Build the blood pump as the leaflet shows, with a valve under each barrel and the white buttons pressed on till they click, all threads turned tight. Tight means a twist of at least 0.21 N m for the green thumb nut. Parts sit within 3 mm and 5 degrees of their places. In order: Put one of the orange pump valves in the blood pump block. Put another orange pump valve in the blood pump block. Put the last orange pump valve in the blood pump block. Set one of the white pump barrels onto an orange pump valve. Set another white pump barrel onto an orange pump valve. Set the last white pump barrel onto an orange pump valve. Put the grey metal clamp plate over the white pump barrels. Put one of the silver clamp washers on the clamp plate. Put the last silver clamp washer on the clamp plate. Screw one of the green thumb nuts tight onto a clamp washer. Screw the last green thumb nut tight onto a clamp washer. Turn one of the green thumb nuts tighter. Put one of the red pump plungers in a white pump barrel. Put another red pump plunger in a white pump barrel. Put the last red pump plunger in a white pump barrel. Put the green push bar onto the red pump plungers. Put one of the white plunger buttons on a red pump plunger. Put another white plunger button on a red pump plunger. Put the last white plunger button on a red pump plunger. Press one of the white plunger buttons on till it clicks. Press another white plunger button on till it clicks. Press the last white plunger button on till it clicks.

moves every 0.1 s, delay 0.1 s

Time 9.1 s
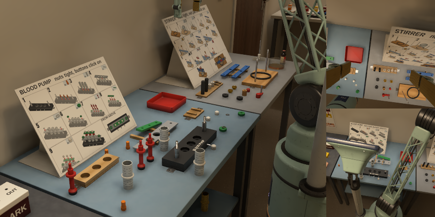C524 R528580697500600500550500587176e589475598

hold
B500497500
B500488500
B500475500
B500461500
B500451499
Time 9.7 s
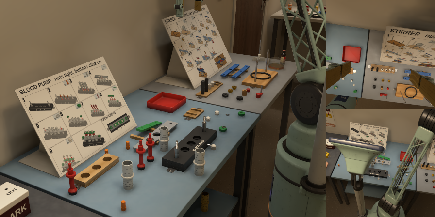C524 R533580705500600501550499587176e593475606

B500444499
B500440499
B500437500
B500438500
B500443500
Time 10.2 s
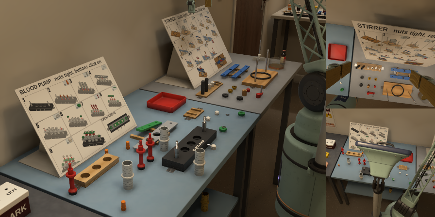C524 R549580732500600500550500587176e609475633

B500450500
B500459500
B500469499
B500482499
hold
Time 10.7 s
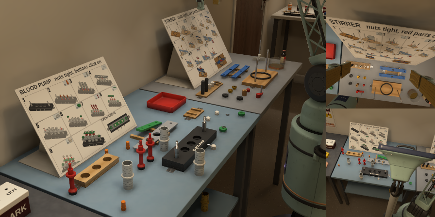C524 R559580750500600499550501587176e619475650

hold
hold
hold
hold
R495504489500500500460
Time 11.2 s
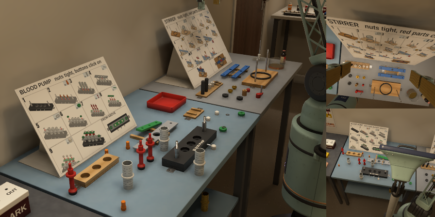C524 R559580749500600500550500587176e619475650

R490508477500499500460
R484512464500499500460
R482514457500499500460
R480517453500498500460
R480516452500498500460
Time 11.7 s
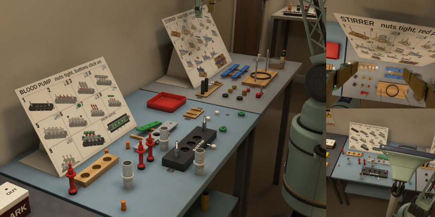C524 R550587731501600501548499588128e618471639

R480516452499498501460
R479517451498498501460
R479517451498498501460
R479517452498497500460
R480516452498497501460
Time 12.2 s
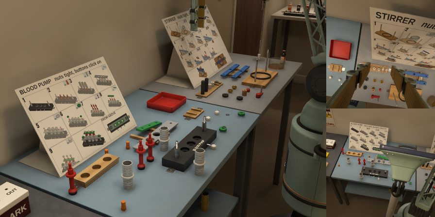C524 R539596706501600501545499589055e617468628

R479516452498497501472
R479517452499498501500
R479517452499497501500
R479517452498497501500
R479517452498497501500
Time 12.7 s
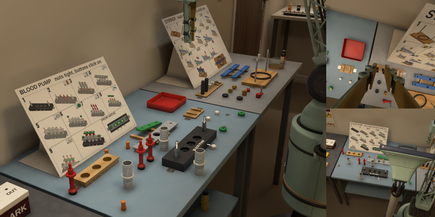C524 R528605681501600502540498592028e614467619

R478517452498497501500
R479516451498497501500
R479517452498497501500
R479517452497497501500
R478517452497497501500
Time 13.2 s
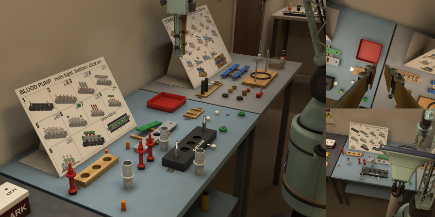C524 R518613659501600502536498593027e609467613

R478517452498497501500
R479518451498497501500
R479517451498497501500
R478517452498497501500
R478517452498497501500
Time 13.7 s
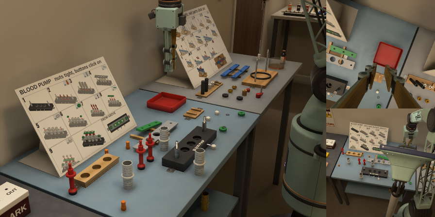C524 R506623631501600502530498595027e598470605

R478517452497497501500
R478517451497497501500
R478517452498497501500
R478517452498497501500
R478517452
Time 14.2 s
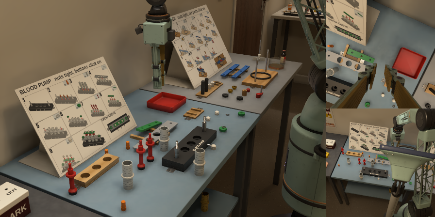C524 R495631606501600502525498597027e586474596

R478518452498498501500
R479518452498497501500
R478517451498497501500
R478517452498498501500
R478517452498498501500
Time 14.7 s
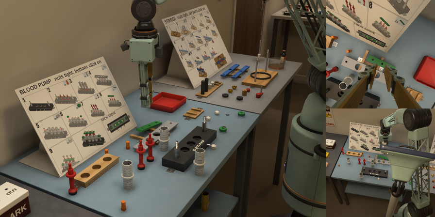C524 R485640583501600502521498598028e576479587

R478518452498498502500
R477518451498498502500
R478517452498498501500
R479516456
R484516467498499501500
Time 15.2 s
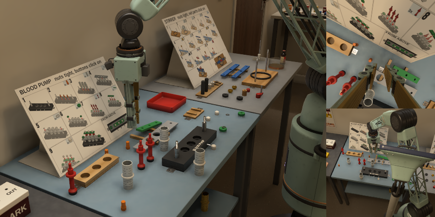C524 R472649557501600502518498598027e561490572

R490515479
R495509491
hold
R499500501
hold
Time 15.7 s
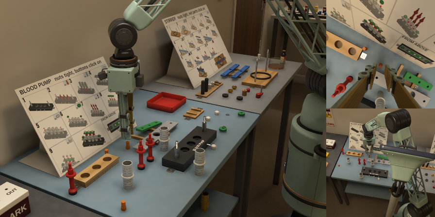C524 R470653551500600501518499598028e558493569

hold
hold
hold
R499500499
hold
hold
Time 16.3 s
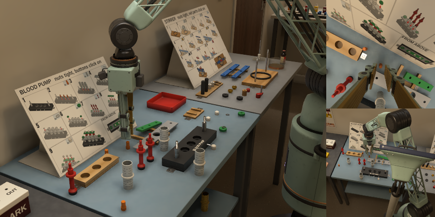C524 R470653551500600500518500598028e558493569

hold
R501507500500499500500
R502515500
R501519500
R500515500
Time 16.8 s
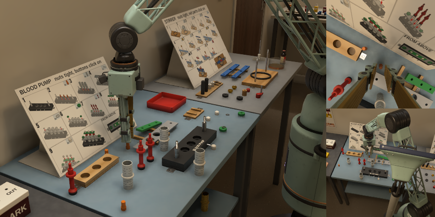C524 R470658551500600500517500599027e556494569

R500508500
hold
hold
R500500500500500500480
hold
hold
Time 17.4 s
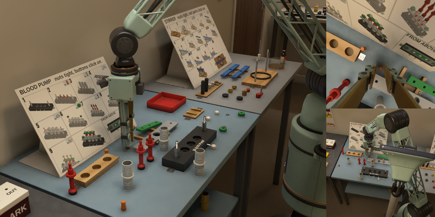C524 R470660551500600500517500599022e554495568

hold
hold
hold
R501498500500500500495
R501488500500498500500
R502476500500496500500
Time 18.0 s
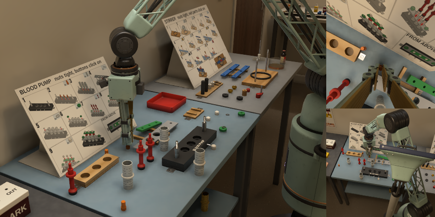C524 R470660551500600500516500599011e555495568

R508464501500491500500
R515458502500486500500
R526458503500481500500
R536465505500478499500
R544475505500476498500
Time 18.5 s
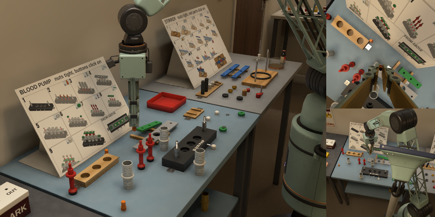C524 R480639552498600500488500599010e573482572

R548483506501474498500
R543491505501477498500
R525497503501487498500
hold
hold
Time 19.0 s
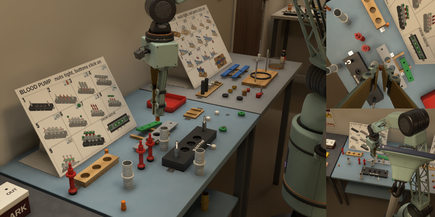C524 R497634554499600500459499591010e587475574

hold
R500500500
hold
hold
hold
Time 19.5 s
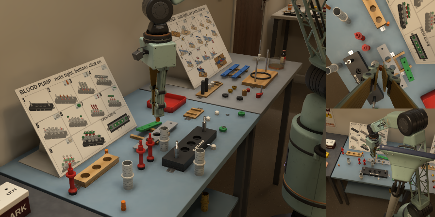C524 R496634554500600500460500591010e586475574

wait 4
R500500501
hold
R500500502 B500501501
R500500502 B500501502
R499500503500501500500 B500500503
R499500504 B500500503
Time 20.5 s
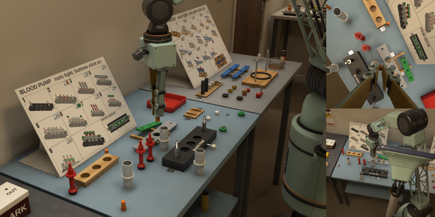C524 R496634554500600500460500591010e586475573

R499500505 B500500504
R499500505500501500500 B500500505
R499500506 B500500505
R499500506500501500500 B500500505
R499500507500501500500 B500500506
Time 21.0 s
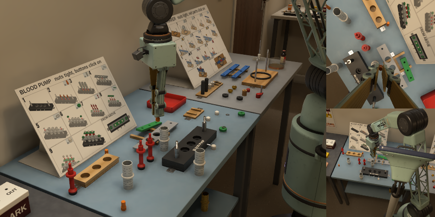C524 R496634554500600500459500591010e586475573

R499500508500502500500 B500500507
R498500508 B500500508
R498500509500502500500 B500500509
R498500511 B500500509
R498500511500502500500 B500500509
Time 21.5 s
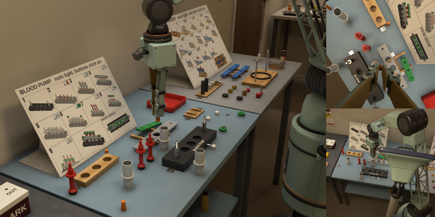C524 R496634554500600500460500591010e586475573

R497500511500502500500 B500500510
R497500512501502500500 B500500511
R497500513501502500500 B500500511
R498500514500502500500 B500500512
R498500514500502500500 B500500513
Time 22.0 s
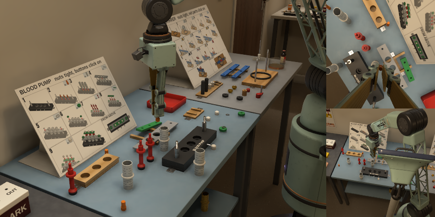C524 R496634554500600500459500591010e585475573

R497500514500503500500 B500500513
R496500516501503500500 B500500513
R497500517500503500500 B500500514
R497500516500503500500 B500500515
R497500517501503500500 B500500516
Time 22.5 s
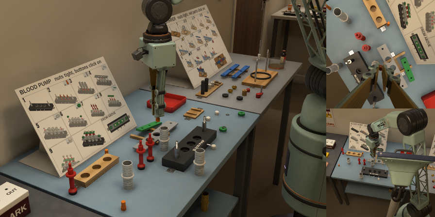C524 R496634553500600499460501592010e585475573

R496500518501503500500 B500500516
R496500519501503500500 B500500516
R496500519500503500500 B500500516
R497500519500503500500 B500500517
R496500520500504501500 B500500518
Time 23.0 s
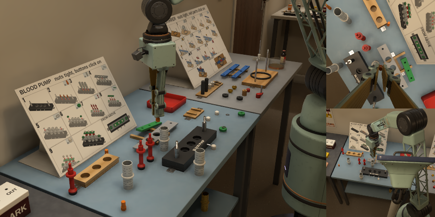C524 R496635553501600499459501591010e585475573

R496500521501504501500 B500500519
R496500521501504500500 B500500519
R496500521501503500500 B500500519
R496500522500504500500 B500500519
R496500523500504500500 B500500520
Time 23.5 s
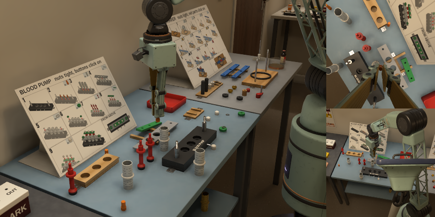C524 R496635553500600500459500591010e585475572

R496500524500504500500 B500500521
R496500524501504500500 B500500521
R495500524501504500500 B500500521
R495500525501504500500 B500500522
R495500525501504500500 B500500523
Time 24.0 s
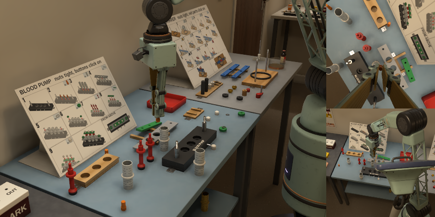C524 R497635553500600499459501591010e585475572

R495500525501505500500 B500500523
R495500525501505500500 B500500523
R495500527500504500500 B500500523
R495500527500504500500 B500500523
R495500527501505501500 B500500523
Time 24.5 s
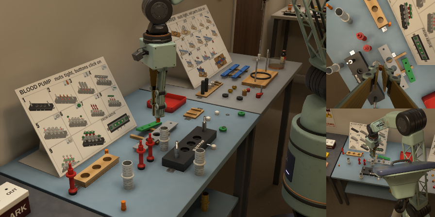C524 R497635553501600499459501591010e585475572

R495500527501505501500 B500500524
R495499527501505500500 B500500525
R495500528501505500500 B500500525
R495500528501505500500 B500500525
R494500529501505500500 B500500525
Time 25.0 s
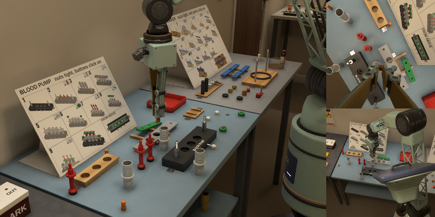C524 R497634552500600500459500591010e585474571

R494500528500505500500 B500500525
R494500529500505500500 B500500525
R495500529501505500500 B500500526
R495500529501505500500 B500500526
R494500529501505500500 B500500526
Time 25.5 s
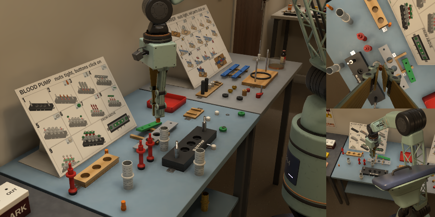C524 R497634552501600499459501591010e585475571

R494500530501505500500 B500500526
R494500530501505500500 B500500526
R494500530501505501500 B500500527
R494500530501505501500 B500500527
R495500530501505500500 B500500527
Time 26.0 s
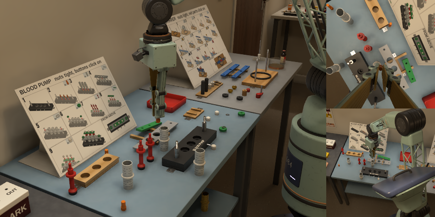C524 R497634551500600499458501591010e586474570

R494500530501505500500 B500500526
R494500530500505500500 B500500527
R494500530500505500500 B500500527
R494500530501506500500 B500500527
R494500530501506500500 B500500527
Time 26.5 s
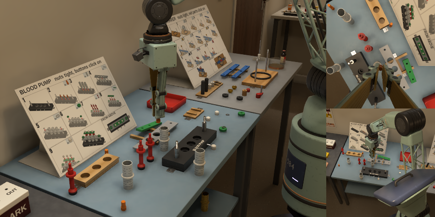C524 R497634551501600499458501591010e586475570

R494500530501505500500 B500500527
R494500530501505501500 B500500526
R494500530501505501500 B500500526
R494500531501505500500 B500500527
R494500530501505500500 B500500527
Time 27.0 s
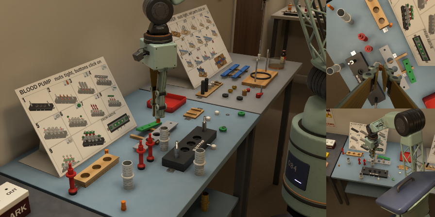C524 R497634551500600499458501591010e586474569

R494500530501505500500 B500500527
R495500530501505500500 B500500526
R494500529501505500500 B500500526
R494500529501505500500 B500500526
R494500529501505500500 B500500526
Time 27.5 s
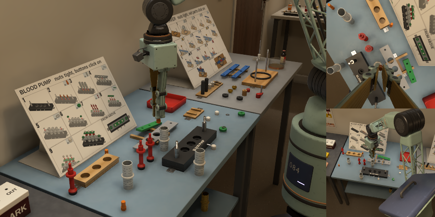C524 R497634550501600500458501591010e586475568

R494500529500505500500 B500500526
R494500529500505501500 B500500526
R494500528501505501500 B500500525
R494500528501505500500 B500500525
R494500528501505500500 B500500525
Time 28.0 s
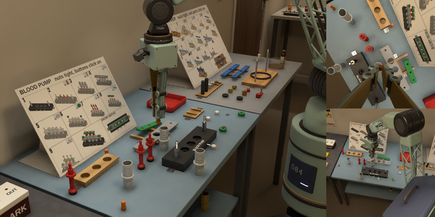C524 R497634550500600499458501591010e586475568

R495500528501505500500 B500500525
R495500528501505500500 B500500524
R494500527501505500500 B500500524
R494500527500505500500 B500500524
R494500526500504500500 B500500524
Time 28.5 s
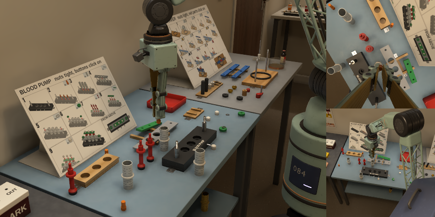C524 R497634550501600499458501591010e586475567

R495500526501504501500 B500500523
R495500526501505501500 B500500523
R495500526501505500500 B500500523
R494500525501504500500 B500500522
R495500524501504500500 B500500522
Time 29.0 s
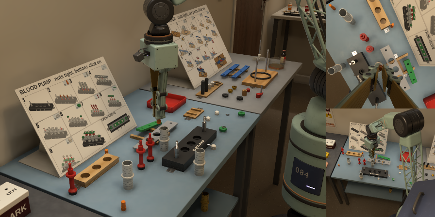C524 R497635549500600499457501590010e586475567

R495500524501504500500 B500500521
R495500523500504500500 B500500521
R495500523500504500500 B500500521
R495500523501504500500 B500500520
R495500522501504501500 B500500520
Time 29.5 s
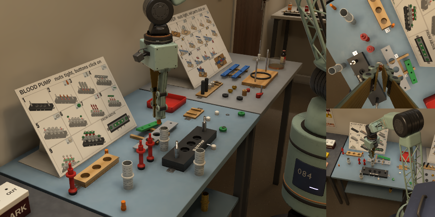C524 R497634549500600499457501590010e587475567

R495500521501504500500 B500500519
R496499521501504500500 B500500519
R495500521501504500500 B500500518
R496500520500503500500 B500500518
R495501519500503500500 B500500517
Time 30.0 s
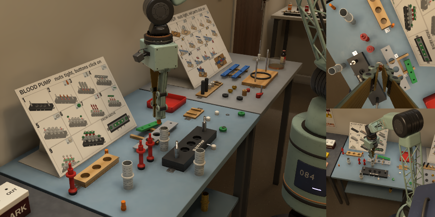C524 R497634549500600500457500590010e587475566

R496500519501503500500 B500500517
R496500519501503501500 B500500517
R496500518501503501500 B500500516
R496500517500503500500 B500500515
R496500516500503500500 B500500515
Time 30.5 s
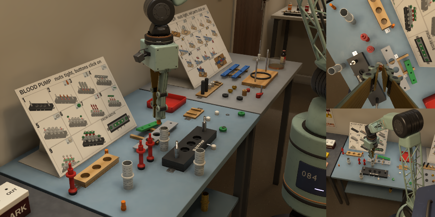C524 R497634549500600500457500590010e587475566

R497500516500503500500 B500500515
R497500515501503500500 B500500514
R497500515501503500500 B500500513
R497500514 B500500512
R497500514500502500500 B500500512
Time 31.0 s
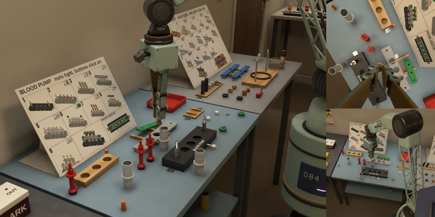C524 R498634548500600500457500590010e587475566

R497500513500502500500 B500500511
R497500512500502500500 B500500511
R497500510500502500500 B500500510
R497500510501502500500 B500500510
R497500511501502500500 B500500509
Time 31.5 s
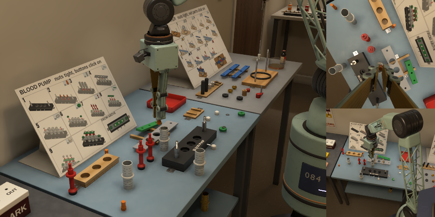C524 R497634548500600500456500590010e587475565

R498500510500502500500 B500500508
R498500508 B500500508
R499500507500501500500 B500500507
R498500508501502500500 B500500507
R499500507 B500500506
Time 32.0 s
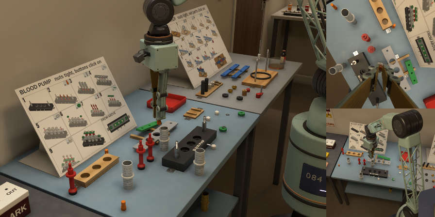C524 R498634548500600500456500590010e587475565

R499500505500501500500 B500500505
R499500505 B500500504
R499500505 B500500504
R499500504500501500500 B500500504
hold
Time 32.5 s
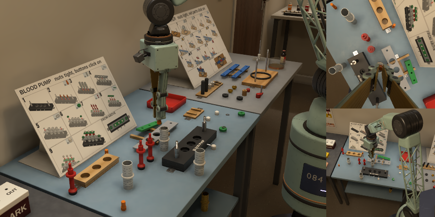C524 R498634548500600500456500590010e587475565

R499500501 B500500502
R499500501
R500500502
hold
hold
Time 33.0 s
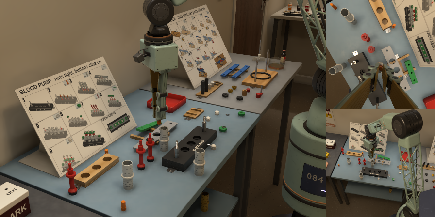C524 R498634548500600500456500590010e587475565

hold
R511500503500497500500
R523500506500494500500
R535499510500490501500
R543499512500486500500
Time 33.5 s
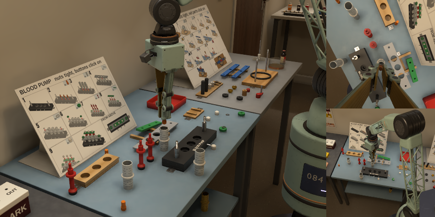C524 R506635550499600500449500586010e594472567

R548499514500482499500
R549500514500480498500
R545505513501479498500
R538512511501479498500
R522526506501482498500
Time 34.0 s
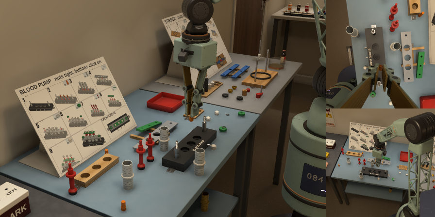C524 R528636556498600500425499566010e609466570

R508538502501485498500
R500538500501490498500
R500527500500495499500
R501512500
R500504500
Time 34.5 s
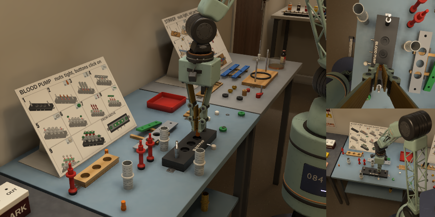C524 R531652557501600500413501550010e598471568

hold
hold
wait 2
R499500500
hold
hold
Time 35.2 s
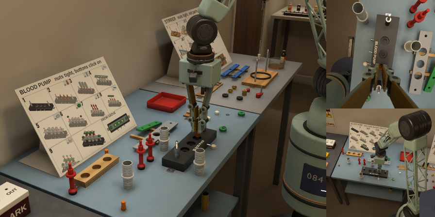C524 R531652557500600500413500550010e598470569

hold
R499501501501500500500
R499502502
R499503502
R500503501
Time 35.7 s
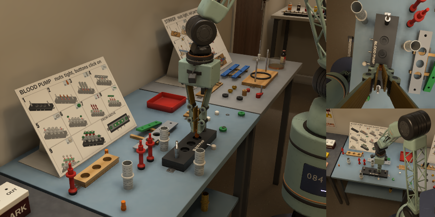C524 R531652558501600501413500550010e597471568

R500504500
R500506500
R500507500
R500507500
R500507500
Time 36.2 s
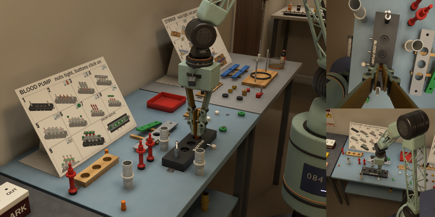C524 R531655558501600501413500550010e594472568

R500507500
R500507500
R500506500
R500504500
hold
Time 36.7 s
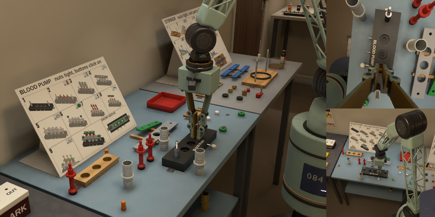C524 R531658558500600501413500550010e592473567

hold
R500501500500500500511
hold
hold
hold
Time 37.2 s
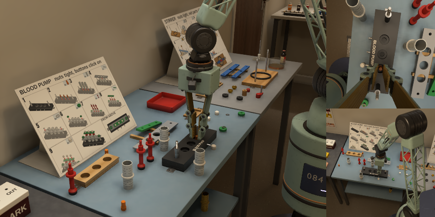C524 R531658558500600501413500550021e592473568

R500496500
R499484500500499500500
R492471498500496500500
R482462495500494500500
R470464492500492499500
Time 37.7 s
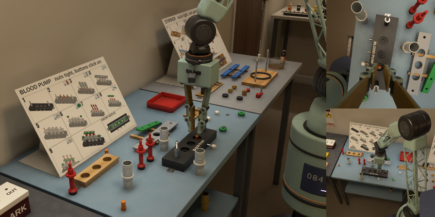C524 R529650557500600500412499547022e597471568

R460470489500490499500
R453479487500489500500
R449486486500488500500
R448491486500487501500
R446496486500486501500
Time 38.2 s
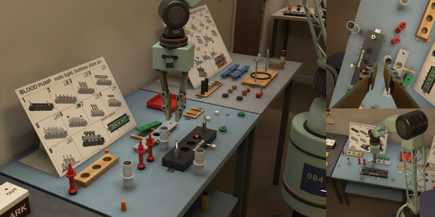C524 R504637551501600501404501527022e590474566

R447499486499486501500
R447501486499486502500
R447503486499486502500
R447505486499487502500
R447510486499488502500
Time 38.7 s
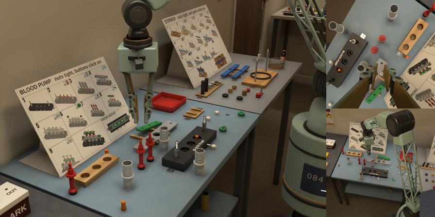C524 R477637544502600501400502502022e571485562

R448514486499488502500
R452520487500489502500
R458528489500491503500
R471531491499493503500
R484529495499495503500
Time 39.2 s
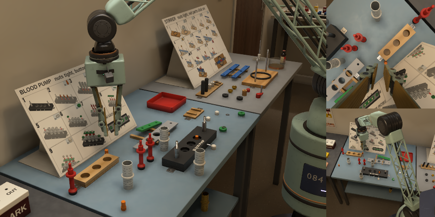C524 R455648538502600501401502484022e551501557

R493521498
R498510499
hold
hold
hold
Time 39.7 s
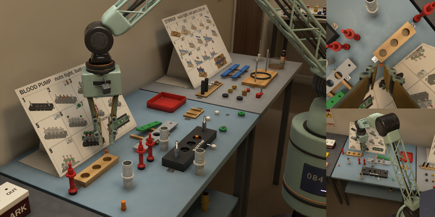C524 R453653538500600500402500482022e549503557

R500501500500500500506
hold
hold
hold
R500504501
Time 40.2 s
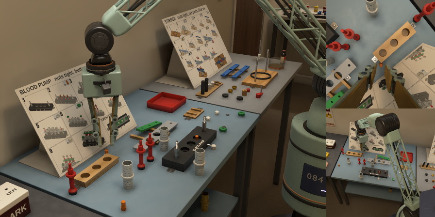C524 R453653538500600500402500482028e549503557

R499512501
R498517501
R498516500
R500511500
R500505500500500500500
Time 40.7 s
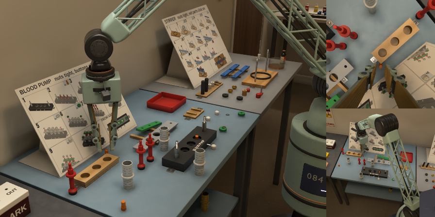C524 R452660538500600501402500482028e546506556

hold
hold
hold
R500501500500500500480
hold
hold
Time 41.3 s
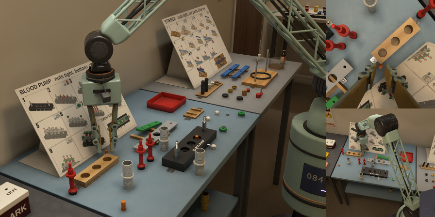C524 R452660538500600501402501482023e546506556

hold
hold
hold
R501493500500500500496
R501481500500501500500
R506467500500504500500
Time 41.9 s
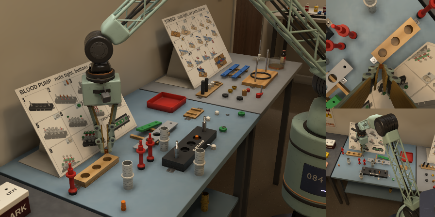C524 R453659538500600501402501482010e547504557

R513458500500507500500
R525456501500510499500
R535461501500512499500
R545472501500513499500
R551480500500514498500
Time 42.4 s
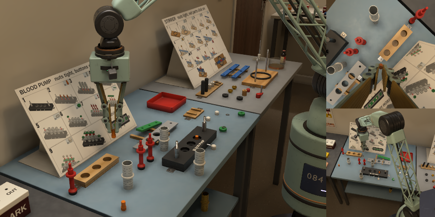C524 R464639539499600500400499499010e565489559

R554488501500515498500
R555494501500516498500
R556499501500516498500
R556502500500515497500
R555507501500514497500
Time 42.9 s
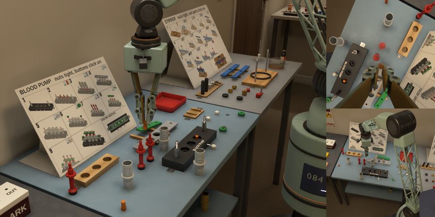C524 R490634538498600500403498523010e583478561

R554512501500514497500
R549520501500512498500
R542530501500510498500
R529534501500508498500
R515530500500505498500
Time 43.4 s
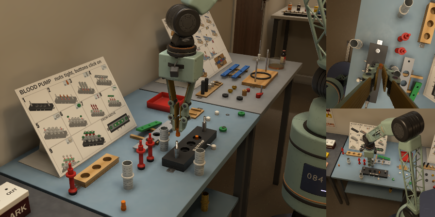C524 R516642538498600500411498545010e595472561

R505520500500503498500
R502510500500501499500
hold
hold
R499500500
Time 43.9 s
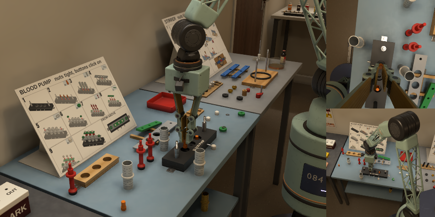C524 R520651538500600500413500550010e591475559

hold
hold
R500501500
R500502500501500499500
R499504499
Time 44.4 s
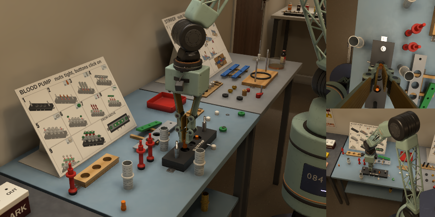C524 R520652538500600500413500550010e590475559

R499506499
R500507500
R501506501
R501506500
R500506500
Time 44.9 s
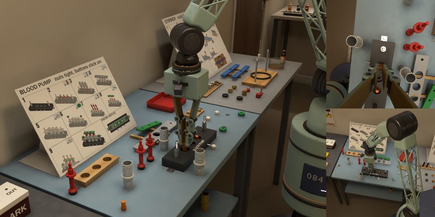C524 R520655538501600501413500550010e587476558

R499506500
R500505500
R500506500
R500506500
hold
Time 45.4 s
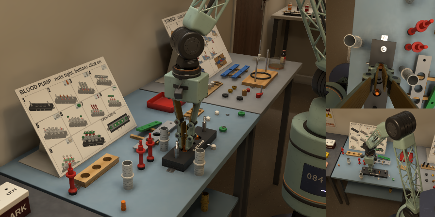C524 R520658538501600501413500550010e585478557

hold
hold
R500501500500500500511
R500500500
hold
hold
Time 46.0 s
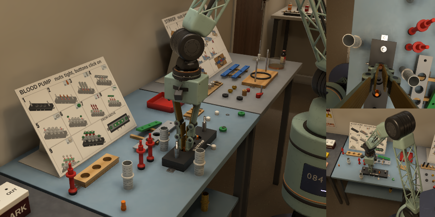C524 R520658538501600501413500549021e585478557

R500499500
R500489500
R500476499
R499461497
R496455493
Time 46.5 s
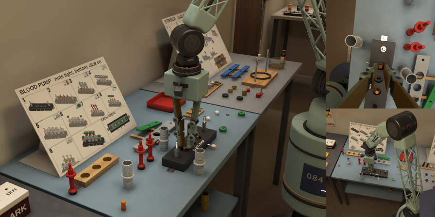C524 R520651538501600501413500550022e592474559

R487464479
R478477464
R471489454
R471493453
R471498452
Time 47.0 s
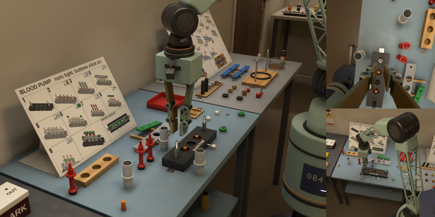C524 R512637525501600502413500550022e593474555

R471499452498500501500
R471500452
R471501452
R471502452
R471502452
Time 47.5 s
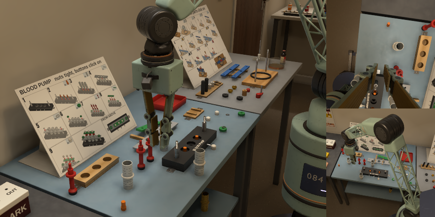C524 R496636501501600502413500550022e581483541

R471504453
R471506452
R471509453
R472513455498500502500
R478524464
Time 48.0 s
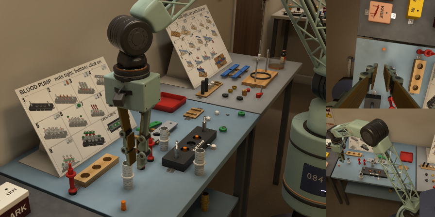C524 R480638475502600502413501550022e566499524

R485533475
R492535487
R497528496
R500516501
hold
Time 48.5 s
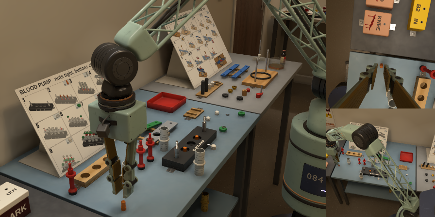C524 R474653466501600501413500550022e559507518

hold
hold
R500501499500500500506
hold
R500500500
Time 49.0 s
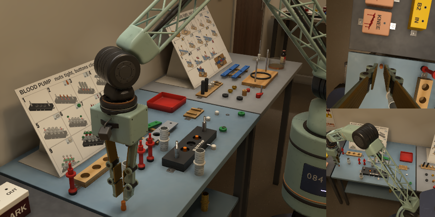C524 R474654466500600500413500550026e560507518

hold
R499501500
R499508501
R499515502
R499518502
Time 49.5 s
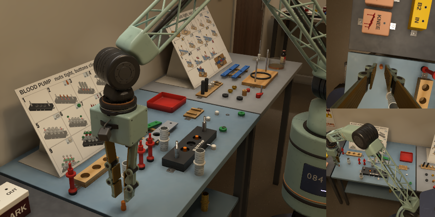C524 R474655466500600501413500550028e559508518

R500515501
R501509500
hold
R500500500
hold
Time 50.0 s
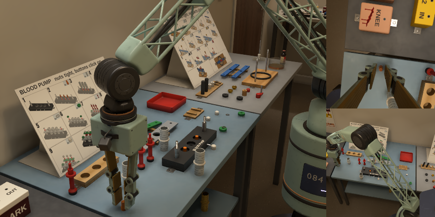C524 R474661466500600500413500550028e557510517

R500500500500500500480
hold
hold
hold
hold
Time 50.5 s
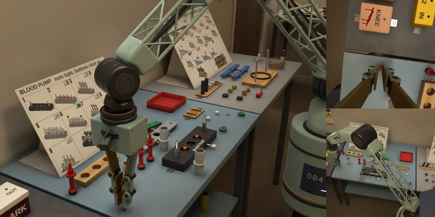C524 R474661466500600500413500550011e557510517

hold
R500498500500500500496
R500488501
R501475502
R504462507
R509456514
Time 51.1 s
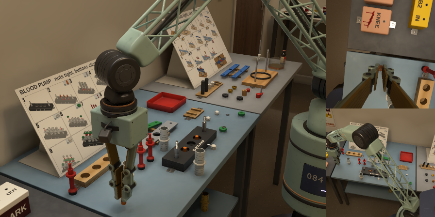C524 R474652468500600500413499550010e561505520

R514456523
R519462531
R523470538
R525476542
R527484544
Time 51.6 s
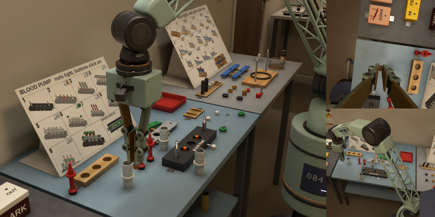C524 R483634482499600499413499549010e572492530

R527489545
R528493546
R528496546
R529499547
R528501547
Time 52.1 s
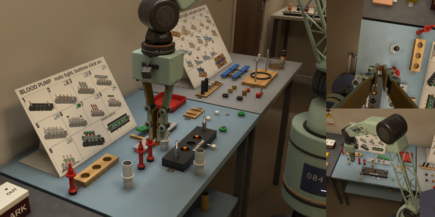C524 R500630507499600499413499549010e589477548

R529502547
R528505547
R528508546
R527511546
R527516544
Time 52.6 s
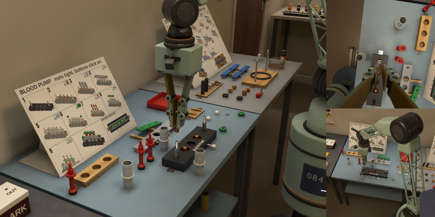C524 R513632529499600499413500549010e598471558

R525523542
R521532535
R516537527
R509535516
R504527507
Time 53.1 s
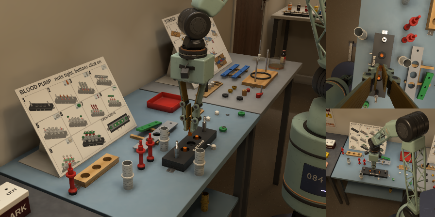C524 R525648547500600499413500550010e597471564

R501515502
R501506500
hold
hold
hold
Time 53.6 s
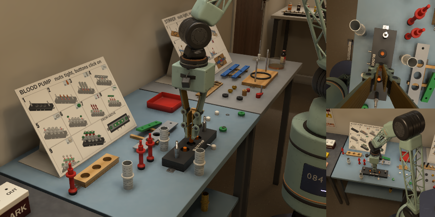C524 R525652547500600501413500550010e594473563

R499502500499500500500
R500504500
R500506500
R500506500
R500506500
R500505500
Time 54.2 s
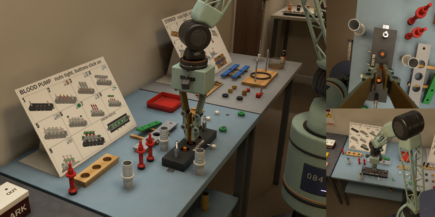C524 R525654548500600500413500550010e591474563

R500505500
R500506500
R500506500
R500506500
R500505500
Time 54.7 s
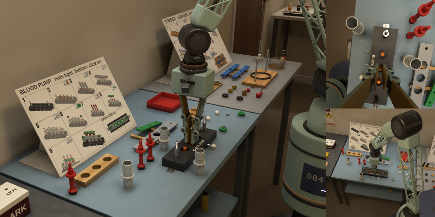C524 R525657547500600500413500550010e589475563

hold
R500501500
hold
hold
R500501500500500500511
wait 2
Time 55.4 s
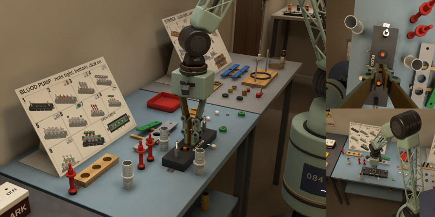C524 R525658547500600500413500550015e588475562

hold
R500495500
R499484499
R495472494
R488464487
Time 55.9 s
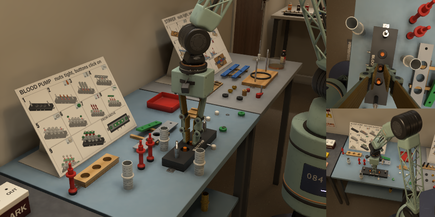C524 R525654547500600500413500550022e593473563

R481464478
R473470470
R468479464
R466487461
R465492460
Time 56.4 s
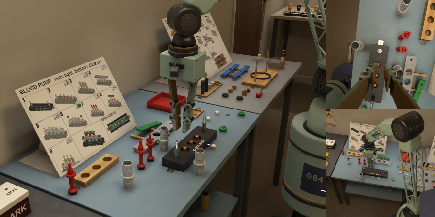C524 R512639534500600500413500550022e593474558

R464497460
R464499460
R464500460
R465501459
R464502459
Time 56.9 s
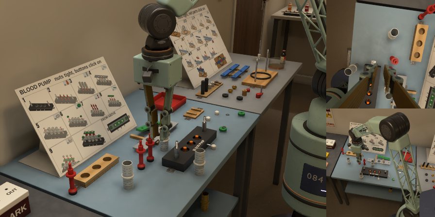C524 R494637513501600501413501550022e579483546

R465502460
R466503462
R472504468
R479506476499500502500
R487506486
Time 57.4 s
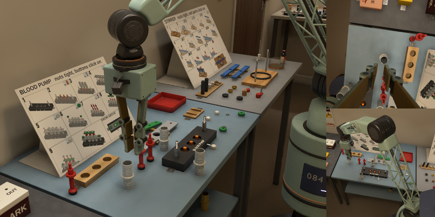C524 R477638495502600501413501550022e567493536

hold
R498501499
hold
hold
R501500500500500500524
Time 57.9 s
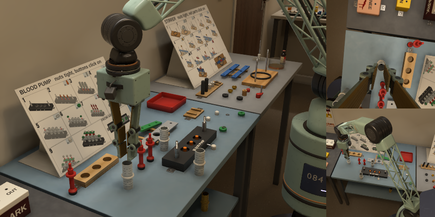C524 R475639492500600500413500550022e567494535

hold
hold
hold
hold
hold
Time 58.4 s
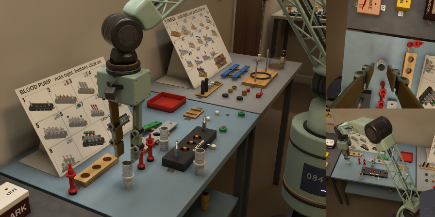C524 R475639492500600501413500550046e567494535

R499507501
R499519502499500500500
R499528502
R500527501
R500518500
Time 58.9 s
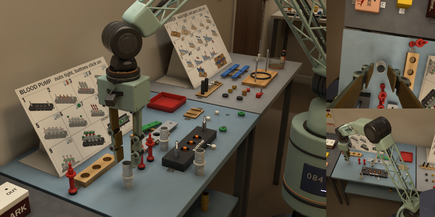C524 R475647493501600500413501550046e563497534

R500508500
hold
hold
R500500500500500500478
hold
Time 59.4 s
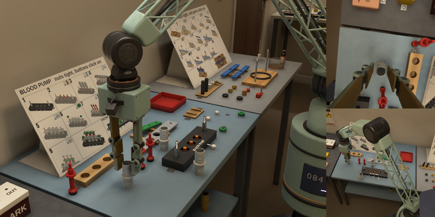C524 R475650493500600500413500550045e562498534

hold
hold
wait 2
R500498500500500500492
R500488500
R500476500
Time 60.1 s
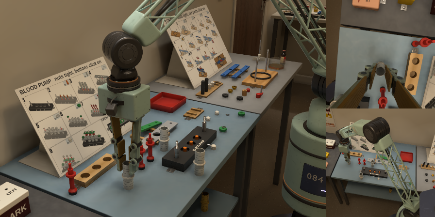C524 R475650493500600500413500550029e563497534

R501462500
R501454501
R506452507
R513458514
R524471524
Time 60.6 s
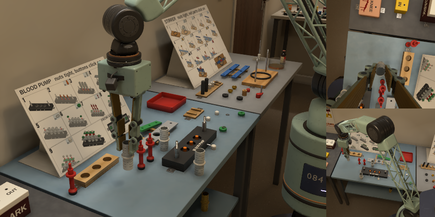C524 R477629495500600500413500550029e573488540

R532483533
R536492537
R537495538
R537498538
R537500539
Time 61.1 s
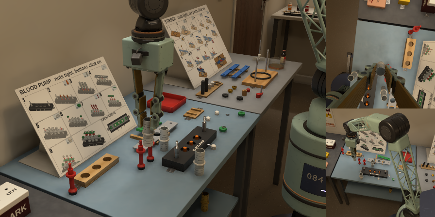C524 R492622510498600498413500550029e587478550

R537502538
R537504538
R537507537
R534512536
R525525527
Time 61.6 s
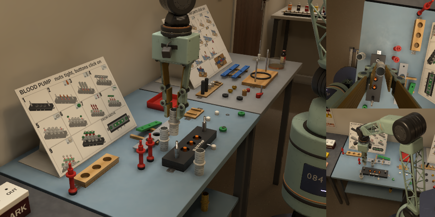C524 R513624531499600498413500550029e605468562

R515535516
R506536506
R502527502
R500514500
hold
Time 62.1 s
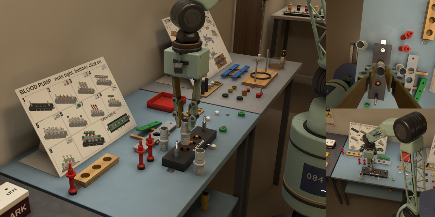C524 R519639537501600500413501550029e599471561

hold
R500500500
R500501500
hold
R500502499
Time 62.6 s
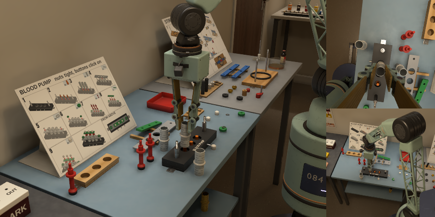C524 R519640537500600500413500550029e598471561

R500504499
R500506499
R500507500
R500507500
R500506500
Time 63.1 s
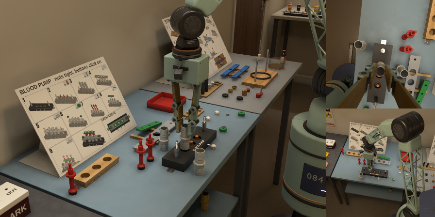C524 R519643537500600500413500550029e596472560

R500506500
R500506500
R500506500
hold
R500501500
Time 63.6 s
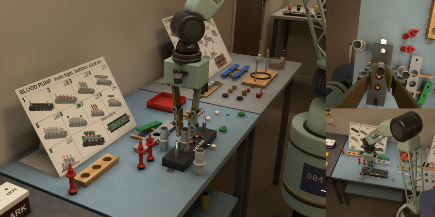C524 R519646537500600500413500550029e594473560

R500500500
hold
R500500500500500500517
hold
hold
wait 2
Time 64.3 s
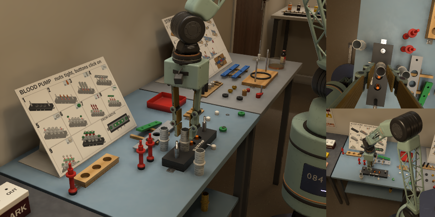C524 R519646537500600500413500550046e594473560

hold
R500499500
R500489500
R500477500
R500464500
R501458498
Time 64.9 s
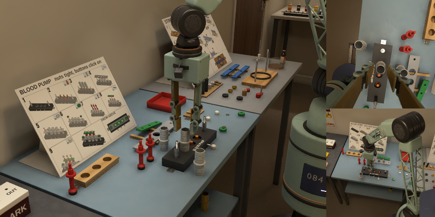C524 R519639537500600500413500550046e598471561

R505459488
R510465477
R514479464
R518492457
R519505454
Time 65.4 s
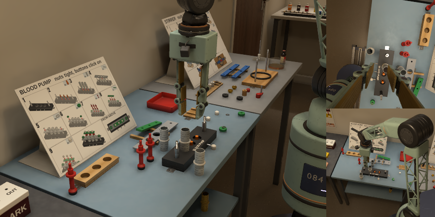C524 R523622526499600500413499550046e611467561

R518513457
R512527470
R507537484
R502536495
R501526499
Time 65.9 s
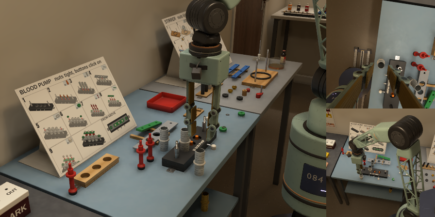C524 R529635510500600501413500550046e605470550

R500514501499500500500
hold
hold
hold
R497493507
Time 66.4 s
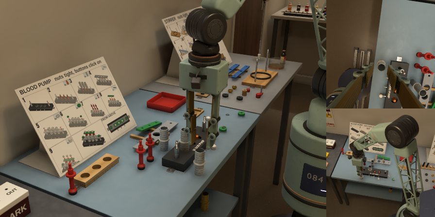C524 R530639510500600500413500550046e603471549

R492486518
R486485533
R481492543
R479500548
R479505546
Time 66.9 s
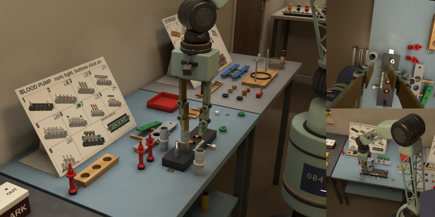C524 R522634527501600499413501550046e603469558

R485512534
R491515521
R497511509
R499504503
hold
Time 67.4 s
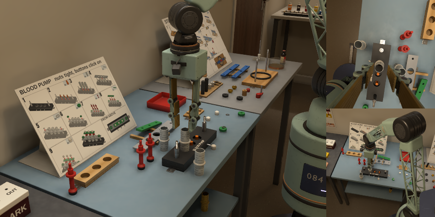C524 R518639538501600499413501550046e598471561

hold
R502513497
R504524494500500501500
R503530494
R502523498
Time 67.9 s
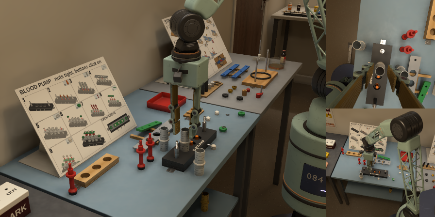C524 R519645536500600500413500550046e595472560

R500514500
hold
hold
R500500500
R500500500500500500478
R500500500
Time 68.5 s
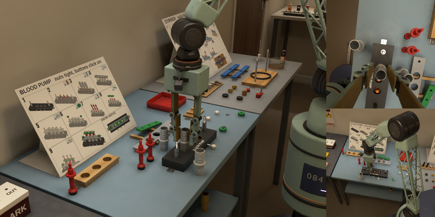C524 R519650536499600500413500550046e591475558

hold
hold
hold
hold
R500498500
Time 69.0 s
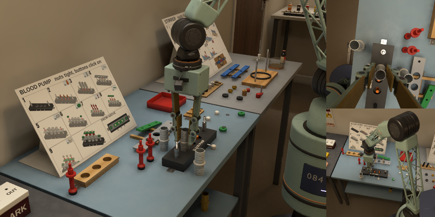C524 R519650536499600500413500550036e591475558

R500488500
R500474500
R500460500
R500451500
R500446500
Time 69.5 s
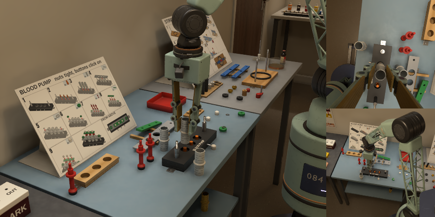C524 R519635536499600500413499550036e602470561

R500444500
R500445500
R500445500
R501446503
R504451509
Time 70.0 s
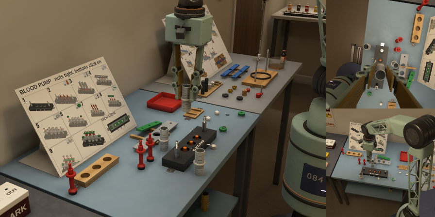C524 R519609536498600500413499550036e616465566

R512472523
R517498533
R513526527
R506545513
R501556502502500499500
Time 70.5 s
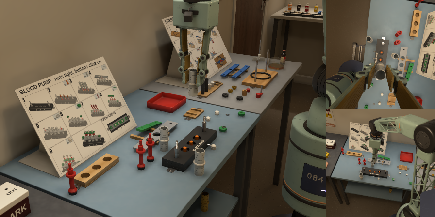C524 R525608548499600499413500550036e624462571

R500557500
R500554500
R501551500
R501541500
R500529500
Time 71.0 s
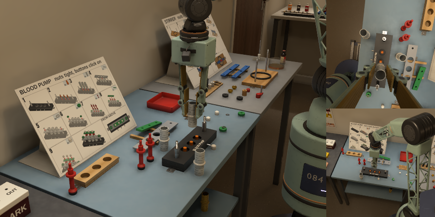C524 R525636548500600500413500549036e606468567

R500515500
hold
hold
hold
R499501498
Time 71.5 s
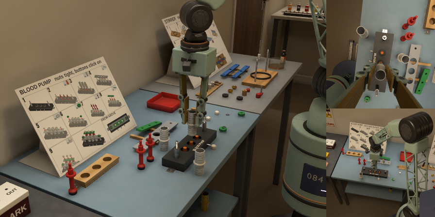C524 R525639548500600500413500550036e604468566

R498503496499500500500
R499512497
R500519499
R499518500
R500510500
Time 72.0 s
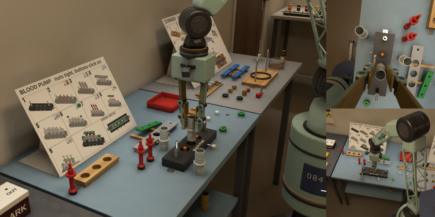C524 R525645546500600499413501550036e600470565

R500505500
R500506500
R500506500
R500506500
R500506501
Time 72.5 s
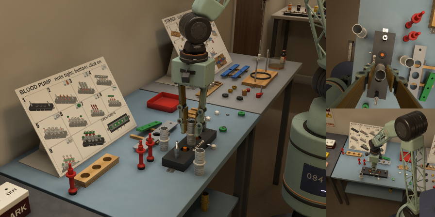C524 R525648546500600499413500550036e597471564

R500506501
R501504500
hold
hold
hold
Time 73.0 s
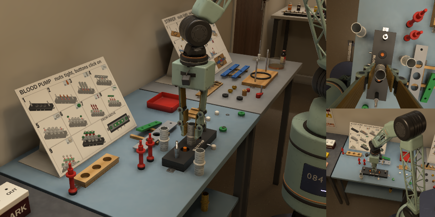C524 R525650547499600499413500549036e595472564

R499500500500500500510
hold
hold
hold
hold
hold
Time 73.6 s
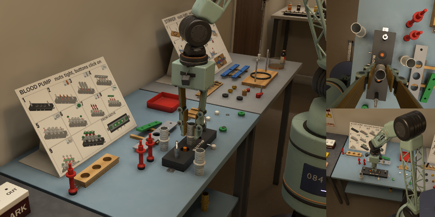C524 R525650547499600499413500549043e595472564

hold
hold
R500494500
R501484500
R501470500
R500460500
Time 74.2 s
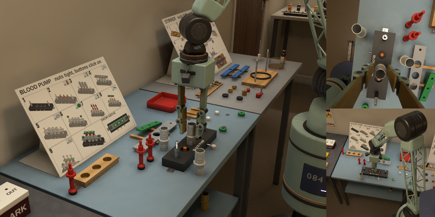C524 R525647547499600499413500549046e598471564

R501457492
R503462479
R504474464
R506486455
R506496450500500499500
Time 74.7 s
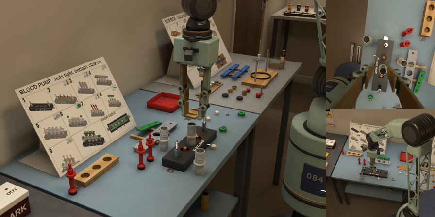C524 R526628537498600500413499550046e612466563

R508503448
R507511452499500499500
R506521460499500499500
R503526473
R501527487
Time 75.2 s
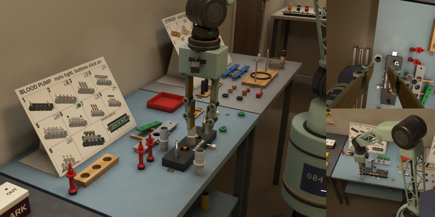C524 R529633513499600502413498550046e606469551

R501520497
hold
hold
hold
hold
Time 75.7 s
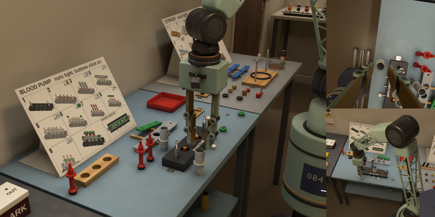C524 R529639512500600500413500550046e603471550

R500513500
R500525500
R500530500
R501523500
R500513500
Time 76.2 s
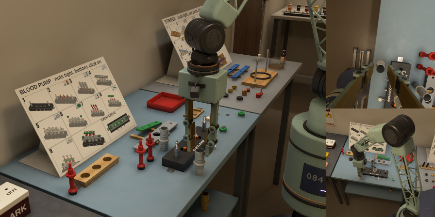C524 R529647512500600500413500550046e598473547

R500505500
hold
hold
R500500500500500500478
R500500500
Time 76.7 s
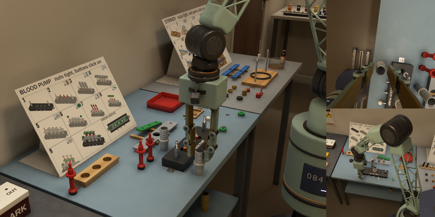C524 R529650512500600500413500550046e596475546

hold
hold
hold
R500500500500500500491
R500498500
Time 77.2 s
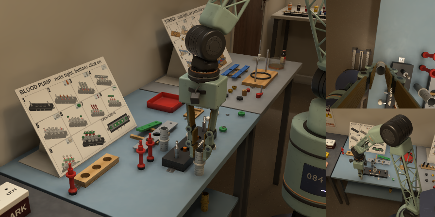C524 R529650512500600500413500550029e596475546

R500489500
R499478502
R496467510
R492464519
R487472532
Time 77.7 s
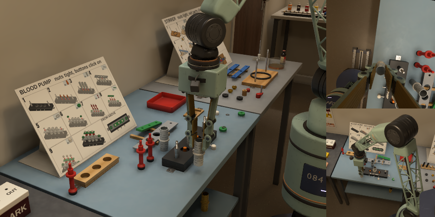C524 R528638516499600500413500549029e604470552

R483485541
R481498545
R483505542
R488513530
R493516517
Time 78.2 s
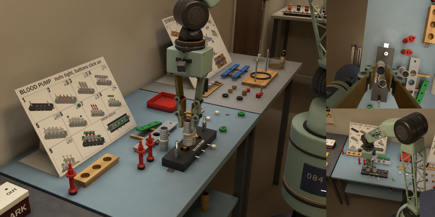C524 R520636535501600498413502550029e601470561

R497512507
R499505502
hold
hold
hold
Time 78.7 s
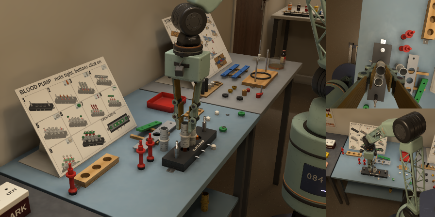C524 R519639537500600500413500550029e599471561

hold
R500501500
R500503500
R500505500
R500506500
R500506500
R500507500
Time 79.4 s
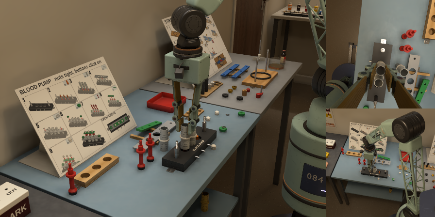C524 R519642537500600500413500550029e597472560

R500507500
R500507500
R500506500
R500506500
hold
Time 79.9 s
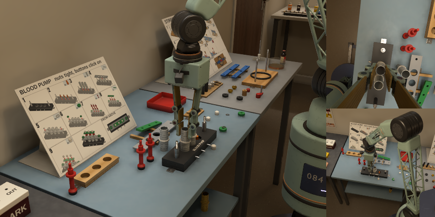C524 R519645537500600500413500550029e595473560

hold
R500501500500500500517
hold
hold
hold
hold
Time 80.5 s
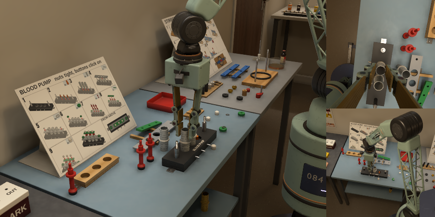C524 R519646537500600500413500550045e595473560

R500500500
R500498500
R500488500
R500475500
R500461500
R498455502
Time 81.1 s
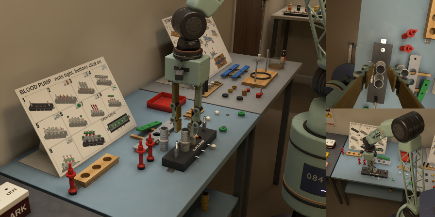C524 R519639537499600500413499550046e601470562

R487458509
R474468517
R462487524
R460504527
R469526521
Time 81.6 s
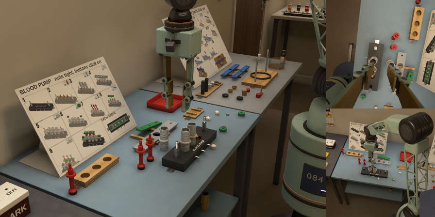C524 R511623543500600500413500550046e603469566

R483538512
R493538505
R498530503
R501516501
hold
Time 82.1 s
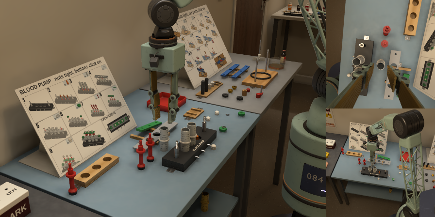C524 R502639550501600500413501550046e587475566

R500500500
hold
hold
hold
R500513501
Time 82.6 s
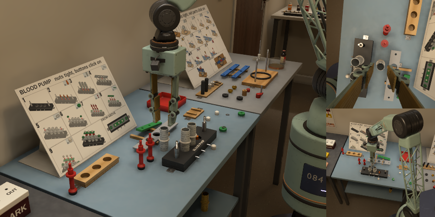C524 R502639549500600500413500550046e588475565

R501525501
R500530501
R500522500
R500513500
hold
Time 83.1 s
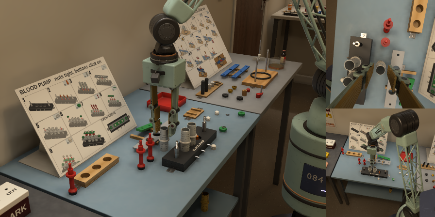C524 R502651550500600500413500550046e580479564

hold
hold
R500500500500500500478
hold
hold
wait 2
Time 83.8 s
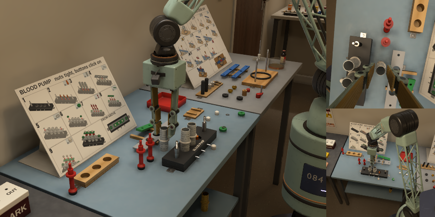C524 R502651550500600500413500550030e580479564

hold
R500498500
R500487500500500500492
R500474500
R501460500
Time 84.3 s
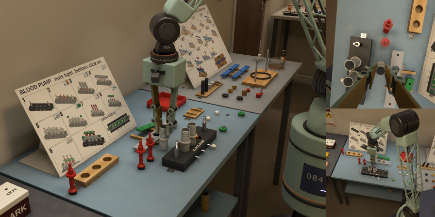C524 R502647550500600500413500550029e582478564

R500452500
R500446500
R502447501
R509451503
R519457506
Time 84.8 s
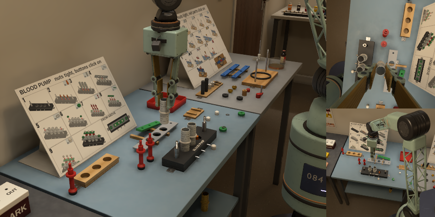C524 R503619550499600500413499550029e601469568

R535471510
R546487513
R551500515
R550510515
R537527511
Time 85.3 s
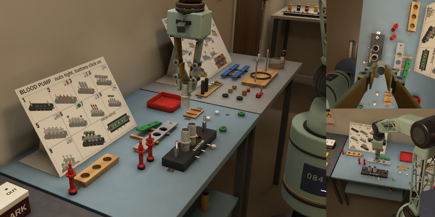C524 R525613556498600500413498550029e624462573

R522542507
R509551503
R503549501
R500540500
R500529500
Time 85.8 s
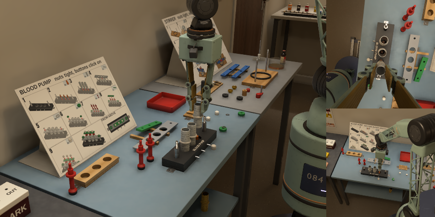C524 R531636558501600500413501550029e611466571

R501515500
hold
hold
hold
R500501500
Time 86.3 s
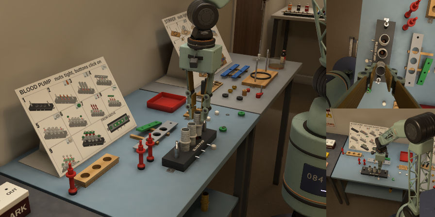C524 R531640558500600500413500550029e608467571

R500502500
R500504500
R500506500
R500507500
R500507500
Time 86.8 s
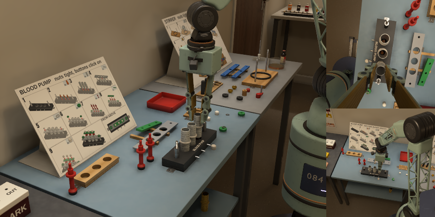C524 R531642558500600500413500550029e606467570

R500506500
R500507500
R500507500
R500506500
R500503500
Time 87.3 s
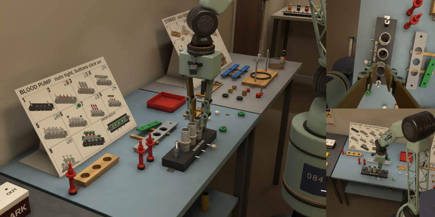C524 R531646558500600500413500550029e603468570

hold
hold
R500502500500500500527
hold
hold
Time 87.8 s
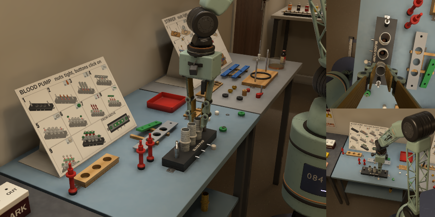C524 R531646558500600500413500550042e603468570

hold
R500499500
hold
R500493500
R500483500
R500470500
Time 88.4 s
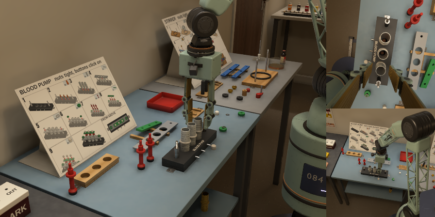C524 R531644558500600500413500550056e606467570

R500459500
R491458503
R476464507
R461478512
R454488515
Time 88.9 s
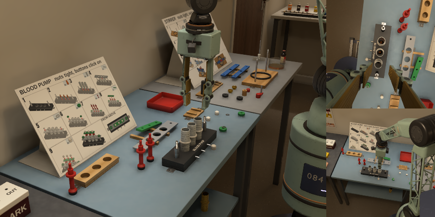C524 R527627559499600500413499550056e616464572

R451497516
R450503516
R452510515
R457521515
R469533511
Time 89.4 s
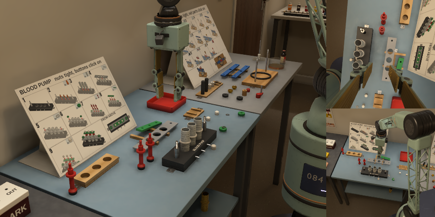C524 R503625567502600499413502550056e597470574

R484545506
R496550501
R500550500
R500543500
R500534501
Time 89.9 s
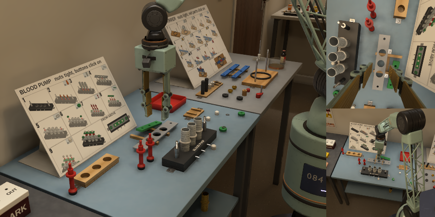C524 R495649570501600500413501550056e576481574

R501521500
hold
R500501500
hold
hold
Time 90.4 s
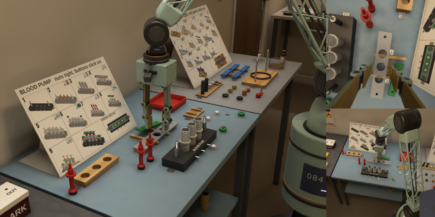C524 R495656570500600500413500550056e573483574

R501507500
R500514501
R500517501
R500513501
hold
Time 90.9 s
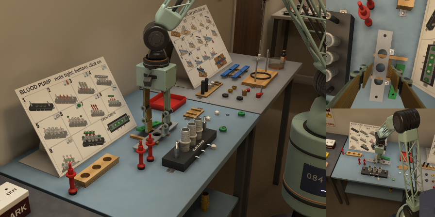C524 R495661571500600500413500550056e569485574

R500502500
hold
hold
R500500500500500500484
hold
hold
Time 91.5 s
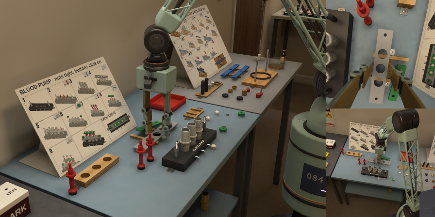C524 R495662571500600500413500550056e569485574

hold
hold
hold
R500499500
R501490500500500500490
R501477499
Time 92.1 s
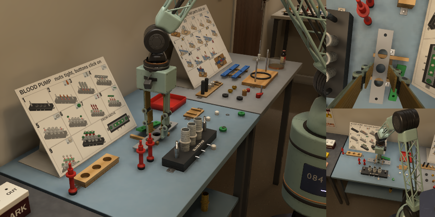C524 R495662571500600500413500550047e570485574

R503463498
R505455496
R510453492
R516455488
R525464482
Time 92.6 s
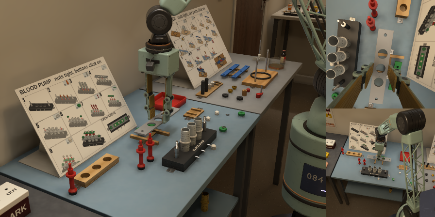C524 R498641568499600500413499550047e587475574

R533473476
R537486472
R540495471
R539503471
R536507473
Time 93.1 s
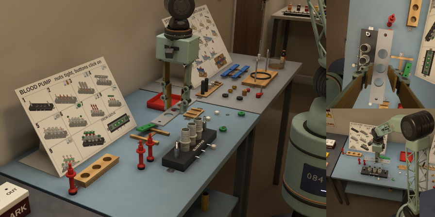C524 R516632555498600501413498550047e605468569

R526512481
R515515489
R506511496
hold
R500501500
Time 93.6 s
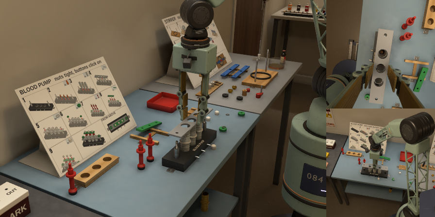C524 R525637548500600500413500550047e605468566

hold
hold
R500499500
R500500500
R500501500499500500500
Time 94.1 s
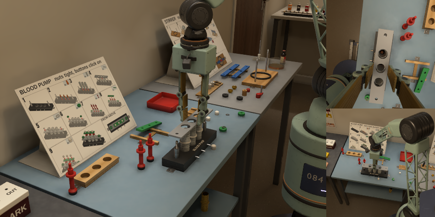C524 R525637548500600500413500550047e605468566

R500503500
R500504500
R500505500
R500505500
R500503500
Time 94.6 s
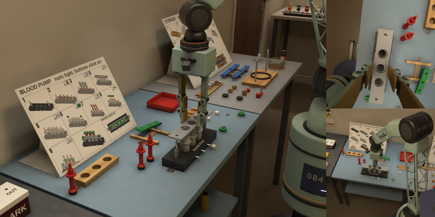C524 R525640548500600499413500550047e603469566

R500501500
hold
hold
R500507500
R500513500
R500511500
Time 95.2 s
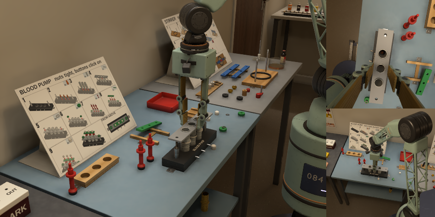C524 R525643548500600499413500550047e601469566

hold
R500499500
hold
R500501500
R500507500
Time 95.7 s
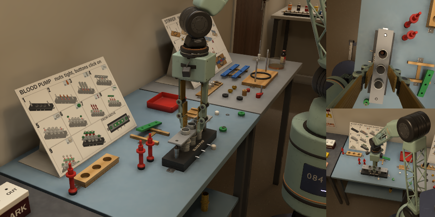C524 R525644548500600499413500550047e600470565

R500514500
R500514500
R500507500
R500502500
hold
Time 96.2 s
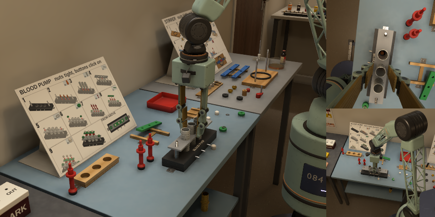C524 R525649548500600500413500550047e596471564

hold
R501501500499500500511
hold
hold
hold
hold
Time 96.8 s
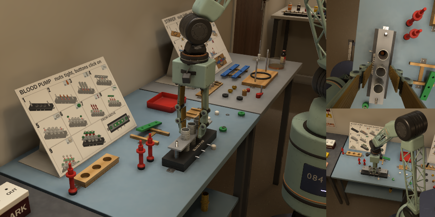C524 R525649548500600499413500550059e596471565

hold
R500495500
R500487500
R500476500
R500468500
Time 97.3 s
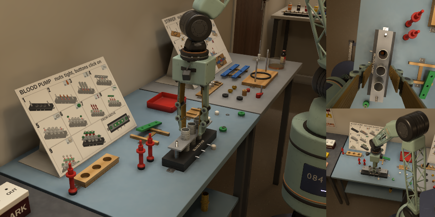C524 R525644548500600499413500550059e601470566

R500465500
R499469500
R499479500
R500490500
R500498500
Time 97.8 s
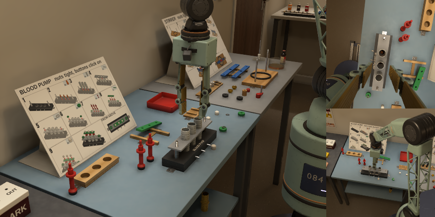C524 R525631548500600499413500550059e610466568

hold
hold
B497500500
B490500500
B478500500
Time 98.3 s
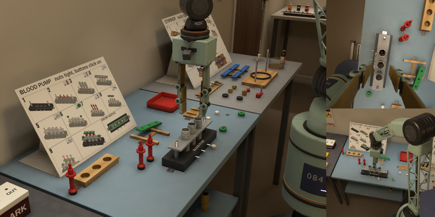C524 R526631549500600499413500550059e611466569

B466501500
B455502500
B447502500
B441501500
B437501499
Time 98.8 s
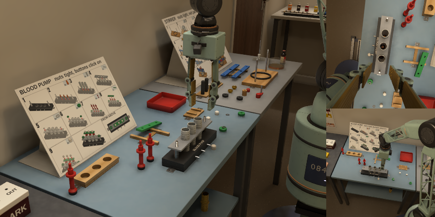C524 R538631569500600499413500550059e622466589

B436502499
B437502500
B440502500
B445502500
B452501500
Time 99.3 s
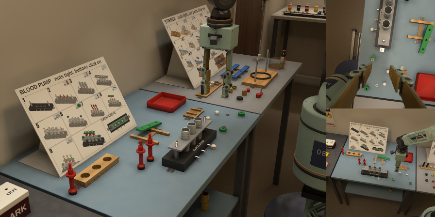C524 R554631598500600499413501550059e638466617

B461500500
B472501500
B484501500
hold
hold
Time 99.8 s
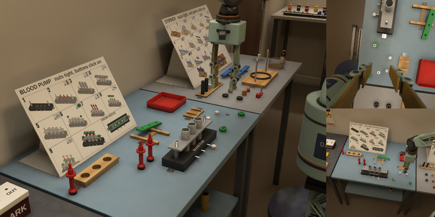C524 R560631609500600498413500550059e645466629

hold
hold
hold
R500507493502511499463
R501514486504522497500
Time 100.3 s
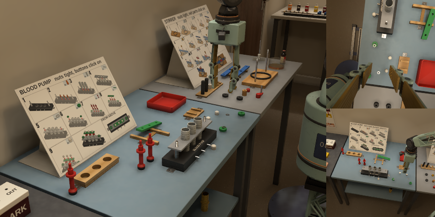C524 R560631608500600500416500554058e643467628

R501518482506529495500
R501515485506531494500
R500514486505532494500
R501513487504532493500
R501513488503532493500
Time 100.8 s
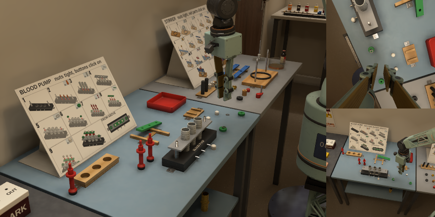C524 R560640600513599507458499591022e629473619

R500512488501532492500
R501512488500532492500
R501512488500532492500
R501513487499531492500
R500514487498531492500
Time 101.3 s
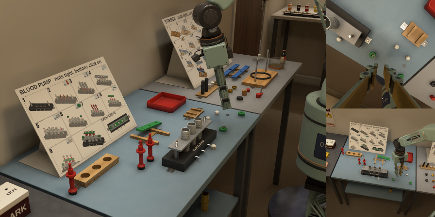C524 R561646593528596497514499599022e616480618

R501514486496532492500
R501515485496531493500
R500517486496526495500
R500518489496520496500
R500512494497511498500
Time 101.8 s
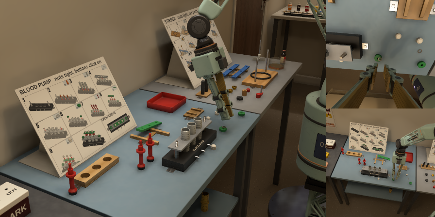C524 R561655586533592477559499580022e605485621

hold
hold
hold
R500506500500500501500
R500512499
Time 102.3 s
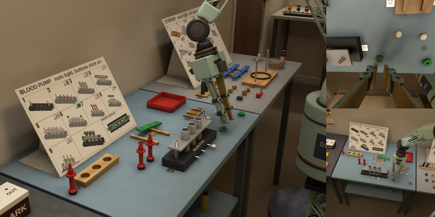C524 R561656586532591475562500578022e604486621

R500514499
R500511500
R500507500
R500506500
R500506500
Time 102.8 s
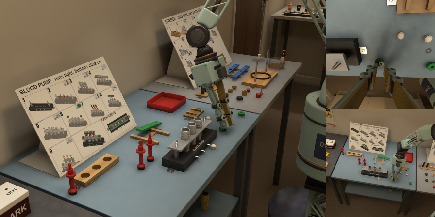C524 R561661585532591475562500578022e601488621

R500508500
hold
hold
hold
R502507501501500499490
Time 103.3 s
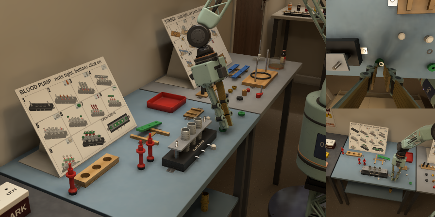C524 R560661585531591474562501578021e601488621

hold
hold
hold
hold
hold
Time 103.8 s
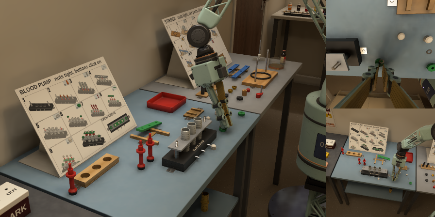C524 R560661585531591474562501579012e601488621

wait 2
R501503500
R501499500
R501496500
R501493500
hold
R500498500
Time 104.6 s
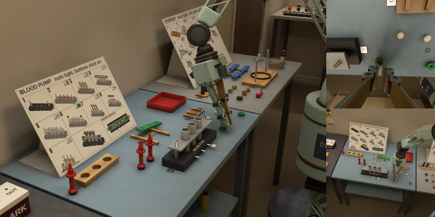C524 R561659585532591475562500578012e603487621

hold
hold
R499498501500488500511
R498497503500476500500
R497498502500470500500
R498498503501470500500
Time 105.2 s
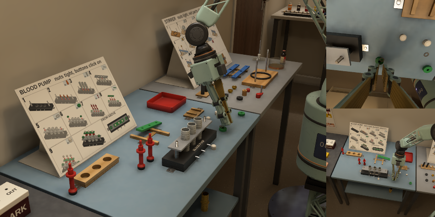C524 R560658586536591482544501590022e601489617

R499498502501470500500
R499498502501471500500
R499499502501471500500
R499498502501470500500
R498498503501470500500
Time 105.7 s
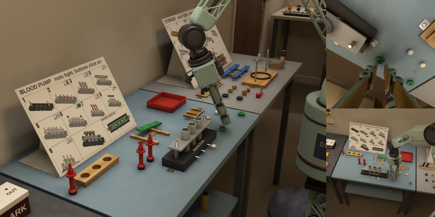C524 R560657587540592503492500600023e600491608

R498498502501471500500
R498498503501471500500
R498498502501473500500
R498498502501482500500
hold
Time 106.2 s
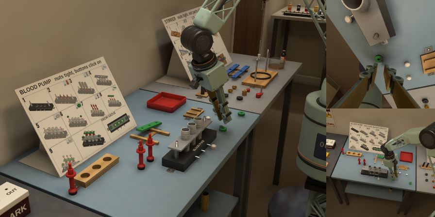C524 R558656589534591522444500583023e603491600

hold
hold
hold
hold
R501506500
R501511500
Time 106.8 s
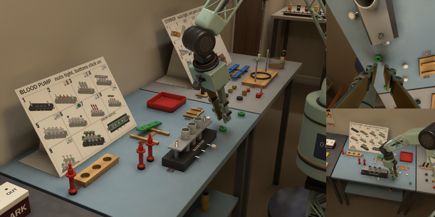C524 R558657589533591524442500581023e603491600

R501513500
R500510500
R500507500
R500506500
R500506500
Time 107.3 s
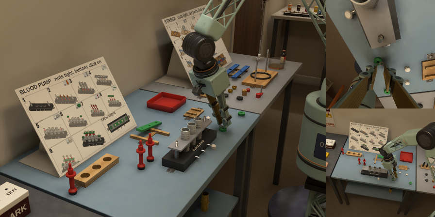C524 R559661589533591524442500582023e600494599

R499508500
R499509500
hold
hold
R499504501
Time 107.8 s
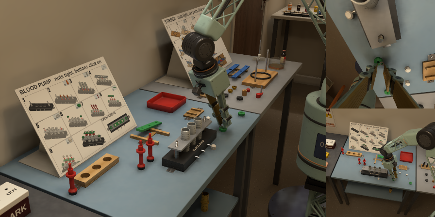C524 R559661589534591523442501582023e600494599

R499500501
R499499500
R499499500
R498502500
R499504500
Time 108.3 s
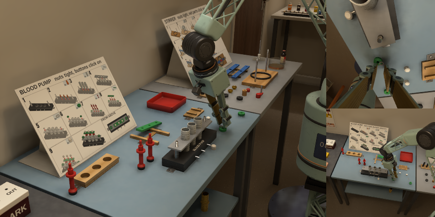C524 R558661589533591524442500582023e600494599

R500506500
R500508500
R499509500
hold
hold
R499508500501500501489
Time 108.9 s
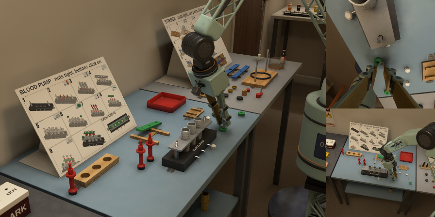C524 R558661589534591523442501581023e600494599

hold
hold
hold
hold
hold
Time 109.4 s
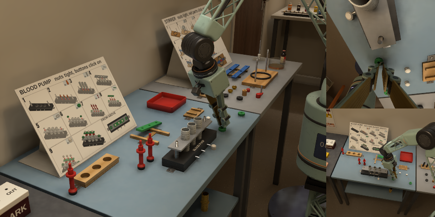C524 R558661588534591523442501581012e600494599

hold
hold
R500504502501500501500
R500501502
R500499502
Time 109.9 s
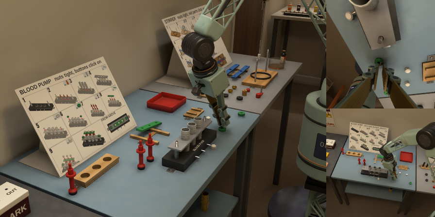C524 R558661589533591523442501581012e600494599

R500498501
R500496500
R499495499
hold
R500499500
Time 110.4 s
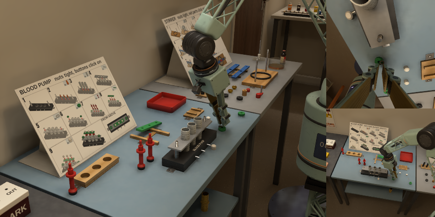C524 R558660589533591524442500581012e601493600

hold
hold
R501497495500500500532
R503495490
R503496491
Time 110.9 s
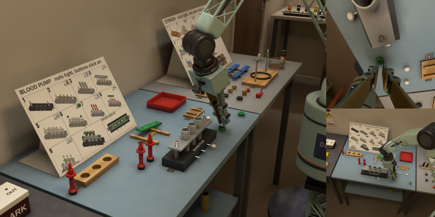C524 R559658587533591524442500581014e602492599

hold
hold
hold
hold
hold
R500503501
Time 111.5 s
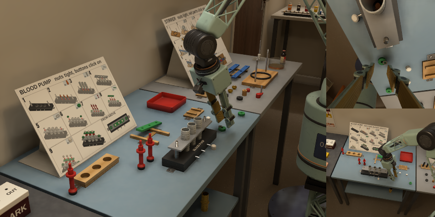C524 R559658586533591524442500581044e602492598

R499507501
R499507501
R500505500
hold
hold
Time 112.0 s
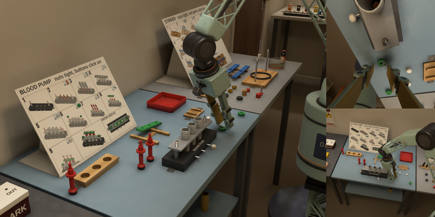C524 R559661586533591524442500581044e601494598

hold
R500500500500500500475
R500500500
hold
hold
hold
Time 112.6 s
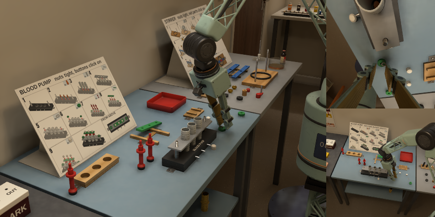C524 R559661586533591524442500581019e601494598

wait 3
R500499500
R500497500
R500497502
R500499503
R500502502
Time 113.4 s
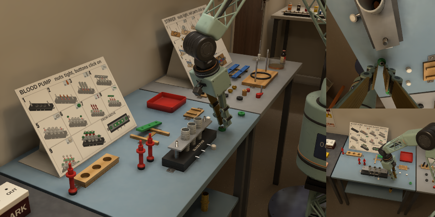C524 R559660587533591524442500581019e601493598

R500503500
R500504500
R500505500
R500506500
R500508500
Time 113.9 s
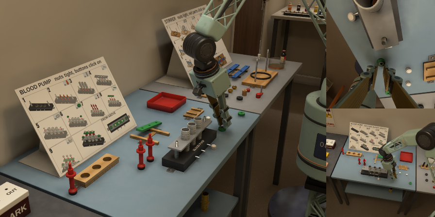C524 R559661587533591524442500581019e600494598

hold
R501509501
hold
hold
R501508501500500500491
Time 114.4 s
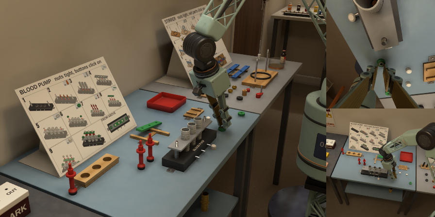C524 R559661587533592523442500581019e600494598

R501508501501500500491
R501508501501500500491
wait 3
R501508501501500500508
hold
hold
R501504501
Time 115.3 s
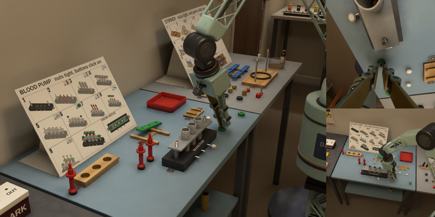C524 R559661587533592523442500581013e601494598

R501500501
R501496501
R500495501500500500510
hold
hold
hold
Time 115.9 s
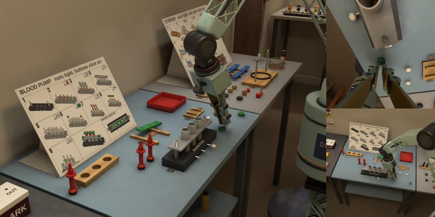C524 R559659587533592524442500581012e602493599

R500500500500500500490
hold
hold
R500500500500489500509
R499501500500478499500
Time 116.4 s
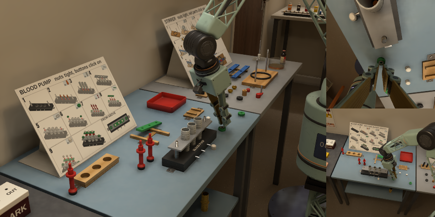C524 R559659587532592524441500581012e602492598

R499501500501473499500
R498501501501474500500
R500502500501484500500
R501503500501494501500
R499506500
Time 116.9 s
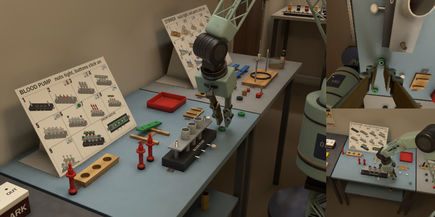C524 R558660587522591535415500553022e606492593

R501505500500500500500
R500506500
R500508500
R500509500
hold
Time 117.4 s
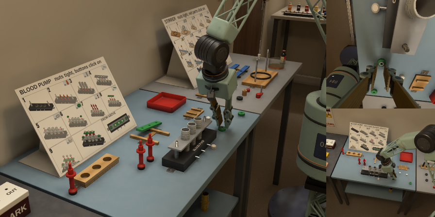C524 R559661587522591535415500553022e605492592

hold
R500509500500500500490
hold
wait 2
R500509501
hold
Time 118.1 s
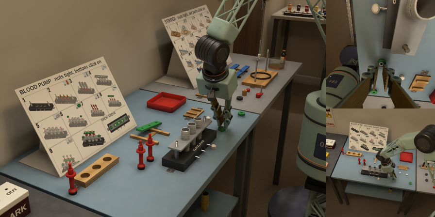C524 R558661587521591536415499553014e605492592

hold
R500508501500500499497
hold
hold
R500504501
R500500501
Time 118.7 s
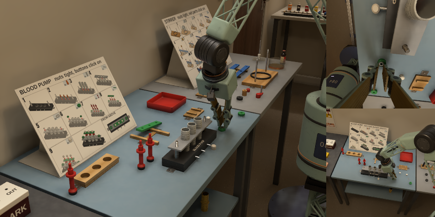C524 R558661587522591536415500553014e605492592

R500497502
R500495501
hold
hold
hold
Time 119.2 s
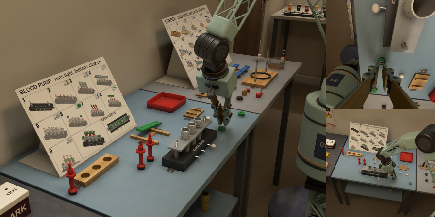C524 R558659587522591535415500553011e606492593

hold
R500500500500500500510
hold
hold
hold
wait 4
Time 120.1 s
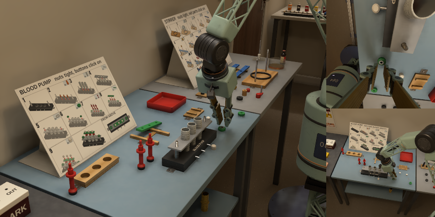C524 R558659587522591535415500553021e606492593

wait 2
R500501499
R500502499499500501500
R500503499
R500503500
R500504500
R500505501
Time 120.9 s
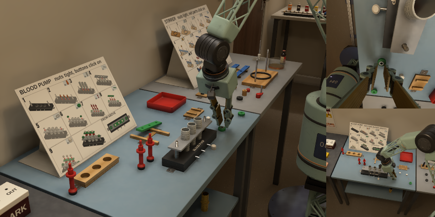C524 R558661587521591535415500553021e606492593

R500506500
R500508500
hold
R500508500
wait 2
R500508500500500500490
R500508500500500500490
R500508500500500500490
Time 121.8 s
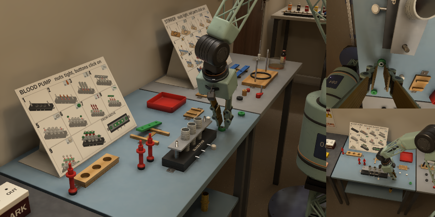C524 R558661587521591535415500553021e606492592

R500508500500500500490
R500508501500500500493
hold
hold
R501508501500500499508
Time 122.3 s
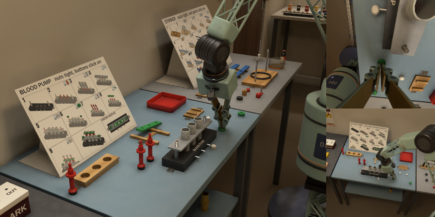C524 R558661587521591535415499553000e606492592

hold
hold
R501507501500500500497
hold
hold
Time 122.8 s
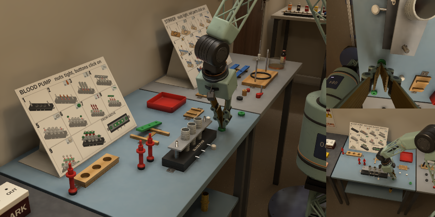C524 R558661587521592534415500553009e605492593

hold
R500500500500500500500
hold
hold
hold
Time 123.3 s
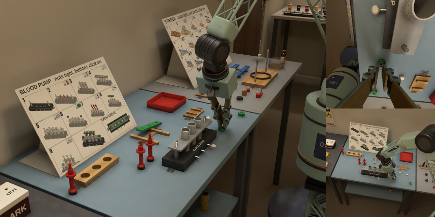C524 R558661587521592534415500553011e606492593

hold
hold
R500502500500500500503
R501499504500500500513
R504494513
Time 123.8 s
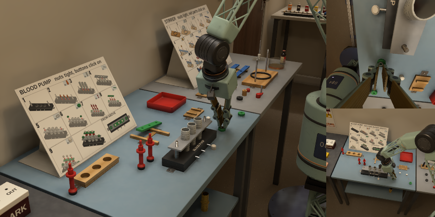C524 R558661587521592534415500553015e606491593

R508491525500499500500
R511492537
R512494544501499500500
R513497549501498499500
R514499548
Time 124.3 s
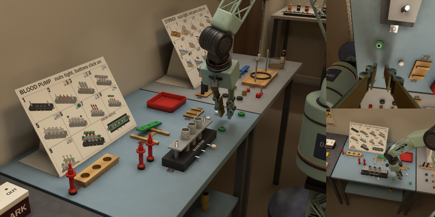C524 R564658606521592534414500551024e611485605

R514500547502498500500
R511502539
R508505528
R504506517
hold
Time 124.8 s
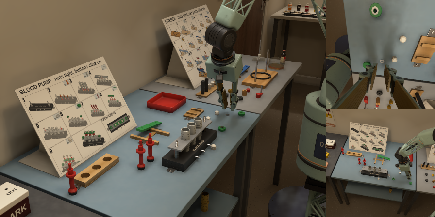C524 R569659624520592535413500550024e613482614

hold
hold
R500500500
R500503500
R501509499
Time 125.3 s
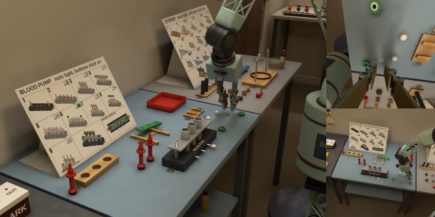C524 R569660624520591536413500550024e612482613

R501513499
R501512500
R500509500
R500507500
R500506500
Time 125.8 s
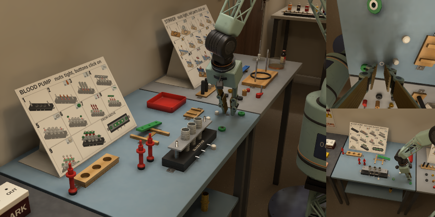C524 R570664624520591536413500550024e608485612

R500509500
R500510500
hold
hold
R500510500500500500490
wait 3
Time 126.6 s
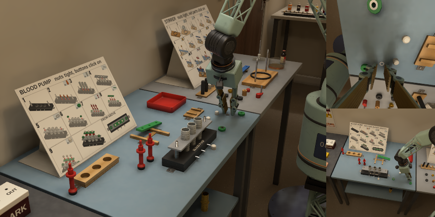C524 R570665624521591536413500550017e608485612

R500510501500500500494
hold
hold
R499509501500500500493
R499509501500500500493
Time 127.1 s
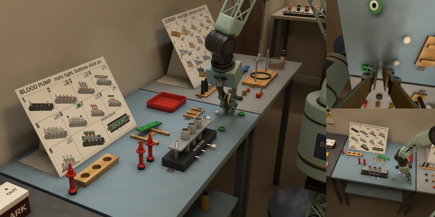C524 R570665624521591536413500550014e608485612

R500509501500500500493
R500509501500500501510
hold
hold
R500509501500500499497
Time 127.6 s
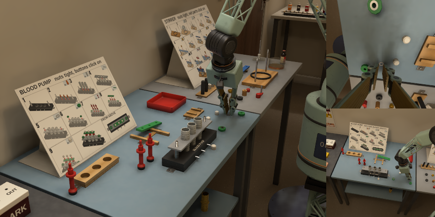C524 R570665624520591535413500550019e608485612

R500509500500500499490
hold
hold
R500508501500500501497
R500506501
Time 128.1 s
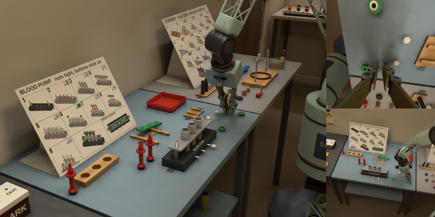C524 R570665624520591535413500550015e608485612

R500504501
R500503501
R500501501
R500500501
R500499501
R500497500
R500495500
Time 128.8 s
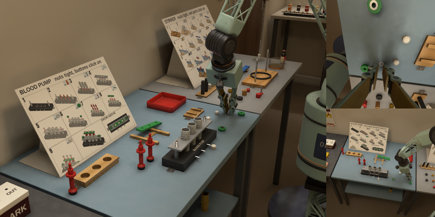C524 R570664624520591535413500550014e609485612

R500494500
hold
hold
hold
hold
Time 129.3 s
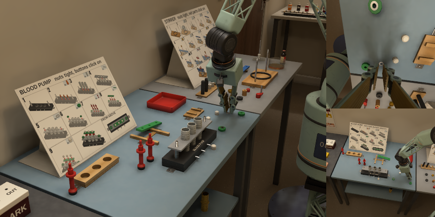C524 R570663624520591535413500550014e610484612

R499488499
R498475497
R496462492
R492458486
R487459476501500499500
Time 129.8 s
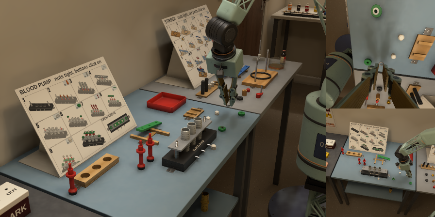C524 R568649621519592535413499550014e620478614

R482464468
R478472461
R477477458
R475485455
R474490454
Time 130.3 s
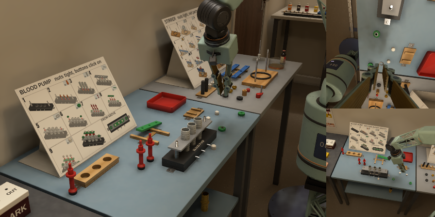C524 R557634601520591536413499550014e621479607

R473494453
R473497453
R473500452
R474501452
R474501452
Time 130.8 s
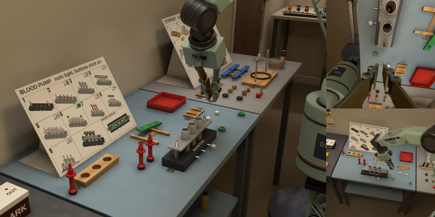C524 R544632580521591537413500550014e613486596

R473502453
R473503453
R473503452
R473504452
R473505453
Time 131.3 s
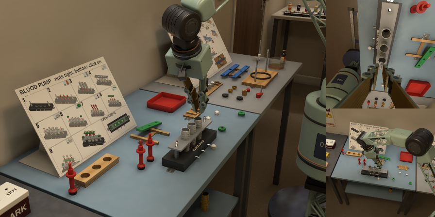C524 R530632555521591537413500550014e602499582

R473506453
R474508452
R475511454
R477515459
R483518470499499501500
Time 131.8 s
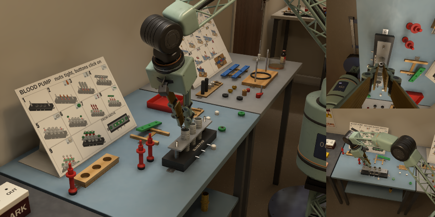C524 R515636530521591537413500550014e588522564

R490519483
R496513493
hold
hold
hold
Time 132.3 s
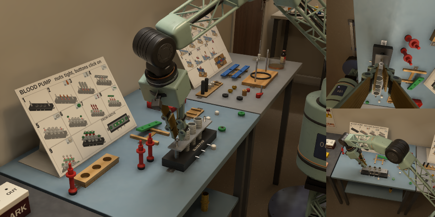C524 R513641525520591536413500549014e586527561

R499500500498500500500
R499500501498500499500
R499501501
R500504500
R500504500
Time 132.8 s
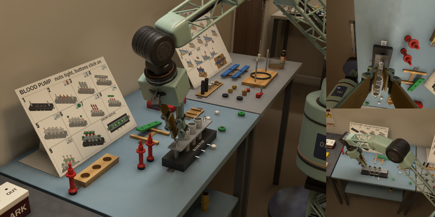C524 R512642526521591535413501549014e585527562

R500504500
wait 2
R500500500
hold
R500501500
R500505500
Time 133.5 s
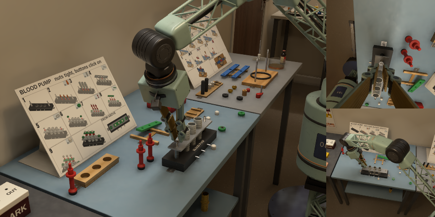C524 R512643526521591535413501549014e585527562

R500509500
R500510500
R500507500
hold
hold
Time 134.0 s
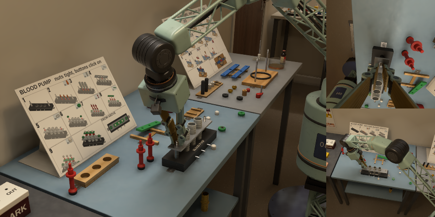C524 R512647526521591535413501549014e584528561

hold
R500500500500500500511
hold
hold
hold
hold
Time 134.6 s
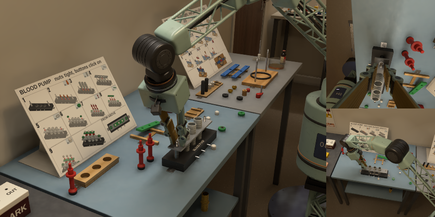C524 R512647526521591535413501549025e584528561

hold
R500493500
R500481500
R505471507
R514468519
R523472532
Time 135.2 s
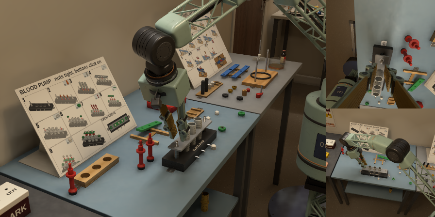C524 R514639527521591535413501549025e588521565

R529482540
R533491544500501500500
R534495546
R534496546
R533498546501501499500
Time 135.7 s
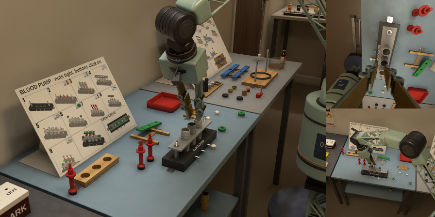C524 R528632546520592534413501550025e600503577

R534499546502501499500
R534500545
R534503545
R533505546501501499500
R532511544
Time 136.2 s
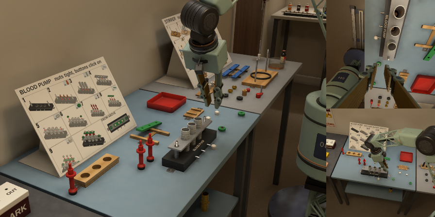C524 R548632572520592534414500550025e615486594

R530519540
R521531529
R511543514
R502546503
R499539500
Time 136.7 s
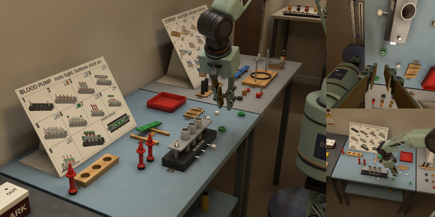C524 R559647587521592534414500551025e613486596

R500523500
R500510500
hold
hold
R499505500500500501495
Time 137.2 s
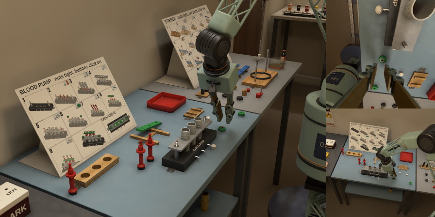C524 R559656587521591535414500551025e609489594

R499511500
R499513500
R500510501
R500507501
R500506500
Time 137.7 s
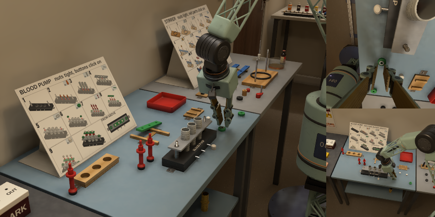C524 R559661587521591535414500551020e606492592

R500505500
R500507500
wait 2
R500507500500500500490
R500507500500500500490
R500507500500500500490
hold
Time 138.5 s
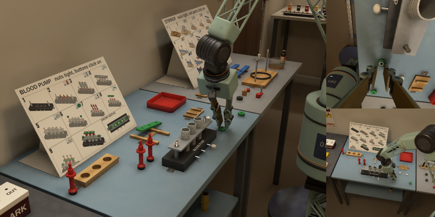C524 R559661587520591535414499551016e606492592

hold
R500506500500500500493
R500506500500500500493
hold
R500506501499500499510
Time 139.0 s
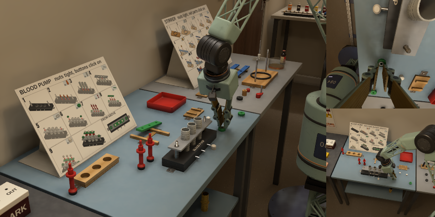C524 R559661587520591536414499551013e606492592

hold
hold
R501505500500500500490
R501504500500500500490
R501503500
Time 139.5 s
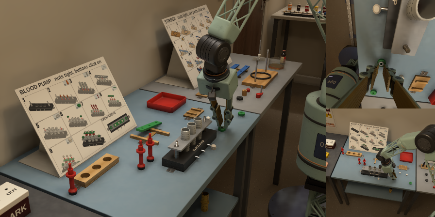C524 R558661587520592535414499551022e606492592

R500501500
hold
R500500501
hold
hold
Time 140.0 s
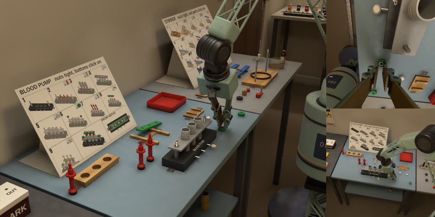C524 R558661587520592535414499551014e606491593

hold
hold
R500499500
R500498500
R500495500
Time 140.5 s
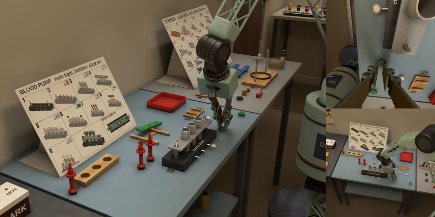C524 R559661587520592535414499551014e607491593

R500494500
hold
R500499500
hold
hold
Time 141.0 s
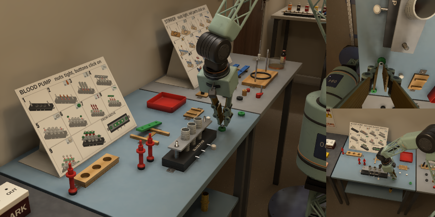C524 R559659587520592535414499551014e607491593

R500488500
R499474499
R496459497
R491454493500499500500
R482457486
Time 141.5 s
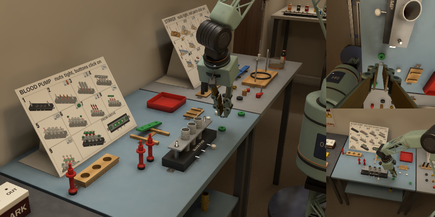C524 R557647586520592535414499551014e613486596

R473466478
R465484472501499499500
R464499471
R471514478
R483518487
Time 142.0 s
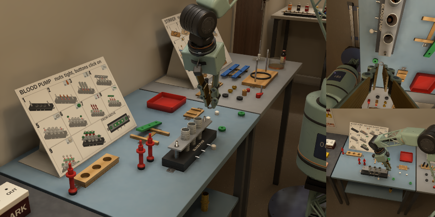C524 R541637574520591535413500550014e608491591

R494513494
R498506498
R500501500
hold
hold
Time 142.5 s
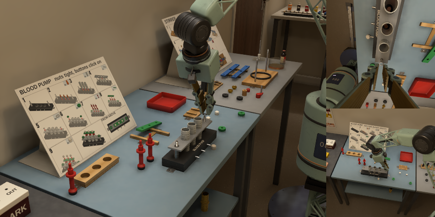C524 R539641572520591535413499550014e606493590

R500501499
R500502499501500500500
R500504499
R500505500
R500505501
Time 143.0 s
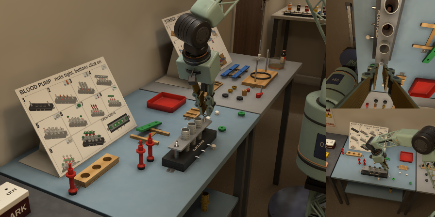C524 R540642572520591536413499550014e605494589

R500504500
R500503500
hold
hold
hold
R500505500
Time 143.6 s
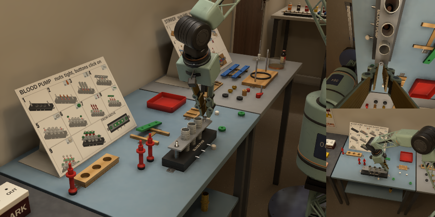C524 R540643572519591536413499550014e604494589

R500510500
R500510500
R500506500
hold
hold
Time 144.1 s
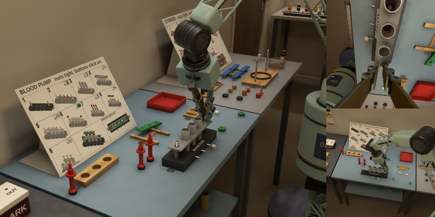C524 R540647572520591536413499550014e603496588

hold
R500500500500500500511
hold
hold
hold
R500499500
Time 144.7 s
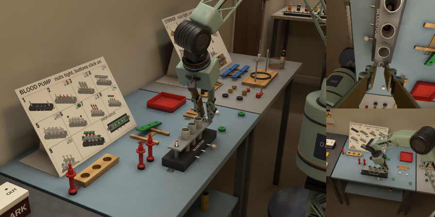C524 R540647572520591536413499550025e603496588

R504493504499499500500
R509487511498497501500
R520491524496492502500
R530501535494487503500
R536508541491482503500
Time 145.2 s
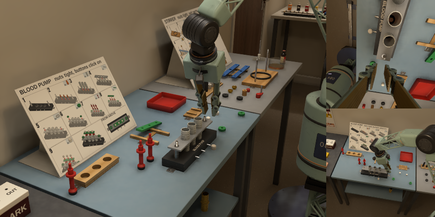C524 R545644579515593534410499543026e609490592

R537509542489479503500
R536510542488477502500
R536510541487477501500
R534510539488478500500
R531509537490480499500
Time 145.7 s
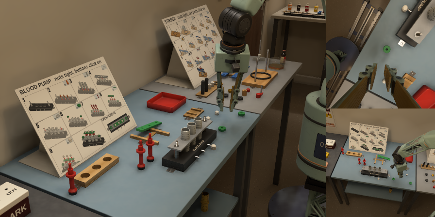C524 R564649600500599516400499504026e630474612

R530509534491483498500
R530510534492485498500
R527511532494487498500
R521511525497491498500
R514509516499495498500
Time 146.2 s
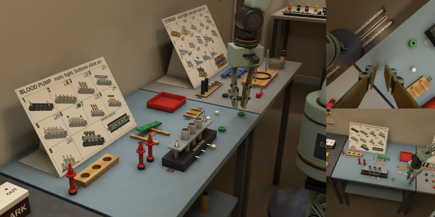C524 R581655619498600499403498475026e639468629

R507505507
hold
hold
hold
R500500499501500499517
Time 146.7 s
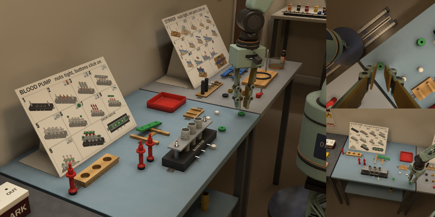C524 R582657621499600500404499474025e638468630

hold
R500501500500500500500
hold
hold
hold
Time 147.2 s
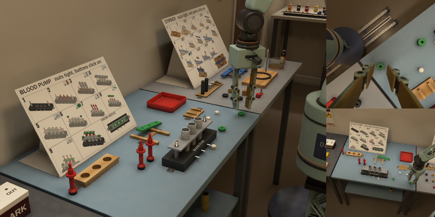C524 R582657621500600500404500474043e638468630

R500503500
R500511500
R500518500
R500519500
R500514500
hold
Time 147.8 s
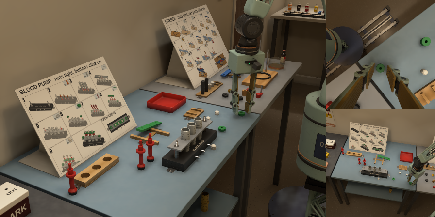C524 R582664621500600500404500474043e630472628

R500502500
hold
hold
R500499500500500500480
hold
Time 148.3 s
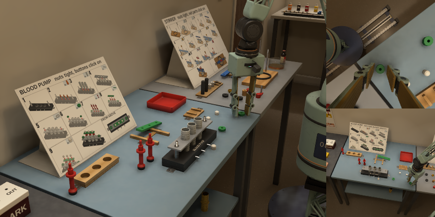C524 R582665621500600500404500474043e629472628

R500500500
hold
hold
hold
R500496500500499500500
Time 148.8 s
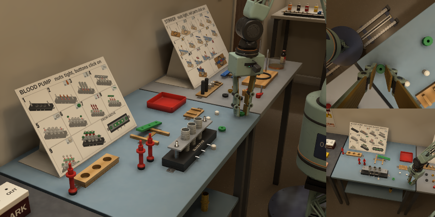C524 R582665621500600500404500474029e629472628

R500484500500497500490
R499470498500493500500
R496458495500486499500
R490453489500480499500
R484453482500475499500
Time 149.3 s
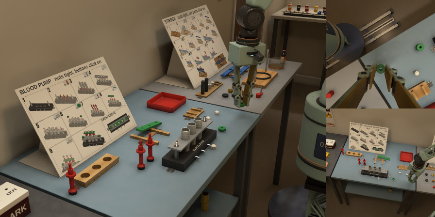C524 R581651619499600500409500460029e641467630

R478459475500471499500
R472468468500468499500
R468477463499467499500
R466486461499467500500
R465493460498467500500
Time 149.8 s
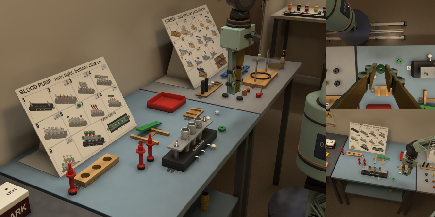C524 R566632602501600502448502415029e647466625

R464498459498467501500
R463502458498467501500
R464504457498469501500
R463507458498471501500
R465511460498475501500
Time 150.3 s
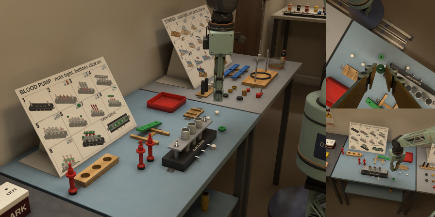C524 R548633581502600502502502400029e631473614

R470516465498480501500
R480520476498488502500
R489519488498493502500
R496511496
R499504499
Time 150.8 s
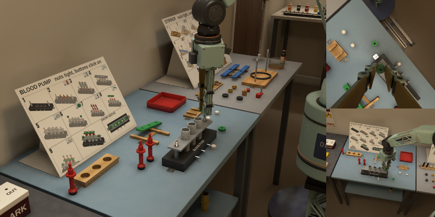C524 R538641571501600501523500403029e620479607

hold
hold
hold
R499501500
R500502500500500501500
R500503500
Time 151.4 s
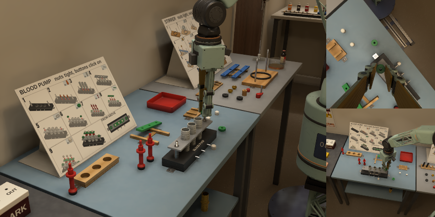C524 R538641571500600500523500403029e620479607

R500504500
R500505500
R500504500
R500502500
hold
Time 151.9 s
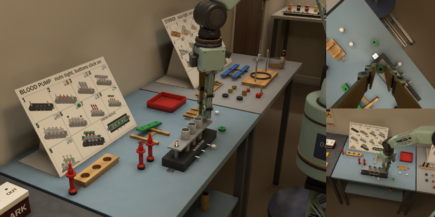C524 R538643571499600500523500403029e619480607

hold
hold
R500502500500504500500
R500505500500508500500
R500506500500510500500
R500506500500512500500
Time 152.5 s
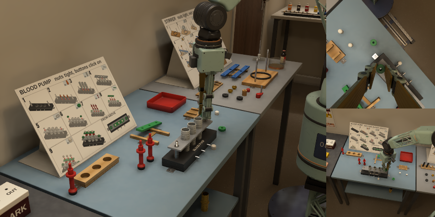C524 R538644571499600500515500401029e618480606

R500504500500515500500
R500502500500519500500
R500501500500527500500
R500501499500535500500
R500501499500540500500
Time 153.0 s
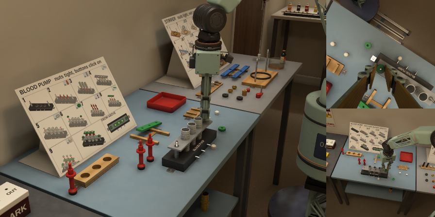C524 R538645571500600500478500402029e618481606

R500501499499541501500
R500501499499540501500
R500501499499540500500
R500501499499540500500
R500501499499540500500
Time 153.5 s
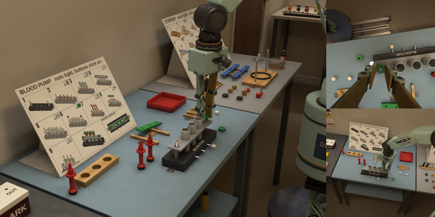C524 R538645571499600501423500437029e618480606

R499501499499540500500
R499501499499541500500
R499501499499541500500
R499501499500540501500
R499501499499540501500
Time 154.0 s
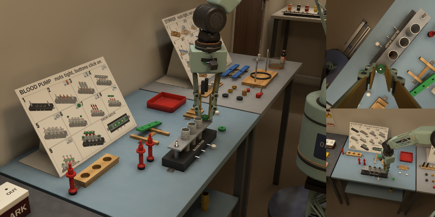C524 R539645571500600500400500506029e618481606

R499501499499540500500
R499501499499540500500
R499501499500540501500
R499501499500540501500
R499501499499541500500
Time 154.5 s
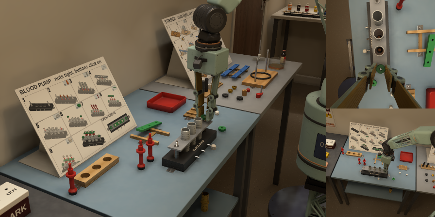C524 R539645571500600501435499576029e618481606

R499501499499541500500
R499501499499540501500
R499501499499540501500
R499501499499540500500
R499501500499540500500
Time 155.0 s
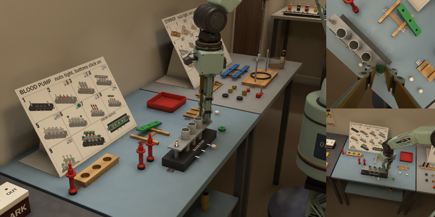C524 R539645571499600500503500600029e618481606

R499501500499541500500
R499501500499541501500
R499502500499540500500
R499502500499540500500
R499502500499540500500
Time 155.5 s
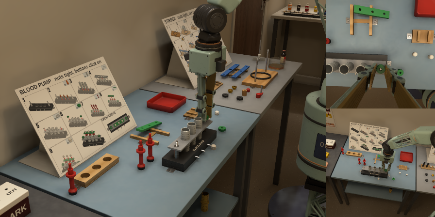C524 R539645571500600500564500577029e618481606

R499502500500540501500
R499502500500540501500
R499502500500541501500
R499502500499541501500
R499502500499540501500
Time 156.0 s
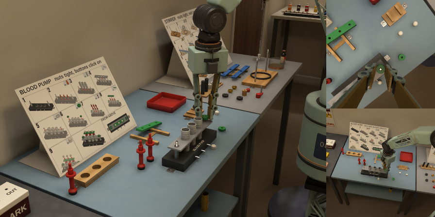C524 R539645571500600501599500514029e618481606

R499502500499540501500
R499502500500540501500
R500502500500540501500
R500502500500540501500
R500502500500538501500
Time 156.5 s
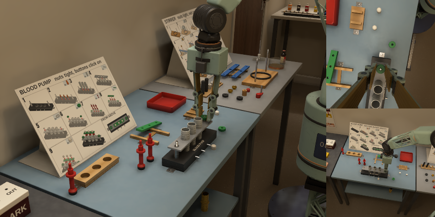C524 R538645571500600500579500439029e618481606

R500502500500524500500
R500502500500509500500
hold
hold
R500500500500495500510
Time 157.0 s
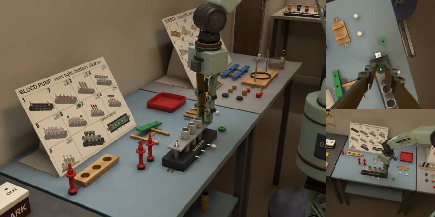C524 R538646571500600500558500418028e618481606

R500499500500487500500
R500499500500474500500
R500500500500464500500
R500500500500459500500
R500500500500458500500
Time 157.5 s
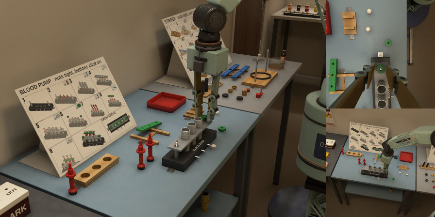C524 R538645571500600500586500448039e618481606

R500500500500458500500
R500500500500458500500
R500500500500459500500
R500500500500459500500
R500500500500458500500
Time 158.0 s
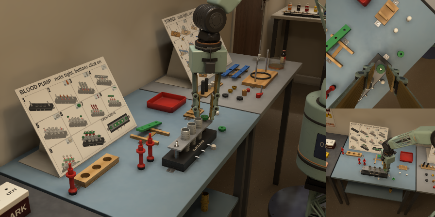C524 R538645571500600500598500522039e618481606

R500500500501458500500
R500500500501458500500
R500500500500458500500
R500500500500459500500
R500500500500459500500
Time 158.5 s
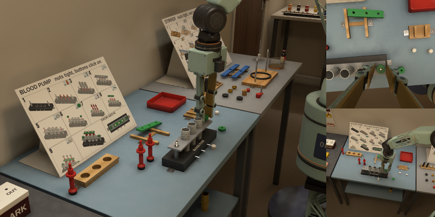C524 R538645571500600500555500583039e618481606

R500500499500458500500
R500500500500458500500
R500500500500458500500
R500500500500459500500
R500500500500459500500
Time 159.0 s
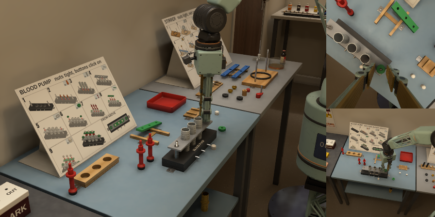C524 R538645571500600500490500599039e618481606

R500500500501459500500
R500500500501458500500
R500500500500458500500
R500500501500458500500
R500500500500459500500
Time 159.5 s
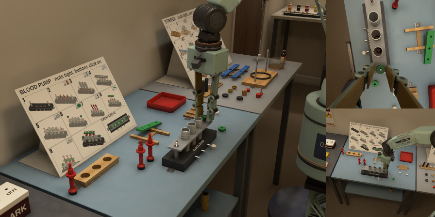C524 R538645571500600500424500565039e618481606

R500500500500458500500
R500500500500458500500
R500500500500458500500
R500500500500459500500
R500500500500459500500
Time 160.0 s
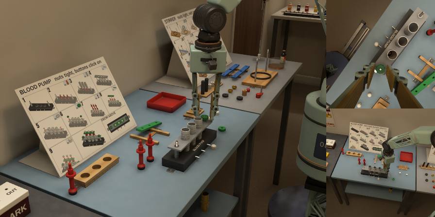C524 R538645571500600500401500487039e618481606

R500500500500458500500
R500500500501458500500
R500500500501458501500
R500500500500459500500
R500500500500459500500
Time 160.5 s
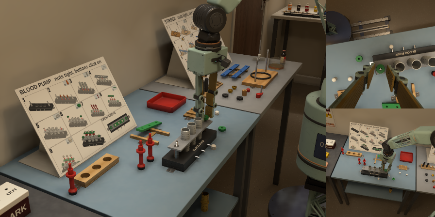C524 R538645571499600500432500427039e618481606

R499501500500458500500
R500500500500458500500
R500500501500458500500
R500500500500461500500
R500500500500476500500
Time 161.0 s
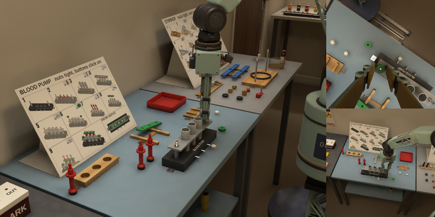C524 R538645571499600500508500400039e618481606

R500500500500491500500
hold
hold
R500500500500503500483
R500500500500505500500
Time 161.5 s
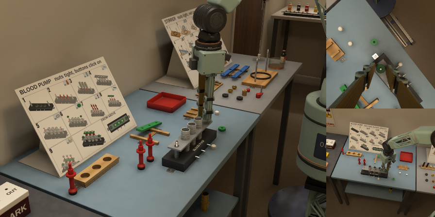C524 R538645571499600500523500403039e618481606

R500500500500510500500
R500500500500516500500
R500500500500526500500
R500500500500536500500
R500500500500541500500
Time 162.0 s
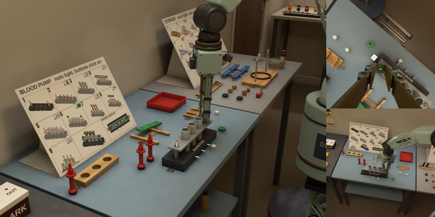C524 R538645571499600500491500400028e618481606

R500500500500541500490
R500500499499541500500
R500500499499541500500
R500500499499542500500
R500500499500542500500
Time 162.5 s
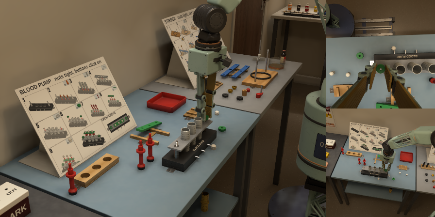C524 R538645571500600500425500434028e618481606

R500500499499541500500
R500500499499541500500
R500500499499541500500
R500500499500541500500
R500500499500542501500
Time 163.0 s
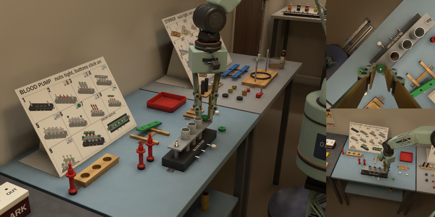C524 R539645571500600500400500503028e618481606

R499500499499542500500
R499500499499541500500
R499500499500541501500
R499500499500541501500
R499500499499542501500
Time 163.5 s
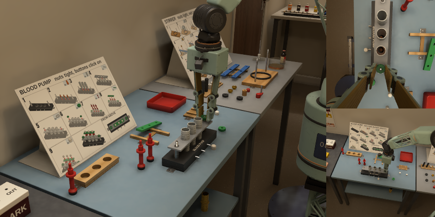C524 R539645571500600501429499571028e618481606

R499500499499542500500
R499500499499541500500
R499500499499541500500
R499500499499541501500
R499500500499542501500
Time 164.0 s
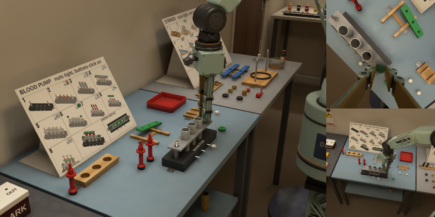C524 R539645571500600500497500600028e618481606

R499500500499542500500
R499500500499541500500
R499500500499541501500
R499500500500541501500
R499500500500542501500
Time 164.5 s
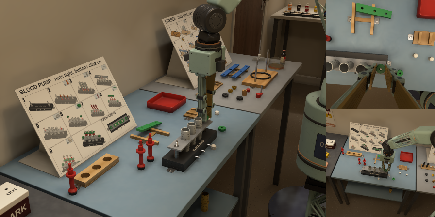C524 R539646571500600500566500575028e618481606

R499500500499542500500
R499500500499541501500
R499500500500541501500
R499500500500541501500
R499500500500541500500
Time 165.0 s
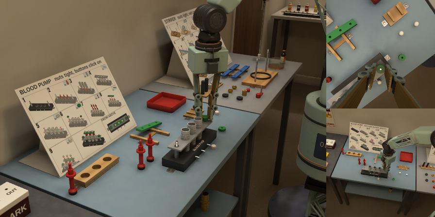C524 R539646571500600500599500516028e618481606

R499500500499541501500
R500500500500542501500
R500500500500542500500
R500500500500541500500
R500500500500538500500
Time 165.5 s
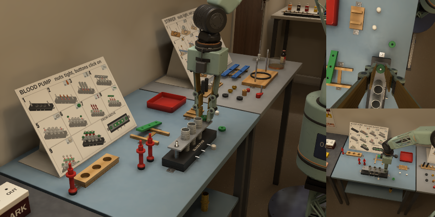C524 R538646571500600500583500444028e618481606

R500500500499525501500
hold
hold
hold
R500500500500494499510
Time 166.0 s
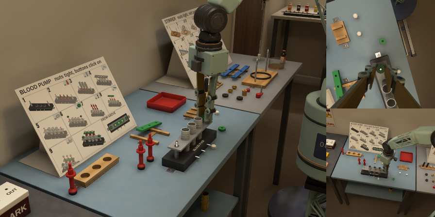C524 R538646571499600500557501418028e618481606

R500500500500487500500
R500500500500475500500
R500500500500465500500
R500501500500459500500
R500500500500458500500
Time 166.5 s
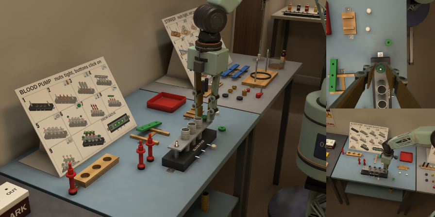C524 R538646571499600500581501441038e618481606

R500500500501458500500
R500500500501458500500
R500500500500458500500
R500500501500458500500
R500500500500459500500
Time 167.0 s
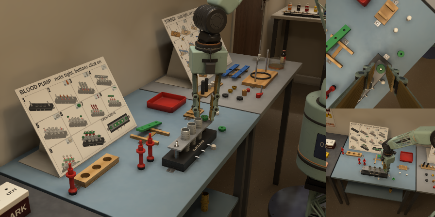C524 R538646571499600500598501522038e618481606

R500500499501459500500
R500500500501458500500
R500500500500458500500
R500500501500458500500
R500500500500458500500
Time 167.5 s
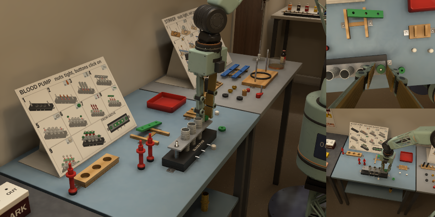C524 R538646571499600500562500579038e618481606

R500500500500458500500
R500500500501459500500
R500500500501459500500
R500500499500458500500
R500500500500458500500
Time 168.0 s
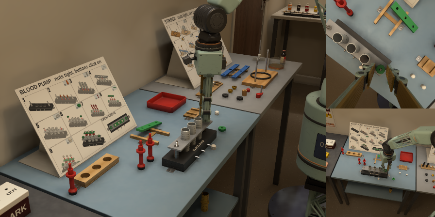C524 R538646571499600500483500599038e618481606

R500500500500458500500
R500500500501458500500
R500500500501459500500
R501500500500459500500
R500500500500458500500
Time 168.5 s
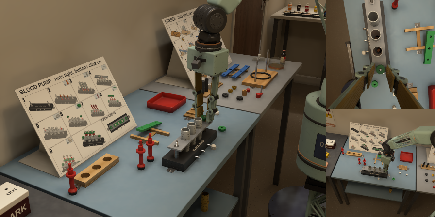C524 R538646571499600500420499559038e618481606

R500500501500458500500
R500500500501458500500
R500500500501459500500
R500500499500459500500
R500500500500458500500
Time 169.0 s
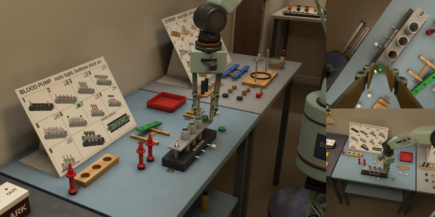C524 R538646571499600500400499495038e618481606

R500500501500458500500
R500500500500458500500
R500500500500458500500
R500500500501458500500
R500500500501458500500
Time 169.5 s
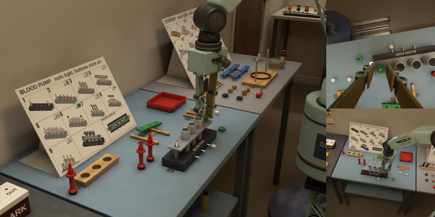C524 R538646571499600500432499427038e618481606

R500500500500458500500
R500500500500459500500
R500500500500459500500
R500500500500461500500
R500500500500475500500
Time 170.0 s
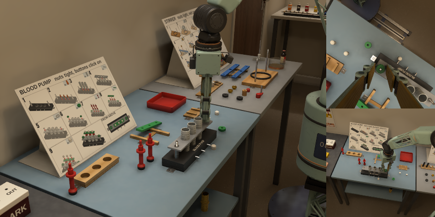C524 R538646571499600500509500400038e618481606

R500500500500491500500
hold
hold
R500500500500502500484
R500500500500505500500
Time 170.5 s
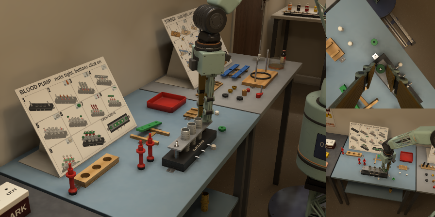C524 R538646571499600500523500403038e618481606

R500500500500510500500
R500500500500516500500
R500500500500527500500
R500500500500536500500
R500500500500540500490
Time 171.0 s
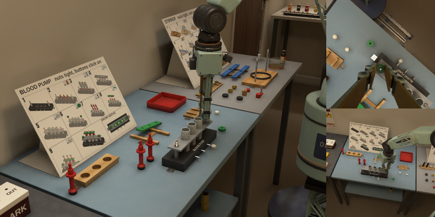C524 R538646571499600500491500400028e618481606

R500500500500541500500
R500500499499542500500
R500500499499542500500
R500500499500541500500
R500500499500541500500
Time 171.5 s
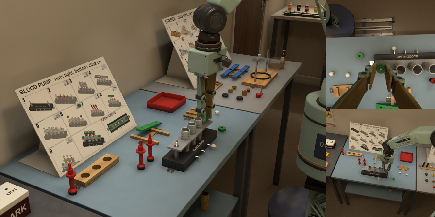C524 R538646571500600500425500433028e618481606

R500500499499541500500
R500500499499541500500
R500500499499541500500
R500500499500542501500
R500500499499542501500
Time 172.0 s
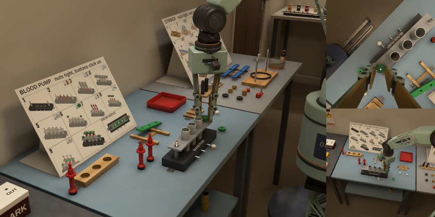C524 R539646571500600500400500502028e618481606

R500500499499541501500
R499500500499541500500
R500500500500542499500
R500500500499542500500
R500500500499541500500
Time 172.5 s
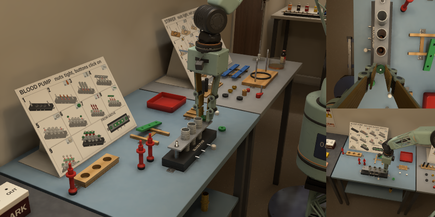C524 R538646571499600501429499571027e618481606

R500500500499541500500
R500500500500541499500
R500500500499541500500
R500500500499542500500
R500500500499542500500
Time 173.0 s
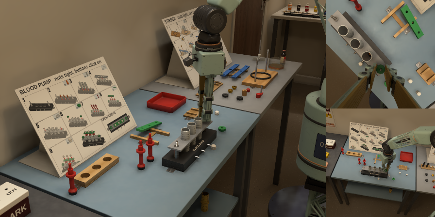C524 R538646571499600500496500600027e618481606

R500500500499541500500
R500500500499541500500
R500500500499541500500
R500500500499542500500
R500500499499542500500
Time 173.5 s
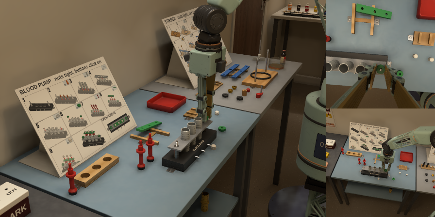C524 R538646571499600501560500580027e618481606

R500500499499541500500
R500500499499541500500
R500500500499541501500
R500500500499542501500
R500500499499542501500
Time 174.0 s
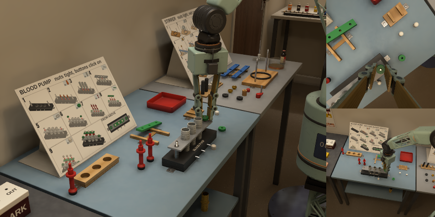C524 R539646571500600501600500509027e617481606

R500500499499541501500
R500500499499541501500
R499500499499541501500
R499500499499542501500
R499500499499539501500
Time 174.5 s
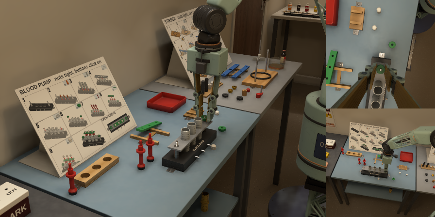C524 R539646571500600500583500444027e617481606

R499500499500525501500
hold
hold
hold
R499500499500494501511
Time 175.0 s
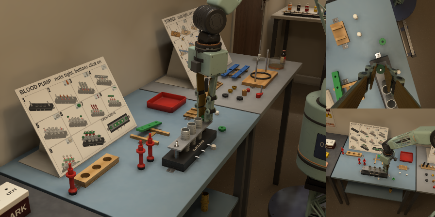C524 R539646571500600500557500418027e617481606

R499500499500486501500
R500500500500474500500
R500500500500464500500
R500500500500459500500
R501500500500458500500
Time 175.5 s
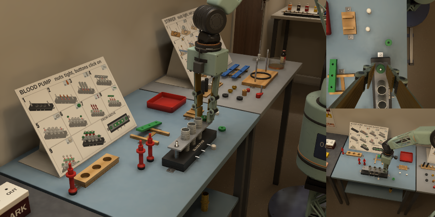C524 R538646571499600500581501441038e618481606

R500500500500458500500
R500500500500458500500
R500500500500458500500
R500500500501458500500
R500500500501459500500
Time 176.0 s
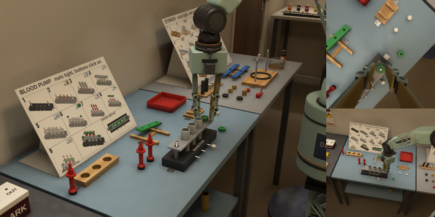C524 R538646571499600500598501522038e618481606

R500500500500459500500
R500500501500458500500
R500500500500458500500
R500500499500458500500
R500500500500458500500
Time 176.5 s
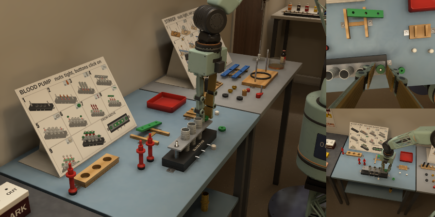C524 R538646571499600500562500579038e618481606

R500500500501458500500
R500500500501459500500
R500500500500459500500
R500500501500458500500
R500500500500458500500
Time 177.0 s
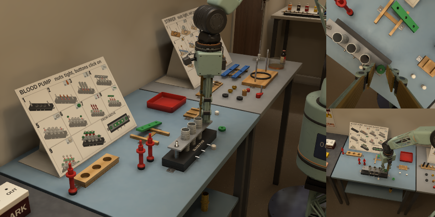C524 R538646571499600500483500598038e618481606

R500500500501458500500
R500500500501458500500
R500500500500458500500
R500500500500459500500
R500500500500458500500
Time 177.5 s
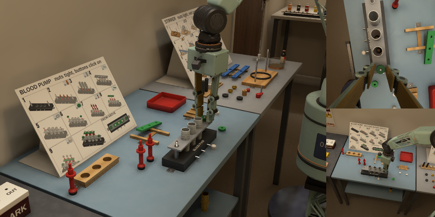C524 R538646571499600500419499559038e618481606

R500500500500458500500
R500500500500458500500
R500500500500459500500
R500500500501459500500
R500500500501458500500
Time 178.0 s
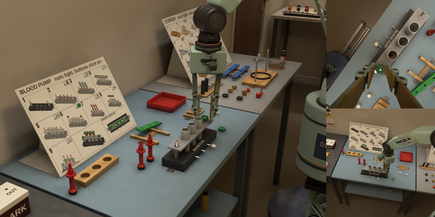C524 R538646571499600500400499494038e618481606

R500500500500458500500
R500500500500458500500
R500500500500459500500
R500500499500458500500
R500500500500458500500
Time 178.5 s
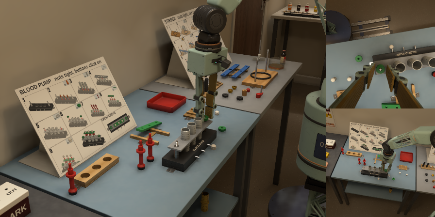C524 R538646571500600500438500422038e618481606

R500500500500458500500
R500500500500459500500
R500500501500459500500
R500500500501461500500
R500500500500475500500
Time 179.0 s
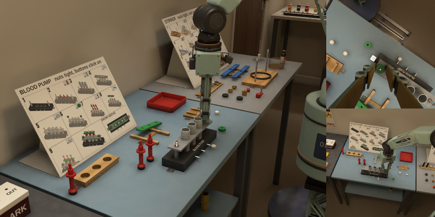C524 R538646571500600500509500400038e618481606

R500500500500491500500
R500500501500499500500
hold
R500500500500501500484
R500500500500503500500
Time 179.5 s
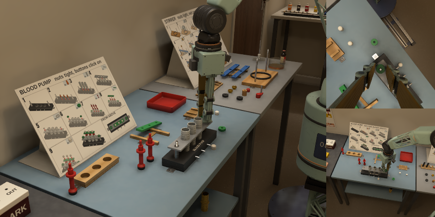C524 R538646571500600500524500403038e618481606

R500500500500505500500
R500500500500510500500
R500500500500516500500
R500500500500526500500
R500500500500535500500
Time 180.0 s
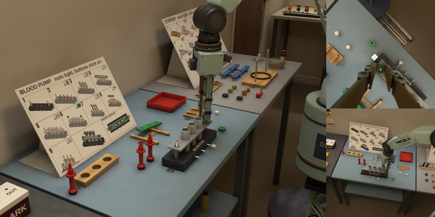C524 R538646571500600500505500400029e617481606

R500500500500541500490
R500500499500542500500
R500500499500541500500
R500500499500541500500
R500500499500542501500
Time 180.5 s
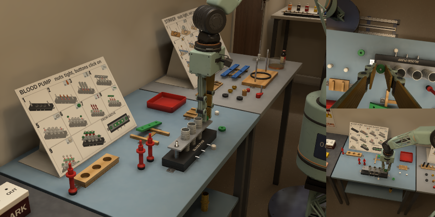C524 R538646571500600500437500422029e617481606

R500500499500542500500
R500500499499541500500
R500500499499541500500
R500500499499541500500
R500500499499541501500
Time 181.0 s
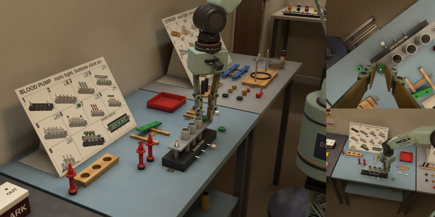C524 R538646571500600501401500487029e617481606

R500500499499542501500
R500500499500542500500
R499500499500541500500
R499500499499541501500
R499500499499542501500
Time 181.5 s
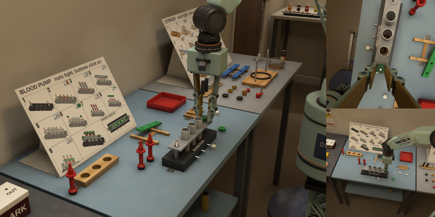C524 R539646571500600501419500559029e617481606

R499500499499542501500
R499500499500541500500
R499500499500541500500
R499500499500541500500
R499500499499541501500
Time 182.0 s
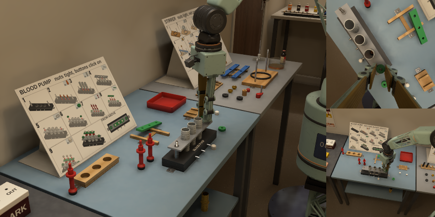C524 R539646571500600501482499598029e617481606

R499500500499542501500
R499500500500542501500
R499500500499541500500
R499500500499541500500
R499500500499541500500
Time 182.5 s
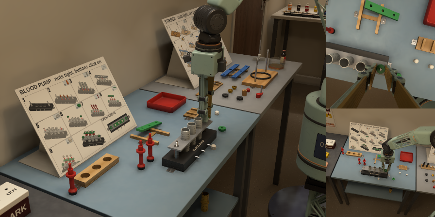C524 R539646571500600500554500584029e617481606

R499500500500542501500
R499501500500542501500
R499501500499541501500
R499501500499541500500
R499501500499542501500
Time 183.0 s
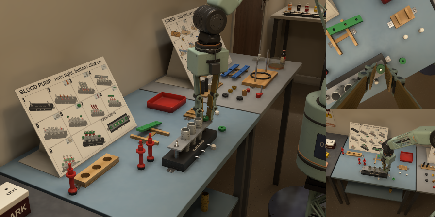C524 R539646571500600500597500524029e617481606

R500501500500542501500
R500501500500541501500
R500501500500541501500
R500501500500541501500
R500501500500542501500
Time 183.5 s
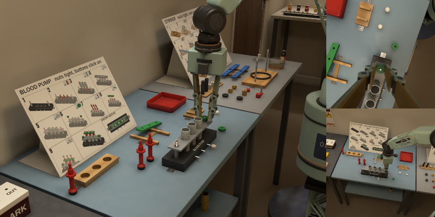C524 R538646571500600500587500451029e617481606

R500501500500539501500
R500501500500525501500
hold
R500501500500501500500
hold
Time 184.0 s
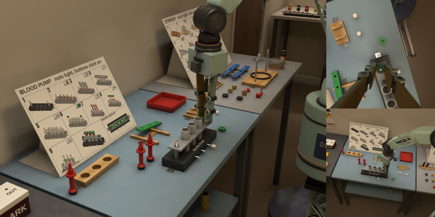C524 R538646571500600500557500418029e617481606

hold
R500501500500499500514
hold
hold
hold
R500498500500499500500
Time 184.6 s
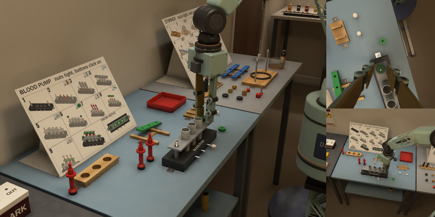C524 R538647571500600500557500418043e617481606

R501489501500494500500
R503480502500487500500
R507479505500478500500
R509485507500471500500
R511490509500468500500
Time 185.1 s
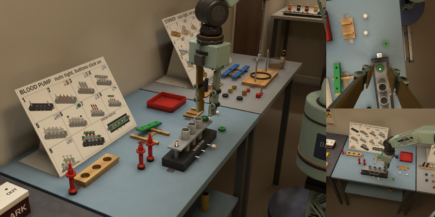C524 R540640572499600500575500434043e622478608

R512493509501467500500
R512496509501467499500
R512498509501467499500
R511499509500467499500
R511499509500467500500
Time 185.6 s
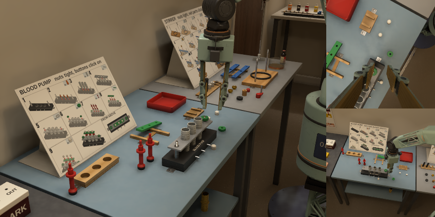C524 R547637577499600500600501494043e629474612

R510501509501467500500
R510502508501467499500
R510504508501468499500
R509505508500468499500
R508506507500467500500
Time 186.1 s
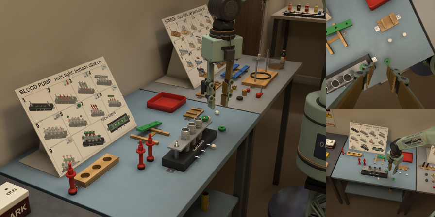C524 R552638581500600500586501551043e632472614

R508508506501467500500
R508509505501467500500
R506511504501467499500
R505512504500467499500
R504513503500467500500
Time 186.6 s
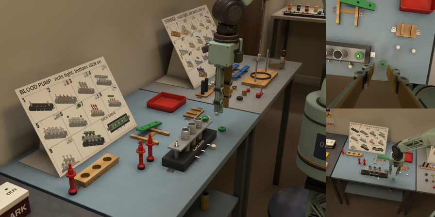C524 R556644584500600500541500591043e631473614

R504514504500468500500
R503516503500467500500
R502517502500467500500
R502518501500468500500
R501520501500473500500
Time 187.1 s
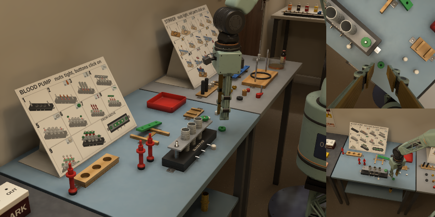C524 R557651585500600500488500599043e627475613

R501520501500479500500
R501513501500489500500
R500504500
R500500500500500501500
hold
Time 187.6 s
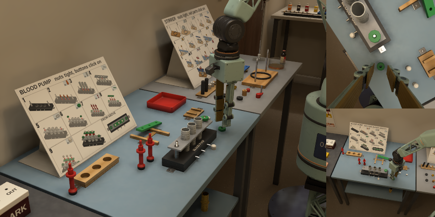C524 R558657586500600500464500593043e622477611

hold
R499507500
R499515500
R499519500
R500515500
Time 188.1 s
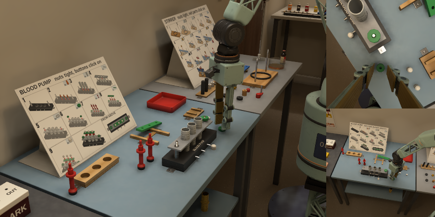C524 R557663586500600500464500593043e618480610

hold
R500503500
hold
hold
R500499500500500500479
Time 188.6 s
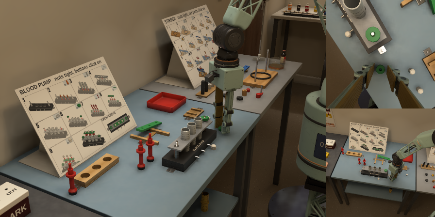C524 R557665586500600500464500593043e617481609

hold
R500500500
hold
hold
hold
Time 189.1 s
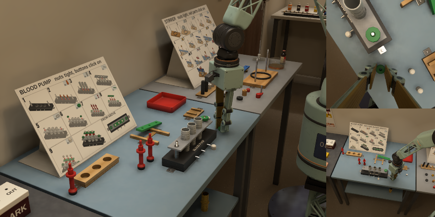C524 R557664586500600500464500593028e617480609

R500498500
R500488500500500500490
R500475500
R500460500
R500451500
R500446500
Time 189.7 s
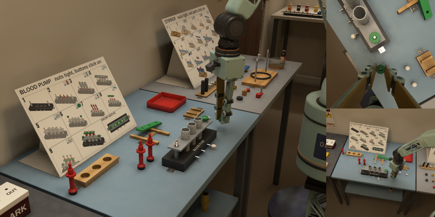C524 R557649586499600500464500593027e628474614

R498447497500497499500
R492457488501486499500
R484471478501475499500
R480485472501468499500
R480492473500466499500
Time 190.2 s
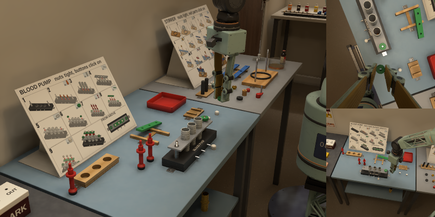C524 R552630578500600501438499578027e636471614

R481496474499466500500
R482498476499467500500
R483498477499467501500
R484499478499467501500
R485499479499467501500
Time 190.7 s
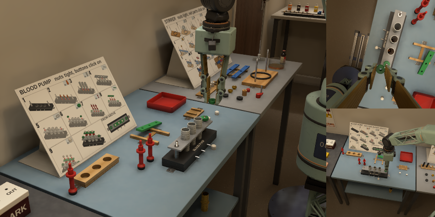C524 R543628566501600501404500528027e629475608

R485499480499467500500
R486500480499467500500
R486500480499468500500
R486500480499467501500
R486501481499467501500
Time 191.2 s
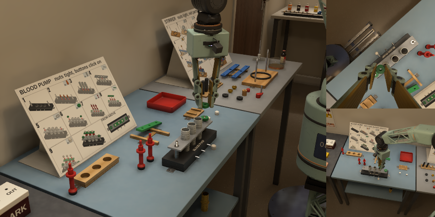C524 R535628556501600501405501469027e622479602

R486500481499467501500
R485501480499467500500
R486501480499467500500
R486501480499467500500
R485501479499467501500
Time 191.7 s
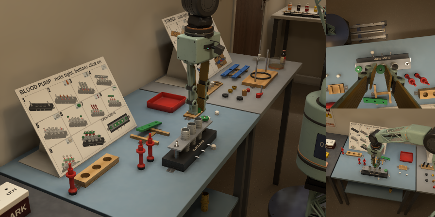C524 R528628547501600501435501424027e617484597

R484502479499468501500
R484503478499468501500
R484503477499467500500
R483504476499467500500
R481507474499467501500
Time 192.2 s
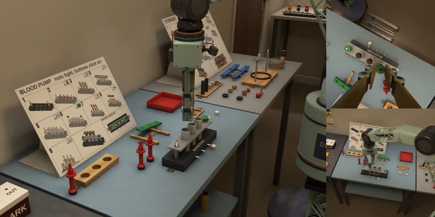C524 R519629534501600501496501400027e608492588

R481513473499468501500
R481519474499470501500
R487525484499481501500
R495524494499492501500
R500515500
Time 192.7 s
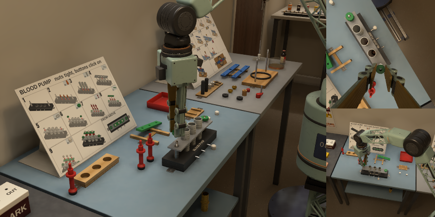C524 R511639524502600501537501407027e599502580

hold
hold
R500500500
hold
hold
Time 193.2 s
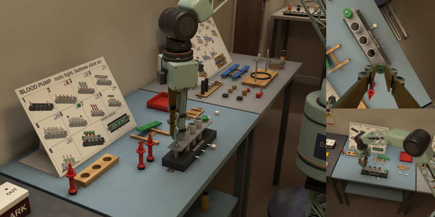C524 R512640524500600500536500407027e600501580

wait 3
R500501500
R500503500499500499500
R500504500
R500505500
R500504500
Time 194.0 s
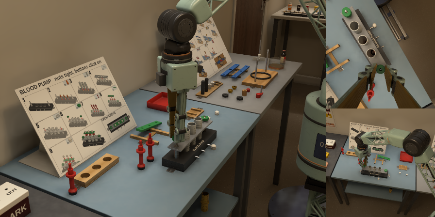C524 R512642524502600500536499407027e599502580

R500505500
hold
hold
hold
hold
hold
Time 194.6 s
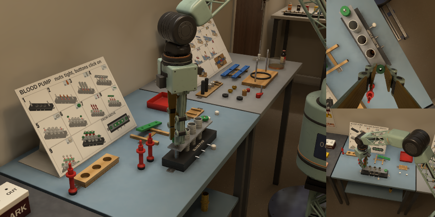C524 R512643524501600500536499407027e598503580

R500502500500504500500
R500504500500508500500
R500506500500510500500
R500506500500512500500
R500504500501515500500
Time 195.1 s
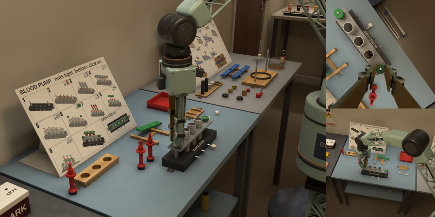C524 R512645524501600500523499403027e598503579

R500503500501519500500
R500503500500527500500
R500503500500536500500
R499503500501540500500
R500503500501541500500
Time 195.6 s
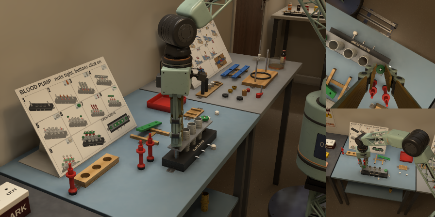C524 R512645524501600500478500403027e598503579

R500503500501541500500
R500503500501541500500
R499503500501540499500
R499503500501540499500
R500503500501541499500
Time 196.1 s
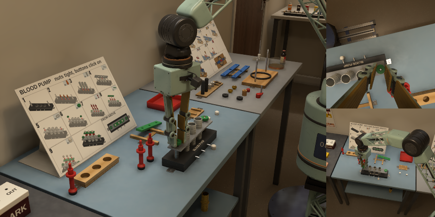C524 R512645524501600499414501449027e598503579

R500503500501541500500
R500503500501541500500
R500503500501541500500
R500503500501541499500
R500503500501541499500
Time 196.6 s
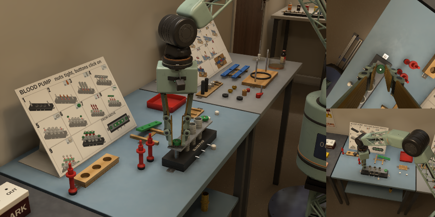C524 R512645524501600499402501520027e598503579

R500503500501541499500
R500503500501541500500
R500503500501541499500
R500503500501541499500
R500503500501540500500
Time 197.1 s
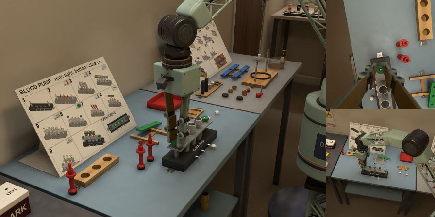C524 R512645524502600500441501581027e598504579

R500503500501540500500
R500503500500541500500
R500503500501541500500
R500503500501541500500
R500503500501541499500
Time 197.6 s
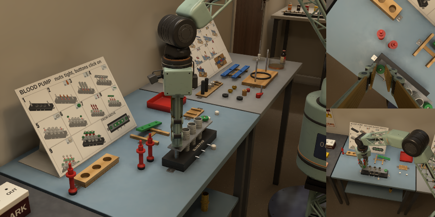C524 R511645524501600500511500599027e598504579

R500503500500541500500
R500503500501541500500
R500503500501540500500
R500503500501540500500
R500503500500541500500
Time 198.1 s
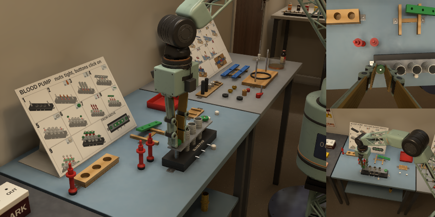C524 R512645524501600500569499572027e598504579

R500503500501541500500
R500503499501541499500
R500503499501541499500
R500503499500541500500
R500503500500540500500
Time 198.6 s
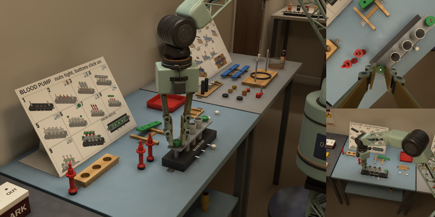C524 R512645524501600500600499499027e598503579

R500503500500540500500
R500503499501541500500
R500503499501541500500
R500503499501538500500
R500503500500525500500
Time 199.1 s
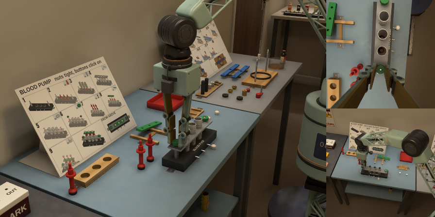C524 R512645524501600500574499433027e598504579

hold
hold
hold
R500502499500494500511
R499501499500487500500
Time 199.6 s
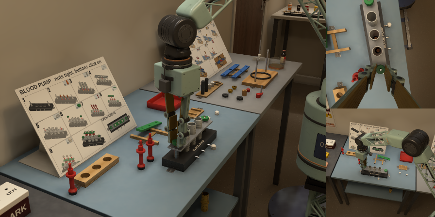C524 R512645524501600500570499429027e598503579

R499500499500475500500
R500500500499464500500
R501500500499459500500
R500500500499458500500
R500500500500458500500
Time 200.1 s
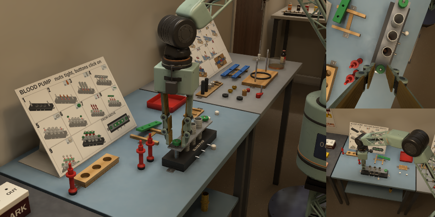C524 R512646524501600500597499474038e598504579

R500500501500458500500
R500500500499458500500
R500500500499458500500
R500500500499458500500
R500500500500459500500
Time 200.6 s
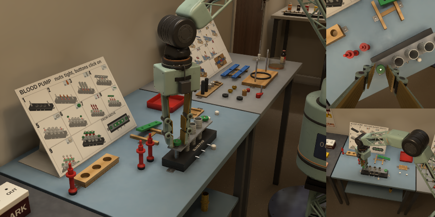C524 R512646524501600500583499556038e598503579

R500500500500459500500
R500500500499458500500
R500500500499458500500
R500500500499458500500
R500500500500459500500
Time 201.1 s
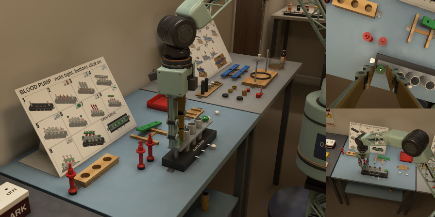C524 R512646524501600500522500598038e598504579

R500500500500459500500
R500500500499458500500
R500500500499458500500
R500500500499459500500
R500500500500459500500
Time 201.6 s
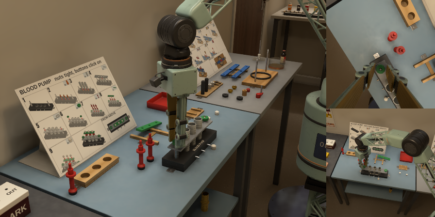C524 R512646524502600500455501589038e598504579

R500500500500458501500
R500500500499458500500
R500500500499458500500
R499500500499458500500
R500500500500459500500
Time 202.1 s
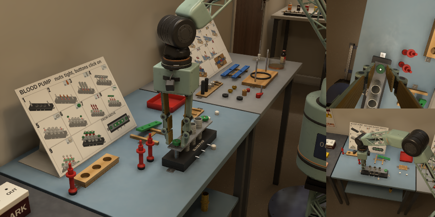C524 R512646524502600499403502526038e598504579

R500500500500459500500
R500500500499458500500
R500500500499458500500
R500500500499458500500
R500500500499458501500
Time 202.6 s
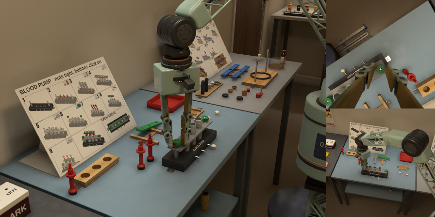C524 R512646524502600500412501452038e598504579

R500500500499459501500
R500500500500459500500
R500501500500458500500
R500500500500458500500
R500499500499458500500
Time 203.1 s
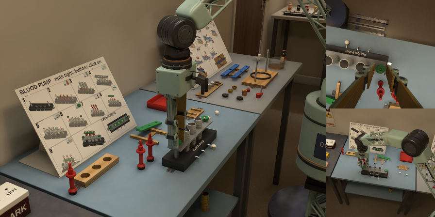C524 R512646524501600500470500405038e598504579

R500500500499459500500
R500500501499459500500
R500500500500461500500
R500500500500475500500
hold
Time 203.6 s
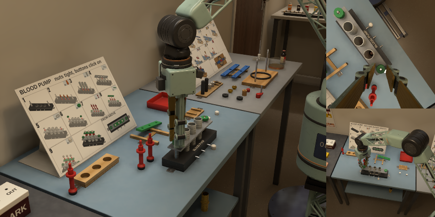C524 R512646524502600500535500406038e598504579

hold
hold
R500500500500502500484
R500500500500505500500
R500500500500510500500
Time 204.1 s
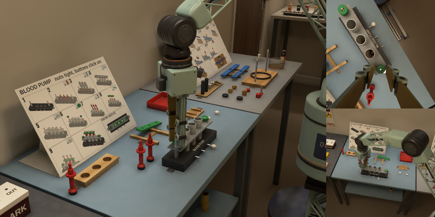C524 R512645524501600500534499406038e598504579

R500500500500516500500
R500500500500526500500
R500500500501536500500
R500500500501541500500
R500500500501541500490
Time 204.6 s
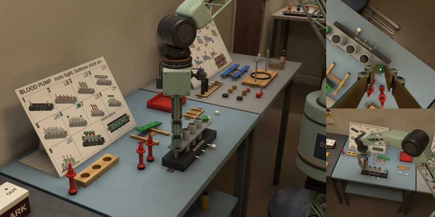C524 R512646524501600500490500401029e598504579

R500500500501541500500
R500500500501541500500
R500500500501541500500
R500500500501541500500
R500500500501542499500
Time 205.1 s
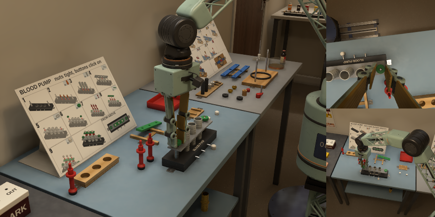C524 R512646524501600499420500440028e598503580

R500500499501542499500
R500500500501541499500
R500500500501541499500
R500500500501541499500
R500500499501541499500
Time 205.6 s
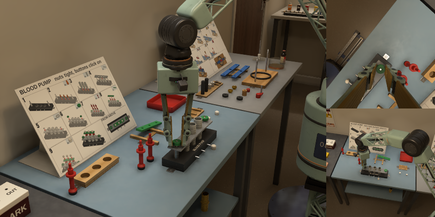C524 R512646524501600500400501504028e598503579

R500500499501542499500
R500500500500542499500
R500500500499541500500
R500500500500541500500
R500500500500541499500
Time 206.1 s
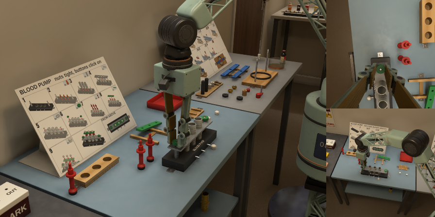C524 R512646524501600500436501577028e598503579

R500500500501542499500
R500500500500542500500
R500500500500541500500
R500500500500541500500
R500500500501541500500
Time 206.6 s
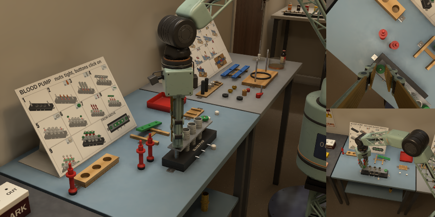C524 R512646524501600500506500600028e598503579

R500500500501541500500
R500500500501541500500
R500500500501542500500
R500500500501542499500
R500500500501541499500
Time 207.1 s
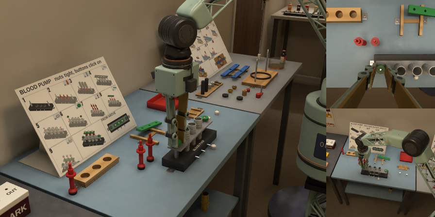C524 R512646524501600499567500574028e598503579

R500500500501541499500
R500500500501541500500
R500500500501541499500
R500500500501542499500
R500500500501542499500
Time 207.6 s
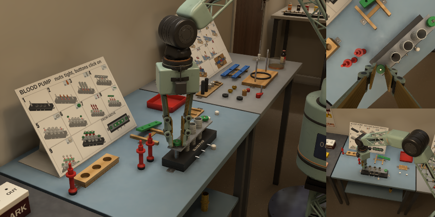C524 R512646524501600500600499508028e598503579

R500500500501541499500
R500500500500541499500
R500500500500541500500
R500500500500539500500
R500500500501525499500
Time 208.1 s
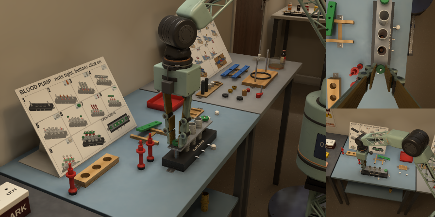C524 R512646524501600500578499438028e598503579

hold
R500500500500501500500
hold
hold
R500500500500494500510
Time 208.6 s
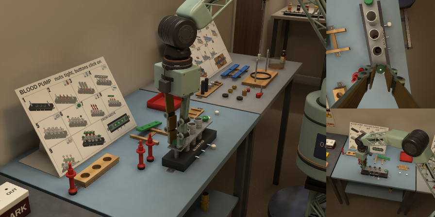C524 R512646524501600500568499427028e598503579

R500500500500487500500
R500500500500475500500
R500500500500464500500
R500500500499459500500
R500500500499458500500
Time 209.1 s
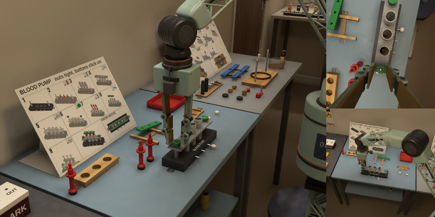C524 R512646524501600500594499467039e598503579

R500500500500458500500
R500500500500458500500
R500500500500458500500
R500500500499458500500
R500500499499458500500
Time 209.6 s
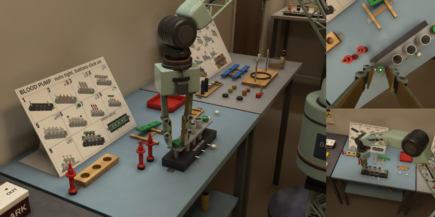C524 R512646524501600500591499542039e598504579

R500500500500459500500
R500500500500459500500
R500500500499458500500
R500500500499458500500
R500500500500458500500
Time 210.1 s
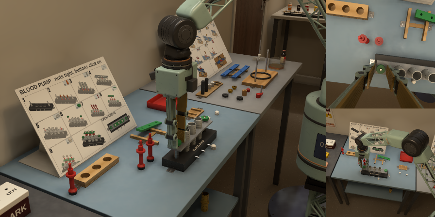C524 R512646524501600499536500593039e598504579

R500500500500458500500
R500500500500458500500
R500500500499459500500
R500500500499459500500
R499500501499458500500
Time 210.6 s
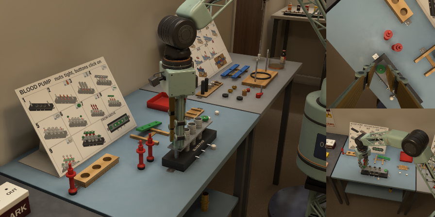C524 R512646524501600500462501593039e598504579

R500500500500458500500
R500500500500458500500
R500501500500459500500
R500500500499459500500
R500500500499458500500
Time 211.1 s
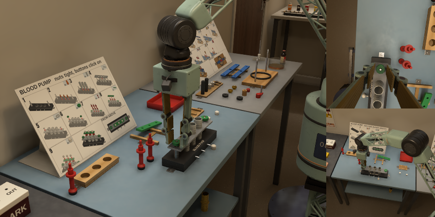C524 R512646524502600500412501548039e597504579

R500500500499458500500
R500500500499458500500
R500500500500459500500
R500500500500458501500
R500500500499458500500
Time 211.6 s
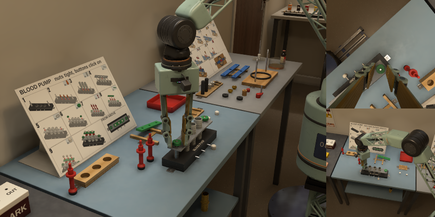C524 R512646524501600500406501466039e598504579

R500500500499458500500
R500500500499459500500
R500500500500459500500
R500500501500458500500
R500500500499458500500
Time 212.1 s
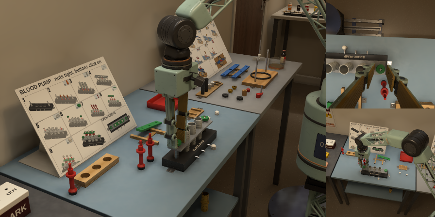C524 R512646524501600500449501414039e598504579

R500500500499459500500
R500500500499458500500
R500500499499458500500
R500500500499461500500
R500500500500476500500
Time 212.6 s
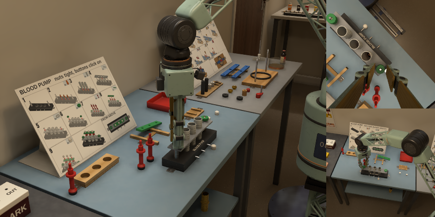C524 R512646524502600500529499404039e597504579

R500500500500491500500
hold
hold
R500500500500502500484
R500500501500505500500
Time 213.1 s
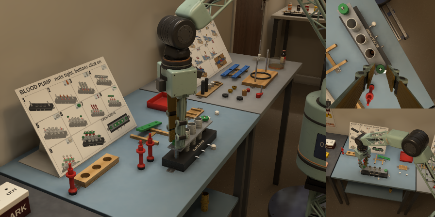C524 R512646524502600500536499407039e597504579

R500500501500510500500
R500500500500516500500
R500500500501527500500
R500500500501536500500
R500500500501541500500
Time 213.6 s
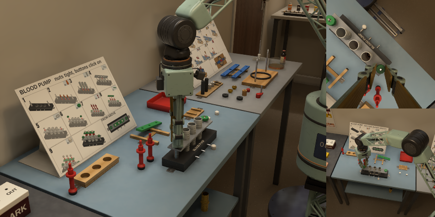C524 R512646524502600500498500400028e598504579

R500500500501541500490
R500500500501541500500
R500500500501541500500
R500500500501542500500
R500500500501542500500
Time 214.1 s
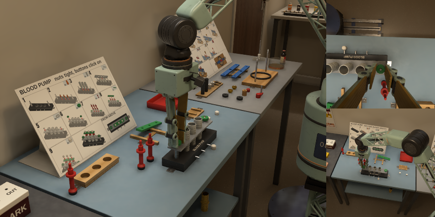C524 R512646524501600500430500429028e598503579

R499500500501541499500
R499500500500541499500
R499500500500542499500
R500500500501542500500
R500500500501541500500
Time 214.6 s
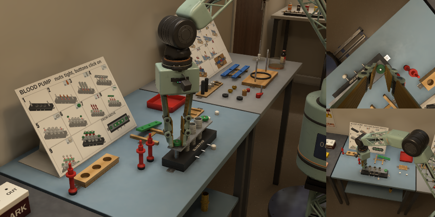C524 R512646524501600500400501497028e598503579

R500500500501541499500
R499500500500541500500
R499500500500542500500
R500500500500542500500
R500500500501542500500
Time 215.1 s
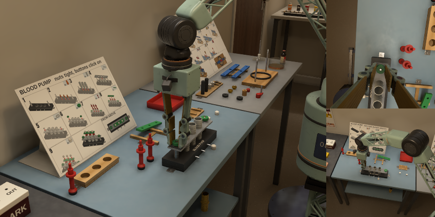C524 R512646524501600500420501560028e598504579

R500500500501541500500
R499500500501541500500
R499500500501541500500
R500500500501542500500
R500500500501542500500
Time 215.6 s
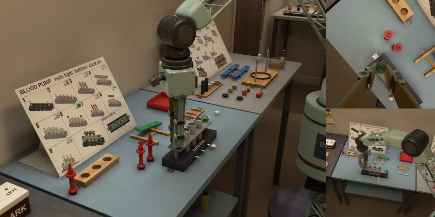C524 R512646524502600500491501600028e597504579

R500500500501541500500
R500500500501541500500
R500500500501541500500
R500500500501541499500
R499500500501542499500
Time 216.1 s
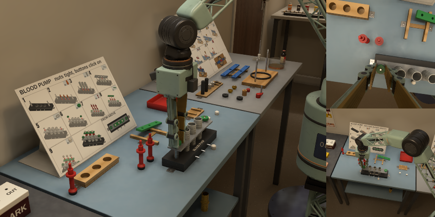C524 R512646524501600499555500583028e598503579

R499500500501542499500
R500500500501541500500
R500500500501541500500
R500500500500541499500
R500500500500541500500
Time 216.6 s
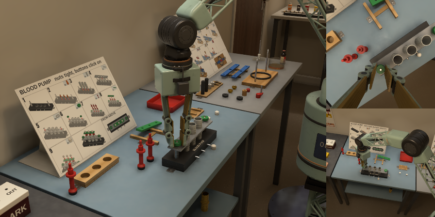C524 R512646524501600500599499515028e598504579

R499500500501542500500
R499500500501542499500
R500500500501541500500
R500500500500541501500
R500500500500539500500
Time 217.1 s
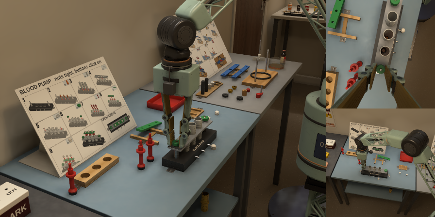C524 R512646524501600500582499443028e598504579

R499500500500525500500
hold
R500500500500501500500
hold
hold
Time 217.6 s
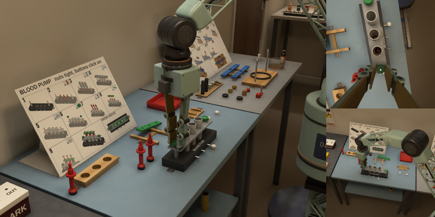C524 R512646524502600500567499426028e597504579

R500500500500494500510
R500500500500487500500
R500500500499475500500
R500500500499464500500
R499500500499459500500
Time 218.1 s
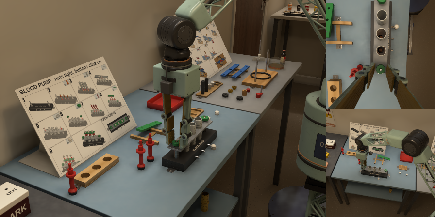C524 R512646524502600500588498453038e597504579

R500500500500458500500
R500500500500458500500
R500500500499458500500
R500500500499459500500
R500500500499458500500
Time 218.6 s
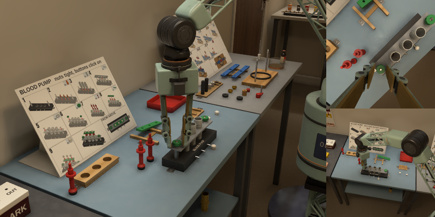C524 R512646524502600500596498527038e597504579

R500500500499458501500
R500500500499458500500
R500500500500459500500
R500500500500459500500
R500500500500458500500
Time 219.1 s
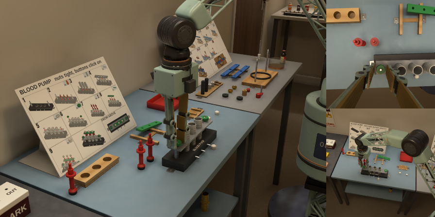C524 R512646524502600500551499586038e597504579

R500500500499458500500
R500501500499458500500
R500500501499458500500
R500500500499458500500
R500500500500459500500
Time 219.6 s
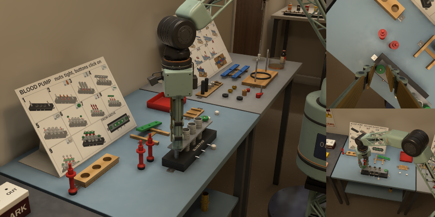C524 R512646524502600499477501597038e597504579

R500500500500459500500
R500500500499458500500
R500500500499458500500
R500500500499459501500
R500500500500459501500
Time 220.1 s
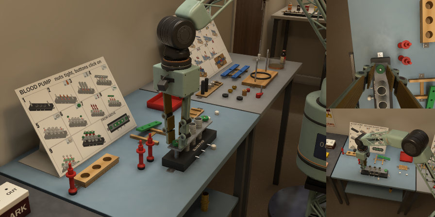C524 R512646524502600500421502561038e597504579

R500500500500458500500
R500500499500458500500
R500500500499458500500
R500500500499458500500
R500500501499458500500
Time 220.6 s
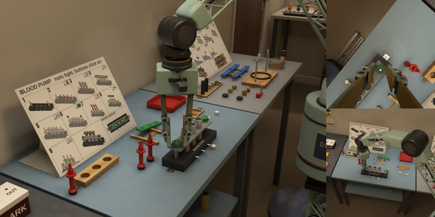C524 R512646524501600500402501481038e597504579

R500500500500459500500
R500499500500459500500
R500500499499458500500
R500500500499458500500
R500500501499459500500
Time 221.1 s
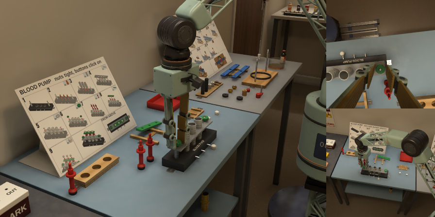C524 R512646524502600500436501423038e597504579

R500500500500459500500
R500500500500458500500
R500500500499458500500
R500500500499458500500
R500500500499461500500
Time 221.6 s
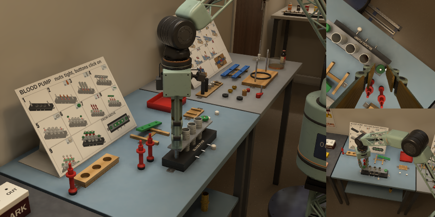C524 R512646524502600500514500401038e597504579

R500500500500475500500
hold
R500500500
hold
R500500500500501500484
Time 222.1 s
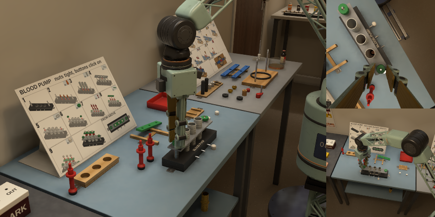C524 R512646524502600500536500407038e597504579

R500500500500502500500
R500500500500505500500
R500500500500510500500
R500500500500516500500
R500500500500526500500
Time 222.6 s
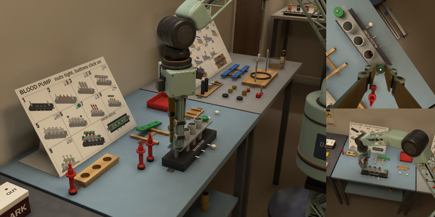C524 R512646524502600500522499403028e597504579

R500500500501536500490
R500500500501541500500
R500500500501541500500
R500500500501541500500
R500500500501541500500
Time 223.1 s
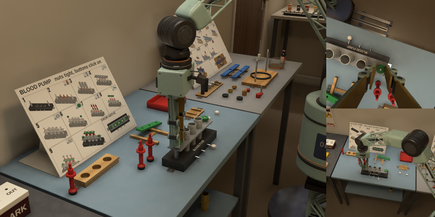C524 R512646524502600500454500411028e597504579

R500500500501541500500
R500500500501541500500
R500500500501541500500
R500500499501542499500
R500500499501542499500
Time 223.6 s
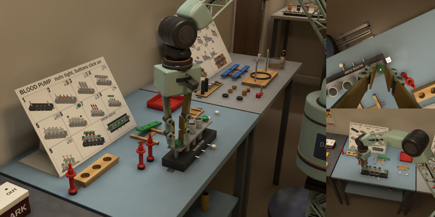C524 R512646524501600500408500460028e598503579

R499500499501541499500
R500500500501541500500
R499500500500542500500
R500500500500542500500
R499500500500541500500
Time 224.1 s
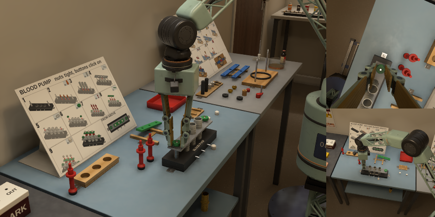C524 R512646524501600500409501541028e598504579

R499500499500541500500
R499500500500541500500
R499500500500541500500
R500500500501541499500
R500500500501542499500
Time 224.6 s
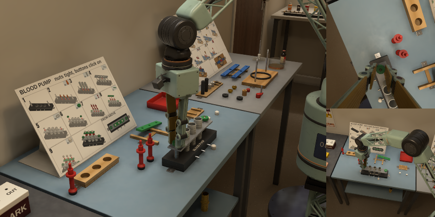C524 R512646524501600500461501592027e598504579

R500500500501542500500
R500500500500541500500
R500500500501541500500
R500500500501541500500
R500500500501541500500
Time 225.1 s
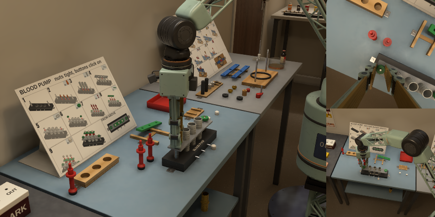C524 R512646524501600500536500593027e597504579

R500500500501541500500
R500500499501542500500
R500500499501542499500
R500500499501541499500
R500500499501541499500
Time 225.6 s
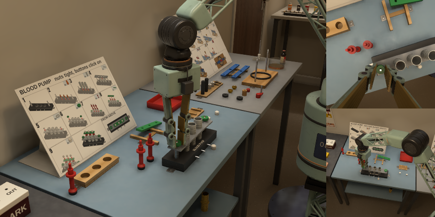C524 R512646524501600500590499544027e598504579

R500500499501541499500
R500500499501541499500
R500500499500541500500
R500500499500542500500
R499500499500542500500
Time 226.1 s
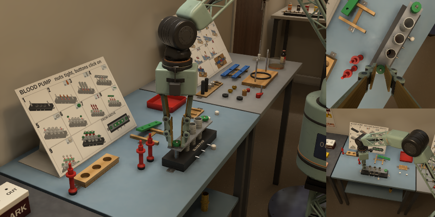C524 R512646524501600500597499478027e598504579

R499500499501541500500
R499500499501538499500
R499500499500525500500
hold
hold
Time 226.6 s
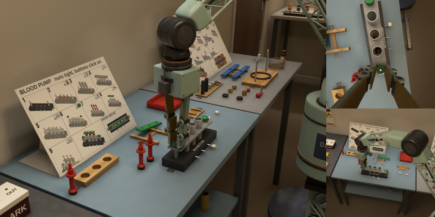C524 R512647524501600500568499426027e597504579

hold
R499500499500494500511
R499500499500487500500
R499500499499474500500
R500501500499463500500
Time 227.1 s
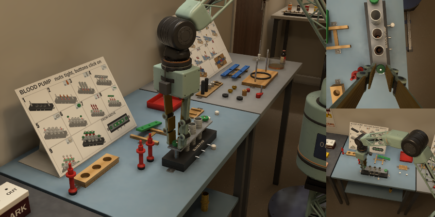C524 R512646524502600500576499435038e597504579

R500501501499459500500
R500500500499458500500
R500499500499458500500
R500500500499458500500
R500500500500459500500
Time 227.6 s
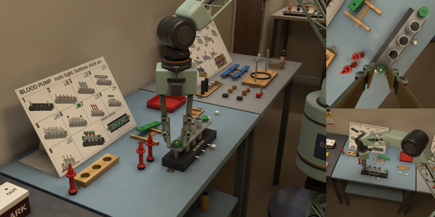C524 R512647524502600500599498512038e597504579

R500500500500459500500
R500500500499458500500
R500500501499458500500
R500500500499458500500
R500500500500458500500
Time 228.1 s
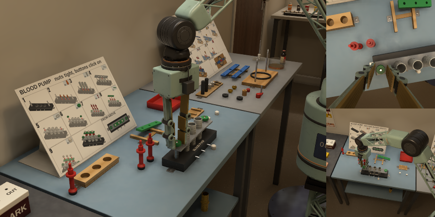C524 R512647524502600500569499572038e597504579

R500500500500459500500
R500500500499459500500
R500500500499458500500
R500500500499458500500
R500500500499459500500
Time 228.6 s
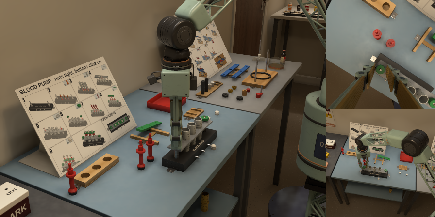C524 R512647524502600500492500600038e597504579

R500500500499459501500
R500500500500458501500
R501500500500458500500
R500500500500458500500
R500500500499459500500
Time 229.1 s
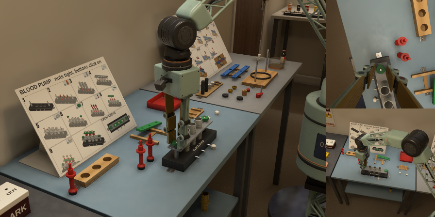C524 R512647524501600500431501572038e597504579

R500500500499459500500
R500500500500461500500
R500500500500475500500
hold
R500500501500499500500
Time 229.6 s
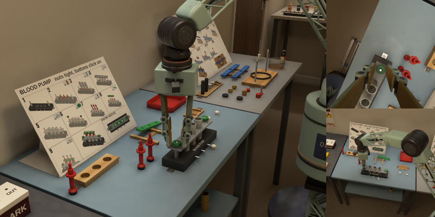C524 R512647524501600500402501520038e597504579

R500500500
hold
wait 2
R500500500500502500477
R500500500500505500500
R500500500500510500500
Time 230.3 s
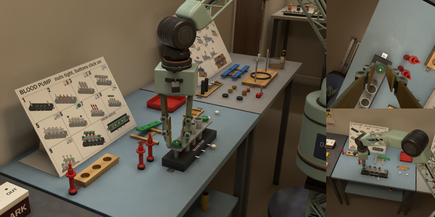C524 R512647524501600500403501523032e597504579

R500500500500516500500
R500500500500526500500
R500500500501534500500
R500500500501538500500
R500500500501539500500
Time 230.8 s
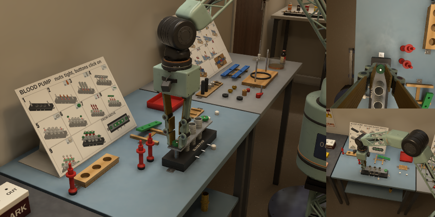C524 R512647524502600500425501567028e597504579

R500500500500539500500
R500500500501539500500
R500500500501539500500
R500500500501539500500
R500500500501539500500
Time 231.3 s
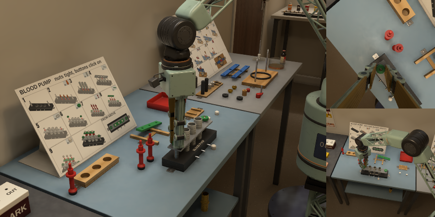C524 R512647524501600499487501599028e597504579

R500500500501539500500
R500500500501539500500
R500500500501539500500
R500500500502539499500
R499500500501539499500
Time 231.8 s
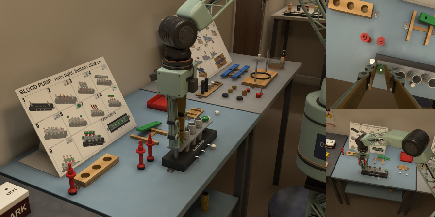C524 R512647524501600499549501587028e598503580

R499500500501539499500
R500500500501539500500
R500500499501540499500
R500500500501540499500
R499500500500540499500
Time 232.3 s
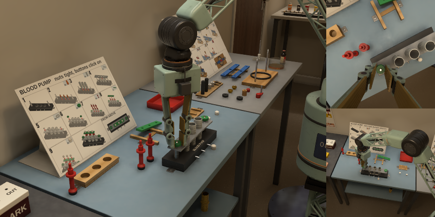C524 R512647524501600500594499534028e598504579

R500499500500540500500
R500499500500541500500
R500499500501538500500
R499499500501524500500
R499499500500509500500
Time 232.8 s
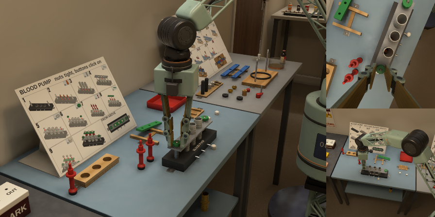C524 R512647524502600500594499466027e597504579

hold
hold
R500499499500500500511
hold
hold
hold
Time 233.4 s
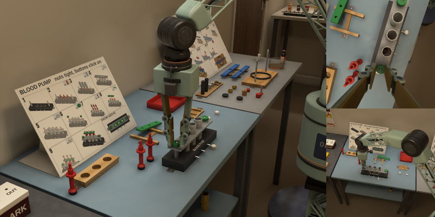C524 R512647524501600500593499464033e597504579

hold
R500500501
hold
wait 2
R500500500500502500477
R500500500500505500500
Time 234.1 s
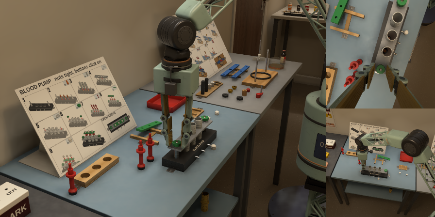C524 R512646524501600500593499464038e597504579

R500500500500510500500
R500500500500513500500
R500500500500510500500
hold
hold
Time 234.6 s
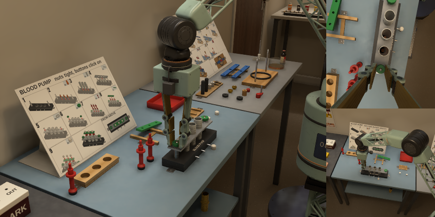C524 R512647524501600500587499451028e597504579

hold
hold
R500500500500501500510
hold
hold
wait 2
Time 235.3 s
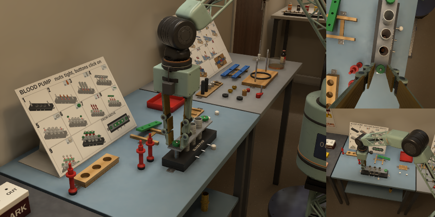C524 R512647524501600499587499450038e597504579

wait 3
R500500500500502500477
R500500500500505500500
R500500500501510500500
R500500500501514500500
R500500500500513500500
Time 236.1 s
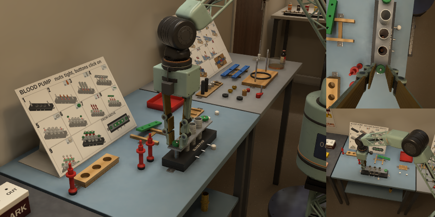C524 R512646524501600500581499441029e597504579

R500500500500510500500
hold
hold
hold
R500500500500501500510
R500500500500501500509
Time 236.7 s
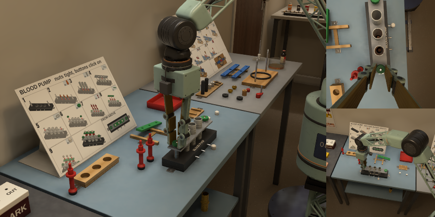C524 R512647524501600500574499433029e597504579

hold
hold
hold
hold
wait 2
R500488500
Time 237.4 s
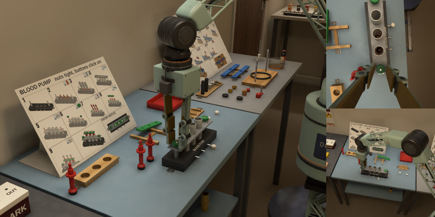C524 R512647524501600500574499432038e597504579

R500476501500499500500
R503469506500489500500
R506473512500478500500
R509481517500471500500
R511488519500469500500
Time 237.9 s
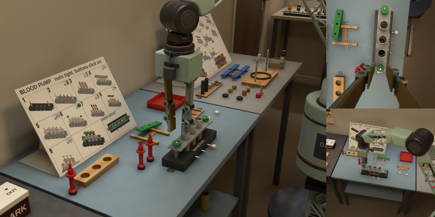C524 R514634528500600500589500454038e603497584

R511495519500468499500
R511496518501468499500
R510497517501468500500
R510497516501468500500
R509498516501468500500
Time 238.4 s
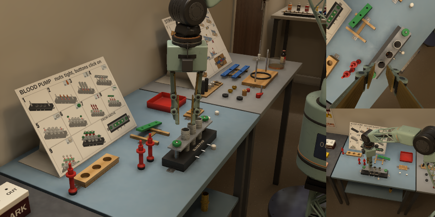C524 R520632537500600500599500511038e609491590

R508499516501468499500
R509499516501468499500
R508499516500468499500
R508500515500468500500
R508499515501468500500
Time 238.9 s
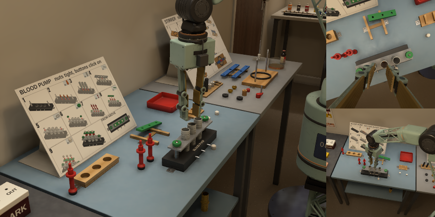C524 R524632546500600500576500564038e613486595

R509499514501467500500
R508501514501468500500
R508501515501468499500
R509500515501468499500
R509500516500468499500
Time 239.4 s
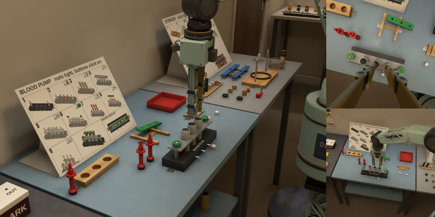C524 R528632552499600500533500594038e616484598

R509501516500468500500
R509502516500468500500
R509502516501468500500
R509503517501468499500
R510504518501468499500
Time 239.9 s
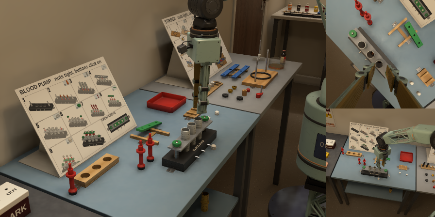C524 R534633562499600500469500595038e621480604

R511506520501468499500
R512509519500469500500
R509520515500473500500
R506527512501479500500
R502528506501488499500
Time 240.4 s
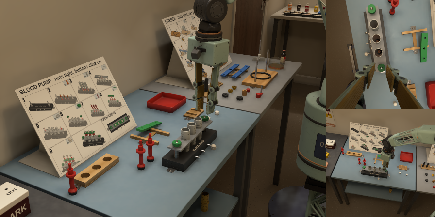C524 R538641570499600499427500568038e621479607

R501521502
R501512500
hold
hold
hold
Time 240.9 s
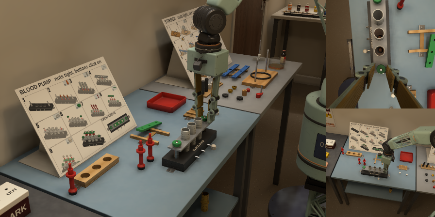C524 R539646571500600500424500565038e617481606

R499499500500502500477
R498498500500505500500
R499498500500510500500
R500499500500516500500
R500500500500526500500
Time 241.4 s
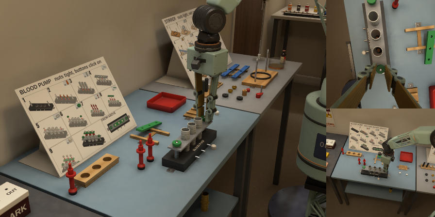C524 R538646571500600500434500575028e617481606

R500499500500536500500
R500499500500542500500
R500499500500542500500
R500499500500542500500
R500499500500542500500
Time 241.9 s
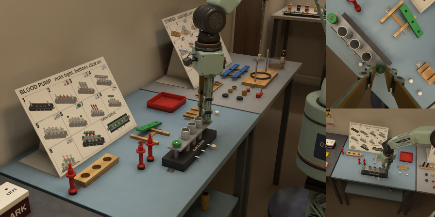C524 R538646571500600500490500600028e617481606

R500499500500543500500
R500499499500543500500
R500499499500543500500
R500499499500542500500
R500499499500542500500
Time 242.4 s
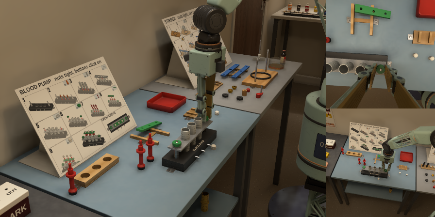C524 R538646571500600500567500574028e618481606

R500499499500543500500
R500499499499544500500
R500499499499543500500
R499499500499543500500
R499499500500543500500
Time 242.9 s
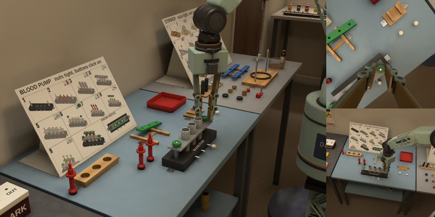C524 R539646571500600500599500515029e618481606

R500500500500543500500
R500500499500539501500
R500500500500525501500
R500500500500511500500
hold
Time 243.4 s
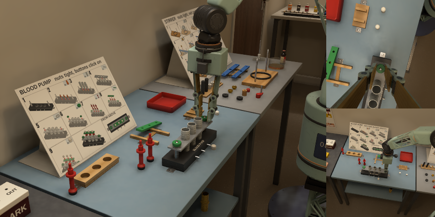C524 R538646571499600500590501457028e618481606

hold
hold
hold
R500499501
hold
hold
R500499501500502500510
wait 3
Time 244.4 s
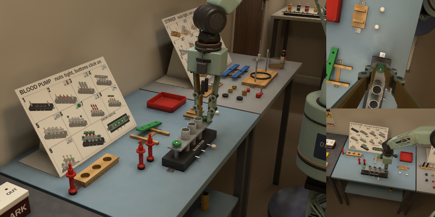C524 R538646571500600500590501455038e618481606

hold
hold
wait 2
R500487500500498500500
R499475498500495500500
R492472492500484500500
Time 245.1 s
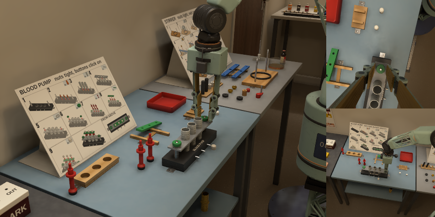C524 R538644571500600500590500455038e619480606

R483479486500473500500
R479487483500467499500
R480491483500466499500
R480496484500466500500
R482498485500466501500
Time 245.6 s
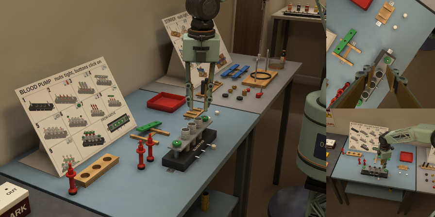C524 R530634564501600500600499505038e617482604

R483498486499467501500
R483499486499467500500
R484499486500467500500
R485499486500466501500
R485499487499466501500
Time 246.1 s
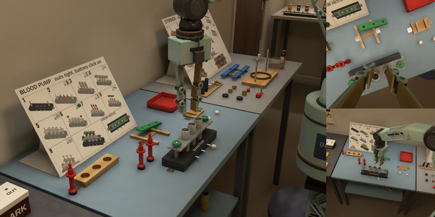C524 R521633556501600501579499562038e611487599

R484500488499467501500
R485500488500467500500
R485500487500467501500
R485501487500467501500
R485500488499467501500
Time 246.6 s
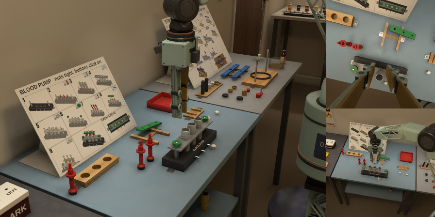C524 R513633550500600501529499596038e605492595

R484501487499466500500
R484501487500466500500
R484500486500467501500
R484500486499467501500
R482501485499467500500
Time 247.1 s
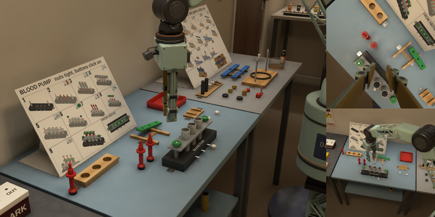C524 R505633543500600501468499595038e599498591

R481501484500467500500
R479503482500466501500
R479503481499467501500
R479504482499474501500
R481505485499482501500
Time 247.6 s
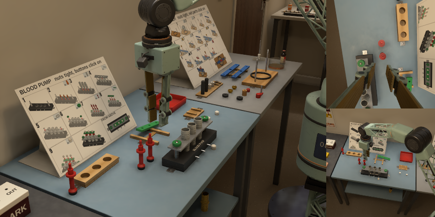C524 R494633534501600501420500560038e590507585

R488504491500490501500
hold
R500500499
hold
R500500500
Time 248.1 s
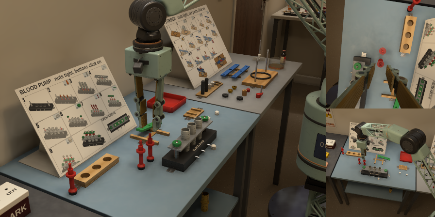C524 R490635531500600501413500549038e588510583

hold
R500504501499500500496
R500512500
R500520500
R500525499
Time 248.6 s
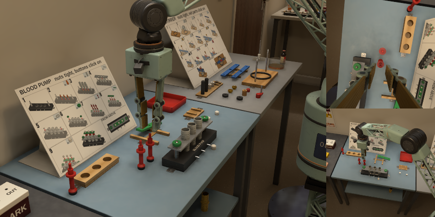C524 R490638531500600500413500550034e587511583

R500524500
R500520500
R500512500
hold
R500500500
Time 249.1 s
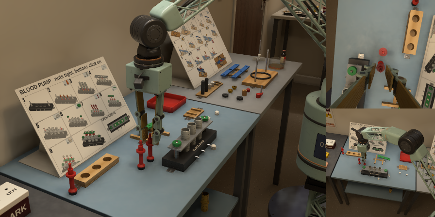C524 R490648531500600500413500550034e585514582

hold
hold
R500500500500500500475
hold
hold
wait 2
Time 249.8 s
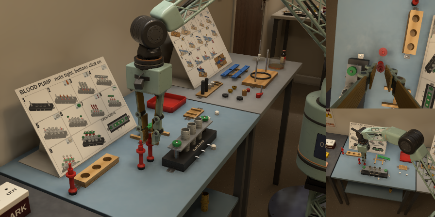C524 R490647531500600500413500550017e585514582

hold
hold
hold
R500494500
R500482500
R501468501
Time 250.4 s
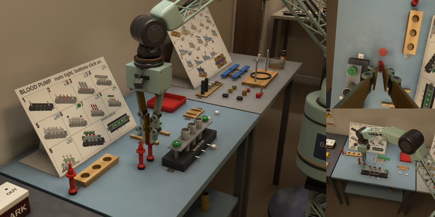C524 R490644531500600500413500550014e586513582

R504457502
R508452504
R514449507
R522455510
R531464515
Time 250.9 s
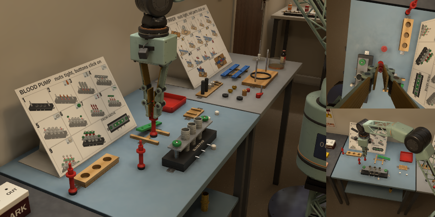C524 R496621534499600499413499550014e596501588

R539476519
R545488522
R547498522
R546504522
R538509518
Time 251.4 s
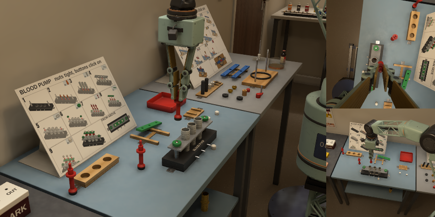C524 R518615544498600499413499550014e615484597

R525514512
R512514506
R504509502
hold
hold
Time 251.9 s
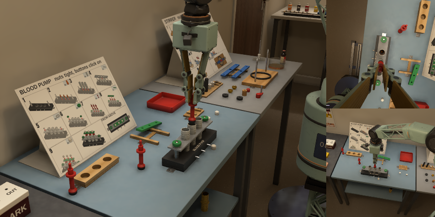C524 R525619548500600500413500550014e618482598

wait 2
R500501500
R499502500500500499500
R499504500
R499506500
R500507500
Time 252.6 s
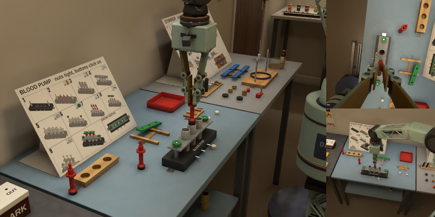C524 R525621548501600500413501550014e617483598

R500506500
hold
R501501500
hold
R500500500
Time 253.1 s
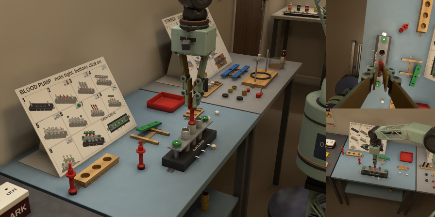C524 R525623547501600500413501550014e617484598

R500501500
R500508500
R500516500
R500521500
R500521500
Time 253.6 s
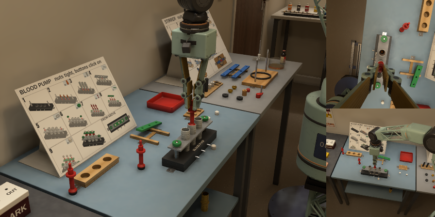C524 R525627547501600500413501550014e614485597

R500521501
R500520500
R500514500
R500507500
hold
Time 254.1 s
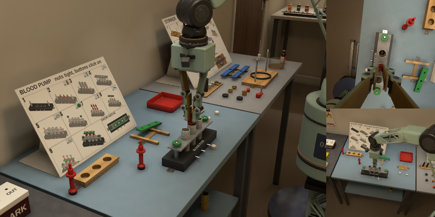C524 R525636547501600500413501550014e611488595

hold
hold
R500500500500500500519
hold
hold
hold
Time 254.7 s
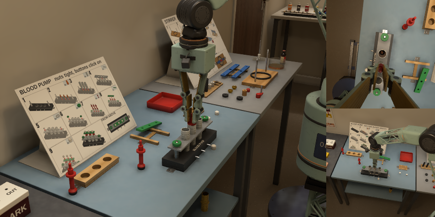C524 R525637548501600500413501550021e611488595

hold
hold
R500498500
R500487500
R498475499
R489466492
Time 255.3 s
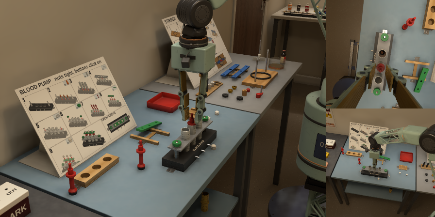C524 R525633548501600500413501550034e613486596

R477466484
R466475476
R458486471
R453496467
R453501467500500501500
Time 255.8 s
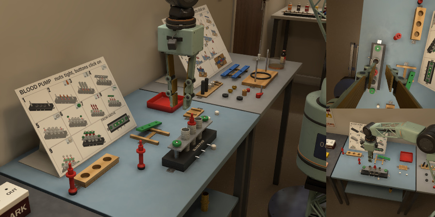C524 R510620537501600500413501550034e603495589

R453506467
R455512468
R459523471
R466530476
R478532485
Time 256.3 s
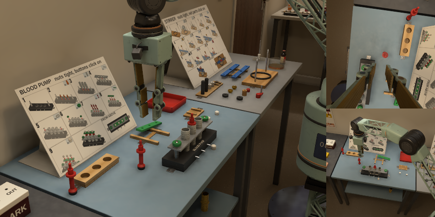C524 R487625522502600501413501550034e584517577

R490528493
R497516498
R499507499
hold
hold
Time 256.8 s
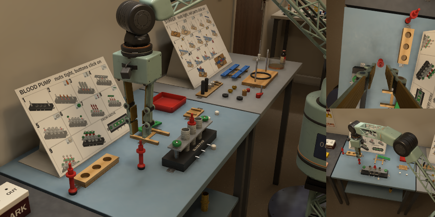C524 R483635520501600501413500550034e582520576

hold
hold
R500508500
R500517500
R500524500
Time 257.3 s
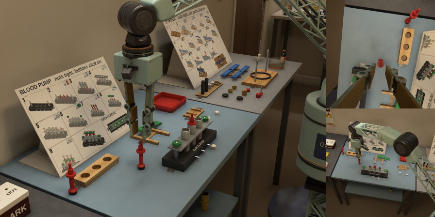C524 R483638519500600500413500550034e581521576

R500525500
R500521500
R499515499
R500507500
R500503500
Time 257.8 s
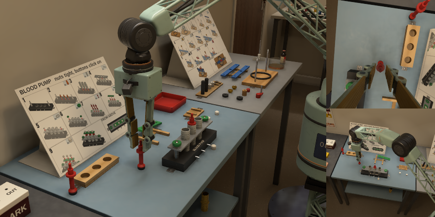C524 R483647519500600500413500550034e580524575

hold
R500500500
R500500500500500500475
hold
R500500500
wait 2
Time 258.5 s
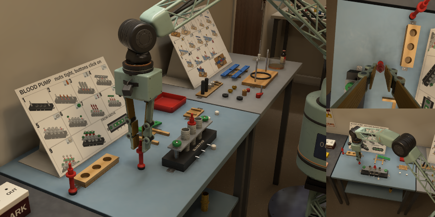C524 R483647519500600500413500550016e580524575

hold
R500498500
R500488500
R501475500
R503461501
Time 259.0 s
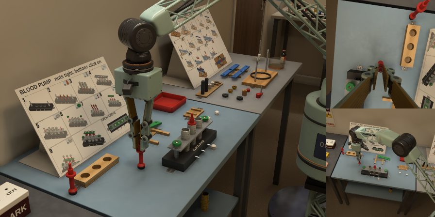C524 R483646519500600500413500550014e580523575

R506453503
R512449506
R519452509
R529460514501500500500
R536469519
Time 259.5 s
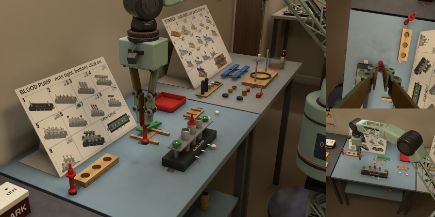C524 R489621522499600500413499550014e592508581

R543482522
R546494524
R547502524
R543506522
R532511516
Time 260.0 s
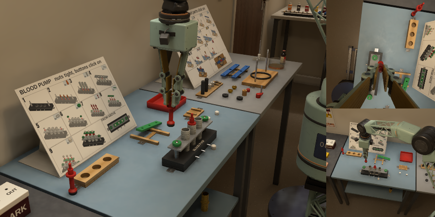C524 R512615534498600500413498550014e611489591

R518515509
R507512504
R502505501
hold
hold
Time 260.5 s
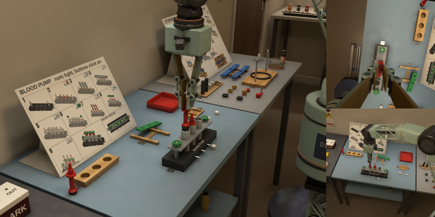C524 R519620537500600501413499550014e613488592

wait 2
R500501500
R500502500
R500504500
R500506500
R500507500
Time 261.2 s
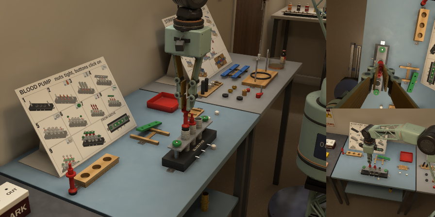C524 R519621537500600501413499550014e612488591

R500506500
R500504500
hold
hold
hold
R500508500
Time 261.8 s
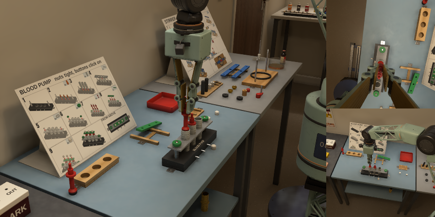C524 R519623537500600501413499550014e612489591

R500517500
R500522500
R500520500
R500520500
R500520500
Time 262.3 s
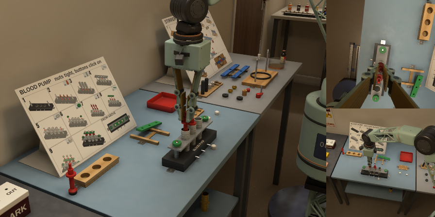C524 R519633537500600501413499550014e608491589

R500514500
R500507500
R500502500
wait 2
R500500500500500500511
hold
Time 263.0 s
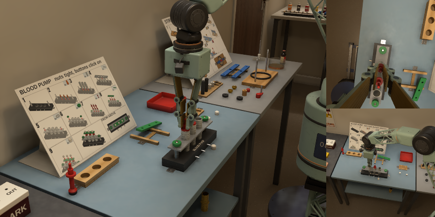C524 R519637537500600501413499550014e607493588

hold
hold
R500499500
R500491500
R500482500
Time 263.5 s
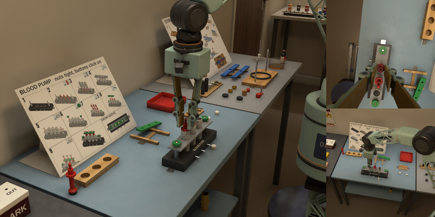C524 R519636537500600501413499550026e608492589

R500471500
R500466500
R500466500
R501472500
R500485500
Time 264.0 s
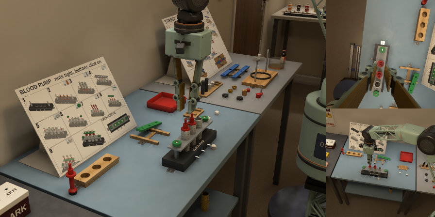C524 R519620537499600500413499550026e613488592

hold
hold
hold
B501500500
B508500500
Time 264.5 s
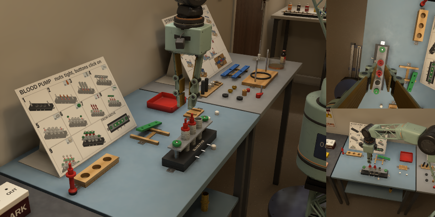C524 R519619537499600501413499550026e613488592

B521499500
B536499500
R499501499 B548499500
B555499500
B557498500
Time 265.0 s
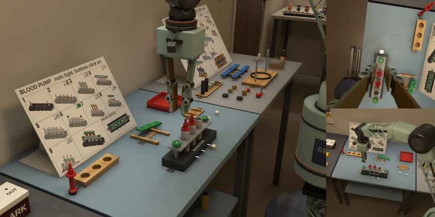C524 R510619521499600500413499550026e604487576

B554498500
B545499500
B533500500
B518499500
hold
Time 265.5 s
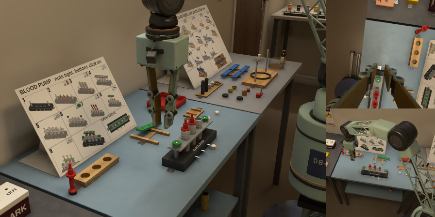C524 R499619502500600501413499550026e593488557

hold
hold
hold
hold
hold
R488503497500500500508
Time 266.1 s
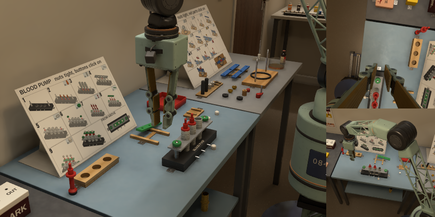C524 R500619503500600501413499550026e593488558

R475506493
R460510489
R452511487
R447513486
R446514485
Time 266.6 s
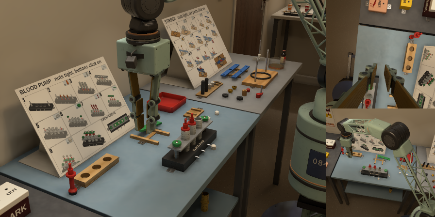C524 R482622498501600501413500550026e577501551

R446513485
R446513485
R447513485
R448513485499500502500
R453512487
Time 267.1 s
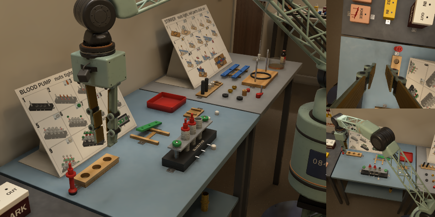C524 R455628491502600501413501550034e555528543

R458511488
R464510489
R472512492
R481513495
hold
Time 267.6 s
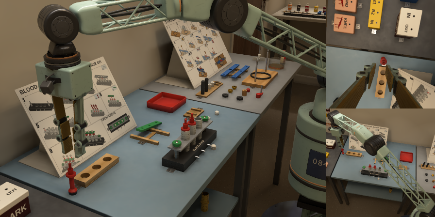C524 R437634486501600501413500550034e541554538

R496502499499500501500
hold
hold
R500501499
hold
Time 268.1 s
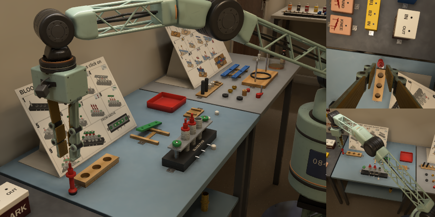C524 R435635486500600500413500550034e540554539

hold
hold
R500508499
R500517499
R500524500
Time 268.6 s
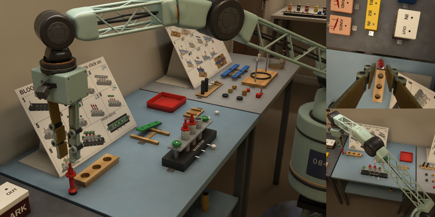C524 R435638485500600500413500550034e540554538

R500524500
R500520500
R499515500
R500508500
R500503500
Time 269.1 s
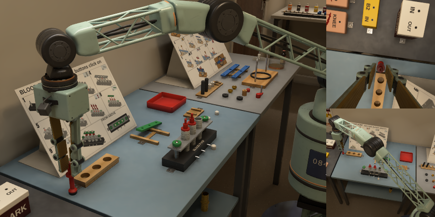C524 R435648485500600500413500550034e540555538

hold
hold
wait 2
R500500501
hold
hold
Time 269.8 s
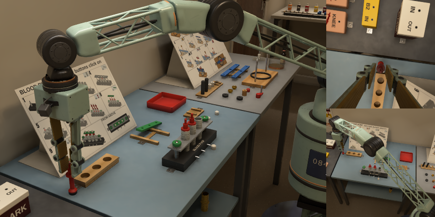C524 R435648486500600500413500550034e540554538

hold
R500500500500500500475
hold
hold
hold
hold
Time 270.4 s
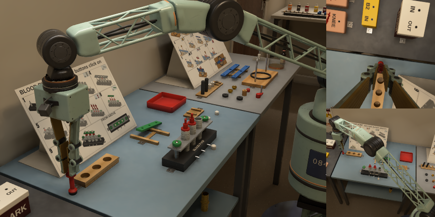C524 R435648486500600500413500550015e540554538

hold
R500499500
R500496500
R500493501
R502487502
R506483506
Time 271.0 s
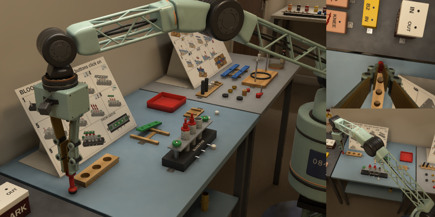C524 R435646486500600500413500550014e541553539

R515478515
R522476523
R529476530
R533478534
R536481537
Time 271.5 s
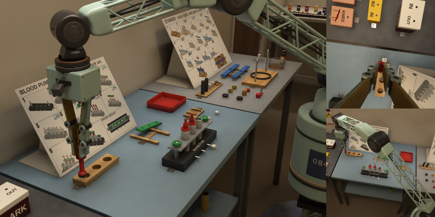C524 R444636494499600500413499550014e550533545

R536482537
R537484537
R537484537
R537485538
R536486538
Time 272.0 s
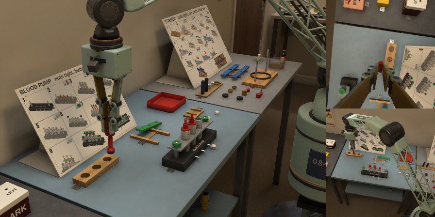C524 R465627515498600499413499550014e571502562

R536487538
R536487537
R537487537
R538487537
R538488536
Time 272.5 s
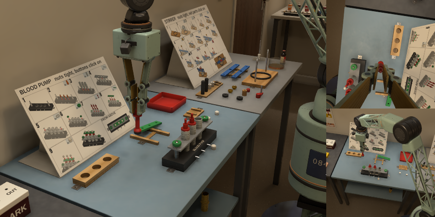C524 R485620535498600499413499550014e589485574

R539489534
R540490534
R542490533
R544492529
R547495524
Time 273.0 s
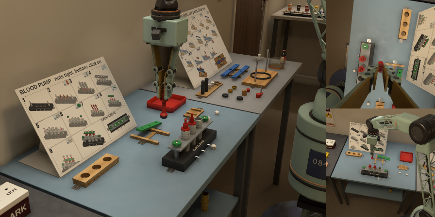C524 R504616551498600499413499550014e605475583

R547500516
R548505507
R538510501
R525514500
R512512500
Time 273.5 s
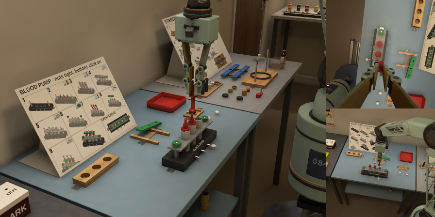C524 R530617558498600500413498550014e624467589

hold
hold
hold
R499502499
R500503500
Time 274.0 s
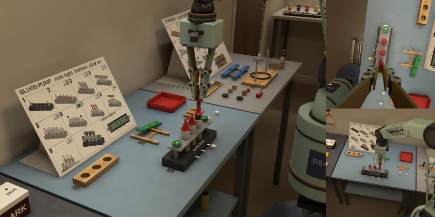C524 R531620558500600500413500550014e623467588

R500505500
R500505500
R499507500
R500506500
R500504500
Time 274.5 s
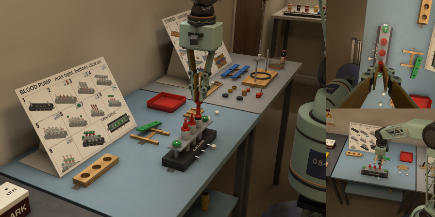C524 R531622558500600500413500550014e621468588

hold
hold
R500508500
R500517500
R499522500
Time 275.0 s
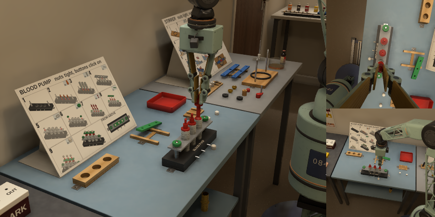C524 R531627558500600500413500550014e619469587

R500520500
R500520500
R501520500
R500514500
R500508500
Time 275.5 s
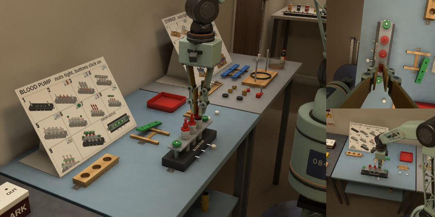C524 R531636558500600500413500550014e614471585

hold
hold
hold
R500500500500500500529
hold
hold
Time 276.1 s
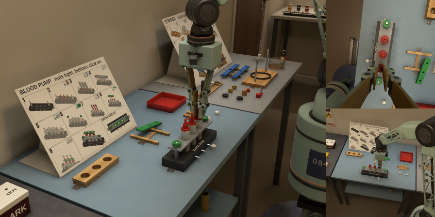C524 R531637558500600500413500550019e613471585

hold
hold
hold
R500494500
R500483500
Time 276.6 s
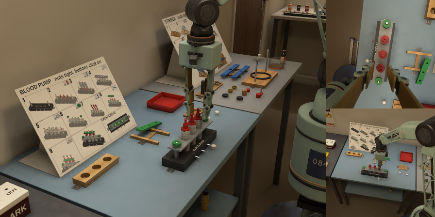C524 R531637558500600500413500550044e613471585

R497471503
R491464509499500501500
R481467518498501501500
R471478527497501501500
R462490533497501502500
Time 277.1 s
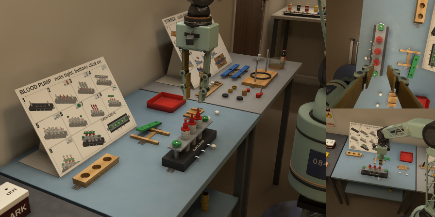C524 R526622563498600498414500550044e620468589

R460496536496501503500
R461499537496501504500
R460501537497502504500
R461503536497502504500
R461507536497502504500
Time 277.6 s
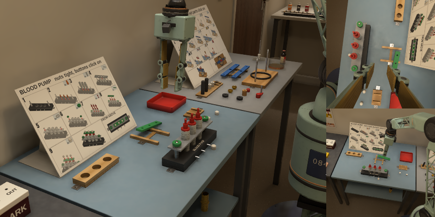C524 R506620581495599490415500552044e610471598

R464516533498501504500
R472528526499501504500
R481540517
R492548508
R498552502
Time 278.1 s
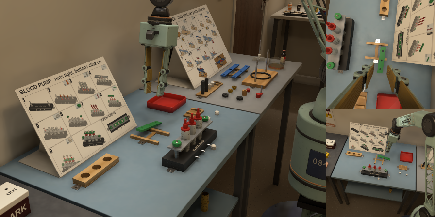C524 R492636594491599486415500553044e593480605

R501551500
R501545500
R501534500
R501520501500500501500
R501509501
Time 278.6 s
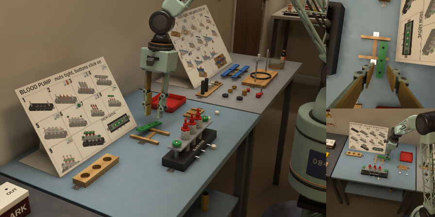C524 R492656594490599487415499553044e582487605

R500502500
hold
hold
R499508499500501501500
R499515498501501501500
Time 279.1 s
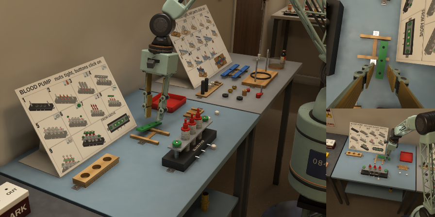C524 R492657594489599487416498554044e581487605

R498518498
R498513498
R499508499
R500503499
hold
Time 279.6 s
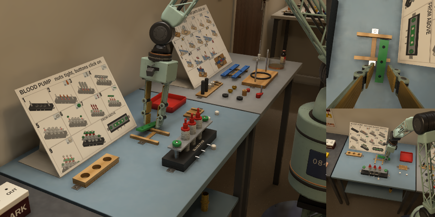C524 R491663594489599488416497554044e577490604

hold
R500500500500500500477
hold
hold
hold
hold
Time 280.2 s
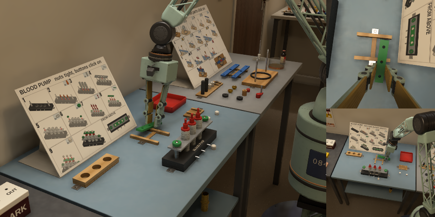C524 R491663594489599488416497554027e577490604

hold
R500498500
R500488500500500500490
R501476499
R502463498501499499500
R503455496502499498500
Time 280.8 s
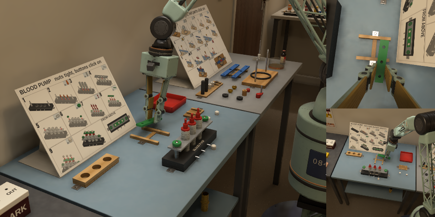C524 R492655593488599488416497554027e583486604

R506450493502499497500
R509450490502499497500
R514454485503499497500
R520457479503499497500
R525466472503499497500
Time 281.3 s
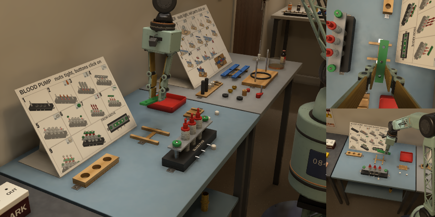C524 R497630587492599493415497552027e599476600

R530474468503499496500
R533486464502499496500
R535493462502499496500
R535499461502498496500
R536502461
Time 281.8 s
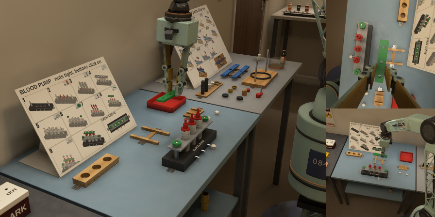C524 R514622568496600498414498551027e612471591

R535505462501499497500
R533508465500500497500
R524512474500500497500
R514515485
R506511493
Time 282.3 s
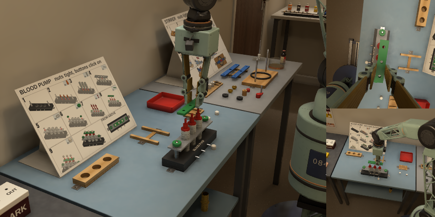C524 R527625554499600502413498550027e617470585

hold
hold
hold
R500502500
R500503500500500499500
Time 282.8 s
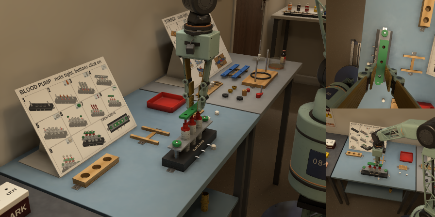C524 R528628553500600500413500550027e616470584

R500504499
R500505500
R500506500
R500506500
hold
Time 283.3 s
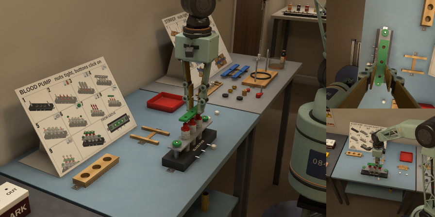C524 R528630552501600500413501550027e614471583

hold
hold
R500504500
R500509500
R500509500
R500505500
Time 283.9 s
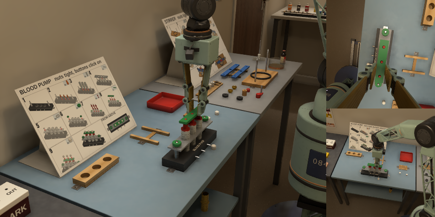C524 R528633552501600500413501550027e612472583

R500502500
hold
hold
R500500500500500500511
hold
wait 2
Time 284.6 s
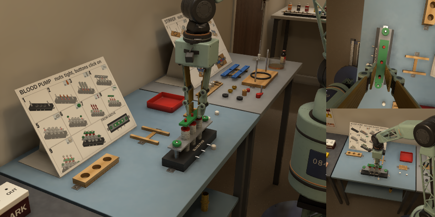C524 R528634552501600500413501550033e612472583

hold
hold
R500494501
R501483504
R506476514
R512477530
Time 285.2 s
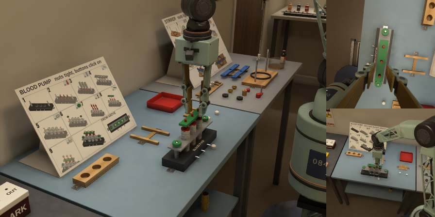C524 R528629553501600500413501550038e616470585

R518483544
R520489550500500500500
R521494551
R521497551
R521499552
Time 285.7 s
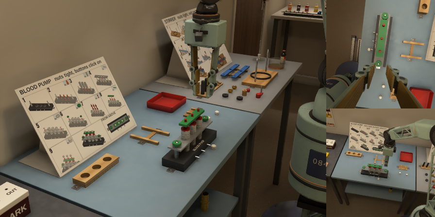C524 R538622576500600498413501550038e631464597

R521501552
R521504551
R521509551
R520515549
R519522547
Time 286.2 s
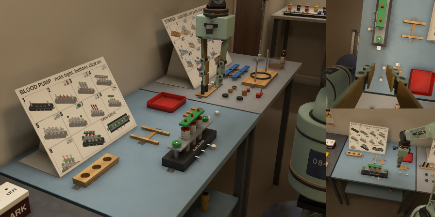C524 R549624603500600497413501550038e638462606

R517531542
R514540535
R511546526503500500500
R508549518
R504545511
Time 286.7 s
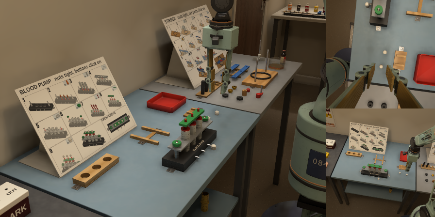C524 R557643621500600498413501550038e626466612

R502536505
R502522501
R500510500
R500502500
hold
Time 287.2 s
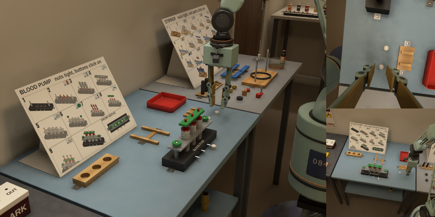C524 R558656623500600500413500550038e616469614

hold
R499509501501500500496
R499518502
R499521501
R500516501
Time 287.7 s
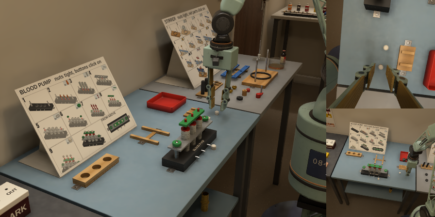C524 R557660623500600501413500550036e612471614

R500509500
hold
hold
hold
hold
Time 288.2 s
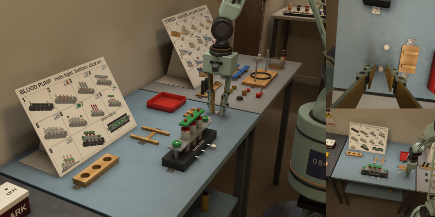C524 R557664623500600501413500550034e607473615

hold
R500500500500500500478
hold
hold
hold
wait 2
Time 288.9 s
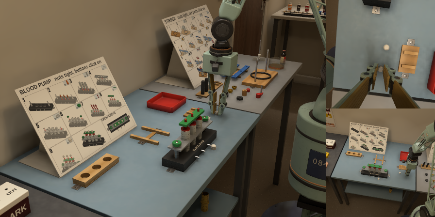C524 R557664623500600501413500550017e607473615

R500498500
R500488500500500500493
R500475499
R499461497
R497453494
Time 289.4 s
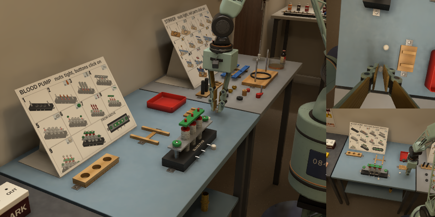C524 R557657623499600501413499550017e617469613

R496449489
R494449484
R491454477
R488458470
R485466462
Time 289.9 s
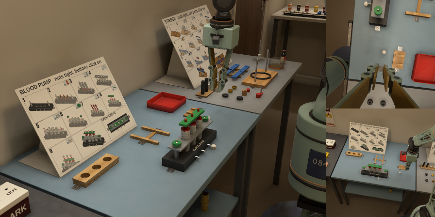C524 R554632615499600502413498550016e638462607

R483474456
R481484452
R480491449
R480497448
R480500448
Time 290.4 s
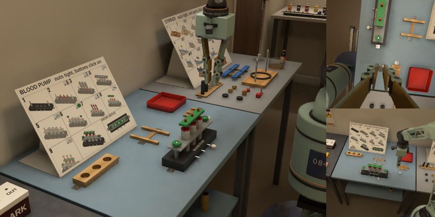C524 R545621592500600503413499550016e635463599

R481502448
R480504448
R480506450
R482508454
R487512465
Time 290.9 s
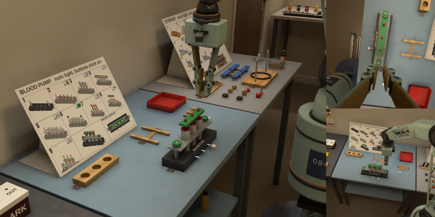C524 R535622568500600503413499550016e626466591

R491514478
R496511490
hold
hold
hold
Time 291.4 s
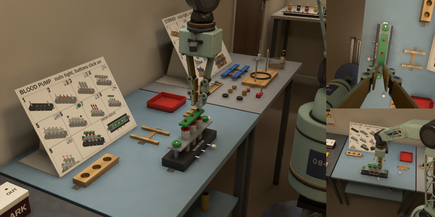C524 R531627558500600501413499550016e619469587

R500501499
R501502499
R501504499
R500505500
R499506500
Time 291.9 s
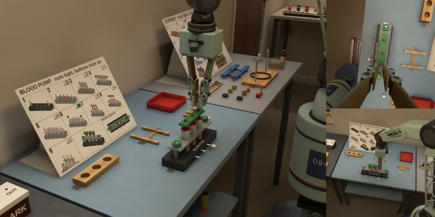C524 R531627558500600501413500550016e619469587

R500506500
R500506500
R500505500
hold
hold
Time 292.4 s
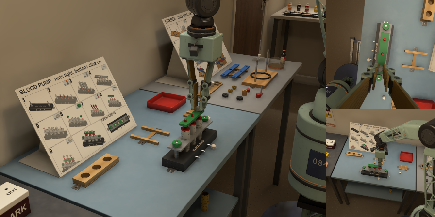C524 R531630558500600501413500550016e617470586

R500501500500500500517
hold
hold
hold
hold
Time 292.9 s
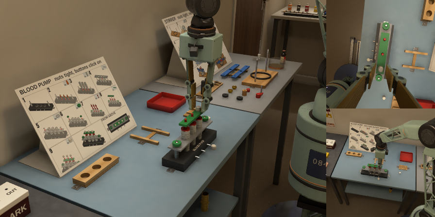C524 R531631558500600501413500550034e617470586

hold
R500494501
R501483502
R504474511
R507472525
R511476539
R514484547
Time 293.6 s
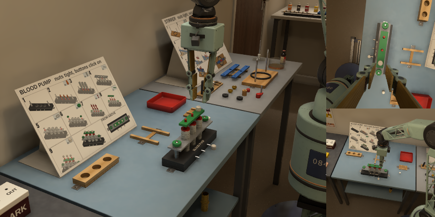C524 R533620565499600500413499550034e627466592

R515493550
R515498552
R515505551
R515513549
R513525544
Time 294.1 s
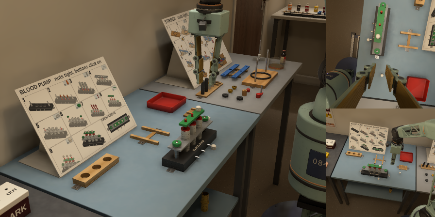C524 R541618590499600498413500550034e636463602

R511534538
R509543530
R507548522
R505551514
R503551509
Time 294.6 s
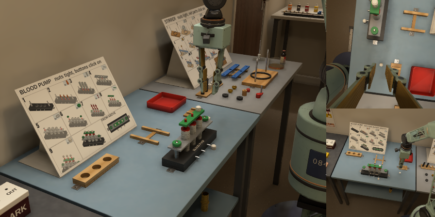C524 R546638606500600499413501550034e623466606

R501545505
R501534502
R501521501
R501509500
hold
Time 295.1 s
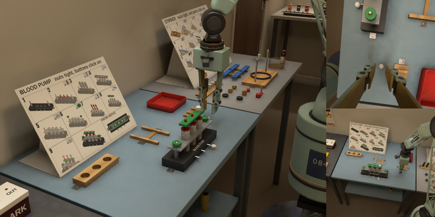C524 R547656608500600500413500550034e609472606

hold
hold
R499509501
R498518501
R498521501
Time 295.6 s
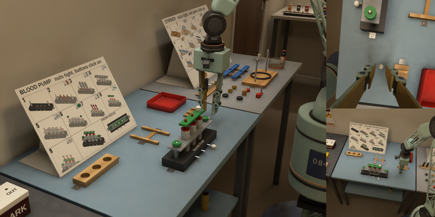C524 R547657608500600501413500550034e608472606

R500516500
R500509500
hold
hold
hold
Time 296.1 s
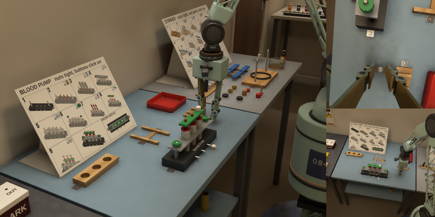C524 R546664609500600501413500550034e601475607

R500500500500500500478
hold
hold
hold
hold
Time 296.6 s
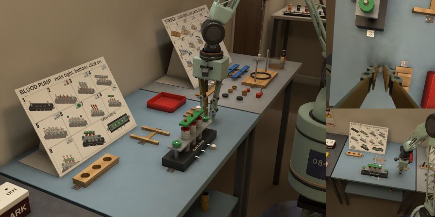C524 R546664609500600501413500550017e601475607

hold
R500498500500500500493
R500489500
R500477499
R500463498
R499455495
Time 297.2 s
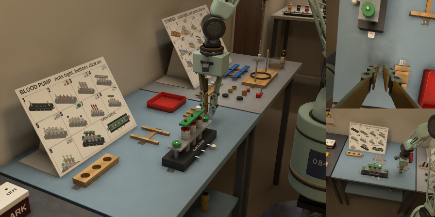C524 R546656608499600501413499550017e610471606

R497451491
R495451486
R493454480
R491457474
R488465466
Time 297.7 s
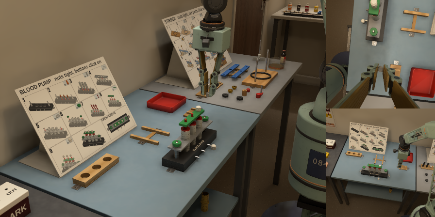C524 R544633602499600501413499550017e627465604

R487471460
R484481455
R484488452
R482496450
R483500449
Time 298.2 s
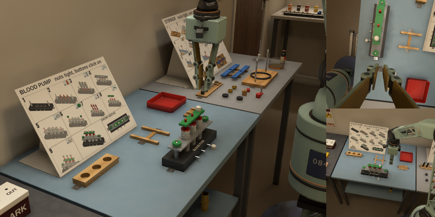C524 R536621577500600503413499550017e627465595

R483502449
R484504450
R483506452
R484508455
R489512466
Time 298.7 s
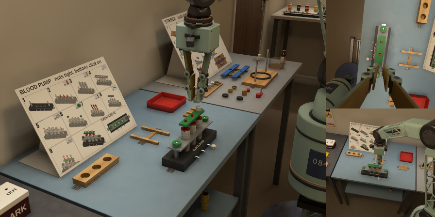C524 R528623555501600503413499550017e619469586

R494514479
R497510491
hold
hold
hold
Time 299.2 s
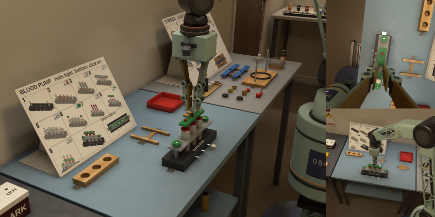C524 R525627547500600501413500550017e613472581

R500502499
R500503499500500499500
R500504499
R500504500
R500505500
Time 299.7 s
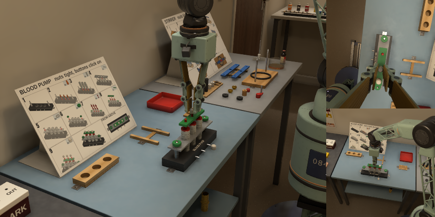C524 R525628547501600501413500550017e612472581

R500506500
R500506500
R500505500
hold
R500502500
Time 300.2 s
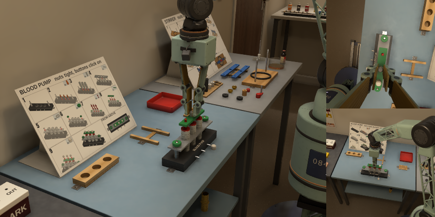C524 R525630547501600500413500550017e611473581

hold
hold
R500502500500500500517
hold
hold
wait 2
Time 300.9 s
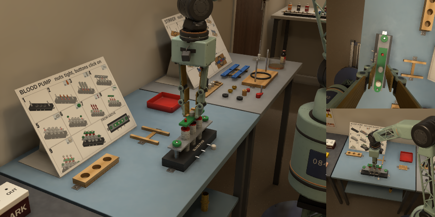C524 R525631547501600500413500550034e611473580

hold
R501493500500502500500
R502481501500504500500
R509470502500512500500
R519467503500522500500
R528476505500530500500
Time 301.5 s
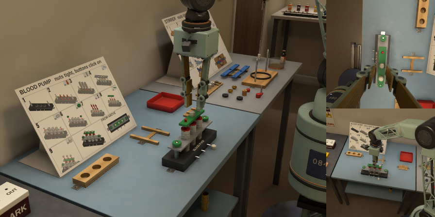C524 R528622548500600500420500560034e616471582

R533492506500533500500
R530511505500533499500
R523524504500533499500
R515531503500534499500
R510534502500534499500
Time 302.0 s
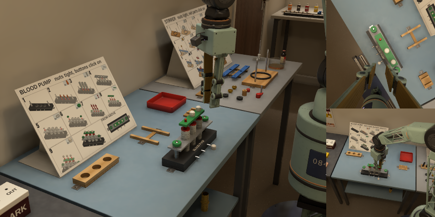C524 R542626550499600500474500597034e627466585

R507535501500533499500
R505537501500533499500
R504539501500533500500
R502542501500532501500
R502541501500527501500
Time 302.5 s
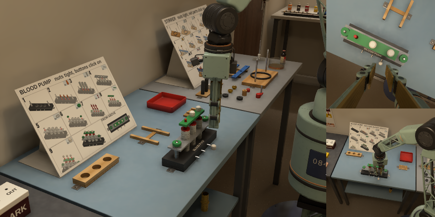C524 R545646550500600500533500594034e615471580

R502534500500518500500
R501521500499509500500
R500509500
R500502501500501501500
R500500500
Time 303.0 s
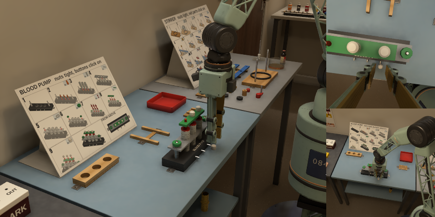C524 R545656551500600500550500587034e607475577

hold
hold
R500509499500499500500
R500517499
R500521499
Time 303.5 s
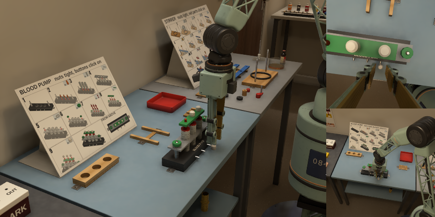C524 R545659550500600500549500587034e606475576

R500516500
R500509500
hold
hold
hold
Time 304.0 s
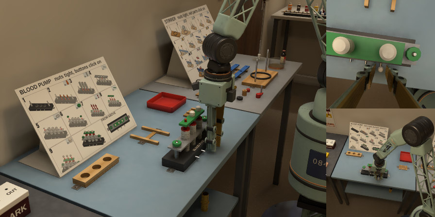C524 R545664550500600500549500587034e601479574

R500500500500500500478
hold
hold
hold
hold
hold
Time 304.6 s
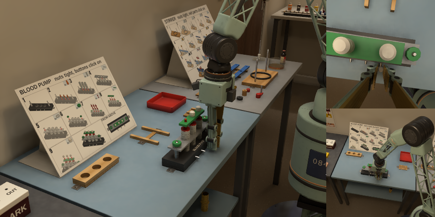C524 R545664550500600500549500587017e601479574

R500498500500500500492
R500488500
R500475500
R501460501
R500450500
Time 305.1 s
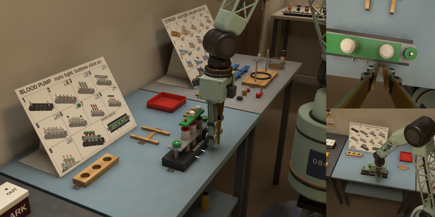C524 R545657550499600500549500587017e609474577

R500445500500499499500
R500447500501496499500
R499453500501485499500
R498460499500473499500
R493470496500467499500
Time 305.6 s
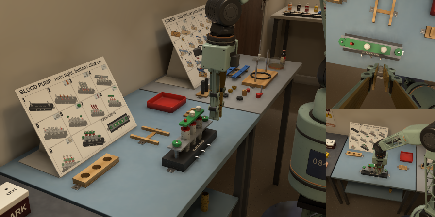C524 R545631550499600500536500593017e627466585

R487478493500467499500
R482487490501467499500
R479493489500466500500
R478497488500466500500
R478498489500467500500
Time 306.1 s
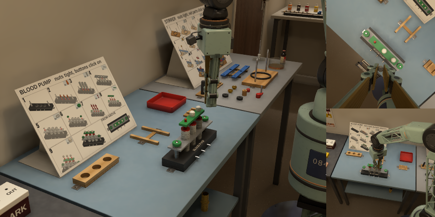C524 R537622546500600500476500597017e624468583

R478500488499467501500
R477501488499467501500
R475504487499467501500
R473507486500468501500
R477512488500475501500
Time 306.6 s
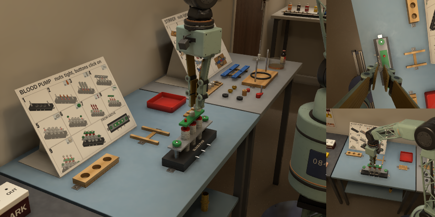C524 R525622540501600500425500566017e613472579

R484515491499484501500
R492512495499492501500
hold
hold
hold
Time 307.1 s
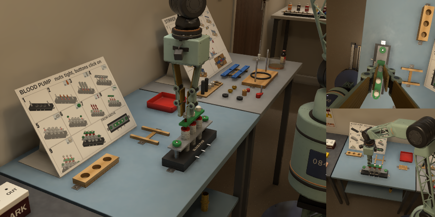C524 R519627537500600500413500549017e608475576

R501501500
R500502500500501501500
R500504500
R500505500
R500505500
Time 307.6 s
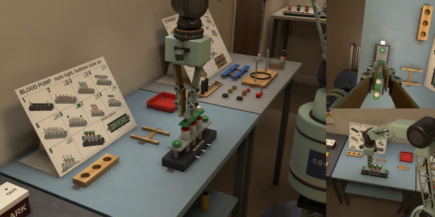C524 R519628537499600500413499550017e608475576

R500505500
R500505500
R500506500
hold
R500502500
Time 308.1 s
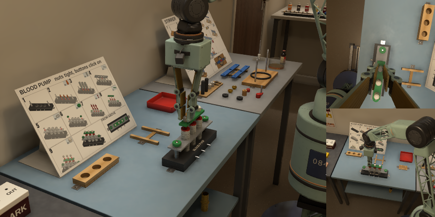C524 R519630537499600500413499550017e607475576

hold
hold
R500502500500500500511
hold
hold
hold
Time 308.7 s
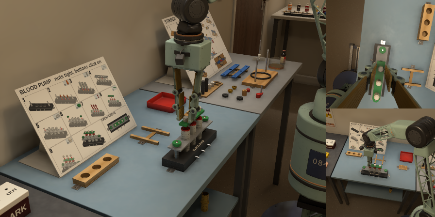C524 R519631537499600500413499550028e607476575

R500496500
R500489500500500499500
R500486500
hold
hold
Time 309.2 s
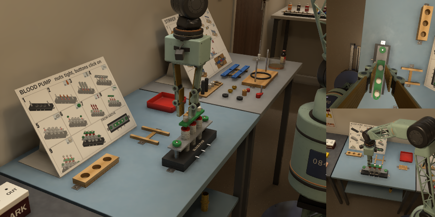C524 R519627537500600500413500550028e608475576

hold
hold
R500500500500500500472
hold
hold
hold
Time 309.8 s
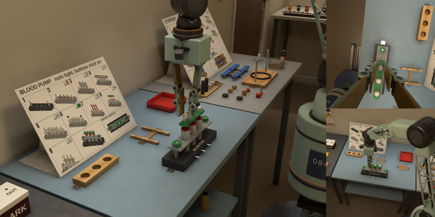C524 R519627537500600500413500550023e608475576

hold
hold
R500503500
R500509500
R500514500
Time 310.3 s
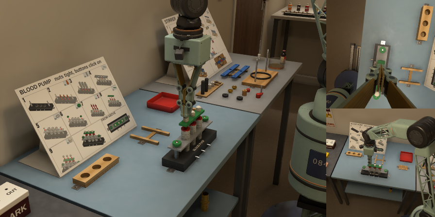C524 R519628537500600500413500550000e607475576

R500515500
R500516500
R500517500
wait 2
R500507500
R500499500
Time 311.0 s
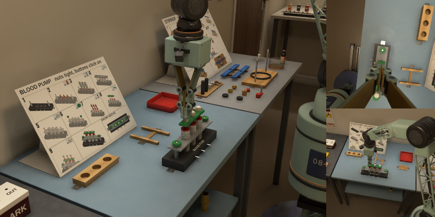C524 R519629537500600500413500550000e607475576

R500495500
R502493503
R511495520
R520499536
R516501530
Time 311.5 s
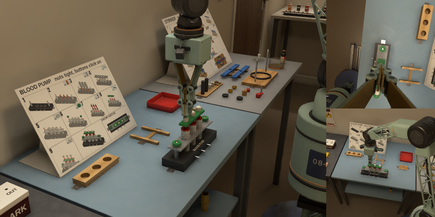C524 R522627542500600500413500550000e612472580

R507504511
R500508500
R500511500
R500512500
R500516500
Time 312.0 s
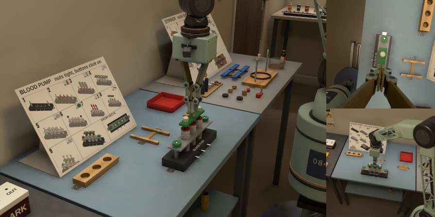C524 R525629547500600499413500550000e613472581

R500517500
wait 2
R500507500
R500499500
R500495500
R502493504
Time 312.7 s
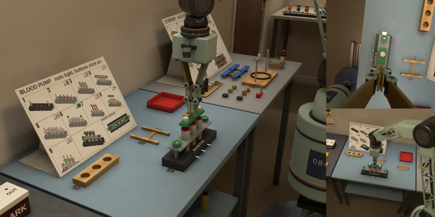C524 R525628547500600500413500550000e613472582

R511495520
R519499535
R516502529
R507504512
R500508501
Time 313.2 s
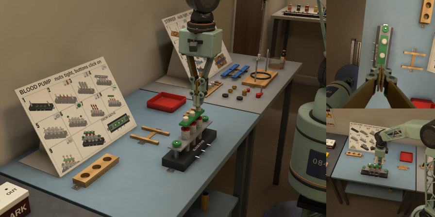C524 R531627558499600499413500550000e619469587

R500510499
R500512499
R500516499
R500517499
hold
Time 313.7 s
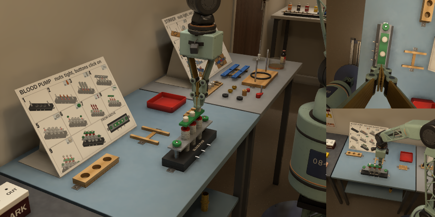C524 R531629558500600500413500550000e618469587

hold
R500507500
R500498500
R500489499
R500482499
R500485499
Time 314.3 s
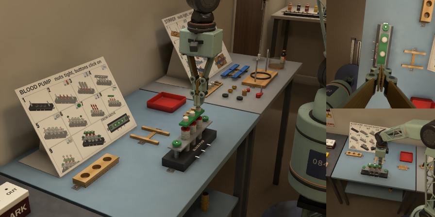C524 R531625558500600500413500550000e620468587

R500494500
hold
hold
R500486500500500500540
R500472500500500500540
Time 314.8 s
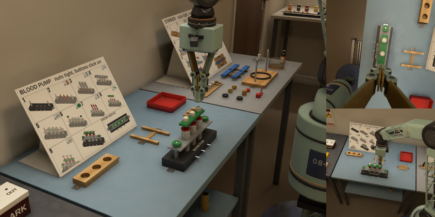C524 R531622558500600500413500550000e622468588

R501460500500500500540
R500460500500500500540
R500463500500500499540
R500472500501500499532
R499485500
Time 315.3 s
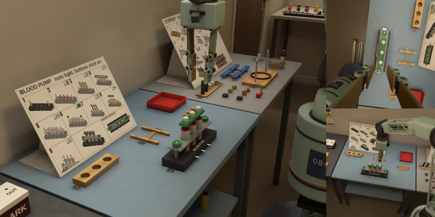C524 R531603558500600500413500550049e631465591

hold
hold
hold
hold
hold
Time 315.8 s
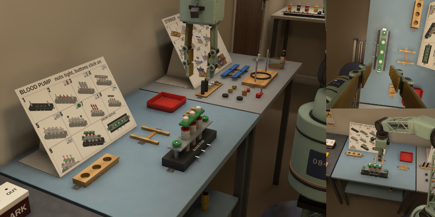C524 R531601558500600500413500550060e632464591

hold
hold
hold
hold
hold
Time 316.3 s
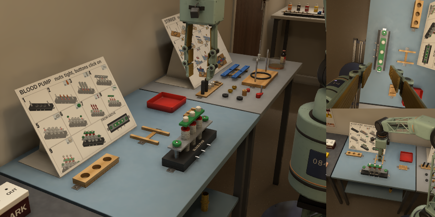C524 R531601558500600500413500550060e632464591

done
